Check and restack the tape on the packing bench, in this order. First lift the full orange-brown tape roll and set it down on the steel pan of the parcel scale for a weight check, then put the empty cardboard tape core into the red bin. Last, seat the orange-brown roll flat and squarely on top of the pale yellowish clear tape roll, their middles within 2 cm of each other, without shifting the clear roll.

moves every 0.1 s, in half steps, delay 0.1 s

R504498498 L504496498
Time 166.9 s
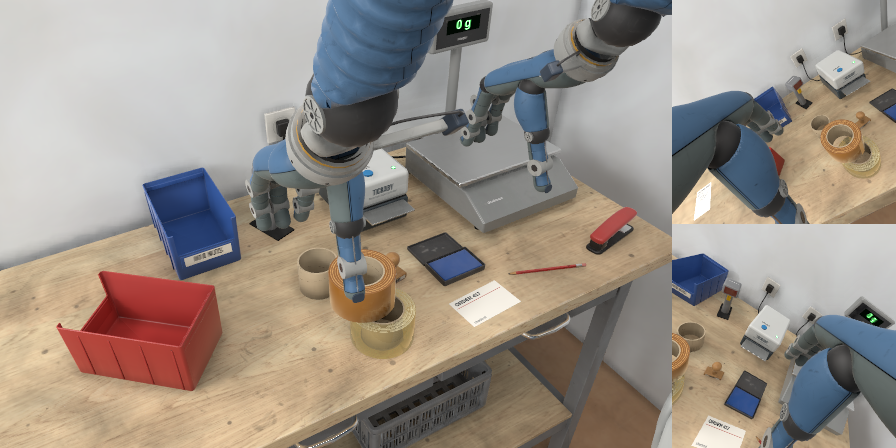C537 R570630465500600500453501588154t526483696i537667699m507668700r478668694e630484374 L491623397500600499546500411154t526517696i537333698m507332700r478331694e532470308

hold
hold
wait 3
Re496506512
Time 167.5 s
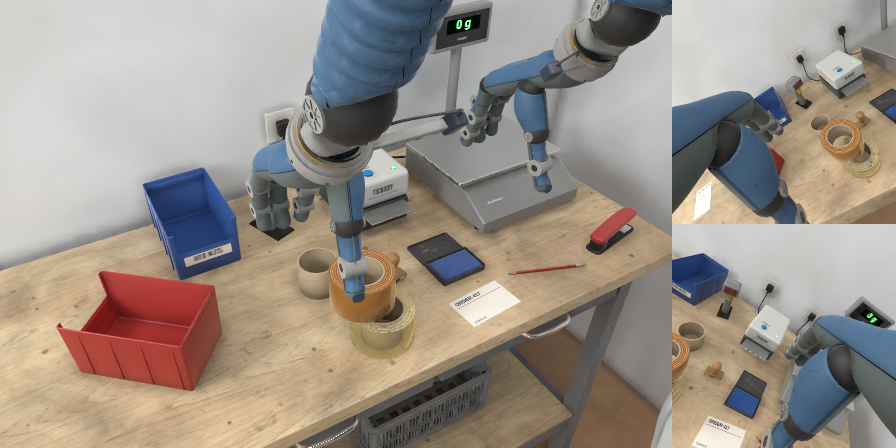C537 R570630465501600500453501588154t526483696i537667699m507668700r478668694e630484374 L491623397500600499546500411154t526517696i537333698m507332700r478331694e532470308

hold
hold
hold
hold
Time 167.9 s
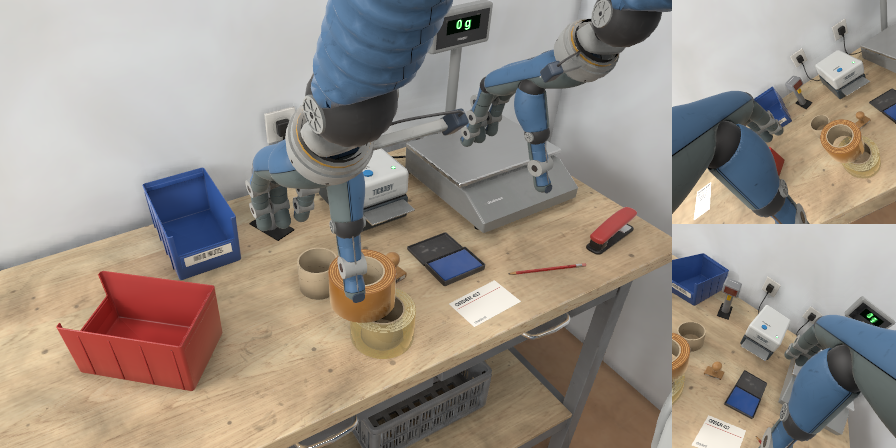C537 R570630465500600500453501588154t526483696i537667699m507668700r478668694e630484374 L491623397500600499546500411154t526517696i537333698m507332700r478331694e532470308

hold
Re496506512
Re496506512
Re496506512
Re497506514
Re497506514
Re497504514
Re499504516
Re499504516
Re499504516
Re501504518
Re501504518
Re501504520
Re503502520
Re505502522
Re505502524
Re507502524
Re509500526
Re511500530
Re515498535
R494498496e517500537
R476502487e511502540
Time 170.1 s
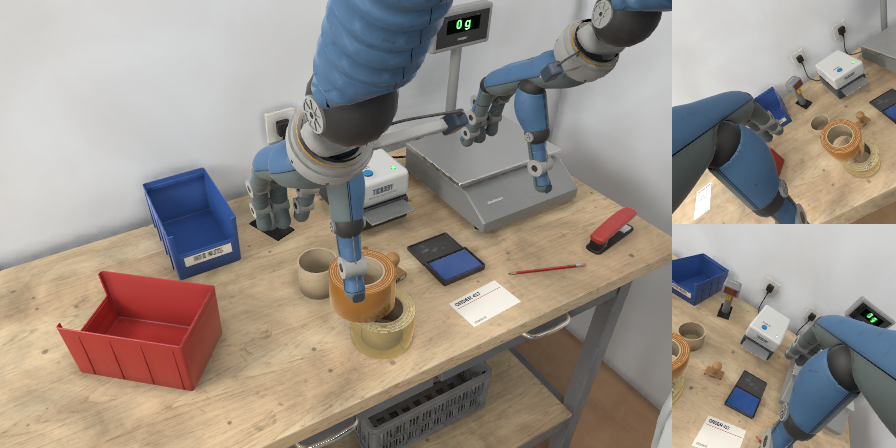C537 R570630465500600500453500588154t526483696i537667699m507668700r478668694e631484375 L491623397500600499546500411154t526517696i537333698m507332700r478331694e532470308

R451508478500498500500e502510544
R423524465498496498500e494522556
R396534452498494496500e491532576
R370544437496490496500e490542602
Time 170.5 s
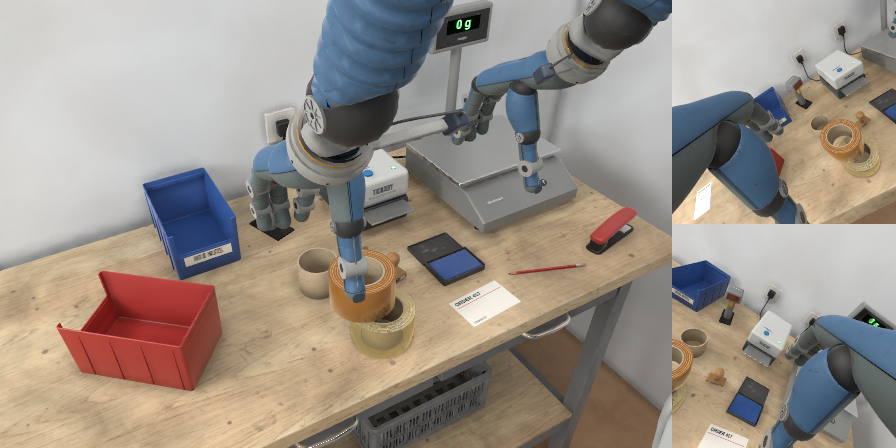C537 R562630464498600502452498587154t526483696i537667698m507668700r478668694e632484379 L491623397500600499546500411154t526517696i537333698m507332700r478331694e532470308

R359550427494488494500e492554624
R362542431496488496500e499562638
R378526452500488502500e495570626
R382522456500486506500e490580622
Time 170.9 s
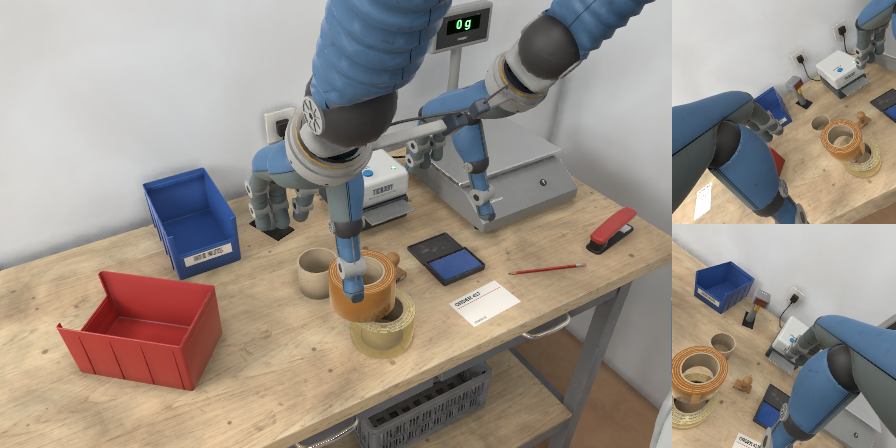C537 R539639453503600500447502585154t526483696i537667698m507668700r478669694e631493398 L490623397500600499546500411154t526517696i537333698m507332700r478331694e532470308

R381526458498486506500e476592607
R381536458498488506500e459604591 L504496498
R385550458500490506500e449616580
R393562460500490506500e445622570
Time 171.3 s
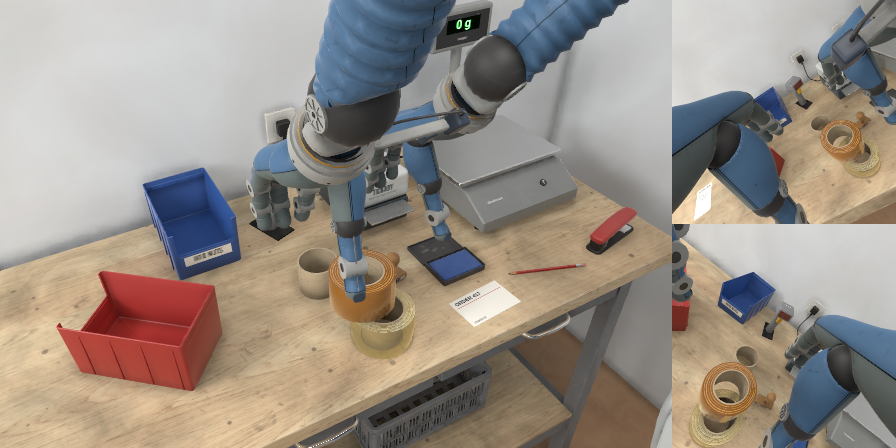C537 R519645446503600499441502581154t526483696i537667698m507668700r478669694e625508413 L491623397499600500546500411154t526517696i537333698m507332700r478331694e532470308

R411572465e448622558
R437576474e458616553
R461574481e468604545
R480564489e477582533
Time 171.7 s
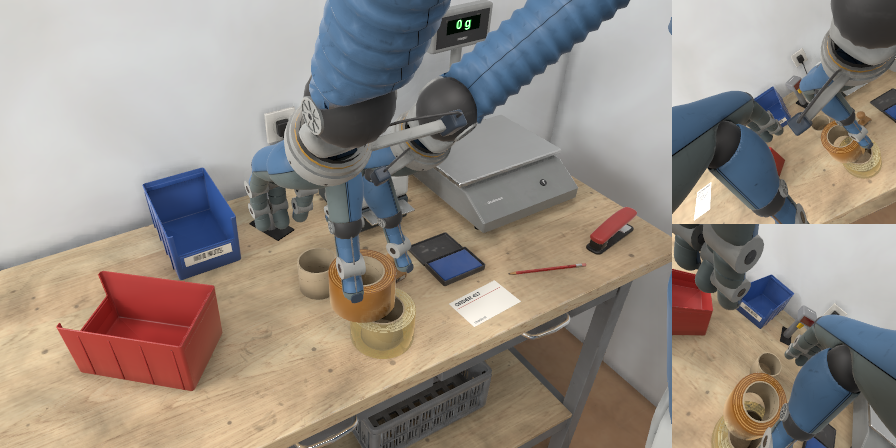C537 R506657441503600499439503579154t526483696i537667698m507668700r478669694e618525421 L490623397500600500546500411154t526517696i537333698m507332700r478331694e533470308

R492548494e481558519
R498528500
hold
R502500498
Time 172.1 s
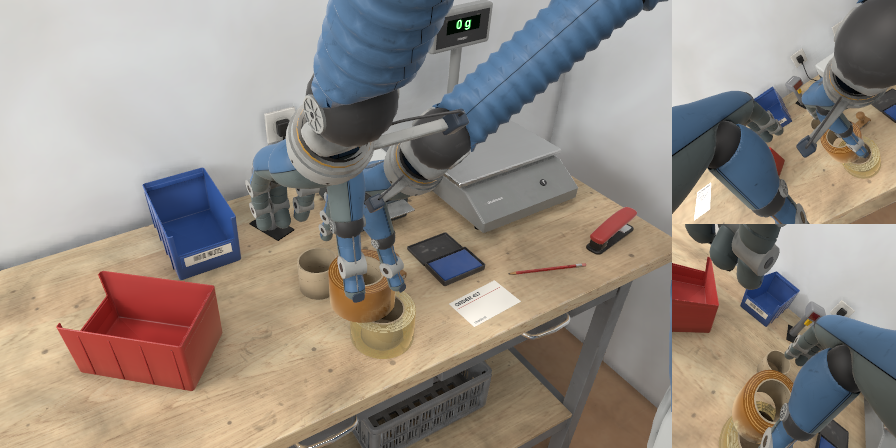C537 R505664440501600499439501579154t526483696i537667698m507668700r478669694e616531423 L491623397500600499546500411154t526517696i537333698m507332700r478331694e533470307

hold
hold
hold
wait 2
R506494498
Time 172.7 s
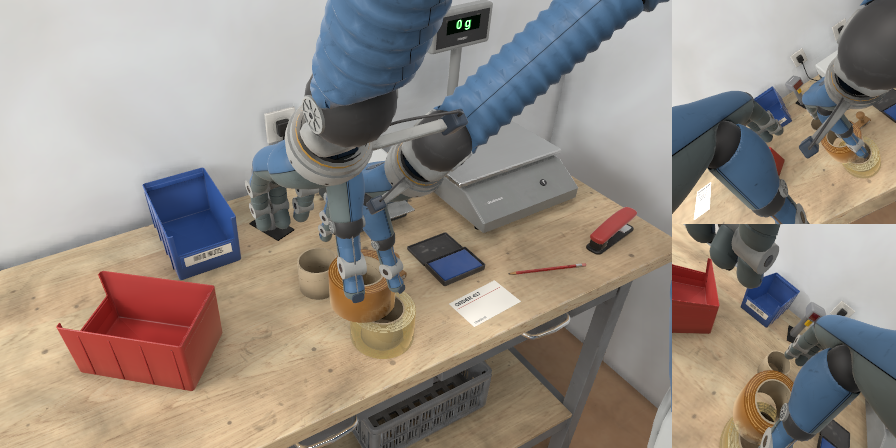C537 R505664440501600499439501579154t526483696i537667698m507668700r478669694e616531423 L491623397500600499546500411154t526517696i537333698m507332700r478331694e532470308

hold
hold
hold
R504500498
R504516500e497536518
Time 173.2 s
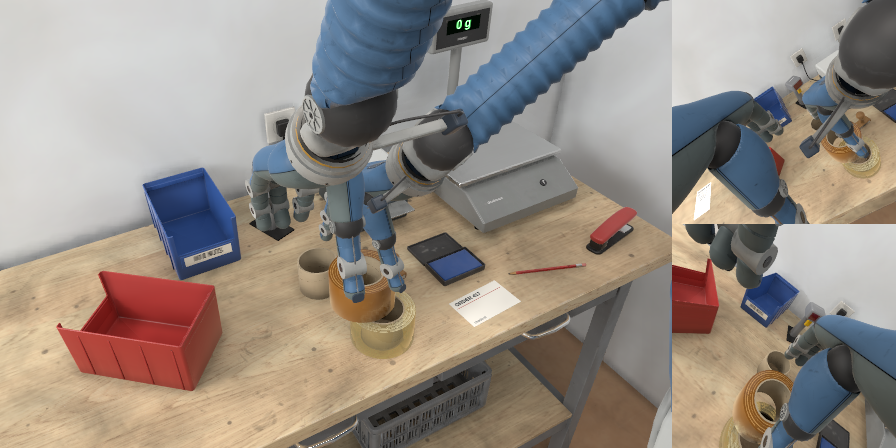C537 R505664440500600500439501579154t526483696i537667698m507668700r478669694e617531423 L491623397500600499546500411154t526517696i537333698m507332700r478331694e532470308

R506536500e499558532
R506554498e493570532
R506564498e487570522
R504560498e489568522
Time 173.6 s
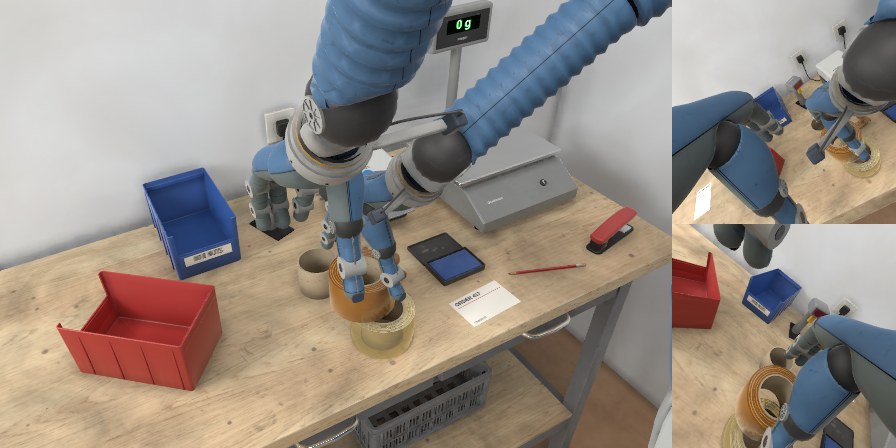C537 R505672440501600499439501579154t526483696i537667698m507668700r478669694e616539427 L491623397500600500546500411154t526517696i537333698m507332700r478331694e532470308

R506548498e497568528
R506526498e503554524
hold
R504502498
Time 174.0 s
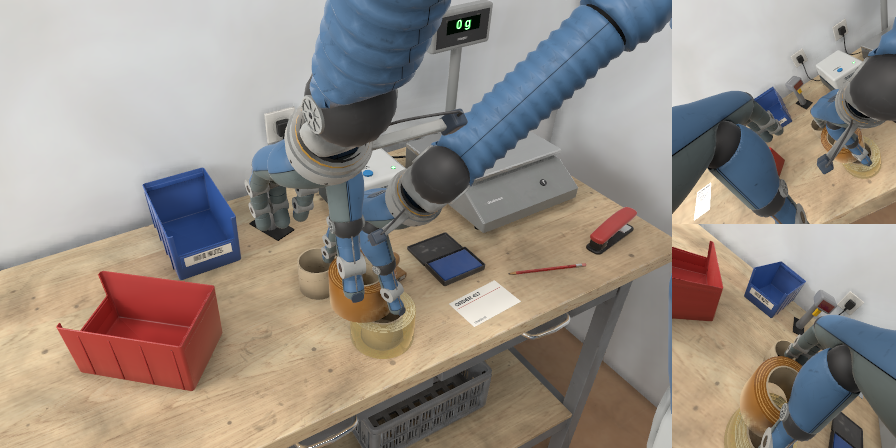C537 R506678440501600500439501579154t526483696i537667698m507668700r478669694e616546431 L491623397500600499546500411154t526517696i537333698m507332700r478331694e532470307

hold
hold
hold
Rt500508502i500492501m500492500r500492500
Rt500511502i500489501m500488500r500488500
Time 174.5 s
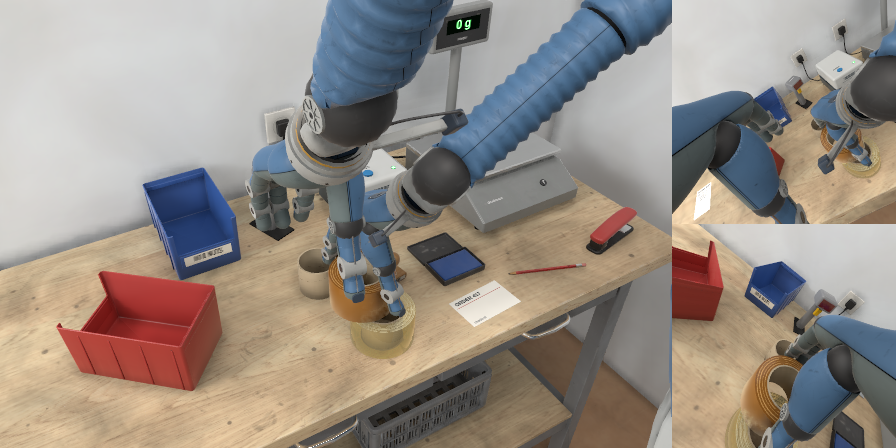C537 R506678440501600499439501579154t526483696i537667699m507668700r478668694e617546431 L491623397500600499546500411154t526517696i537333698m507332700r478331694e533470307

Rt500511501i500487500m500488500r500488500
Rt500511500i500488500m500488500r500488500
Rt500510499i500488500m500488500r500488500
Rt500510500i500494500m500488500r500488500
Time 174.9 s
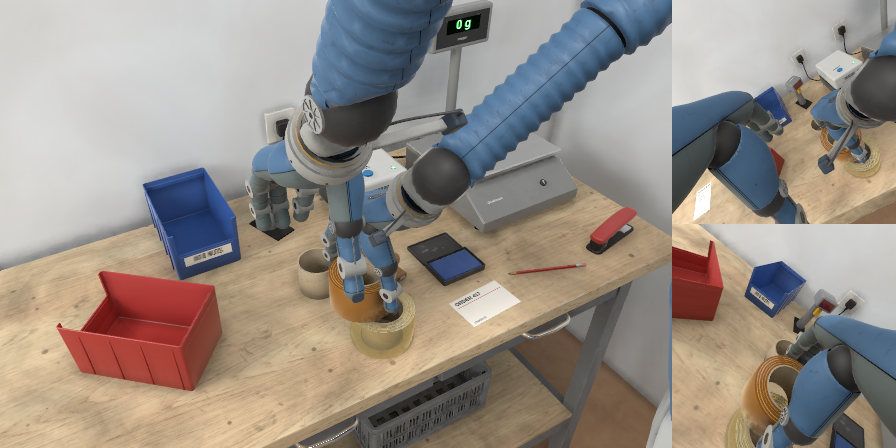C537 R506678440501600499439501579125t527499698i537648700m507651700r478651694e617546431 L491623397500600499546500411154t526517696i537333698m507332700r478331694e533470307

Rt499500500i500499500m500501500r500495500
Rt500506501i500496501m500502500
Rt500515502i500491501m500499500
Rt501521501i500488501m500496500
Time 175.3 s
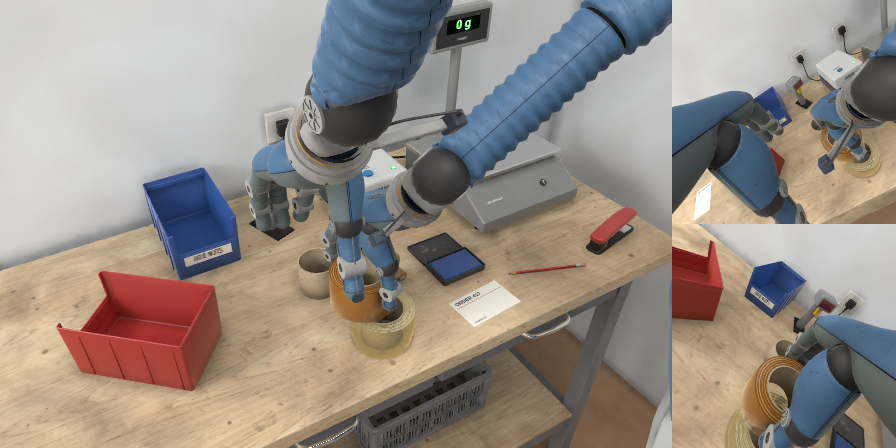C537 R506678440501600499439501579118t527503698i537646700m507647700r478643694e617546431 L491623397500600499546500411154t526517696i537333698m507332700r478331694e533470307

Rt501519501
Rt501520500i499486500m500495500r500498500
Ri499485500
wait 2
R502480498
R502462498
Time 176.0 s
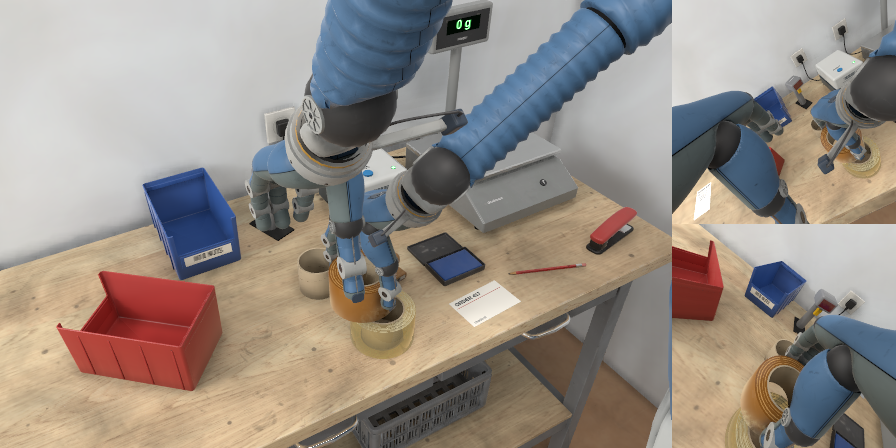C537 R506678440501600499439501579115t526505699i537645700m507645700r478642694e617546431 L491623397500600499546500411154t526517696i537333698m507332700r478331694e533470307

R500436500
R504418504
R510400510
R515392517
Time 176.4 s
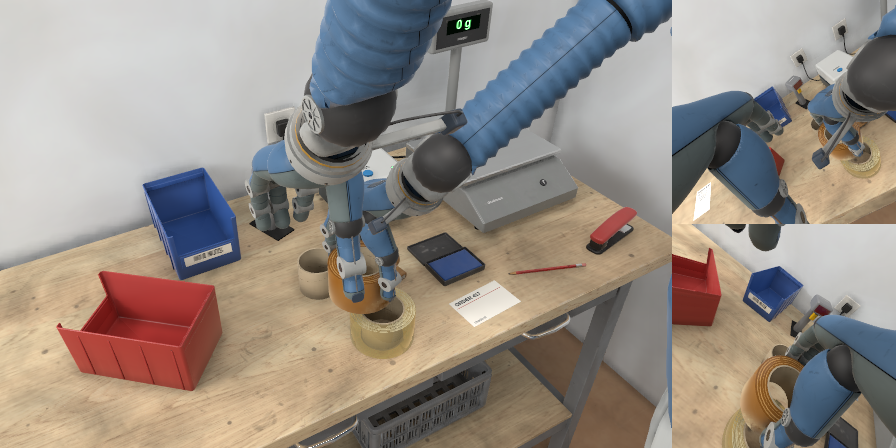C537 R505669440500600500439500579115t526505699i537645700m507645700r478642694e620539431 L491623397500600499546500411154t526517696i537333698m507332700r478331694e533470307

R521400521
R521416521
R515444517
hold
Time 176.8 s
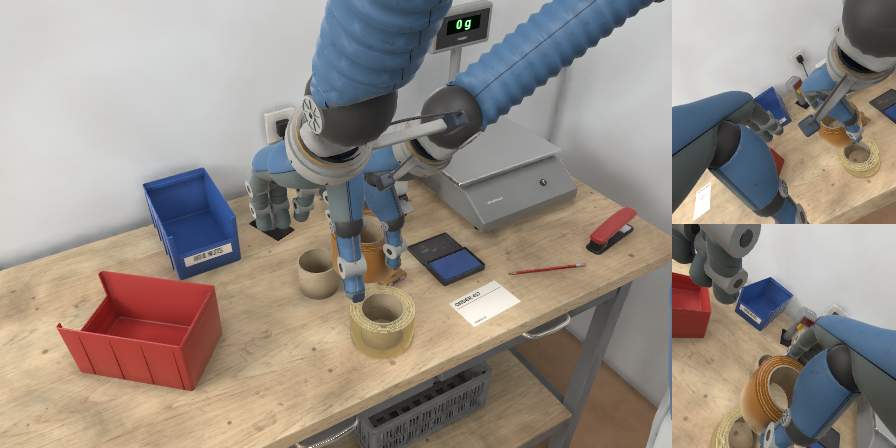C537 R508654444500600500439500579115t526505699i537646700m507645700r478642694e626530432 L491623397500600499546500411154t526517696i537333698m507332700r478331694e532470307

hold
hold
R523496525
R546496552t502520501
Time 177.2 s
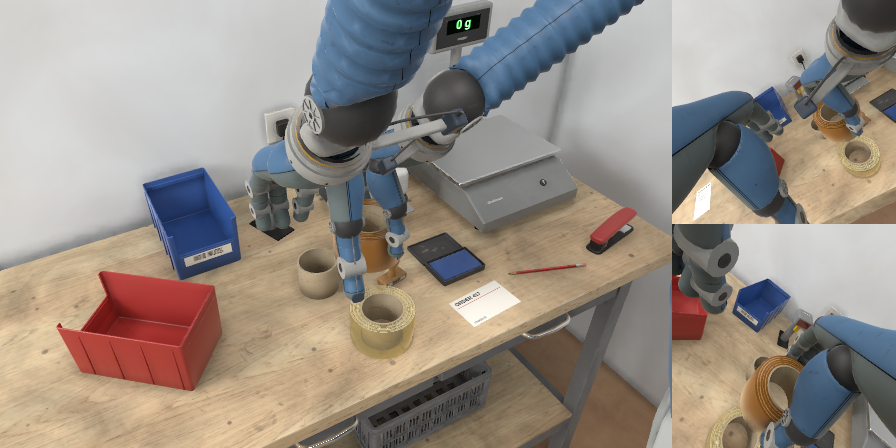C537 R508652445501600499439501579115t526505699i537646700m507645700r478642694e627530432 L490623397500600499546500411154t526517696i537333698m507332700r478331694e533470307

R567496584500502500500
R578496601500504500500
R584496611500506500500
R584494613498506500500
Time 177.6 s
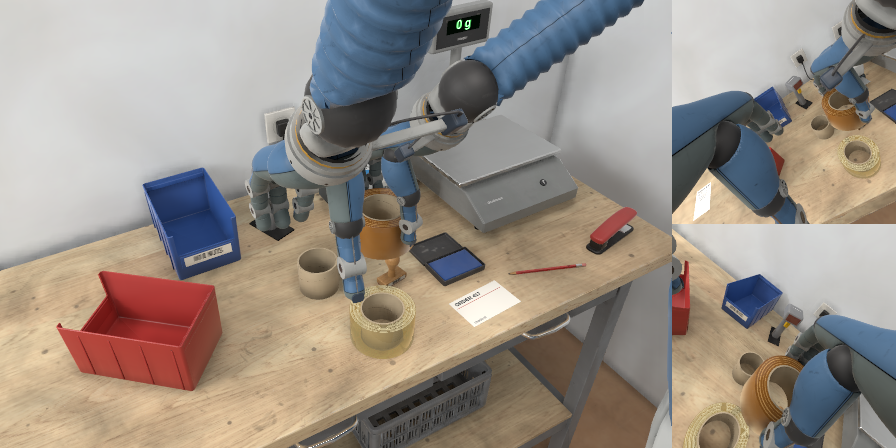C537 R518652458501600500440500580115t527505699i537646700m507645700r478642694e638529439 L491623397500600499546500411154t526517696i537333698m507332700r478331694e533470307

R584496615500508500500
R584494619500508500500
R584494619500508500500
R582492621502508500500 L504496498
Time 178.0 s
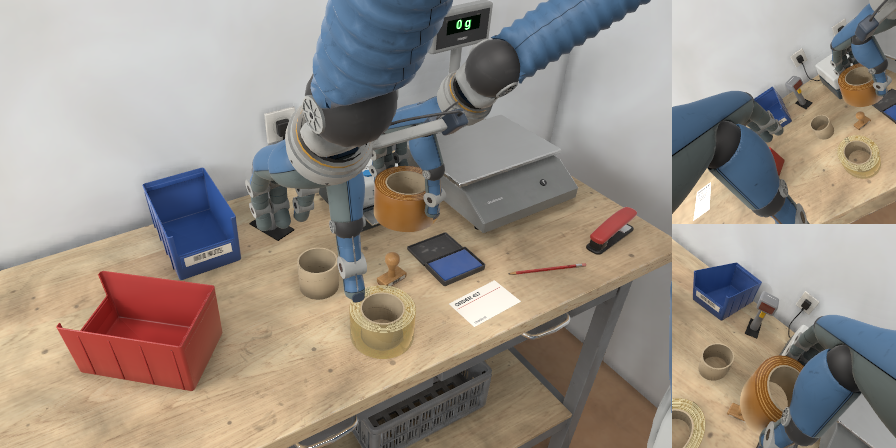C537 R532653478500600499442501582115t527505699i537646700m507645700r478642694e651529447 L491623397500600499546500411154t526517696i537333698m507332700r478331694e532470307

R580494619502508500500
R580498617502510498500
R578496615502510500500e551536534
R578494615502508500500e551538534
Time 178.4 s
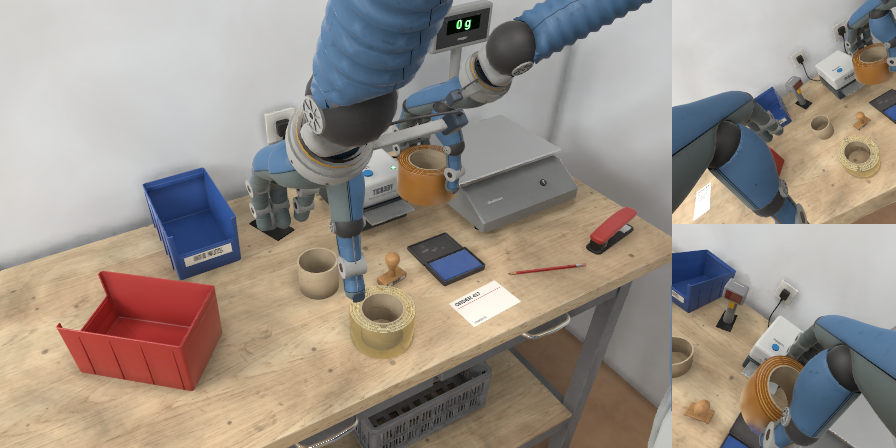C537 R544653498501600499446501584115t527505699i537646700m507645700r478642694e661532452 L491623397500600500546500411154t526517696i537333698m507332700r478331694e532470306

R582494613502508500500e551536530
R584496611502508500500e547534526
R584498607502508500500e543536524
R580496609502508502500e537540521
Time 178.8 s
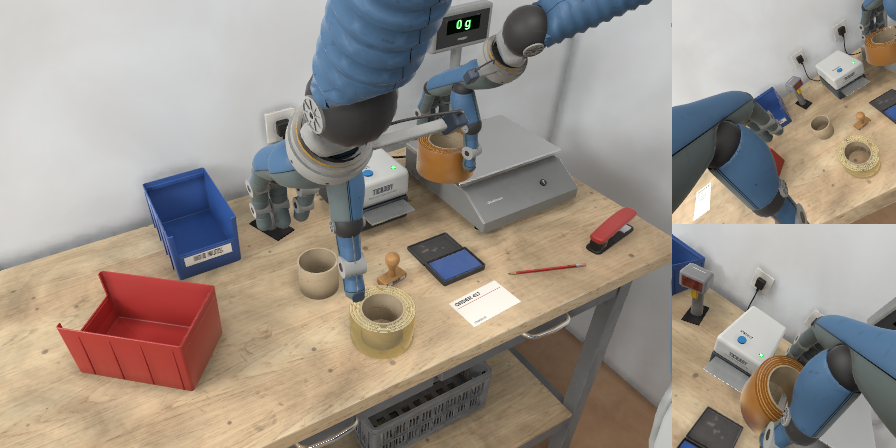C537 R557653518501600499450502586115t527505699i537646700m507645700r478642694e671536456 L491623397500600499546500411154t526517696i537333698m507332700r478331694e532470307

R580494613502508502500
R582496615
R584496615502506500500
R582494615504506500500
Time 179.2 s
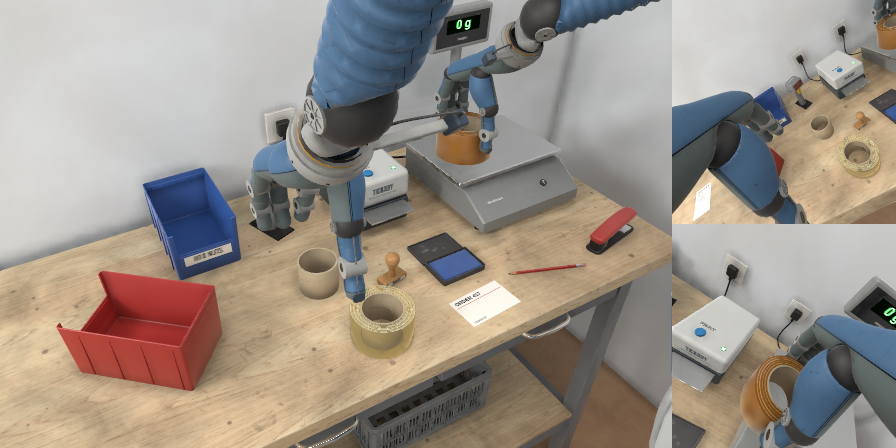C537 R570653537501600498453502588115t527505699i537646700m507645700r478642694e678543460 L491623397500600500546500411154t526517696i537333698m507332700r478331694e532470307

R580506609
R572520601
R559540578
R542556556
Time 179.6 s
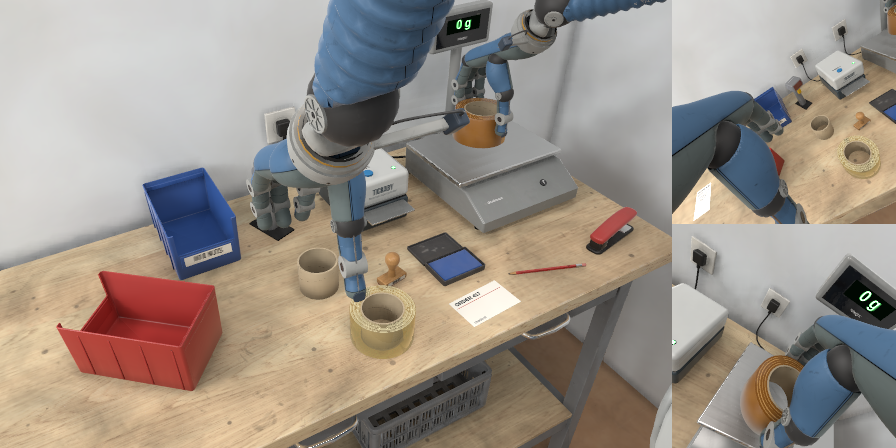C537 R583655556501600497454503589115t527505699i537646700m507645700r478642694e682552463 L491623397500600500546500411154t526517696i537333698m507332700r478331694e532470306

R523562529
R512558512
R504546502
R498534496
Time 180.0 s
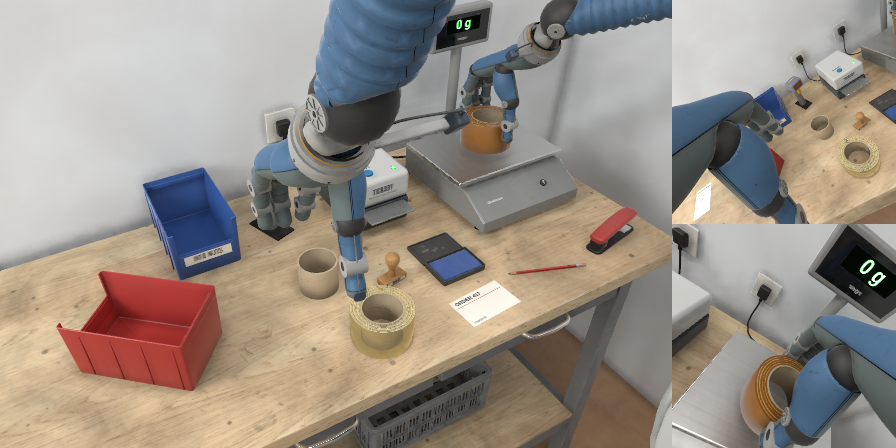C537 R588666562501600498455502589115t527505699i537646700m507645700r478642694e681560464 L491623397500600499546500411154t526517696i537333698m507332700r478331694e532470307

R498518494
R498506494
hold
hold
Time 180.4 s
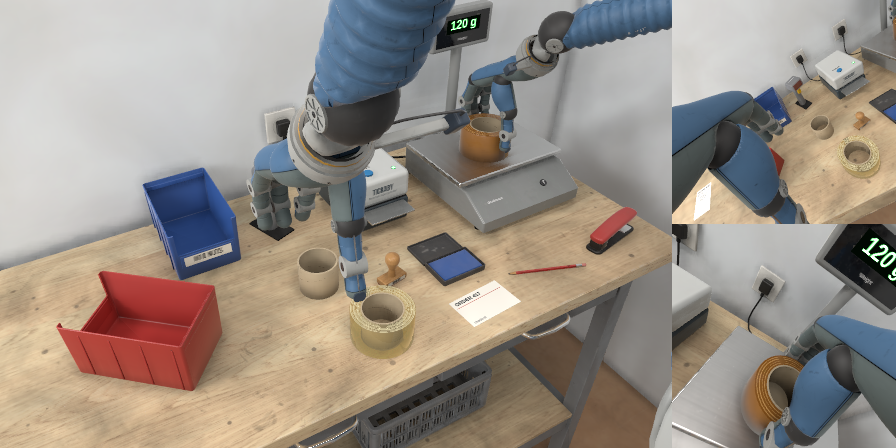C537 R587670562501600499455501589115t527505699i537646700m507645700r478642694e681561464 L491623397500600499546500411154t526517696i537333698m507332700r478331694e532470307

R500500494t501510501i500493501m500498500
Rt501500500i500499500m500499500
Rt500499500i500501500m500502500r500502500
Rt500498500i500503500m500503500r500503500
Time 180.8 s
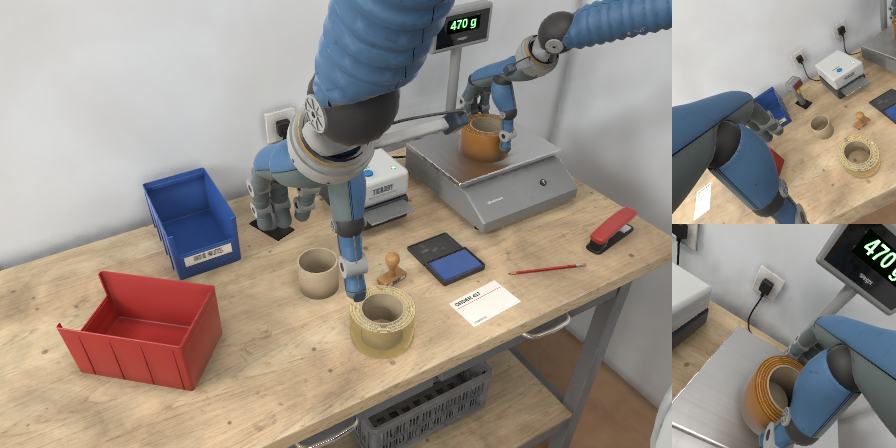C537 R587670562501600499455501589117t527504699i537647700m507645700r478642694e680561464 L491623397500600499546500411154t526517696i537333698m507332700r478331694e532470307

Rt500497500i500504500m500504500r500505500
Rt500492500i500509500m500509500r500512500
Rt500489500i500513500m500515500r500515500
Rt500490500r500513500
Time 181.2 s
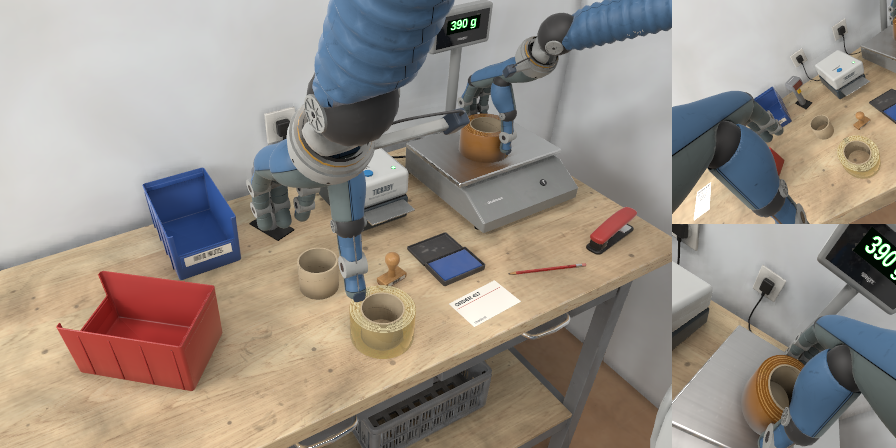C537 R587671562501600499455501589132t527497699i537655700m507653700r478652694e680561464 L491623397500600499546500411154t526517696i537333698m507332700r478331694e532470307

Rt500493499i500505500r500509500
Ri500501500
hold
hold
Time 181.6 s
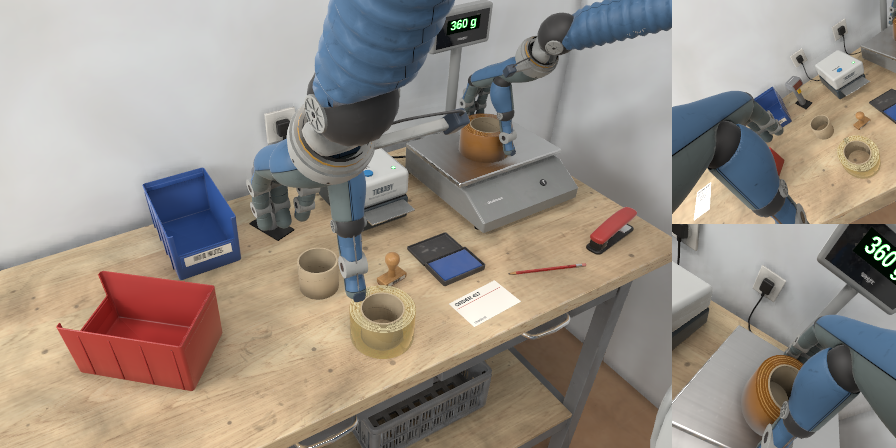C537 R587671562501600499455501589150t526488698i537663700m507662700r478664694e680561464 L491623397500600499546500411154t526517696i537333698m507332700r478331694e532470307

hold
Li501500500m501500500r500513502
Li503500500m502500500r500559493
Li504500500m503500500r502597452
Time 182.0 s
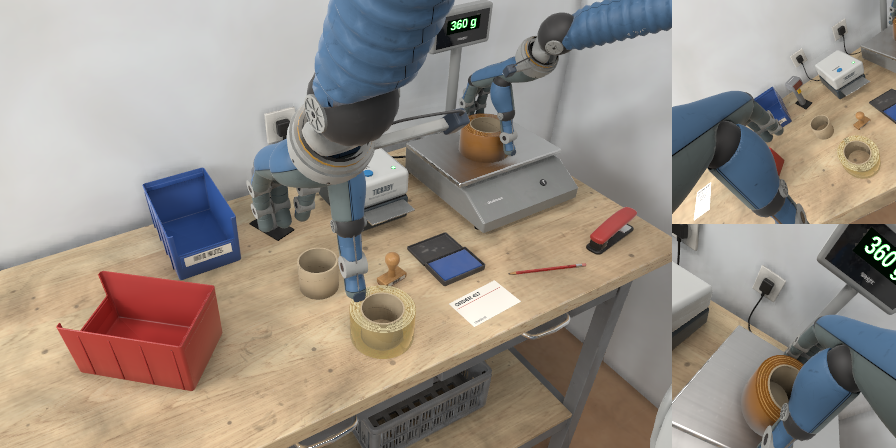C537 R587671562501600499455501589150t526487698i537663700m507662700r478664694e680561464 L491623397500600499546500411154t526517696i538333699m508332700r478357695e532470307

Lm503500500r503580421
Lr503536432
Lr502506467
Lr501500487
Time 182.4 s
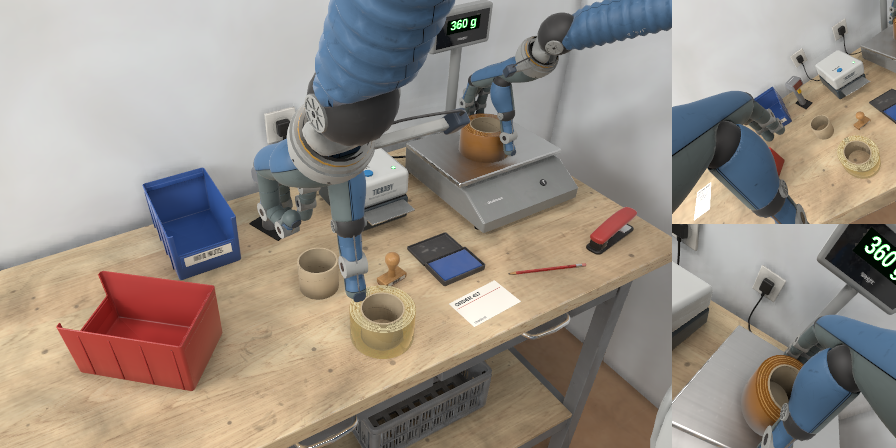C537 R587671562501600499455501589150t526487698i537663700m507662700r478664694e680561464 L491623397500600499546500411154t526518696i541333699m511332700r481436613e532470307

Lr500499493
R502484496 L500502508t500492502i501512501m500508500
R500466496 L497514530t500488502i501514501m500512500
R500446496 L496526558500498502500t500491501i500506500m500512500
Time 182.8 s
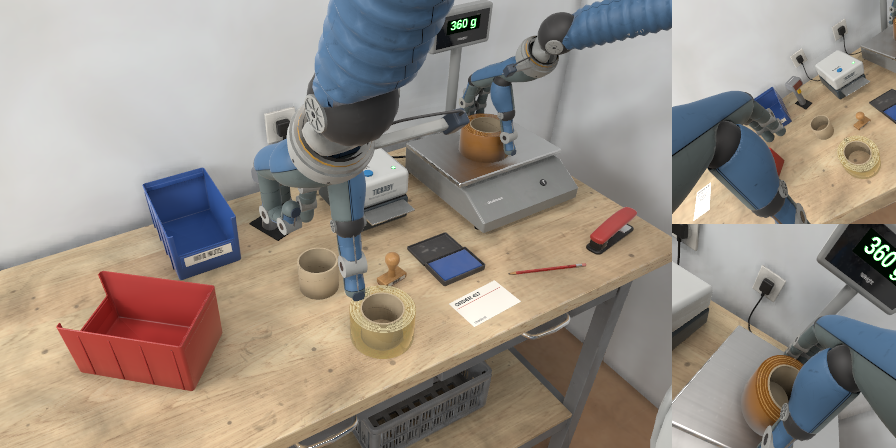C537 R587669562501600499455501589150t526487698i537663700m507662700r478664694e681560464 L491624399500600499546500411142t527510698i542345700m511340700r481435607e531471309

R498432498 L495538584498496504500t500496500i500503500m500505500
R498430498 L496544602498494506500t500497500m500503500
R500436496 L498548614498492506500r500500499
R502450496 L498552620500490508500t500491501i500505500m500505500r500500496
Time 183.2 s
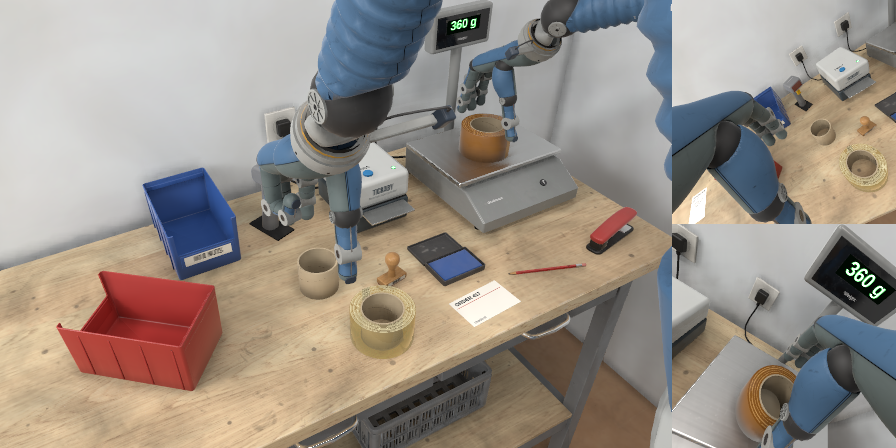C537 R587659562501600500455500589150t526487698i537663700m507663700r478664694e683555463 L489631414498600496549498413132t527504698i542347700m511346699r481435606e535476329

L496554624500490508500t500498500i500501500m500501500r500501500
R502484494 L491556628500490510500t500501500i500498500r500500502
L489554630500492510500t500503499i500497500
L489556628500492510500
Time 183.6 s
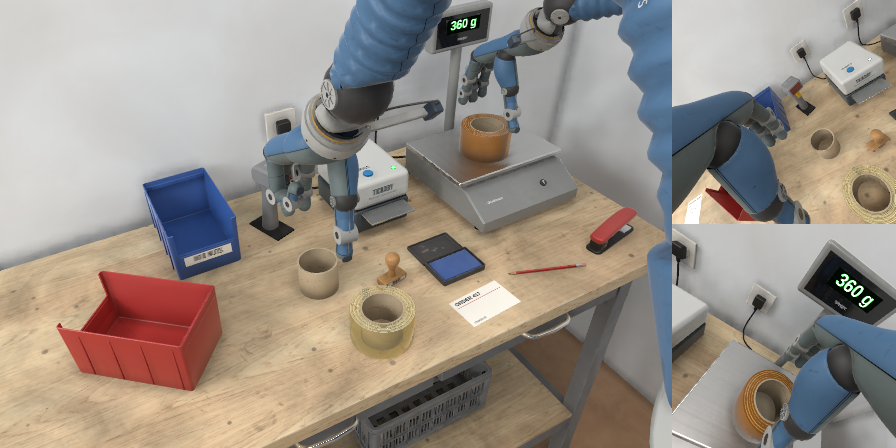C537 R587655562501600500455501589150t526487698i537663700m507663700r478664694e683553463 L488641436496600493554496416129t526503698i542347700m511348700r481435607e544488354

L488560622502492512500
L490570614504490512500
L492582608504492512500
L493592594504494510500
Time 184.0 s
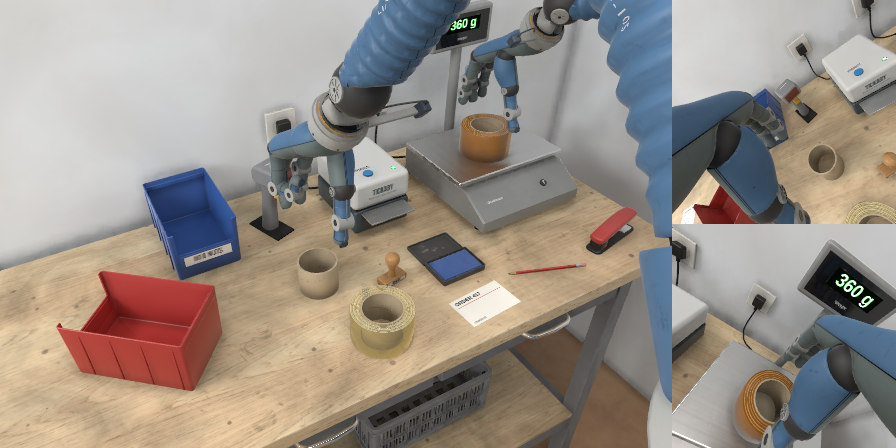C537 R587655562501600500455501589150t526487698i537663700m507663700r478664694e684553463 L485653455492599490559497419130t527503698i542347700m511348699r481435607e553505373

L493602578504496508500
R498496494 L496606558504496508500
L497602540
L499590524
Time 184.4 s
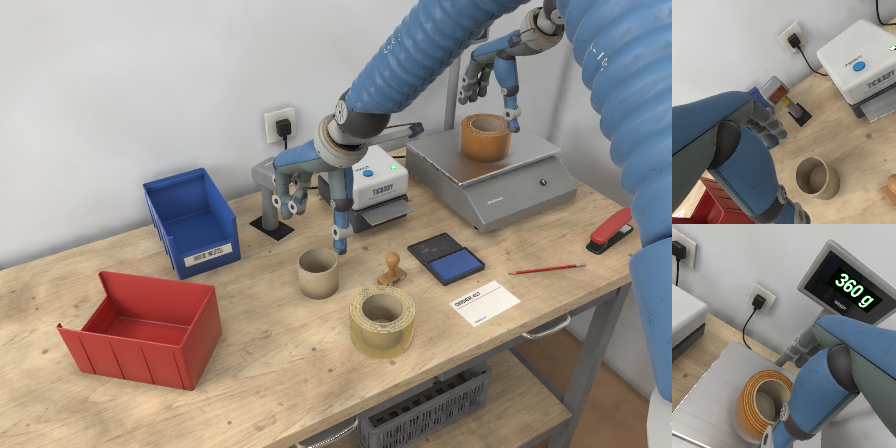C537 R587655562501600500455501589150t526487698i537663700m507663700r478664694e684553463 L485670467490599488561497421130t527503698i542347700m511348699r481435607e557525386

L502574510
L500552500
L500528496
hold
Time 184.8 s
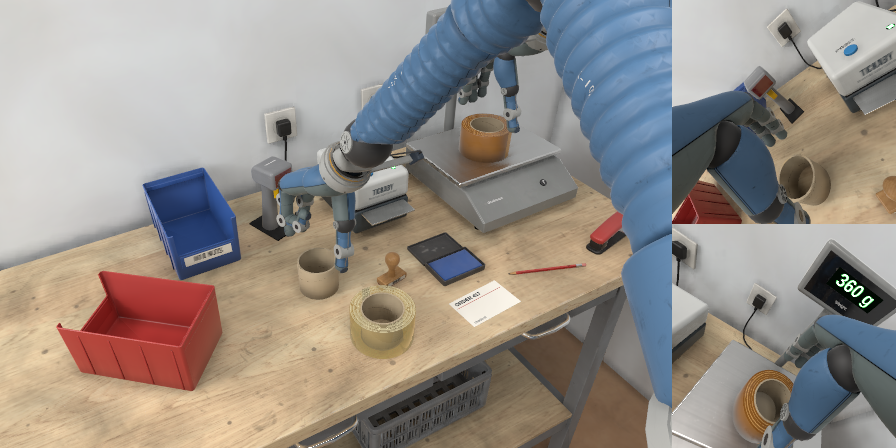C537 R587655562501600499455501589150t526487698i537663700m507663700r478664694e684553463 L485681469489599490561499420130t527503698i542347700m511348699r481435607e557534390

R500496496
hold
hold
hold
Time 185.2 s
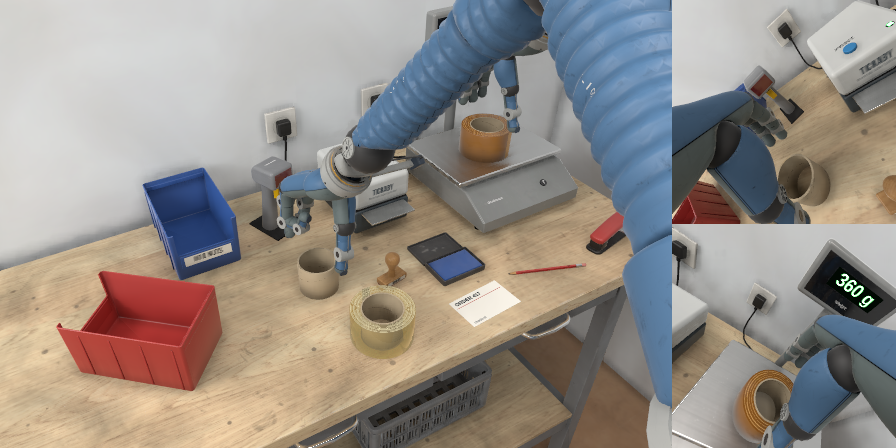C537 R587655562501600499455501589150t526487698i537663700m507663700r478664694e683553463 L485682469488599491561500420130t527503698i542347700m511348699r481435607e558534390

hold
L498494496
L498492494
hold
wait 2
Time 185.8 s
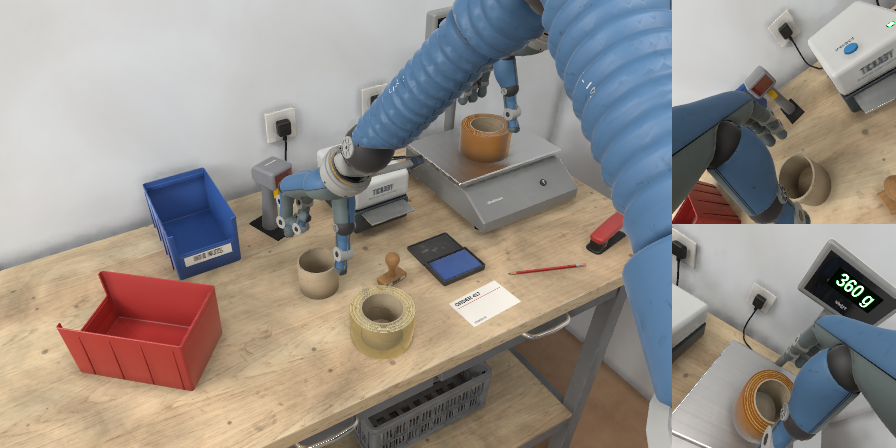C537 R587655562501600499455501589150t526487698i537663700m507663700r478664694e683553463 L485681469488599491561500420130t527503698i542347700m511348699r481435607e558534390

L498516496
L498536496
L498556496
L496562496
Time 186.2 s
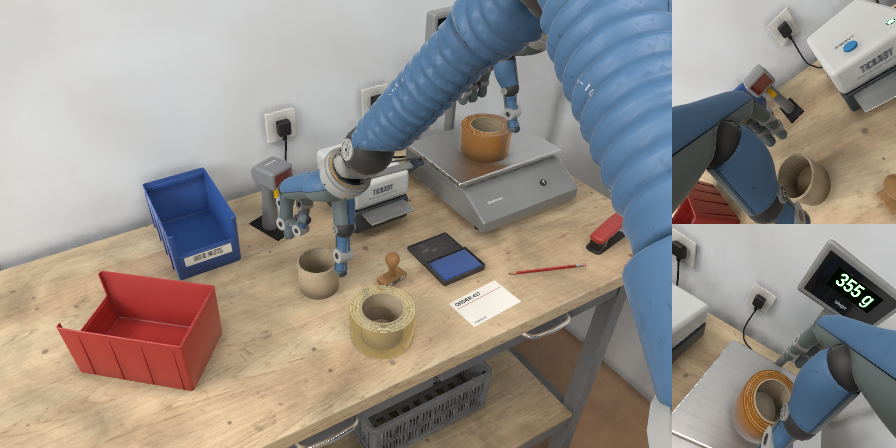C537 R587655562501600499455501589150t526487698i537663700m507663700r478664694e683553463 L484685469488599490561500420130t527503698i542347700m511348699r481435607e557538392

L498556494
L498542494502500500500
L500522494
hold
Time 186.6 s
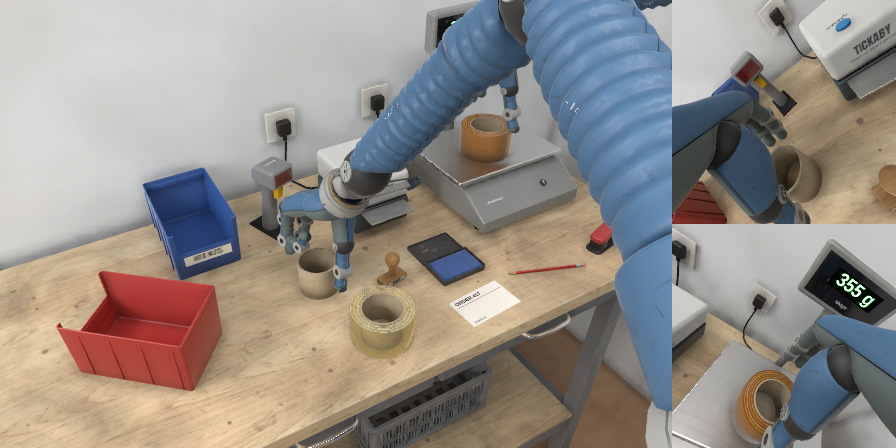C537 R587656562501600499455501589150t526487698i537663700m507663700r478664694e683553463 L484694469489599490561499420130t527503698i542347700m511348699r481435607e556544394

hold
L498498496
hold
L498498498
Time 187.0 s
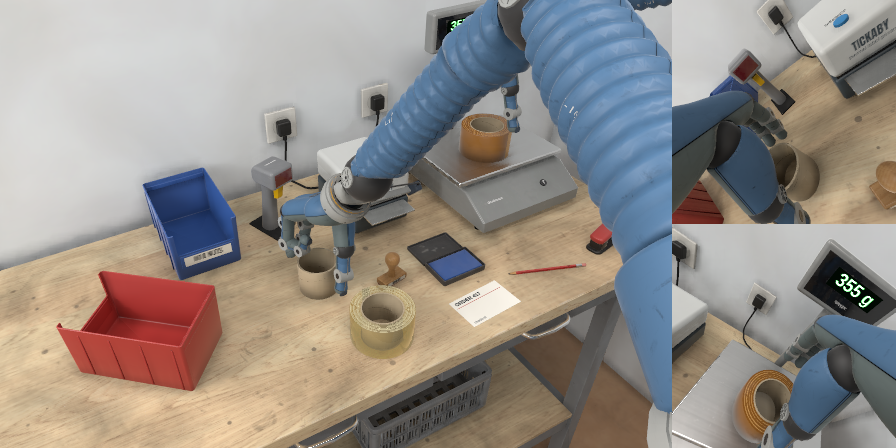C537 R587655562501600499455501589150t526487698i537663700m507663700r478664694e683553463 L484695468488599491561500420130t527503698i542347700m511348699r481435607e556544394

hold
Lt500495500i500504500m500504500
Lt500487500i500512500m500512500
Lt500487500i500512500m500512500
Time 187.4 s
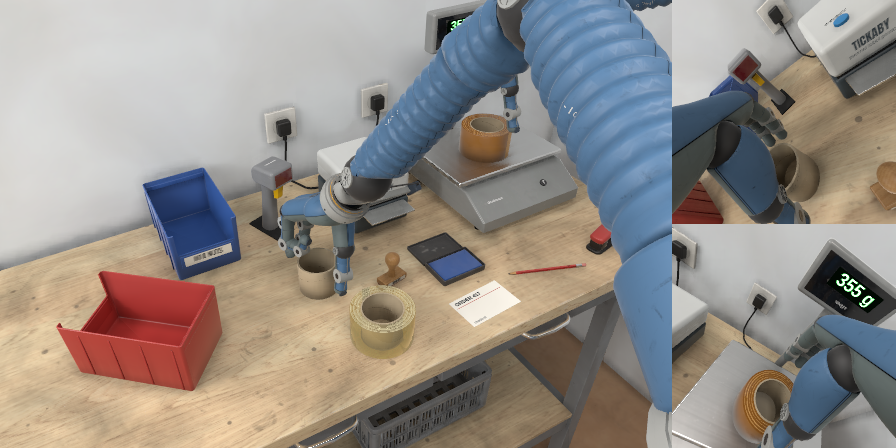C537 R587655562501600499455501589150t526487698i537663700m507663700r478664694e683553463 L484695469488599491561500420124t527499698i542350700m511350699r481435607e556544394

Lt500488500i500511500m500512500
Lt500489500i500512500m500512500
Lt500490500i500512500m500512500
Lt500490500i500512500m500512500
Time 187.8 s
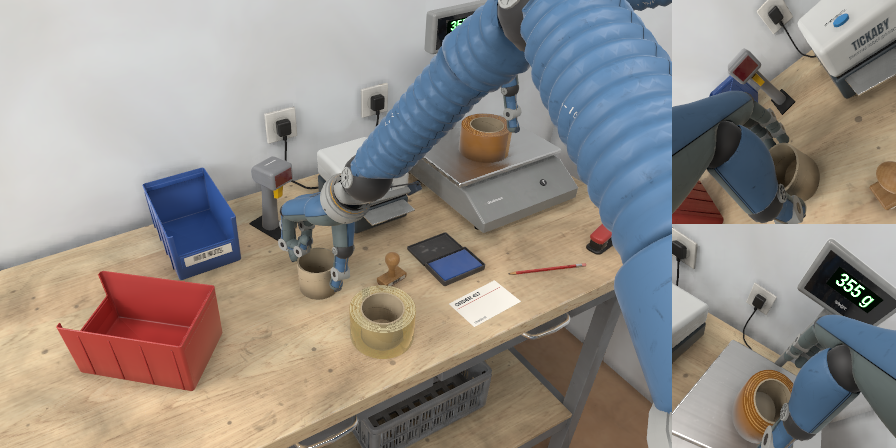C537 R587655562501600499455501589150t526487698i537663700m507663700r478664694e683553463 L484695469488599491561500420090t527483698i542367700m511367700r481435607e556544394

Lt500490500i500511500m500511500
Lt500502500i500501500m501500500
Lt500498500m500500499r500500499
Lt500494500i500500499m500501499r500500495
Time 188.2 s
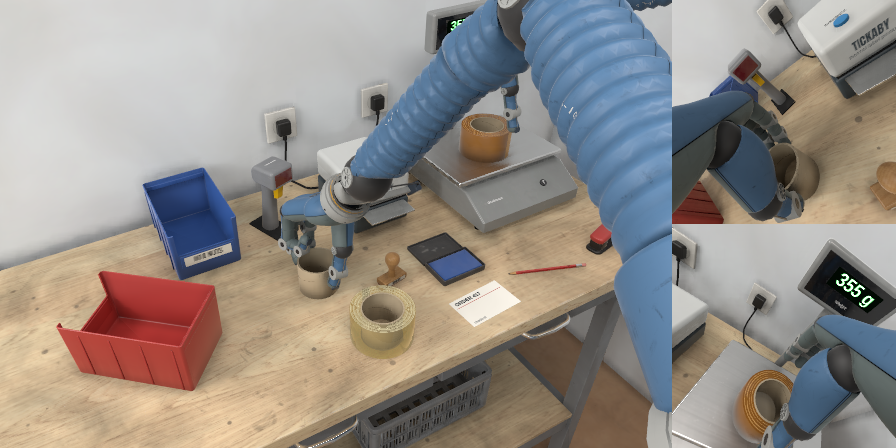C537 R587655562501600499455501589150t526487698i537663700m507663700r478664694e683553463 L484695469488599491561500420081t527481698i542374700m511373700r481435607e556544394

Lt500491499i499503499m500503499
Lr500500495
Lt501491499i500505500m500506499r500500495
hold
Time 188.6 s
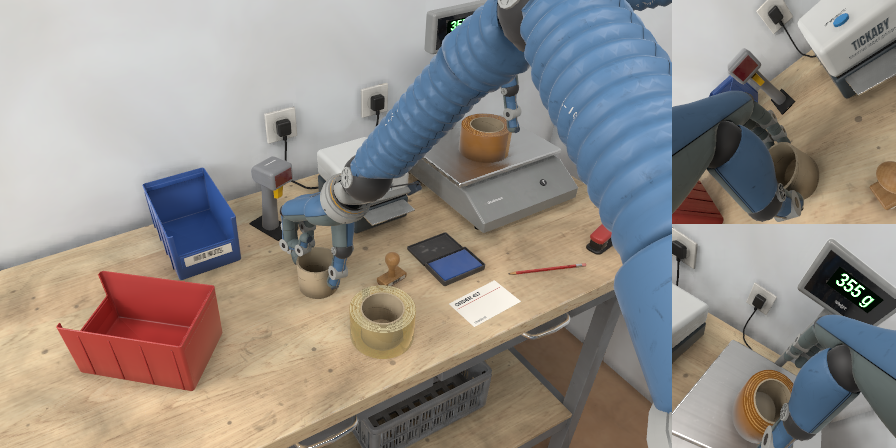C537 R587655562501600499455501589150t526487698i537663700m507663700r478664694e683553463 L484695469488599491561500420079t527478698i542374699m511374699r481435600e556544394

Lr500499496
Lr500499496
hold
Lr500499496
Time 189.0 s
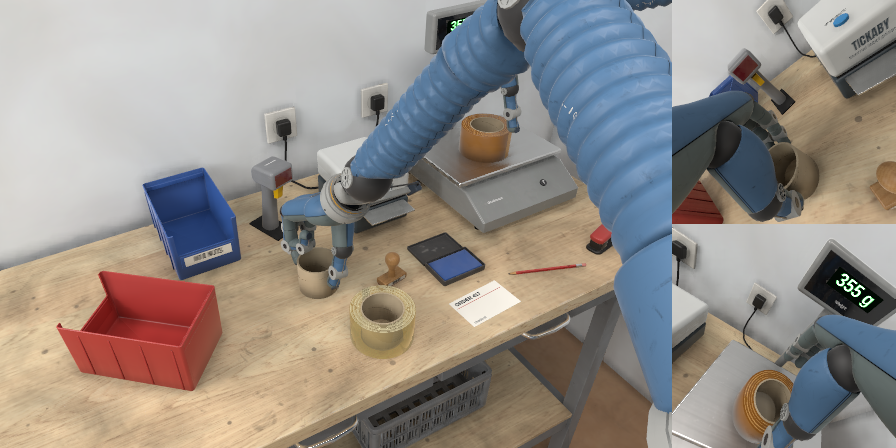C537 R587655562501600499455501589150t526487698i537663700m507663700r478664694e683553463 L484695469488599491561500420078t527478698i542375700m511374699r481434595e556544394

L498486496
L500468496r500498497
L498440496
L498412494
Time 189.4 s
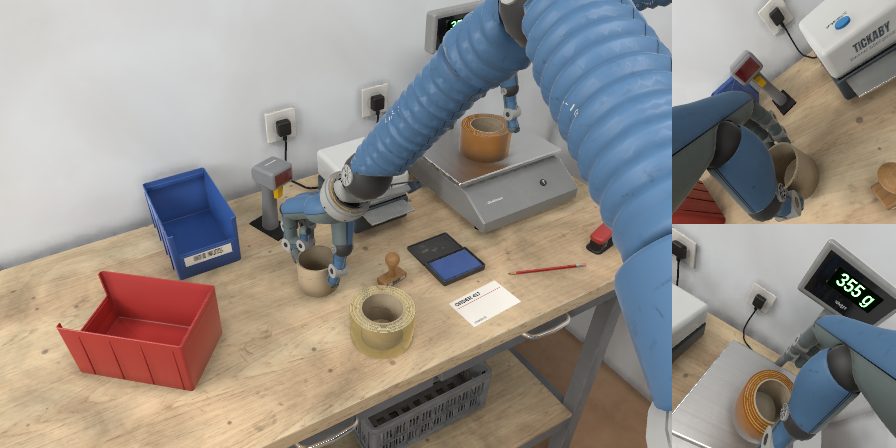C537 R587656562501600499455501589150t526487698i537663700m507663700r478664694e683553463 L484691469488599491561500420078t527478698i542375700m511374699r481432591e556541393

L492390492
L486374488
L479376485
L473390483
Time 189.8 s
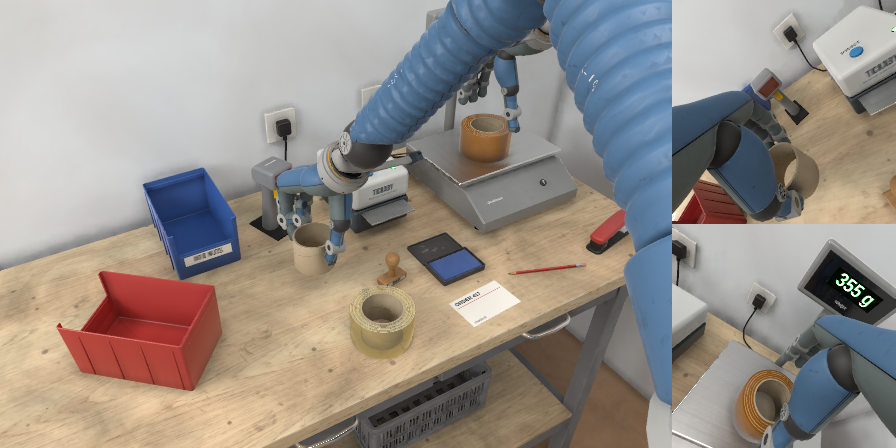C537 R587655562501600499455501589150t526487698i537663700m507663700r478664694e683553463 L482672467487599492561501420078t527478698i542375700m511374699r481432591e557526387

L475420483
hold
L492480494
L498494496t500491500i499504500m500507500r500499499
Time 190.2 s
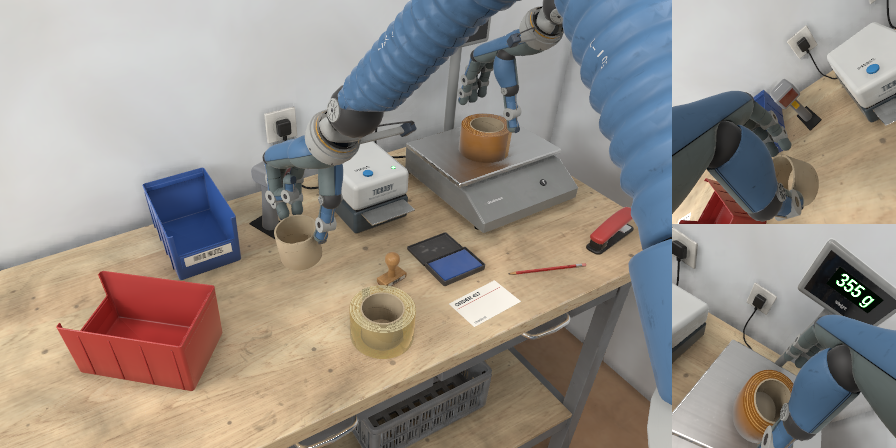C537 R587655562501600499455501589150t526487698i537663700m507663700r478664694e683553463 L479663466488599491561500420068t527472697i542378699m511378699r481432591e554519383

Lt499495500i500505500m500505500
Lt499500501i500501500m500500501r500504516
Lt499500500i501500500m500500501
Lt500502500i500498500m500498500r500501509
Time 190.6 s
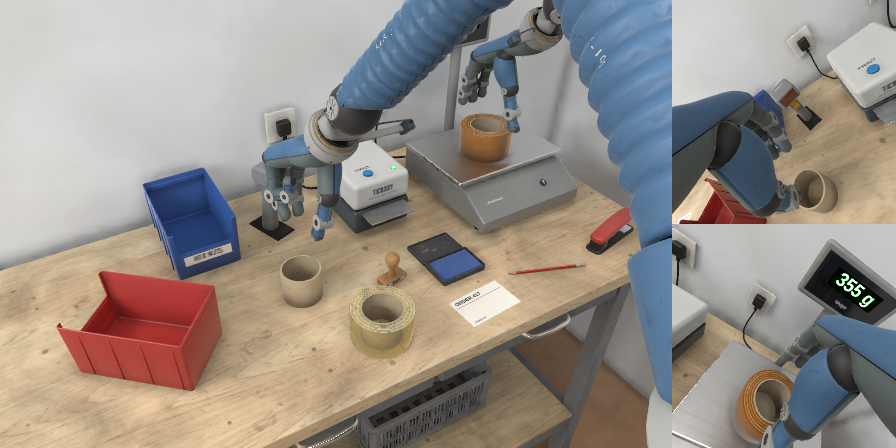C537 R587655562501600499455501589150t526487698i537663700m507663700r478664694e683553463 L480662466488599491561500420062t527469698i542381699m511381700r482436603e554519383

L494510494t500509500i500491500m500491500r500500503
L486530488t500518500i500483500m500483500
L481558483t500524500i500477500m500477500
L479580479t500523500i500476500m500476500
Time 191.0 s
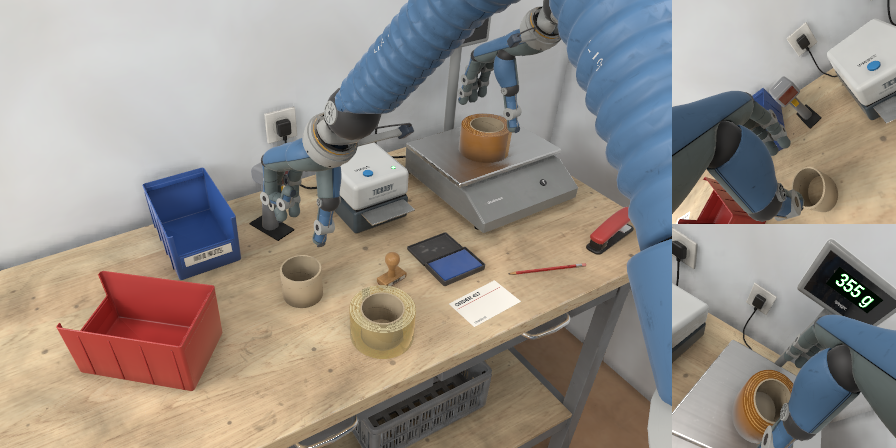C537 R587655562501600499455501589150t526487698i537663700m507663700r478664694e683553463 L478667464488599490561499421097t527486698i542364700m511363700r482436606e552521384

L481584481t500517500
L489574486i500492500
R500494494 L494550492t500503500
L500524494
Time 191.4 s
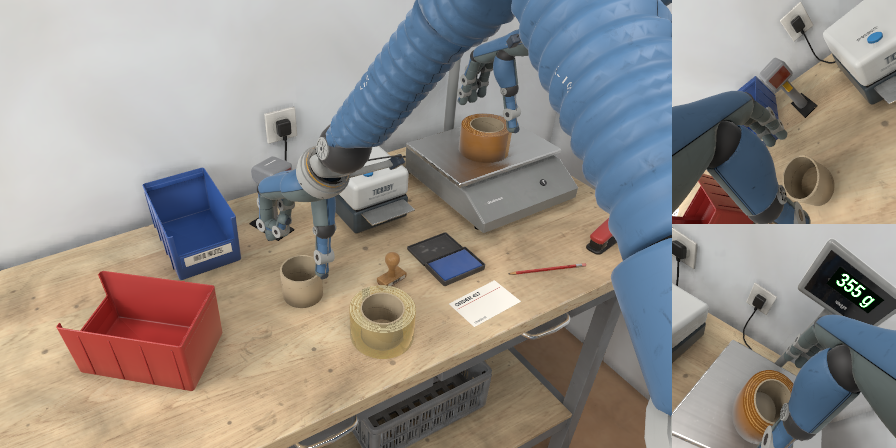C537 R587656562501600499455501589150t526487698i537663700m507663700r478664694e684553463 L476680463489599491561499420130t526503698i542347700m511348700r482436606e548530387

hold
hold
hold
hold
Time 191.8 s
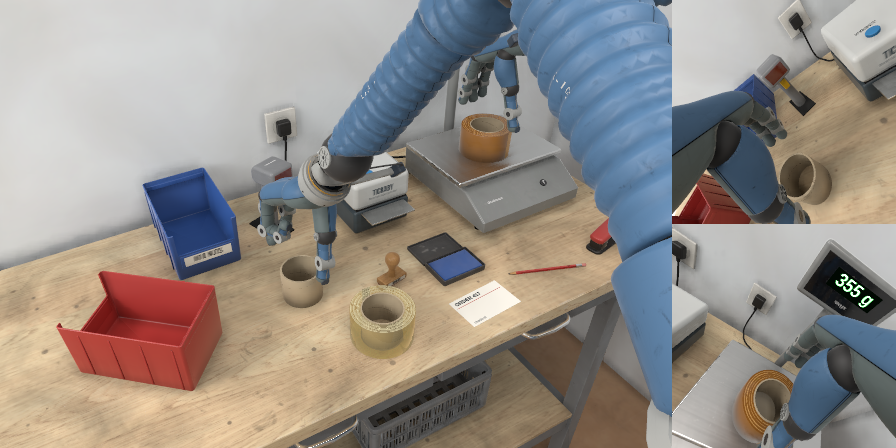C537 R587655562501600499455501589150t526487698i537663700m507663700r478664694e684553463 L476681462488599491561500420130t526503698i542347700m511348700r482436606e548531388

hold
hold
L500516496
L502536496
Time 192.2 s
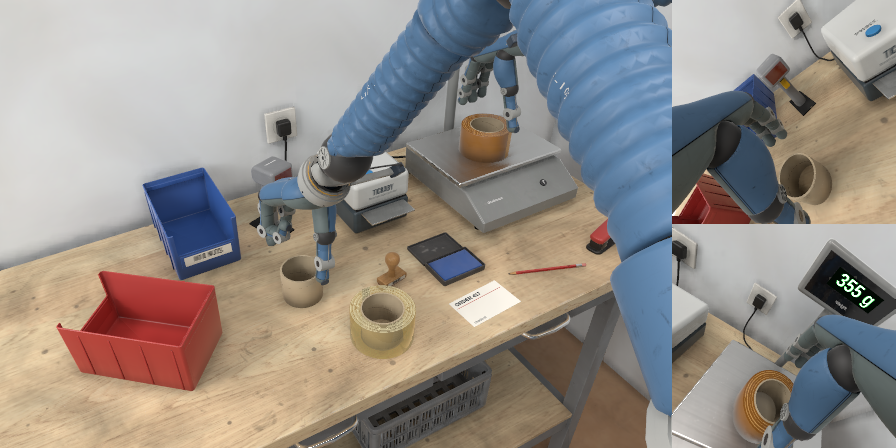C537 R587655562501600499455501589150t526487698i537663700m507663700r478664694e683553463 L476681463488599491561500421130t526503698i542347700m511348700r482436606e548531388

L504558496
L504564500
L504556500
L502544498
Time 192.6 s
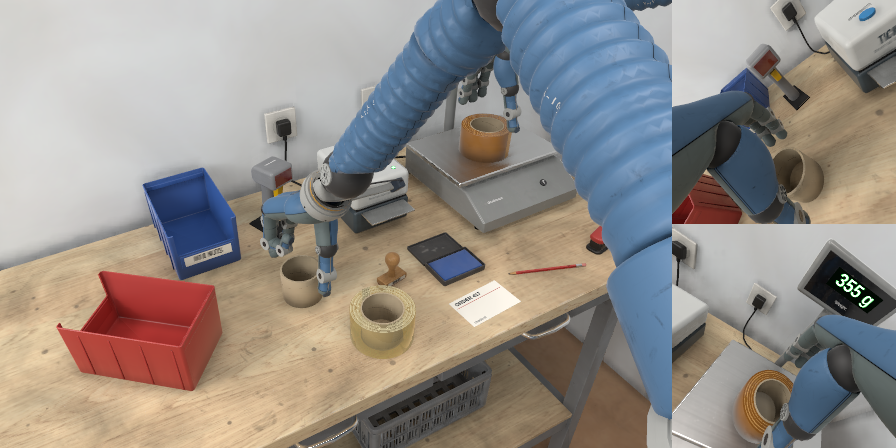C537 R587655562501600499455501589150t526487698i537663700m507663700r478664694e683553463 L477692463489599490561499421130t526503698i542347700m511348700r482436606e547539391

L500524496
hold
hold
hold
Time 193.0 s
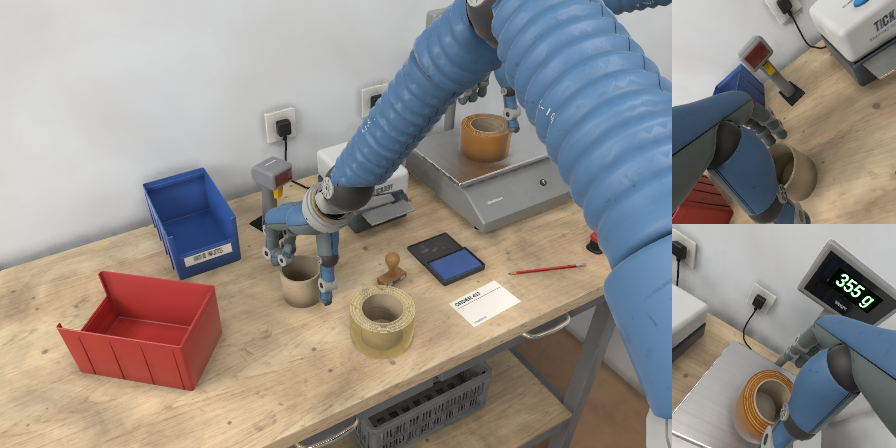C537 R587655562501600499455501589150t526487698i537663700m507663700r478664694e684553463 L477695463488599491561500421130t526503698i542347700m511348700r482436606e547542392

hold
Lt500495500i500504500m500504500
Lt500487500i500512500m500512500
Lt500488500i500512500m500512500
Lt500488500i500512500m500512500
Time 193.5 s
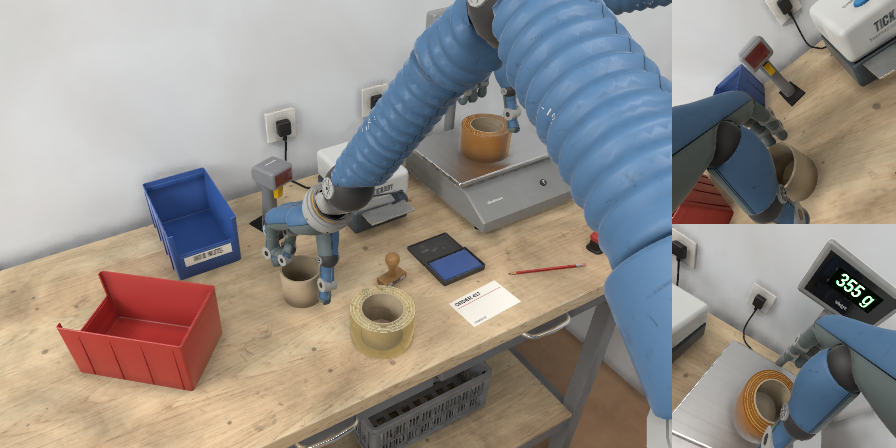C537 R587655562501600499455501589150t526487698i537663700m507663700r478664694e683553463 L477695463488599491561500420113t527494698i542356700m511356700r482436606e547542392

Lt500489500i500512500m500512500
Lt500489500i500512500m500512500
Lt500490500i500512500m500512500
Lt500490500i500511500m500511500
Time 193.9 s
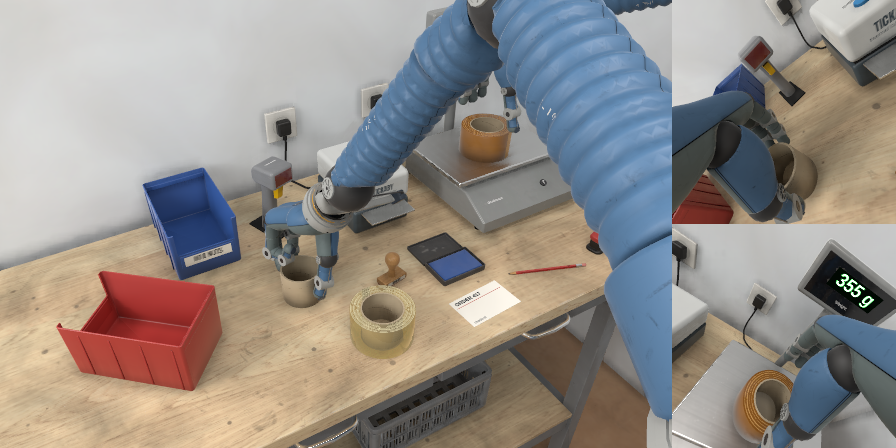C537 R587655562501600499455501589150t526487698i537663700m507663700r478664694e683553463 L477695463488599491561500420084t527481698i542371700m511371700r482436606e547542392

Lt500503500i500501500m500499500
Lt500498500m500500499r500500499
Lt500494500i499500500m500501499r500499496
Lt500491499i499503499m500504499r500500495
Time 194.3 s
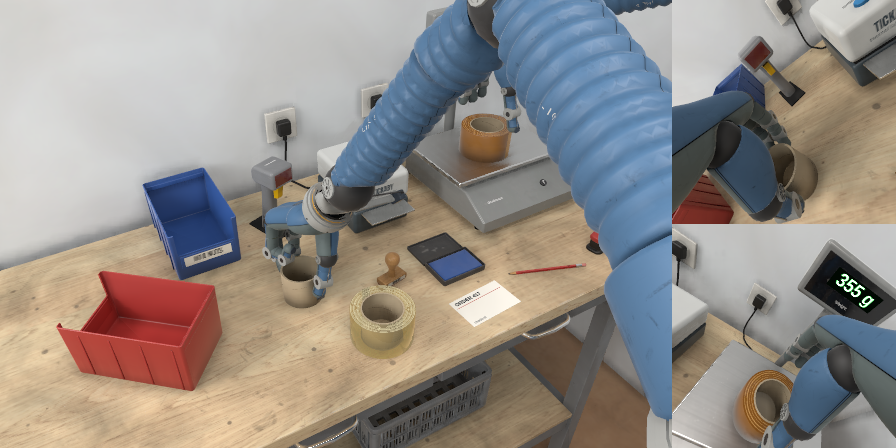C537 R587655562501600499455501589150t526487698i537663700m507663700r478664694e683553463 L477695463488599491561500420081t526480698i542374700m511373699r482435605e547542392

Lr500500495
Lt500491499i500505499m500506499r500500495
Li500505500r500499495
Lr500499496
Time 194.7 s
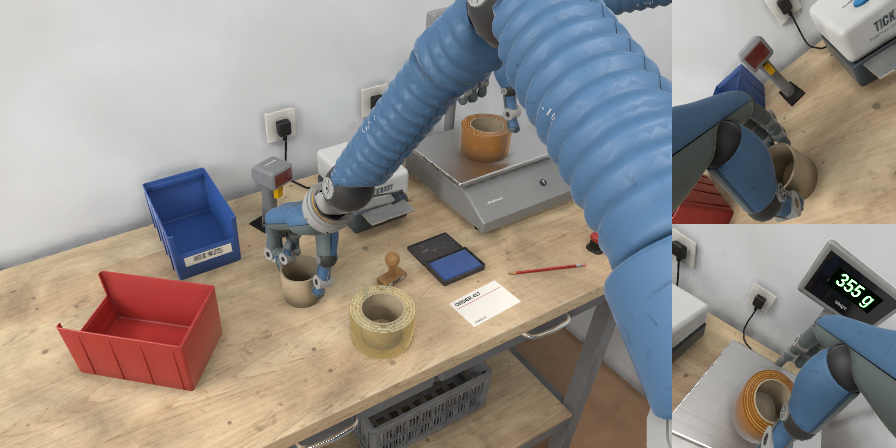C537 R587655562501600499455501589150t526487698i537663700m507663700r478664694e683553463 L477695463488599491561500420079t526479698i542375699m511374699r482435598e547542392

Lr500499496
Lr500499496
hold
L500488498r500499497
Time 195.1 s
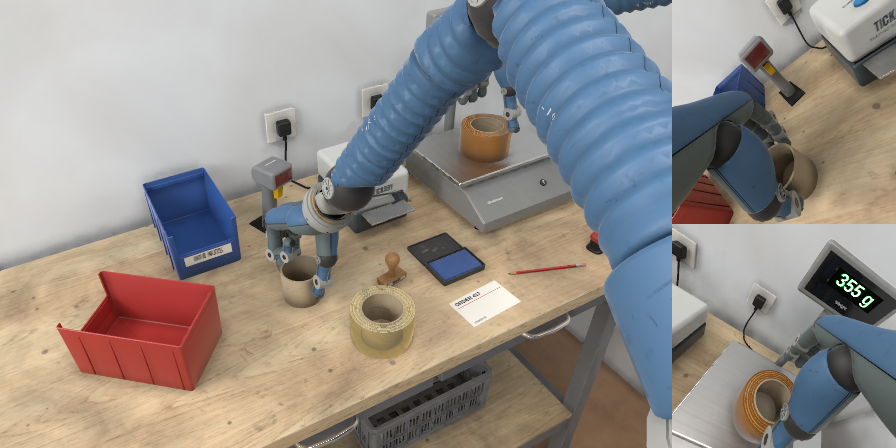C537 R587655562501600499455501589150t526487698i537663700m507663700r478664694e683553463 L477695463488599491561500420079t526479698i542375700m511374699r482433593e547542392

L500470498
L500440496t501492500r500498498
L498408494
L494384490
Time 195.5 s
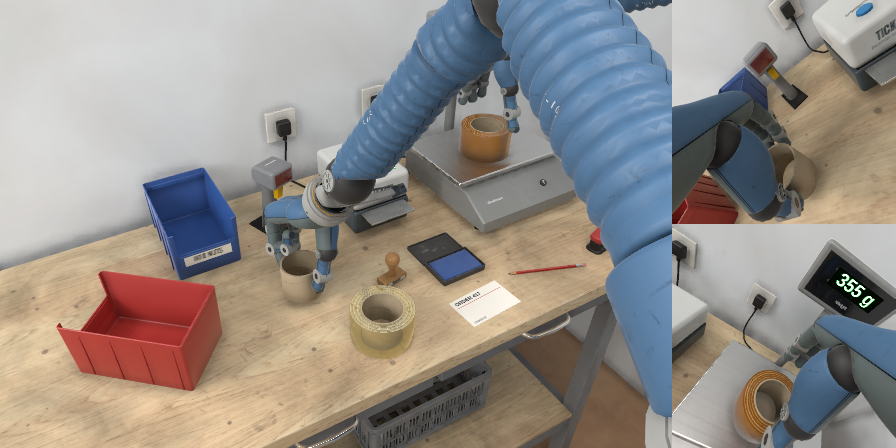C537 R587655562501600499455501589150t526487698i537663700m507663700r478664694e683553463 L477688463488599491561501420079t527479698i542375700m511374699r481431590e549536390

L486368488
L481372485
L475388483
L477418483
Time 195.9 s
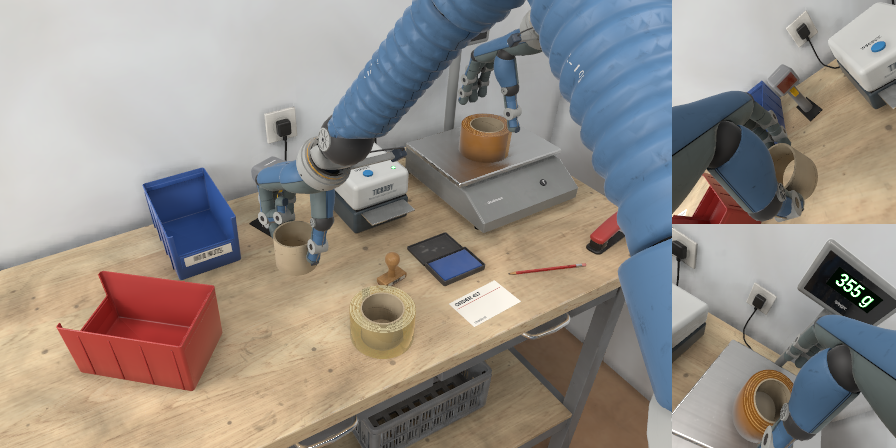C537 R587655562501600499455501589150t526487698i537663700m507663700r478664694e683553463 L474667461487599492561501420079t527479698i542375700m511374699r481431590e549520383

L482452489
hold
hold
L500496496
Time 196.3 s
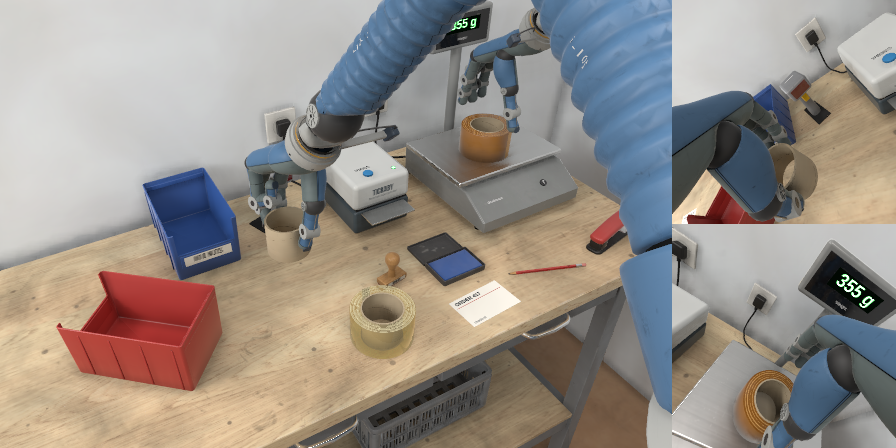C537 R587655562501600499455501589150t526487698i537663700m507663700r478664694e683553463 L472662460488599491561500420079t527479698i542375700m511374699r481431590e547516380

hold
L496494494
L477480485500496500500
L453466474500490500500
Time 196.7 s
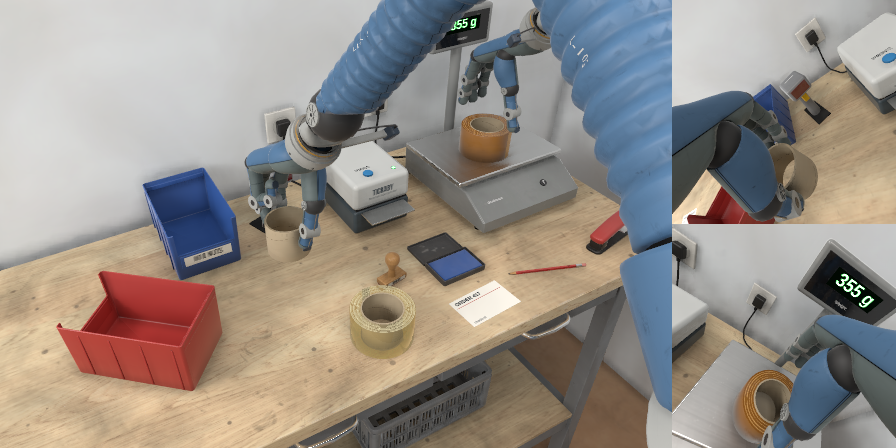C537 R587655562501600499455501589150t526487698i537663700m507663700r478664694e683553463 L472661460488599491561500421079t527479698i542375700m511374699r481431590e547516380

L423452461500480500500
L406450449500474500500
L390456444500466500500
L382464444500462500500
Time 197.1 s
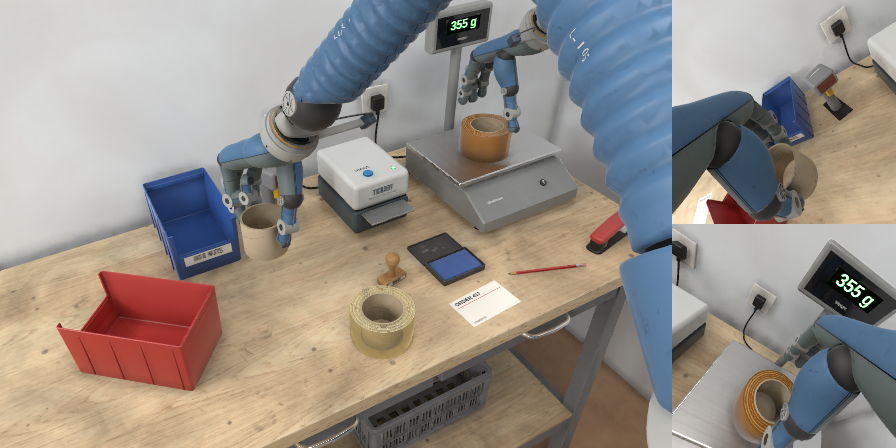C537 R587655562501600499455501589150t526487698i537663700m507663700r478664694e683553463 L458654452490599489571500430079t527479698i542375700m511374699r481431590e544513378

L376474441500460500500
L374482439500458502500
L372488435500458504500
L374492435500458504500e475580539
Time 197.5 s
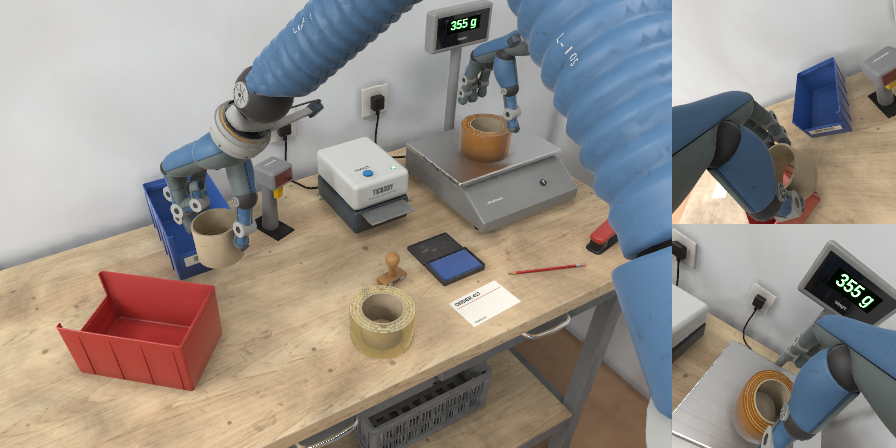C537 R587655562501600499455501589150t526487698i537663700m507663700r478664694e684553463 L437651443494599487586498449079t527479698i542375700m511374699r481431590e539518379

L374496435500460504500
L378502440500462504500
L388526442500466506500
L404554446500472506500
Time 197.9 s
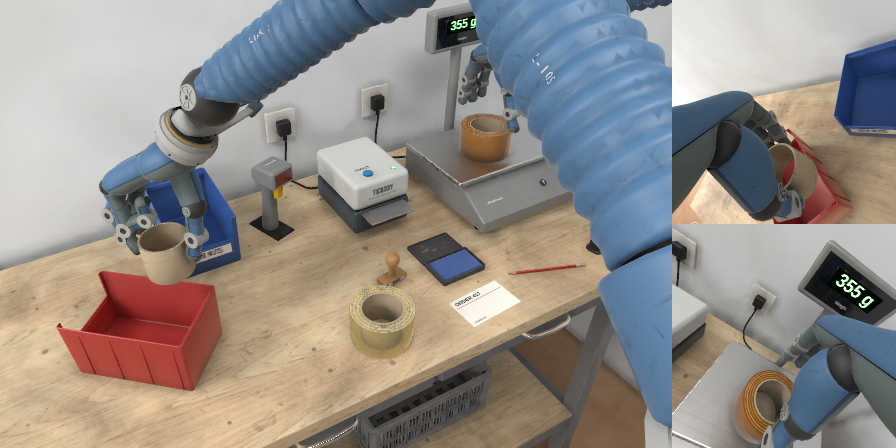C537 R587655562501600500455501589150t526487698i537663700m507663700r478664694e684553463 L417651433498599486595498470079t527479698i542375700m511374699r481431590e532528383

L431590459500482506500
L459614476t499491500
L480624487
L492624492
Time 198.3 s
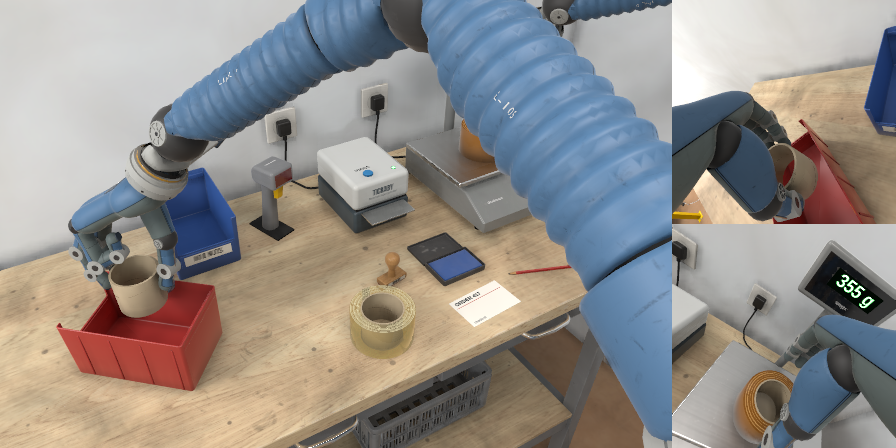C537 R587655562501600500455501589150t526487698i537663700m507663700r478664694e684553463 L408668428499599485597498478079t526479698i542375700m511374699r481431590e524543386

L496612492
L498598494
L500580498
L502568500
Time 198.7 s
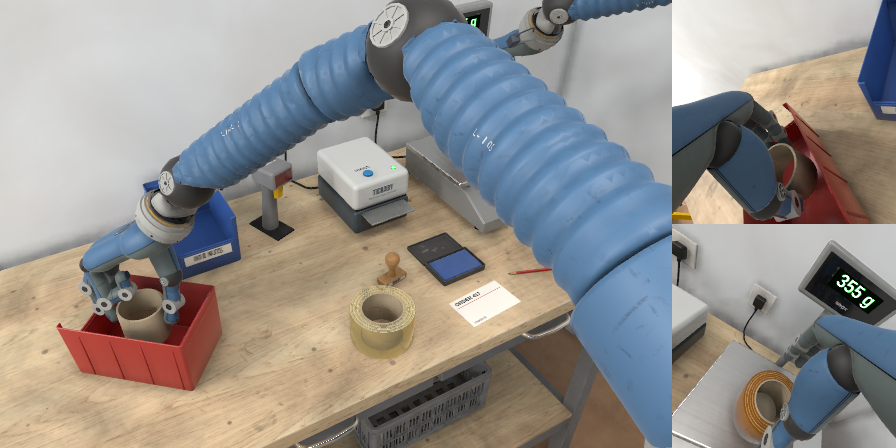C537 R587655562501600499455501589150t526487698i537663700m507663700r478664694e684553463 L407686427498599485597499478079t526479698i542375700m511374699r481431590e521556388

L502552500
L500538498
L500522498
hold
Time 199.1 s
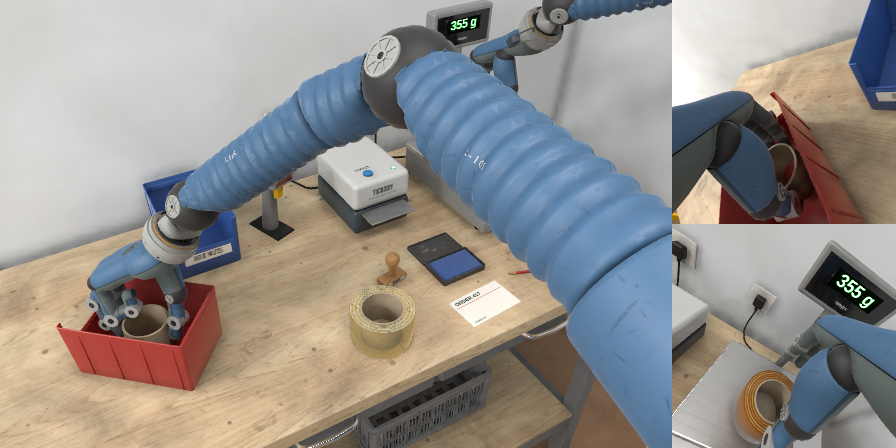C537 R587655562501600499455501589150t526487698i537663700m507663700r478664694e684553463 L407694428497599485597499477079t526479698i542375700m511374699r481431590e520562389

hold
Lt501491499
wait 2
Lt501496500i500502500m500502500
Lt500500501i500499500m500500501
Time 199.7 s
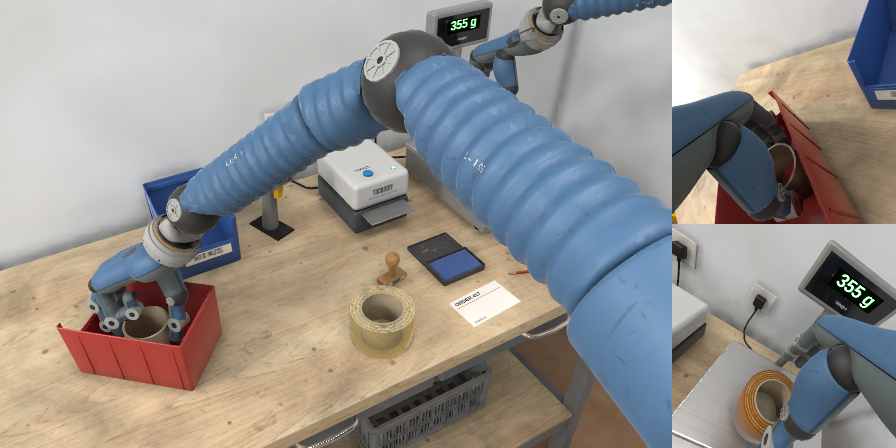C537 R587655562501600499455501589150t526487698i537663700m507663700r478664694e684553463 L407694428497599485597500477081t525481699i542374700m511373700r481431590e520563389

Lt500502500i500498500m500498500
Lt500502500i500497500m500497500
Lt500503500i500496500m500496500
Lt500507500i500491500m500492500r500502504
Lt501508500i500489500m500490500r500503509
Lt501505500r500504510
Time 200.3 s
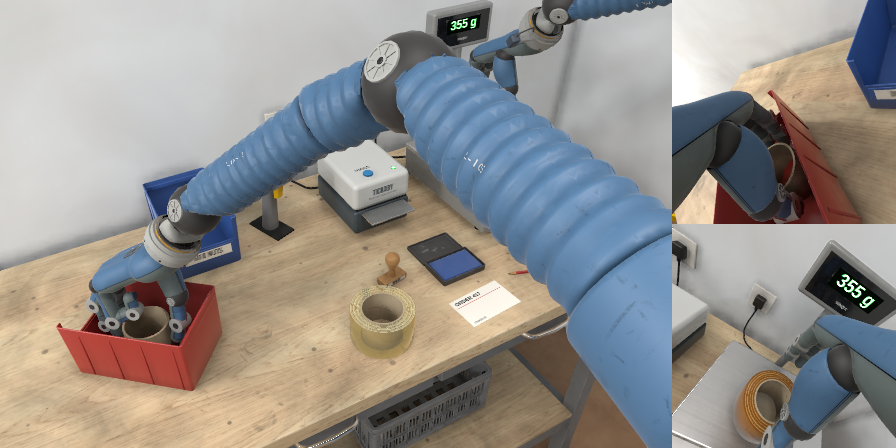C537 R587655562501600499455501589150t526487698i537663700m507663700r478664694e684553463 L407695428497599485597500477094t525486698i542367700m511366700r482433593e520563389

Lm500497500r500501509
Lr500501507
hold
Lr500500503
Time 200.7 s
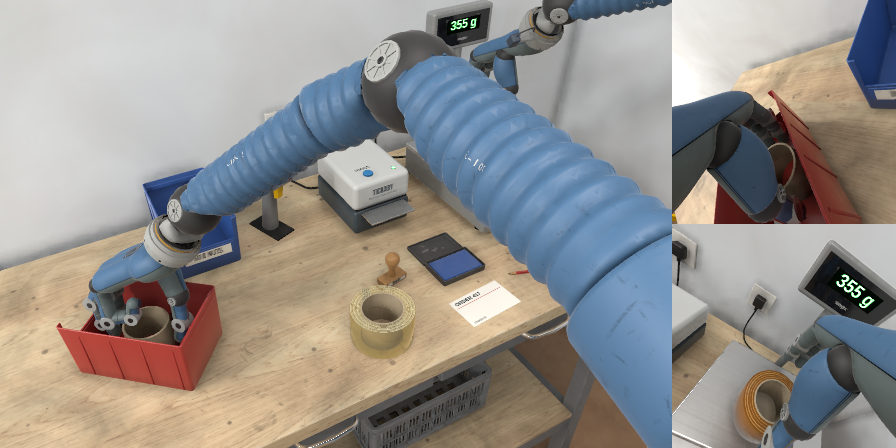C537 R587655562501600499455501589150t526487698i537663700m507663700r478664694e684553463 L407695428497599485597500477102t526489698i542361700m511361700r482435605e520563389

hold
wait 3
L504494496
hold
hold
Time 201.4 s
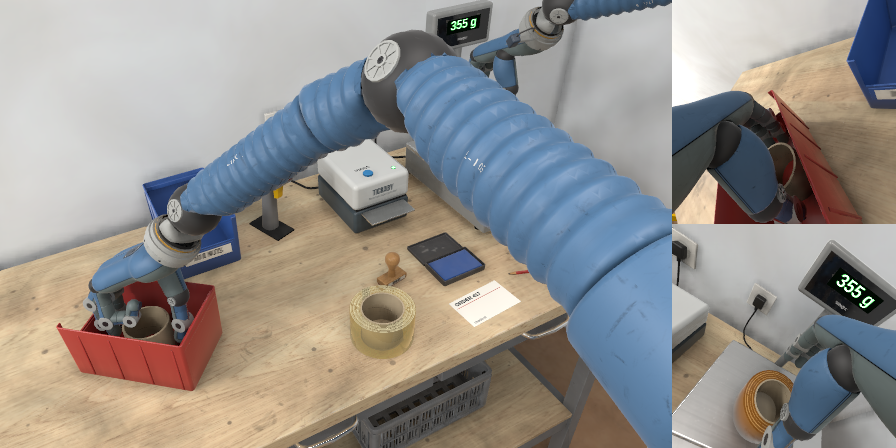C537 R587655562501600499455501589150t526487698i537663700m507663700r478664694e684553463 L407695428497599485597500477102t526489698i542361700m511361700r482435607e520562389

hold
hold
R502514494 L500476498
R502536492 L500452498
R502558490 L500418500
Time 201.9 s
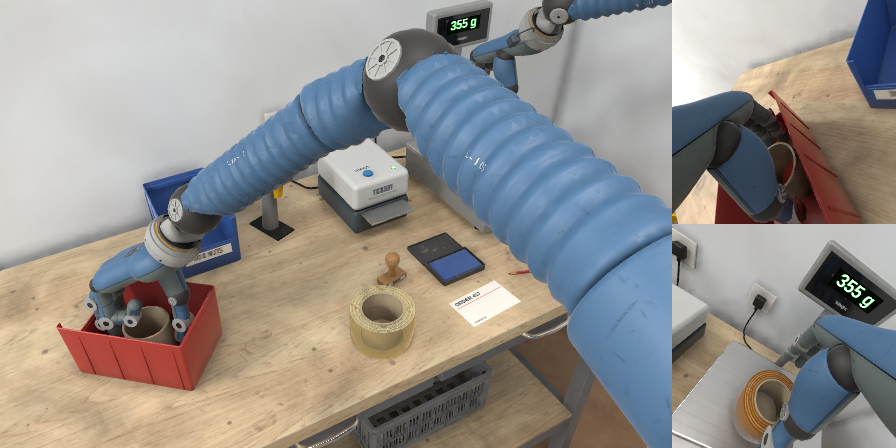C537 R587656562501600499455501589150t526487698i537663700m507663700r478664694e683554463 L407693428497599485597500477102t526489698i542361700m511361700r482435607e521560389

R504564490 L502396498
R504558492 L504378496
R504546492 L506368494
R502526494 L506364492500500498500
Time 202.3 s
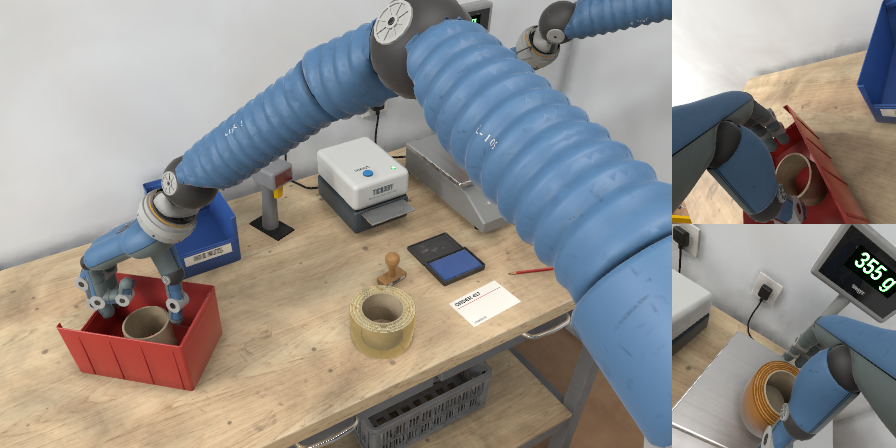C537 R587667561501600499455502589150t526487698i537663700m507663700r478664694e682559464 L407677428496599486597501477102t526489698i542361700m511361700r482435607e524546387

R502512494 L504366490502500496500
L505368484508500496500
L505372474512500494500
L507382460516498493500
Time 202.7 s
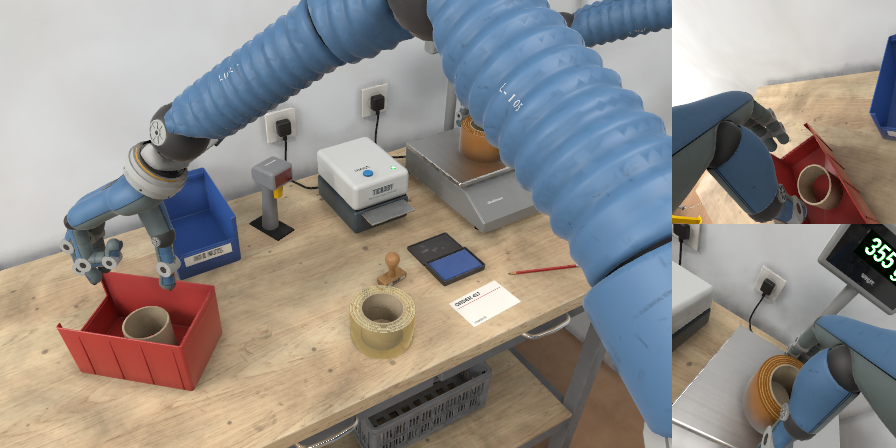C537 R587670561501600499455501589150t526487698i537663700m507663700r478664694e682560464 L408655427496599489597501477102t526489698i542361700m511361700r482435607e526528381

L508392452516498493500
L510410452512500492500
L511428460508500494500
L507454474
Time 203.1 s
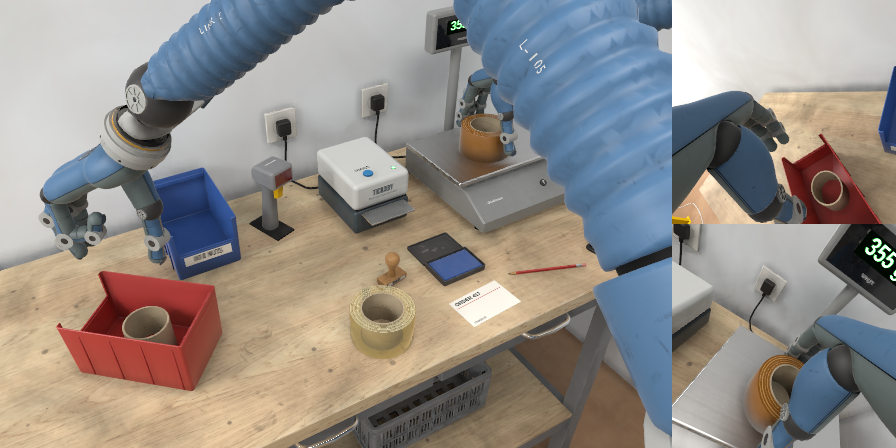C537 R587670561501600499455501589150t526487698i537663700m507663700r478664694e682560464 L409638420498600498597501477102t526489698i542361700m511361700r482435607e525511369

L504476488502500496500
hold
hold
L502496496
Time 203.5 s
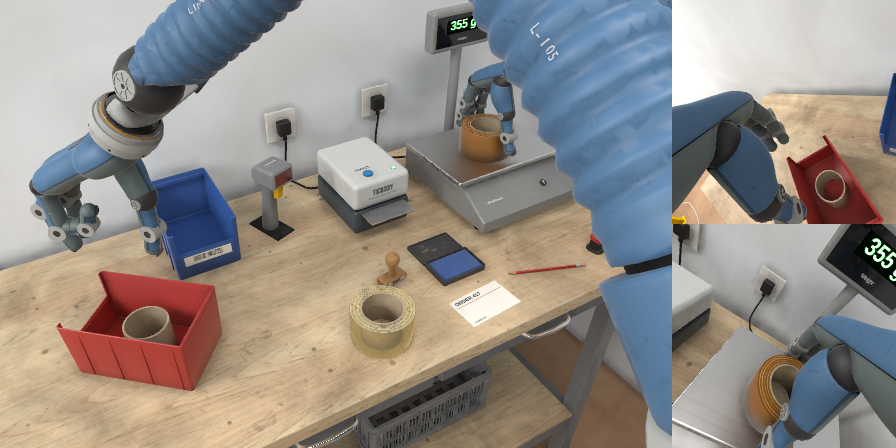C537 R587670561501600499455501589150t526487698i537663700m507663700r478664694e681560464 L410634419500600499597500477102t526489698i542361700m511361700r482435607e525508367

hold
hold
hold
R502494494 L504496496
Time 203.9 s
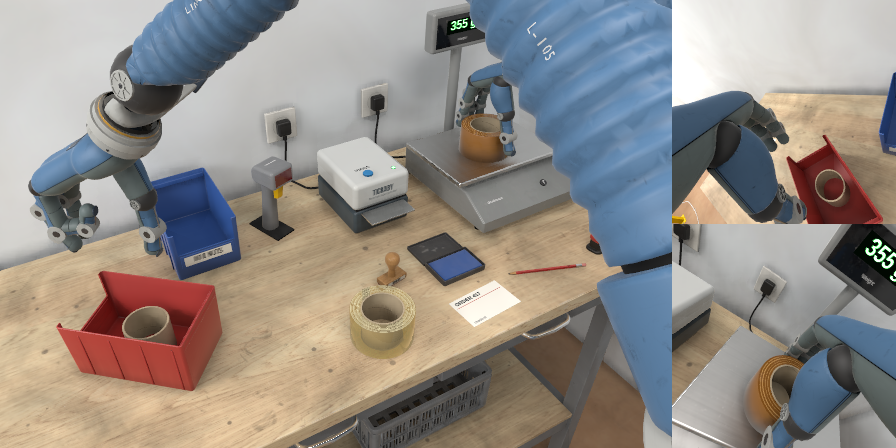C537 R587670561501600499455501589150t526487698i537663700m507663700r478664694e682560464 L410634418500600499597500477102t526489698i542361700m511361700r482435607e525508367

hold
hold
hold
hold
Rt500505500i500495500m500496500r500497500
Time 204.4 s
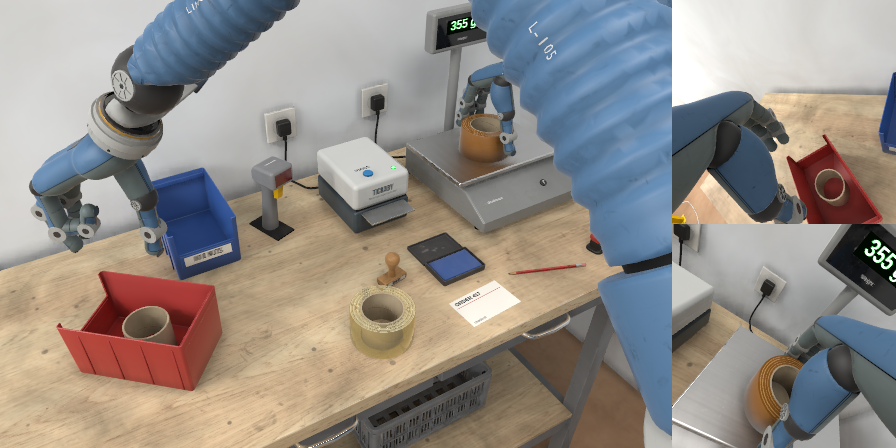C537 R587670560501600499455501589150t526487698i537663700m507663700r478664694e682559464 L410634418500600499597500477102t526489698i542361700m511361700r482435607e525508367

Rt500513500i500487500m500488500r500489500
Rt500512500i500488500m500488500r500489500
Rt500511500i500489500m500488500r500489500
Rt500510500i500501500m500488500r500489500
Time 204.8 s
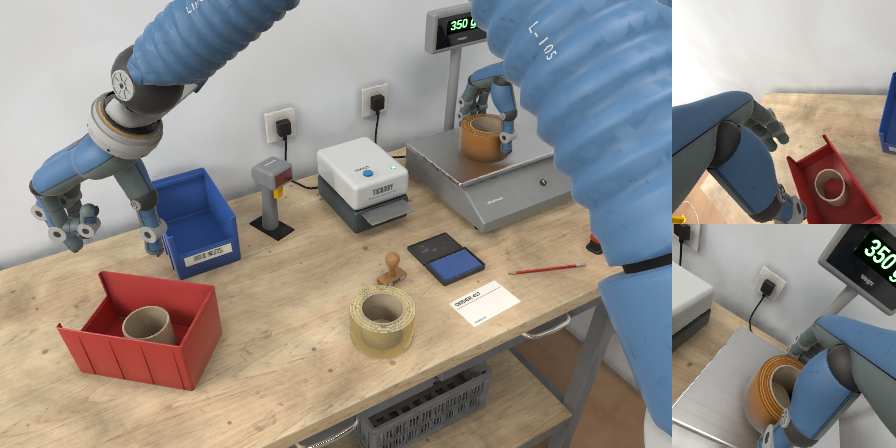C537 R587670561501600499455501589122t527502698i537649700m507649700r478651694e682560464 L410634418500600499597500477102t526489698i542361700m511361700r482435607e525508367

Rt500503500i500499500m500501500r500495500
Rt500510501i500495501m500501500
Rt500518501i500489501m501498500
Rt500518501i500490501m501495500
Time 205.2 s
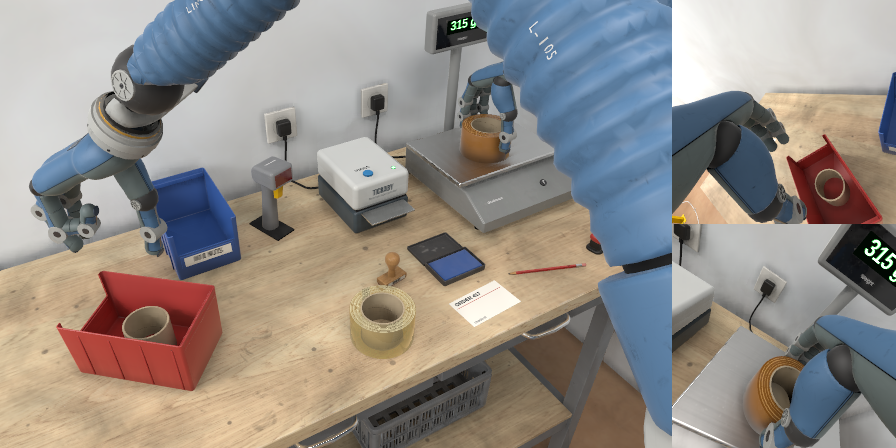C537 R587670560501600499455501589117t527506698i537648700m507649700r478646694e682559464 L410634418500600499597500477102t526489698i542361700m511361700r482435607e525508367

R502496496t501520500i499486500m500492499r500497500
hold
Rm500492500
hold
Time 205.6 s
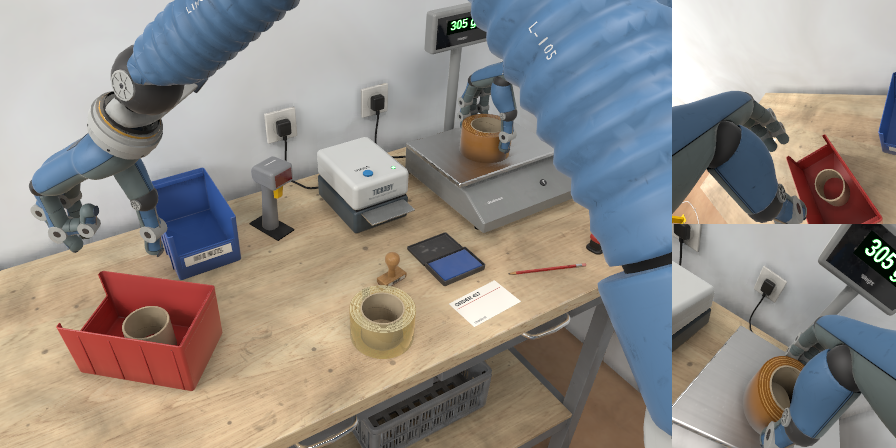C537 R587670561501600499455501589115t527506698i537647700m507647699r478643694e682560464 L410634418500600499597500477102t526489698i542361700m511361700r482435607e525508367

Ri500487501
hold
hold
hold
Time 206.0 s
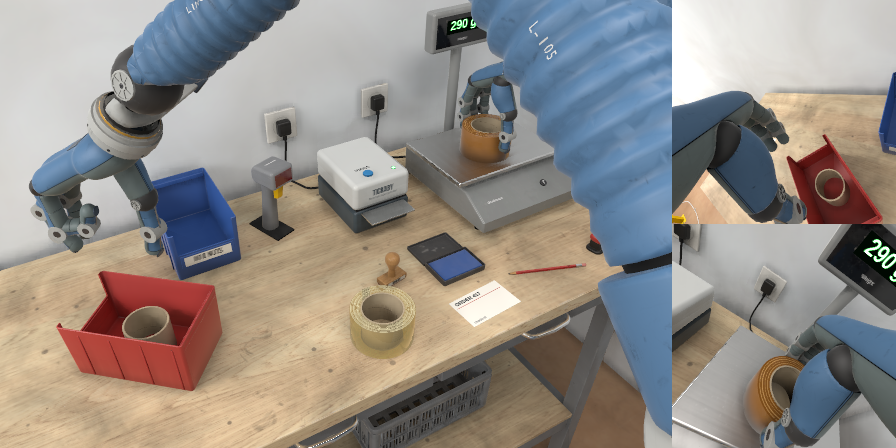C537 R587670560501600499455501589115t527507698i537647700m507648699r478643694e682560464 L410634418500600499597500477102t526489698i542361700m511361700r482435607e525508367

R500496496
hold
hold
R502478496
R500460496
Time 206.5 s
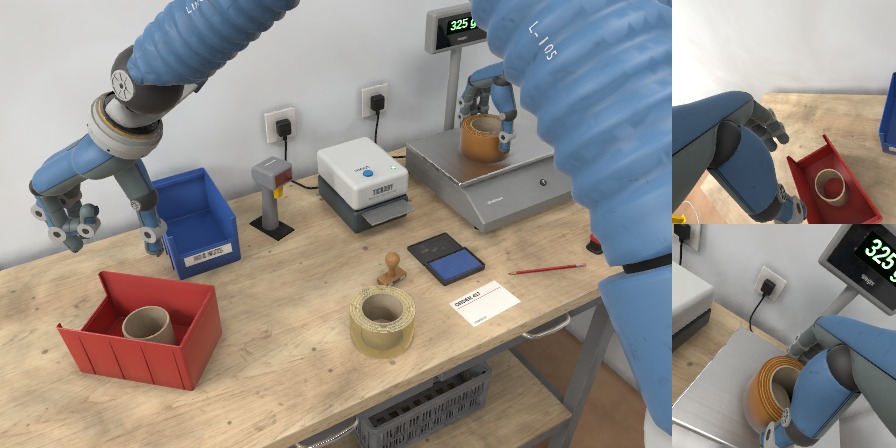C537 R587670560501600499455501589115t527507698i537647700m507647699r478643694e681560464 L410634418500600499597500477102t526489698i542361700m511361700r482435607e525508367

R494432490
R489416478
R483412463e488462492
R481422459e484464491
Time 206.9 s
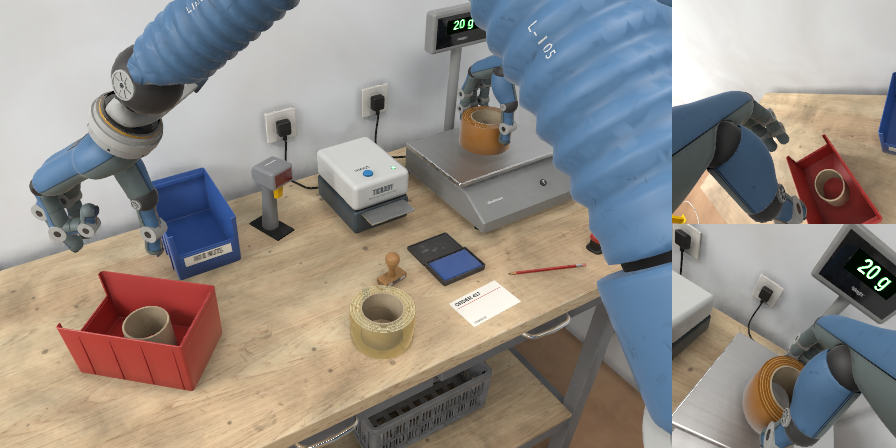C537 R585661559500600500455500589115t527507698i537647700m507647700r478643694e684552463 L410634418500600499597500477102t526489698i542361700m511361700r482435607e525508367

R485446467e480482495
Re480504499
hold
hold
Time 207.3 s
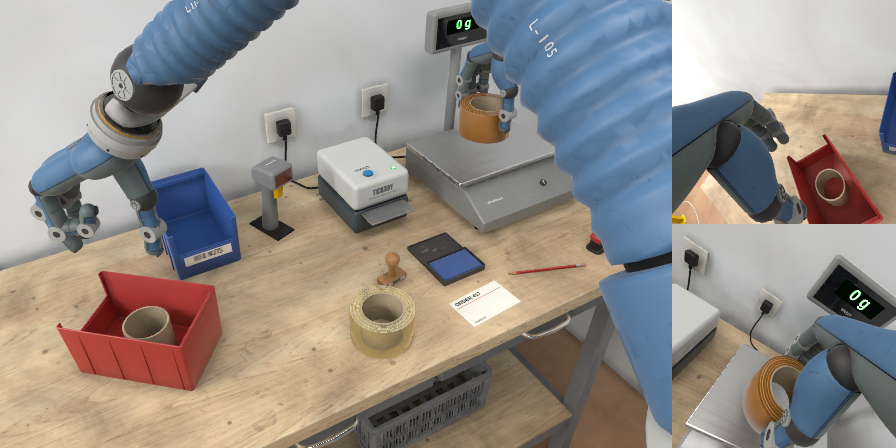C537 R583653554501600500455500589115t527507698i537647700m507647700r478643694e684547462 L410634418500600499597500477102t526489698i542361700m511361700r482435607e524508367

hold
hold
L502494496
R502492494
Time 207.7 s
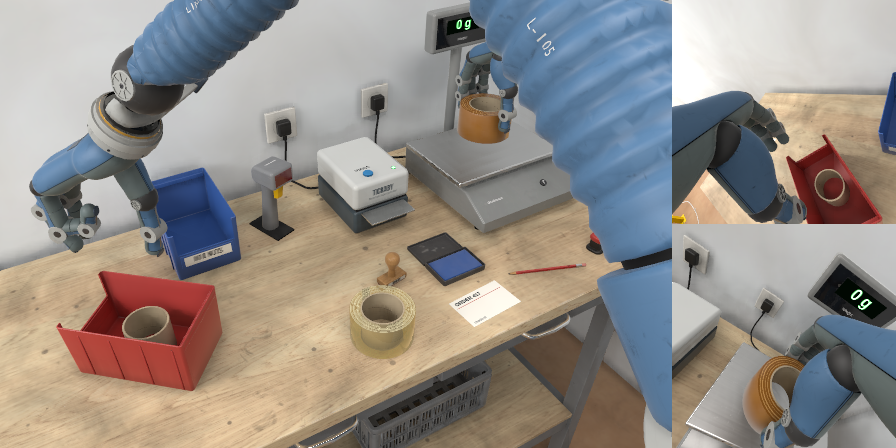C537 R583653554501600499455501589115t527507698i537647700m507647700r478643694e684547462 L410634418500600499597500477102t526489698i542361700m511361700r482435607e525507367

R502492494
hold
hold
hold
R487492468500498500500
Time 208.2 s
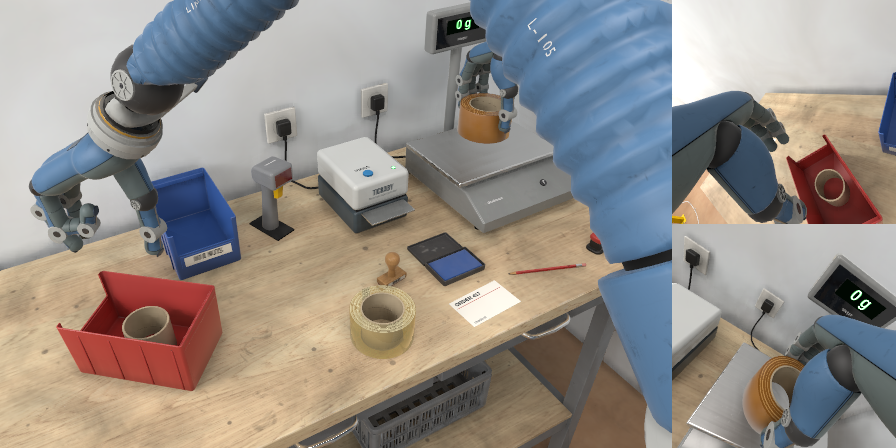C537 R583653554501600499455501589115t527507698i537647700m507647700r478643694e684547462 L410634418500600499597500477102t526489698i542361700m511361700r482435607e525507367

R470492439
R447492404500496500500
R436494386500494500500
R432496375500492498500
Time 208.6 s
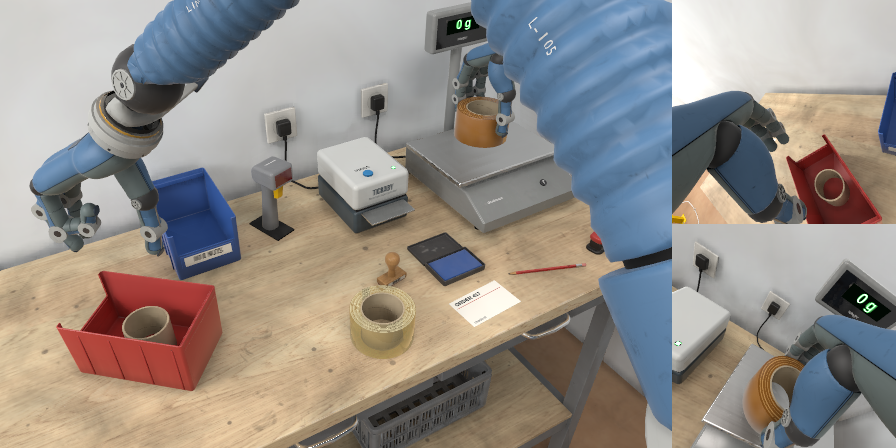C537 R577652544500600500454500589115t527507698i537647700m507647700r478643694e683541460 L410634418500600499597500477102t526489698i542361700m511361700r482435607e525507367

R433496371500490498500
R431496373498490498500
R431496373496490498500
R431494373496490498500
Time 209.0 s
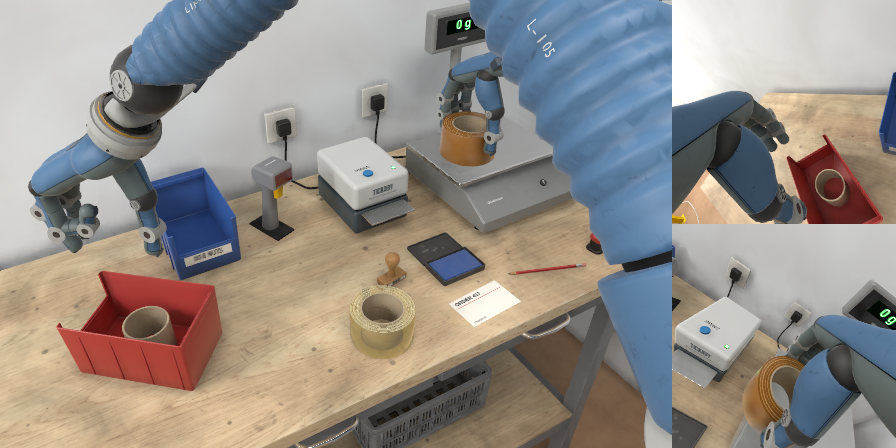C537 R565652524500600501449499586115t527507698i537647700m507647700r478643694e677534457 L410634418500600499597500477102t526489698i542361700m511361700r482435607e525508367

R435494372496488498500
R437492370498488500500
R437492368498488500500
R435494370498488500500
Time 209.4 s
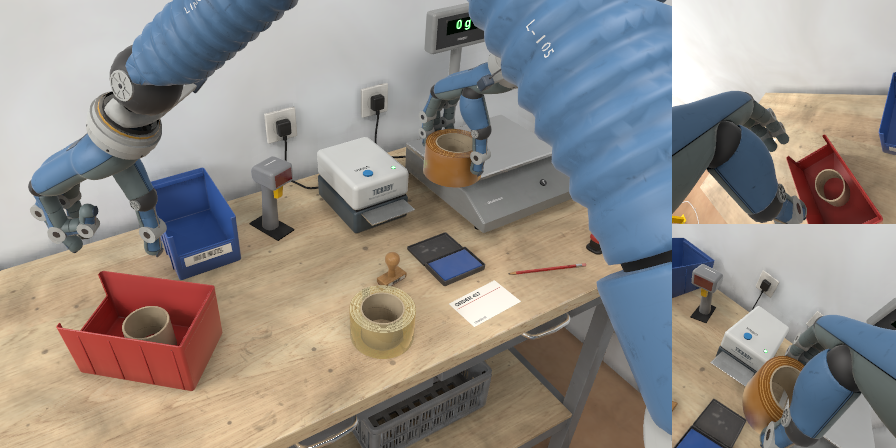C537 R554652503500600501444499583115t527507698i537647700m507647700r478643694e669529453 L410634418500600499597500477102t526489698i542361700m511361700r482435607e525508367

R432496375496488498500
R430498379496488498500
R430498379496488500500
R430496377498488500500
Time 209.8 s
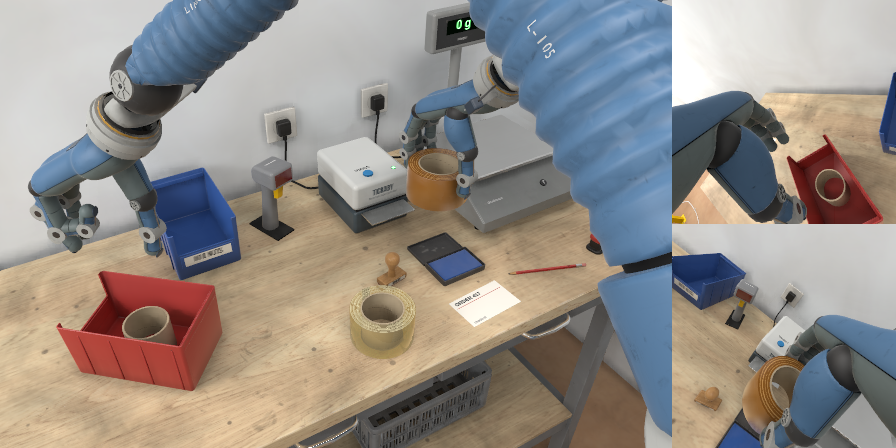C537 R542652482501600500439500579115t527507698i537647700m507647700r478643694e658527449 L410634418500600499597500477102t526489698i542361700m511361700r482435607e525508367

R434492378498490500500
R436492376498490500500e427508471
R439494374498490502500e427512469
R438504376498492502500e423518467
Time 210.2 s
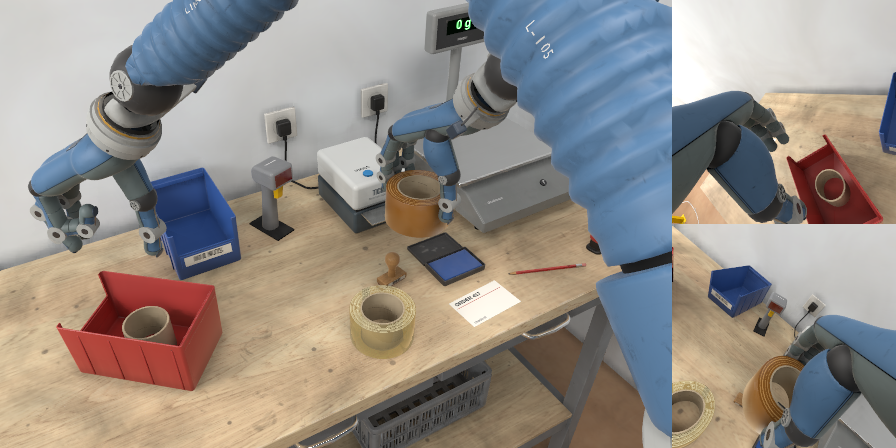C537 R530651461501600500435501576115t527507698i537647700m507647700r478643694e647525443 L410634418500600499597500477102t526489698i542361700m511361700r482435607e525508367

R436514378498492502500e415526465
R440536386e409540467
R448558398e409554471
R463574425e423564479
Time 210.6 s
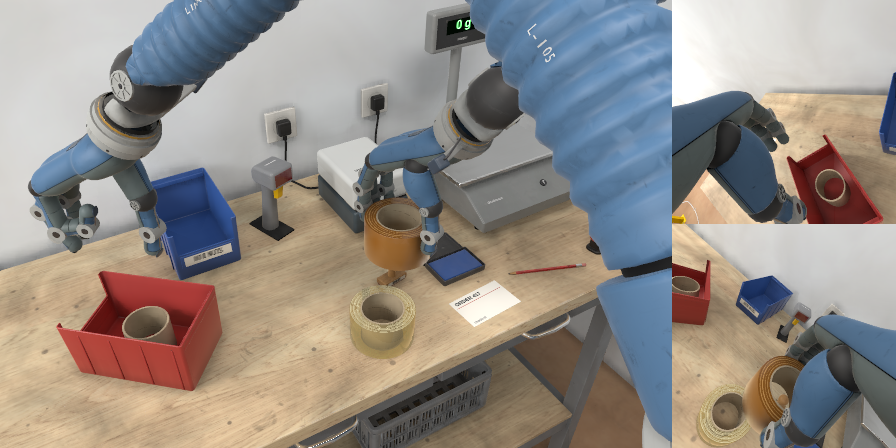C537 R519655441501600499432501573115t527507698i537647700m507647700r478643694e633528436 L410634418500600499597500477102t526489698i542361700m511361700r482435607e525508367

R478576451e440566490
R493568476e460562501
R502552490e474552505
R506532496e484538505
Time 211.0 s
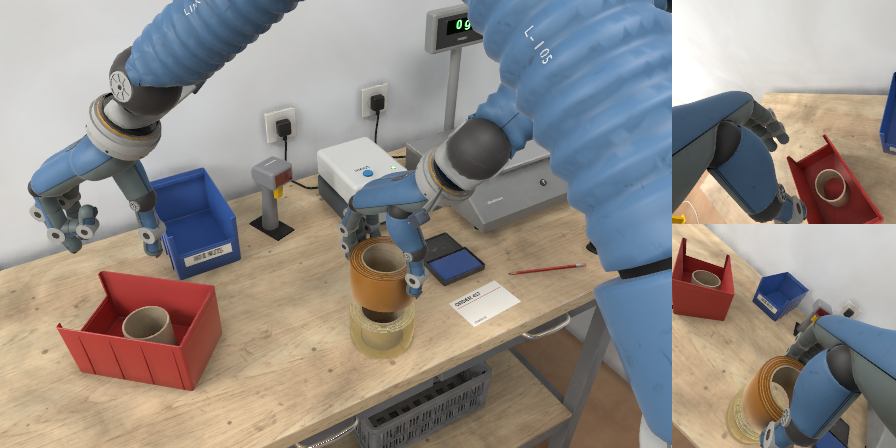C537 R515668433501600499432502573115t527507698i537647700m507647700r478643694e625536435 L410634418500600499597500477102t526489698i542361700m511361700r482435607e526508367

Re490526504
hold
hold
hold
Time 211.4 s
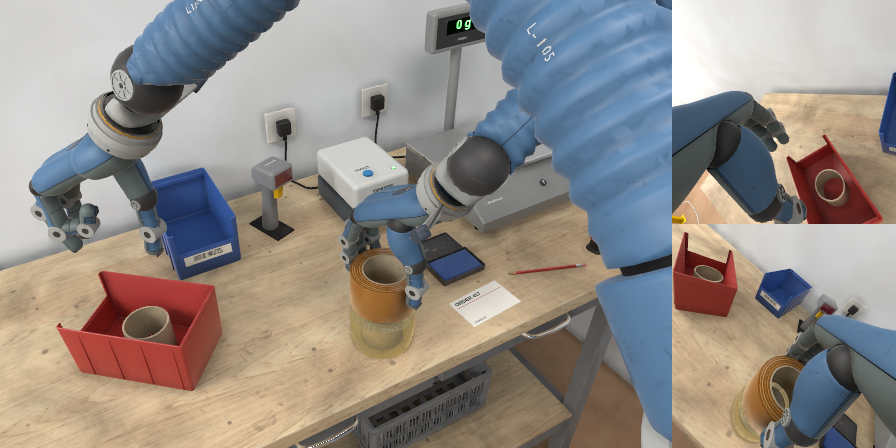C537 R515672433500600499432501573115t527507698i537647700m507647700r478643694e625538435 L410634418500600499597500477102t526489698i542361700m511361700r482435607e525508367

hold
R506496502502500500500
R506496504
R506496504
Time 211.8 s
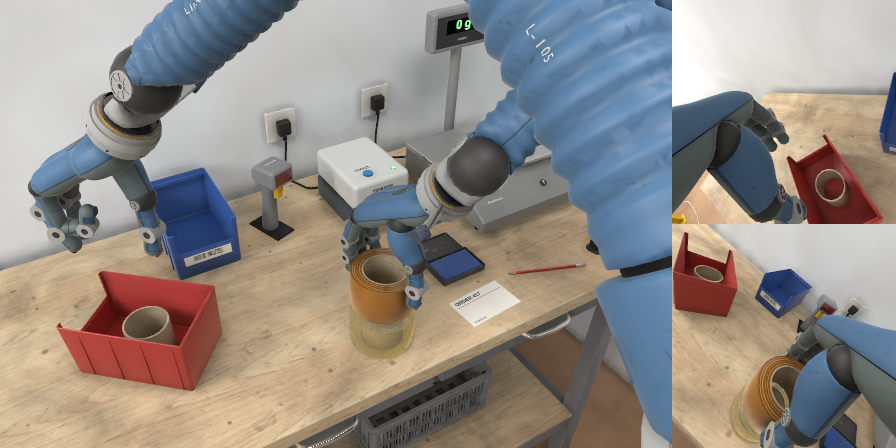C537 R515672433501600499432501573115t527507698i537647700m507647700r478643694e625538435 L410634418500600499597500477102t526489698i542361700m511361700r482435607e525508367

R506496502
hold
hold
hold
R500510498
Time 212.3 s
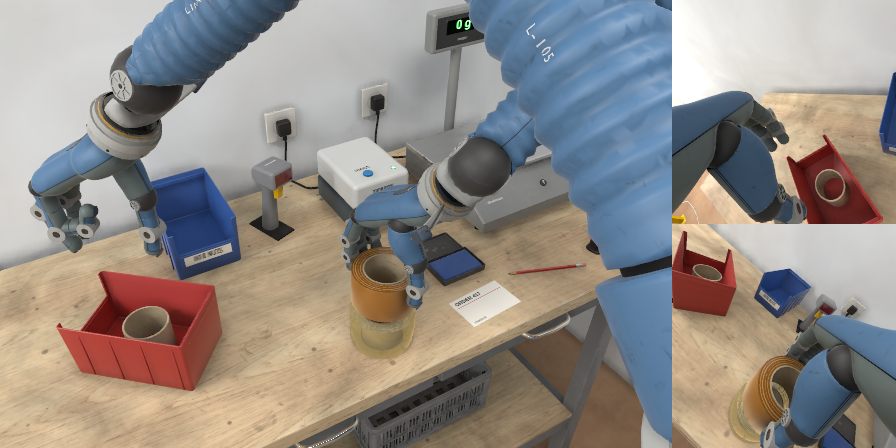C537 R515672433501600500432501573115t527507698i537647700m507647700r478643694e625538435 L410634418500600499597500477102t526489698i542361700m511361700r482435607e525508367

R496524496
R496532496
R500526496
R502514498
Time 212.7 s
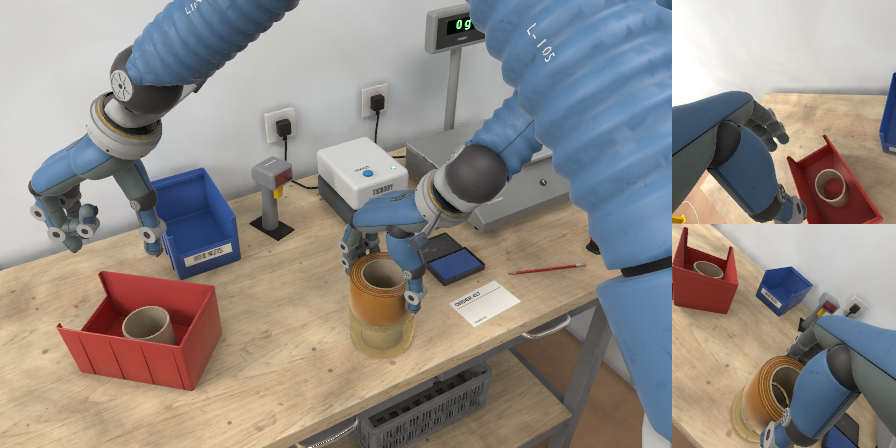C537 R514677433501600499432501573115t527507698i537647700m507647700r478643694e623542435 L410634418500600499597500477102t526489698i542361700m511361700r482435607e525508367

hold
hold
hold
hold
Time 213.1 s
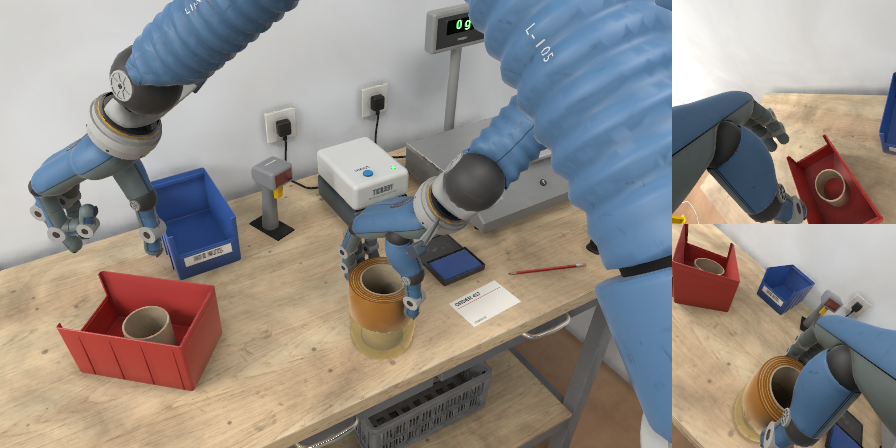C537 R514678433501600500432501573115t527507698i537647700m507647700r478643694e622542435 L410634418500600499597500477102t526489698i542361700m511361700r482435607e525508367

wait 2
R504498498t501510501i499493501m500497500
Rt501500500i500500501m500499500
Rt500499500i500501500m500501500r500502500
Rt500498500i500503500m500503500r500503500
Rt500497500i500503499m500504500r500505500
Rt500491500i500507500m500508500r500511500
Rt500489501i500509501m500513500r500517500
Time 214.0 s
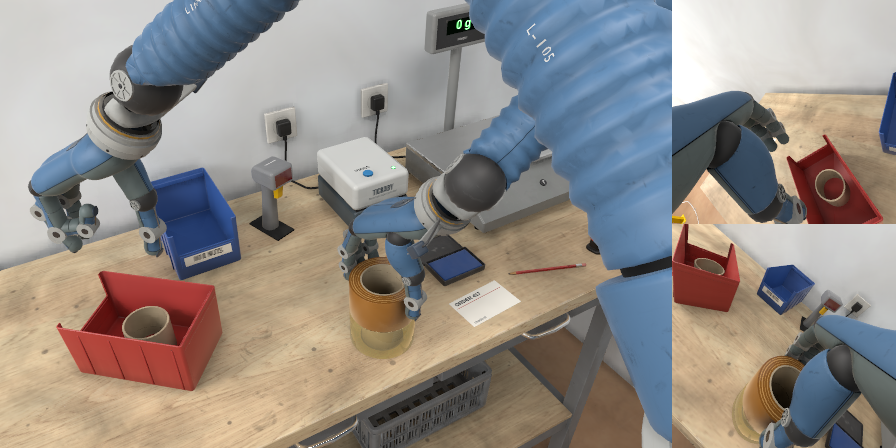C537 R514678433501600500432501573124t527502698i537651700m507652700r478648694e622542435 L410634418500600499597500477102t526489698i542361700m511361700r482435607e525508367

Rt500489500i499506501m500510500r500513500
Rt500492499i499505500
hold
hold
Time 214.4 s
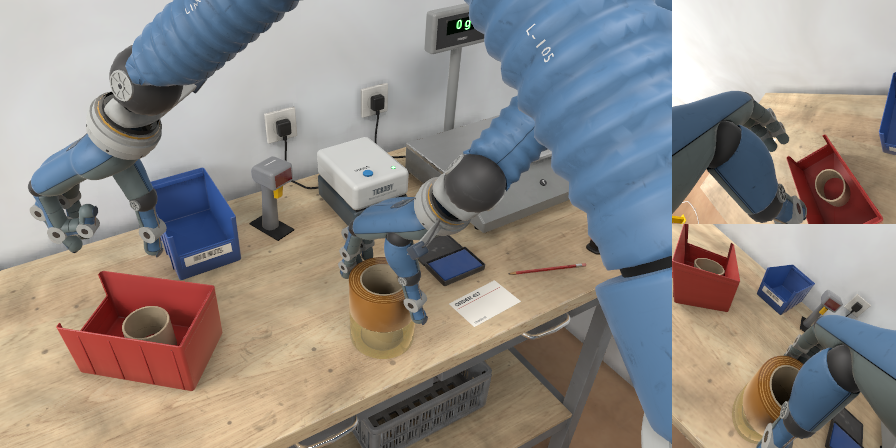C537 R514678433501600500432501573149t526488698i537662700m506663700r478663694e622542435 L410634418500600499597500477102t526489698i542361700m511361700r482435607e525508367

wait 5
R502496496
hold
hold
R504478498
R504458500
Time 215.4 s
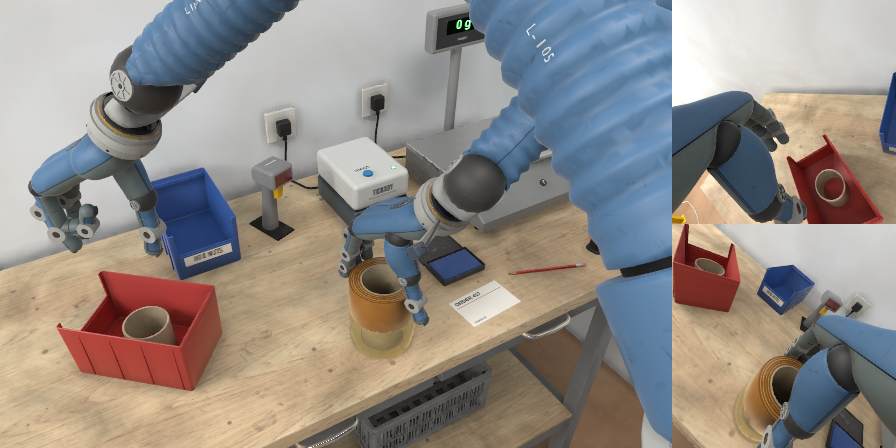C537 R514678433501600500432501573150t527487698i537663700m506663700r478663694e622542435 L410634418500600499597500477102t526489698i542361700m511361700r482435607e525508367

R506430500e516470501
R508410500e524458501
R514394499
R522384501
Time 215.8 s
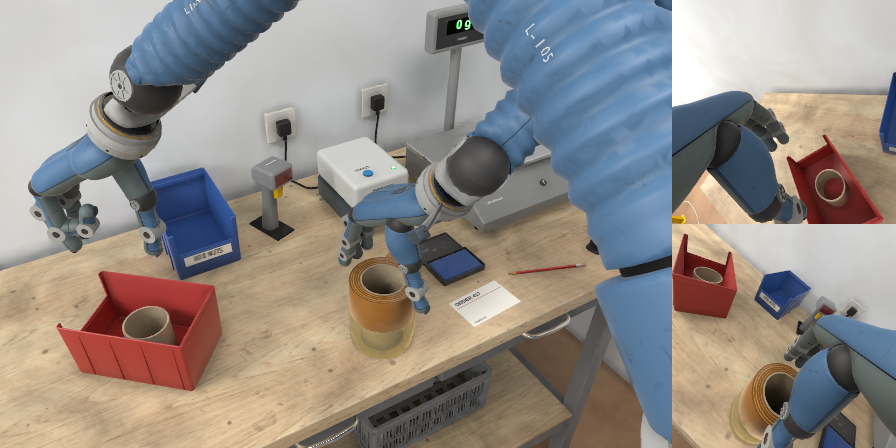C537 R515667433500600500432500573150t527487698i537663700m506663700r478663694e627533435 L410634418500600499597500477102t526489698i542361700m511361700r482435607e525508367

R540386501
R560396502
R568416502
R566436504
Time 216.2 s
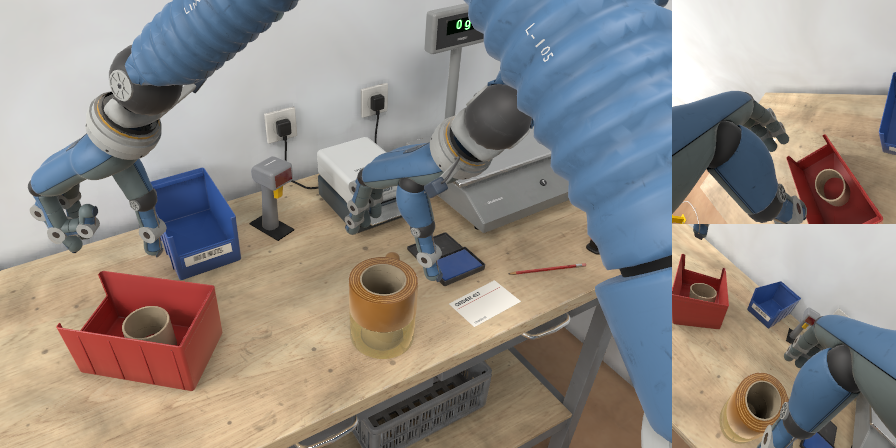C537 R521649433499600500432499573150t527487698i537663700m506663700r478663694e638520435 L410634418500600499597500477102t526489698i542361700m511361700r482435607e525508367

R556454504
R544466502
R530478501
hold
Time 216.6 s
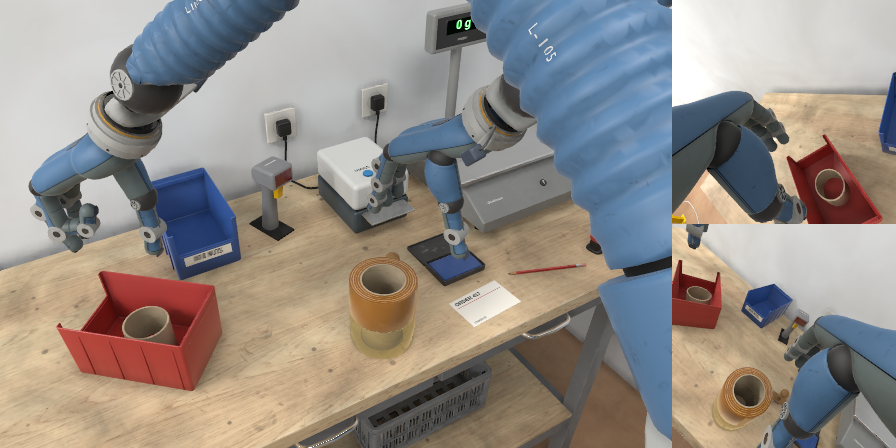C537 R529641434499600500432499573150t527487698i537663700m506663700r478663694e645515435 L410634418500600499597500477102t526489698i542361700m511361700r482435607e525508367

hold
hold
hold
hold
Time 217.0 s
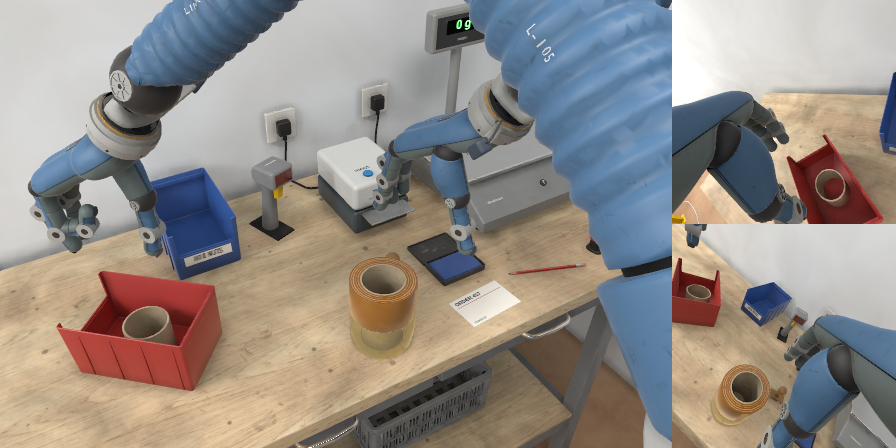C537 R530641434500600500432500573150t527487698i537663700m506663700r478663694e646514435 L410634418500600499597500477102t526489698i542361700m511361700r482435607e525508367

hold
hold
hold
hold
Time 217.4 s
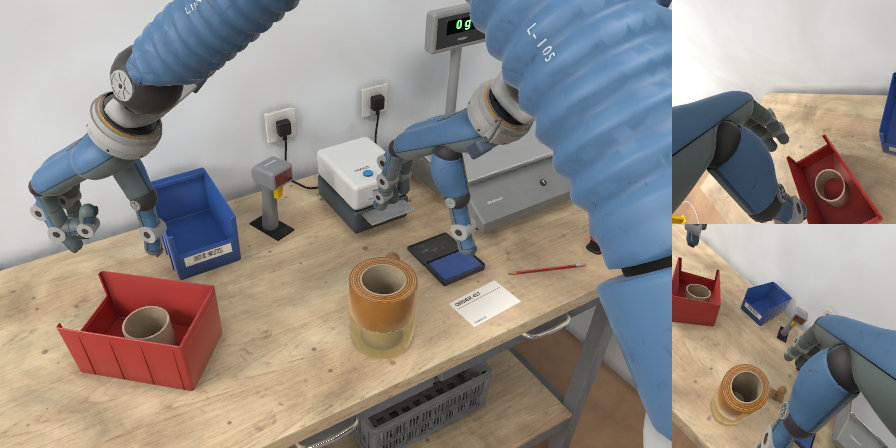C537 R531641434501600500432501573150t527487698i537663700m506663700r478663694e646514435 L410634418500600499597500477102t526489698i542361700m511361700r482435607e525508367

hold
hold
hold
hold
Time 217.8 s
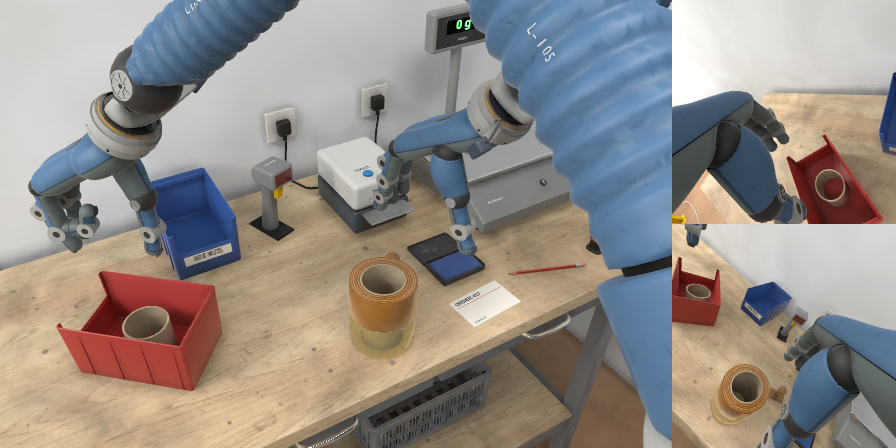C537 R531641434501600500432501573150t527487698i537663700m506663700r478663694e646514435 L410634418500600499597500477102t526489698i542361700m511361700r482435607e525508367

done
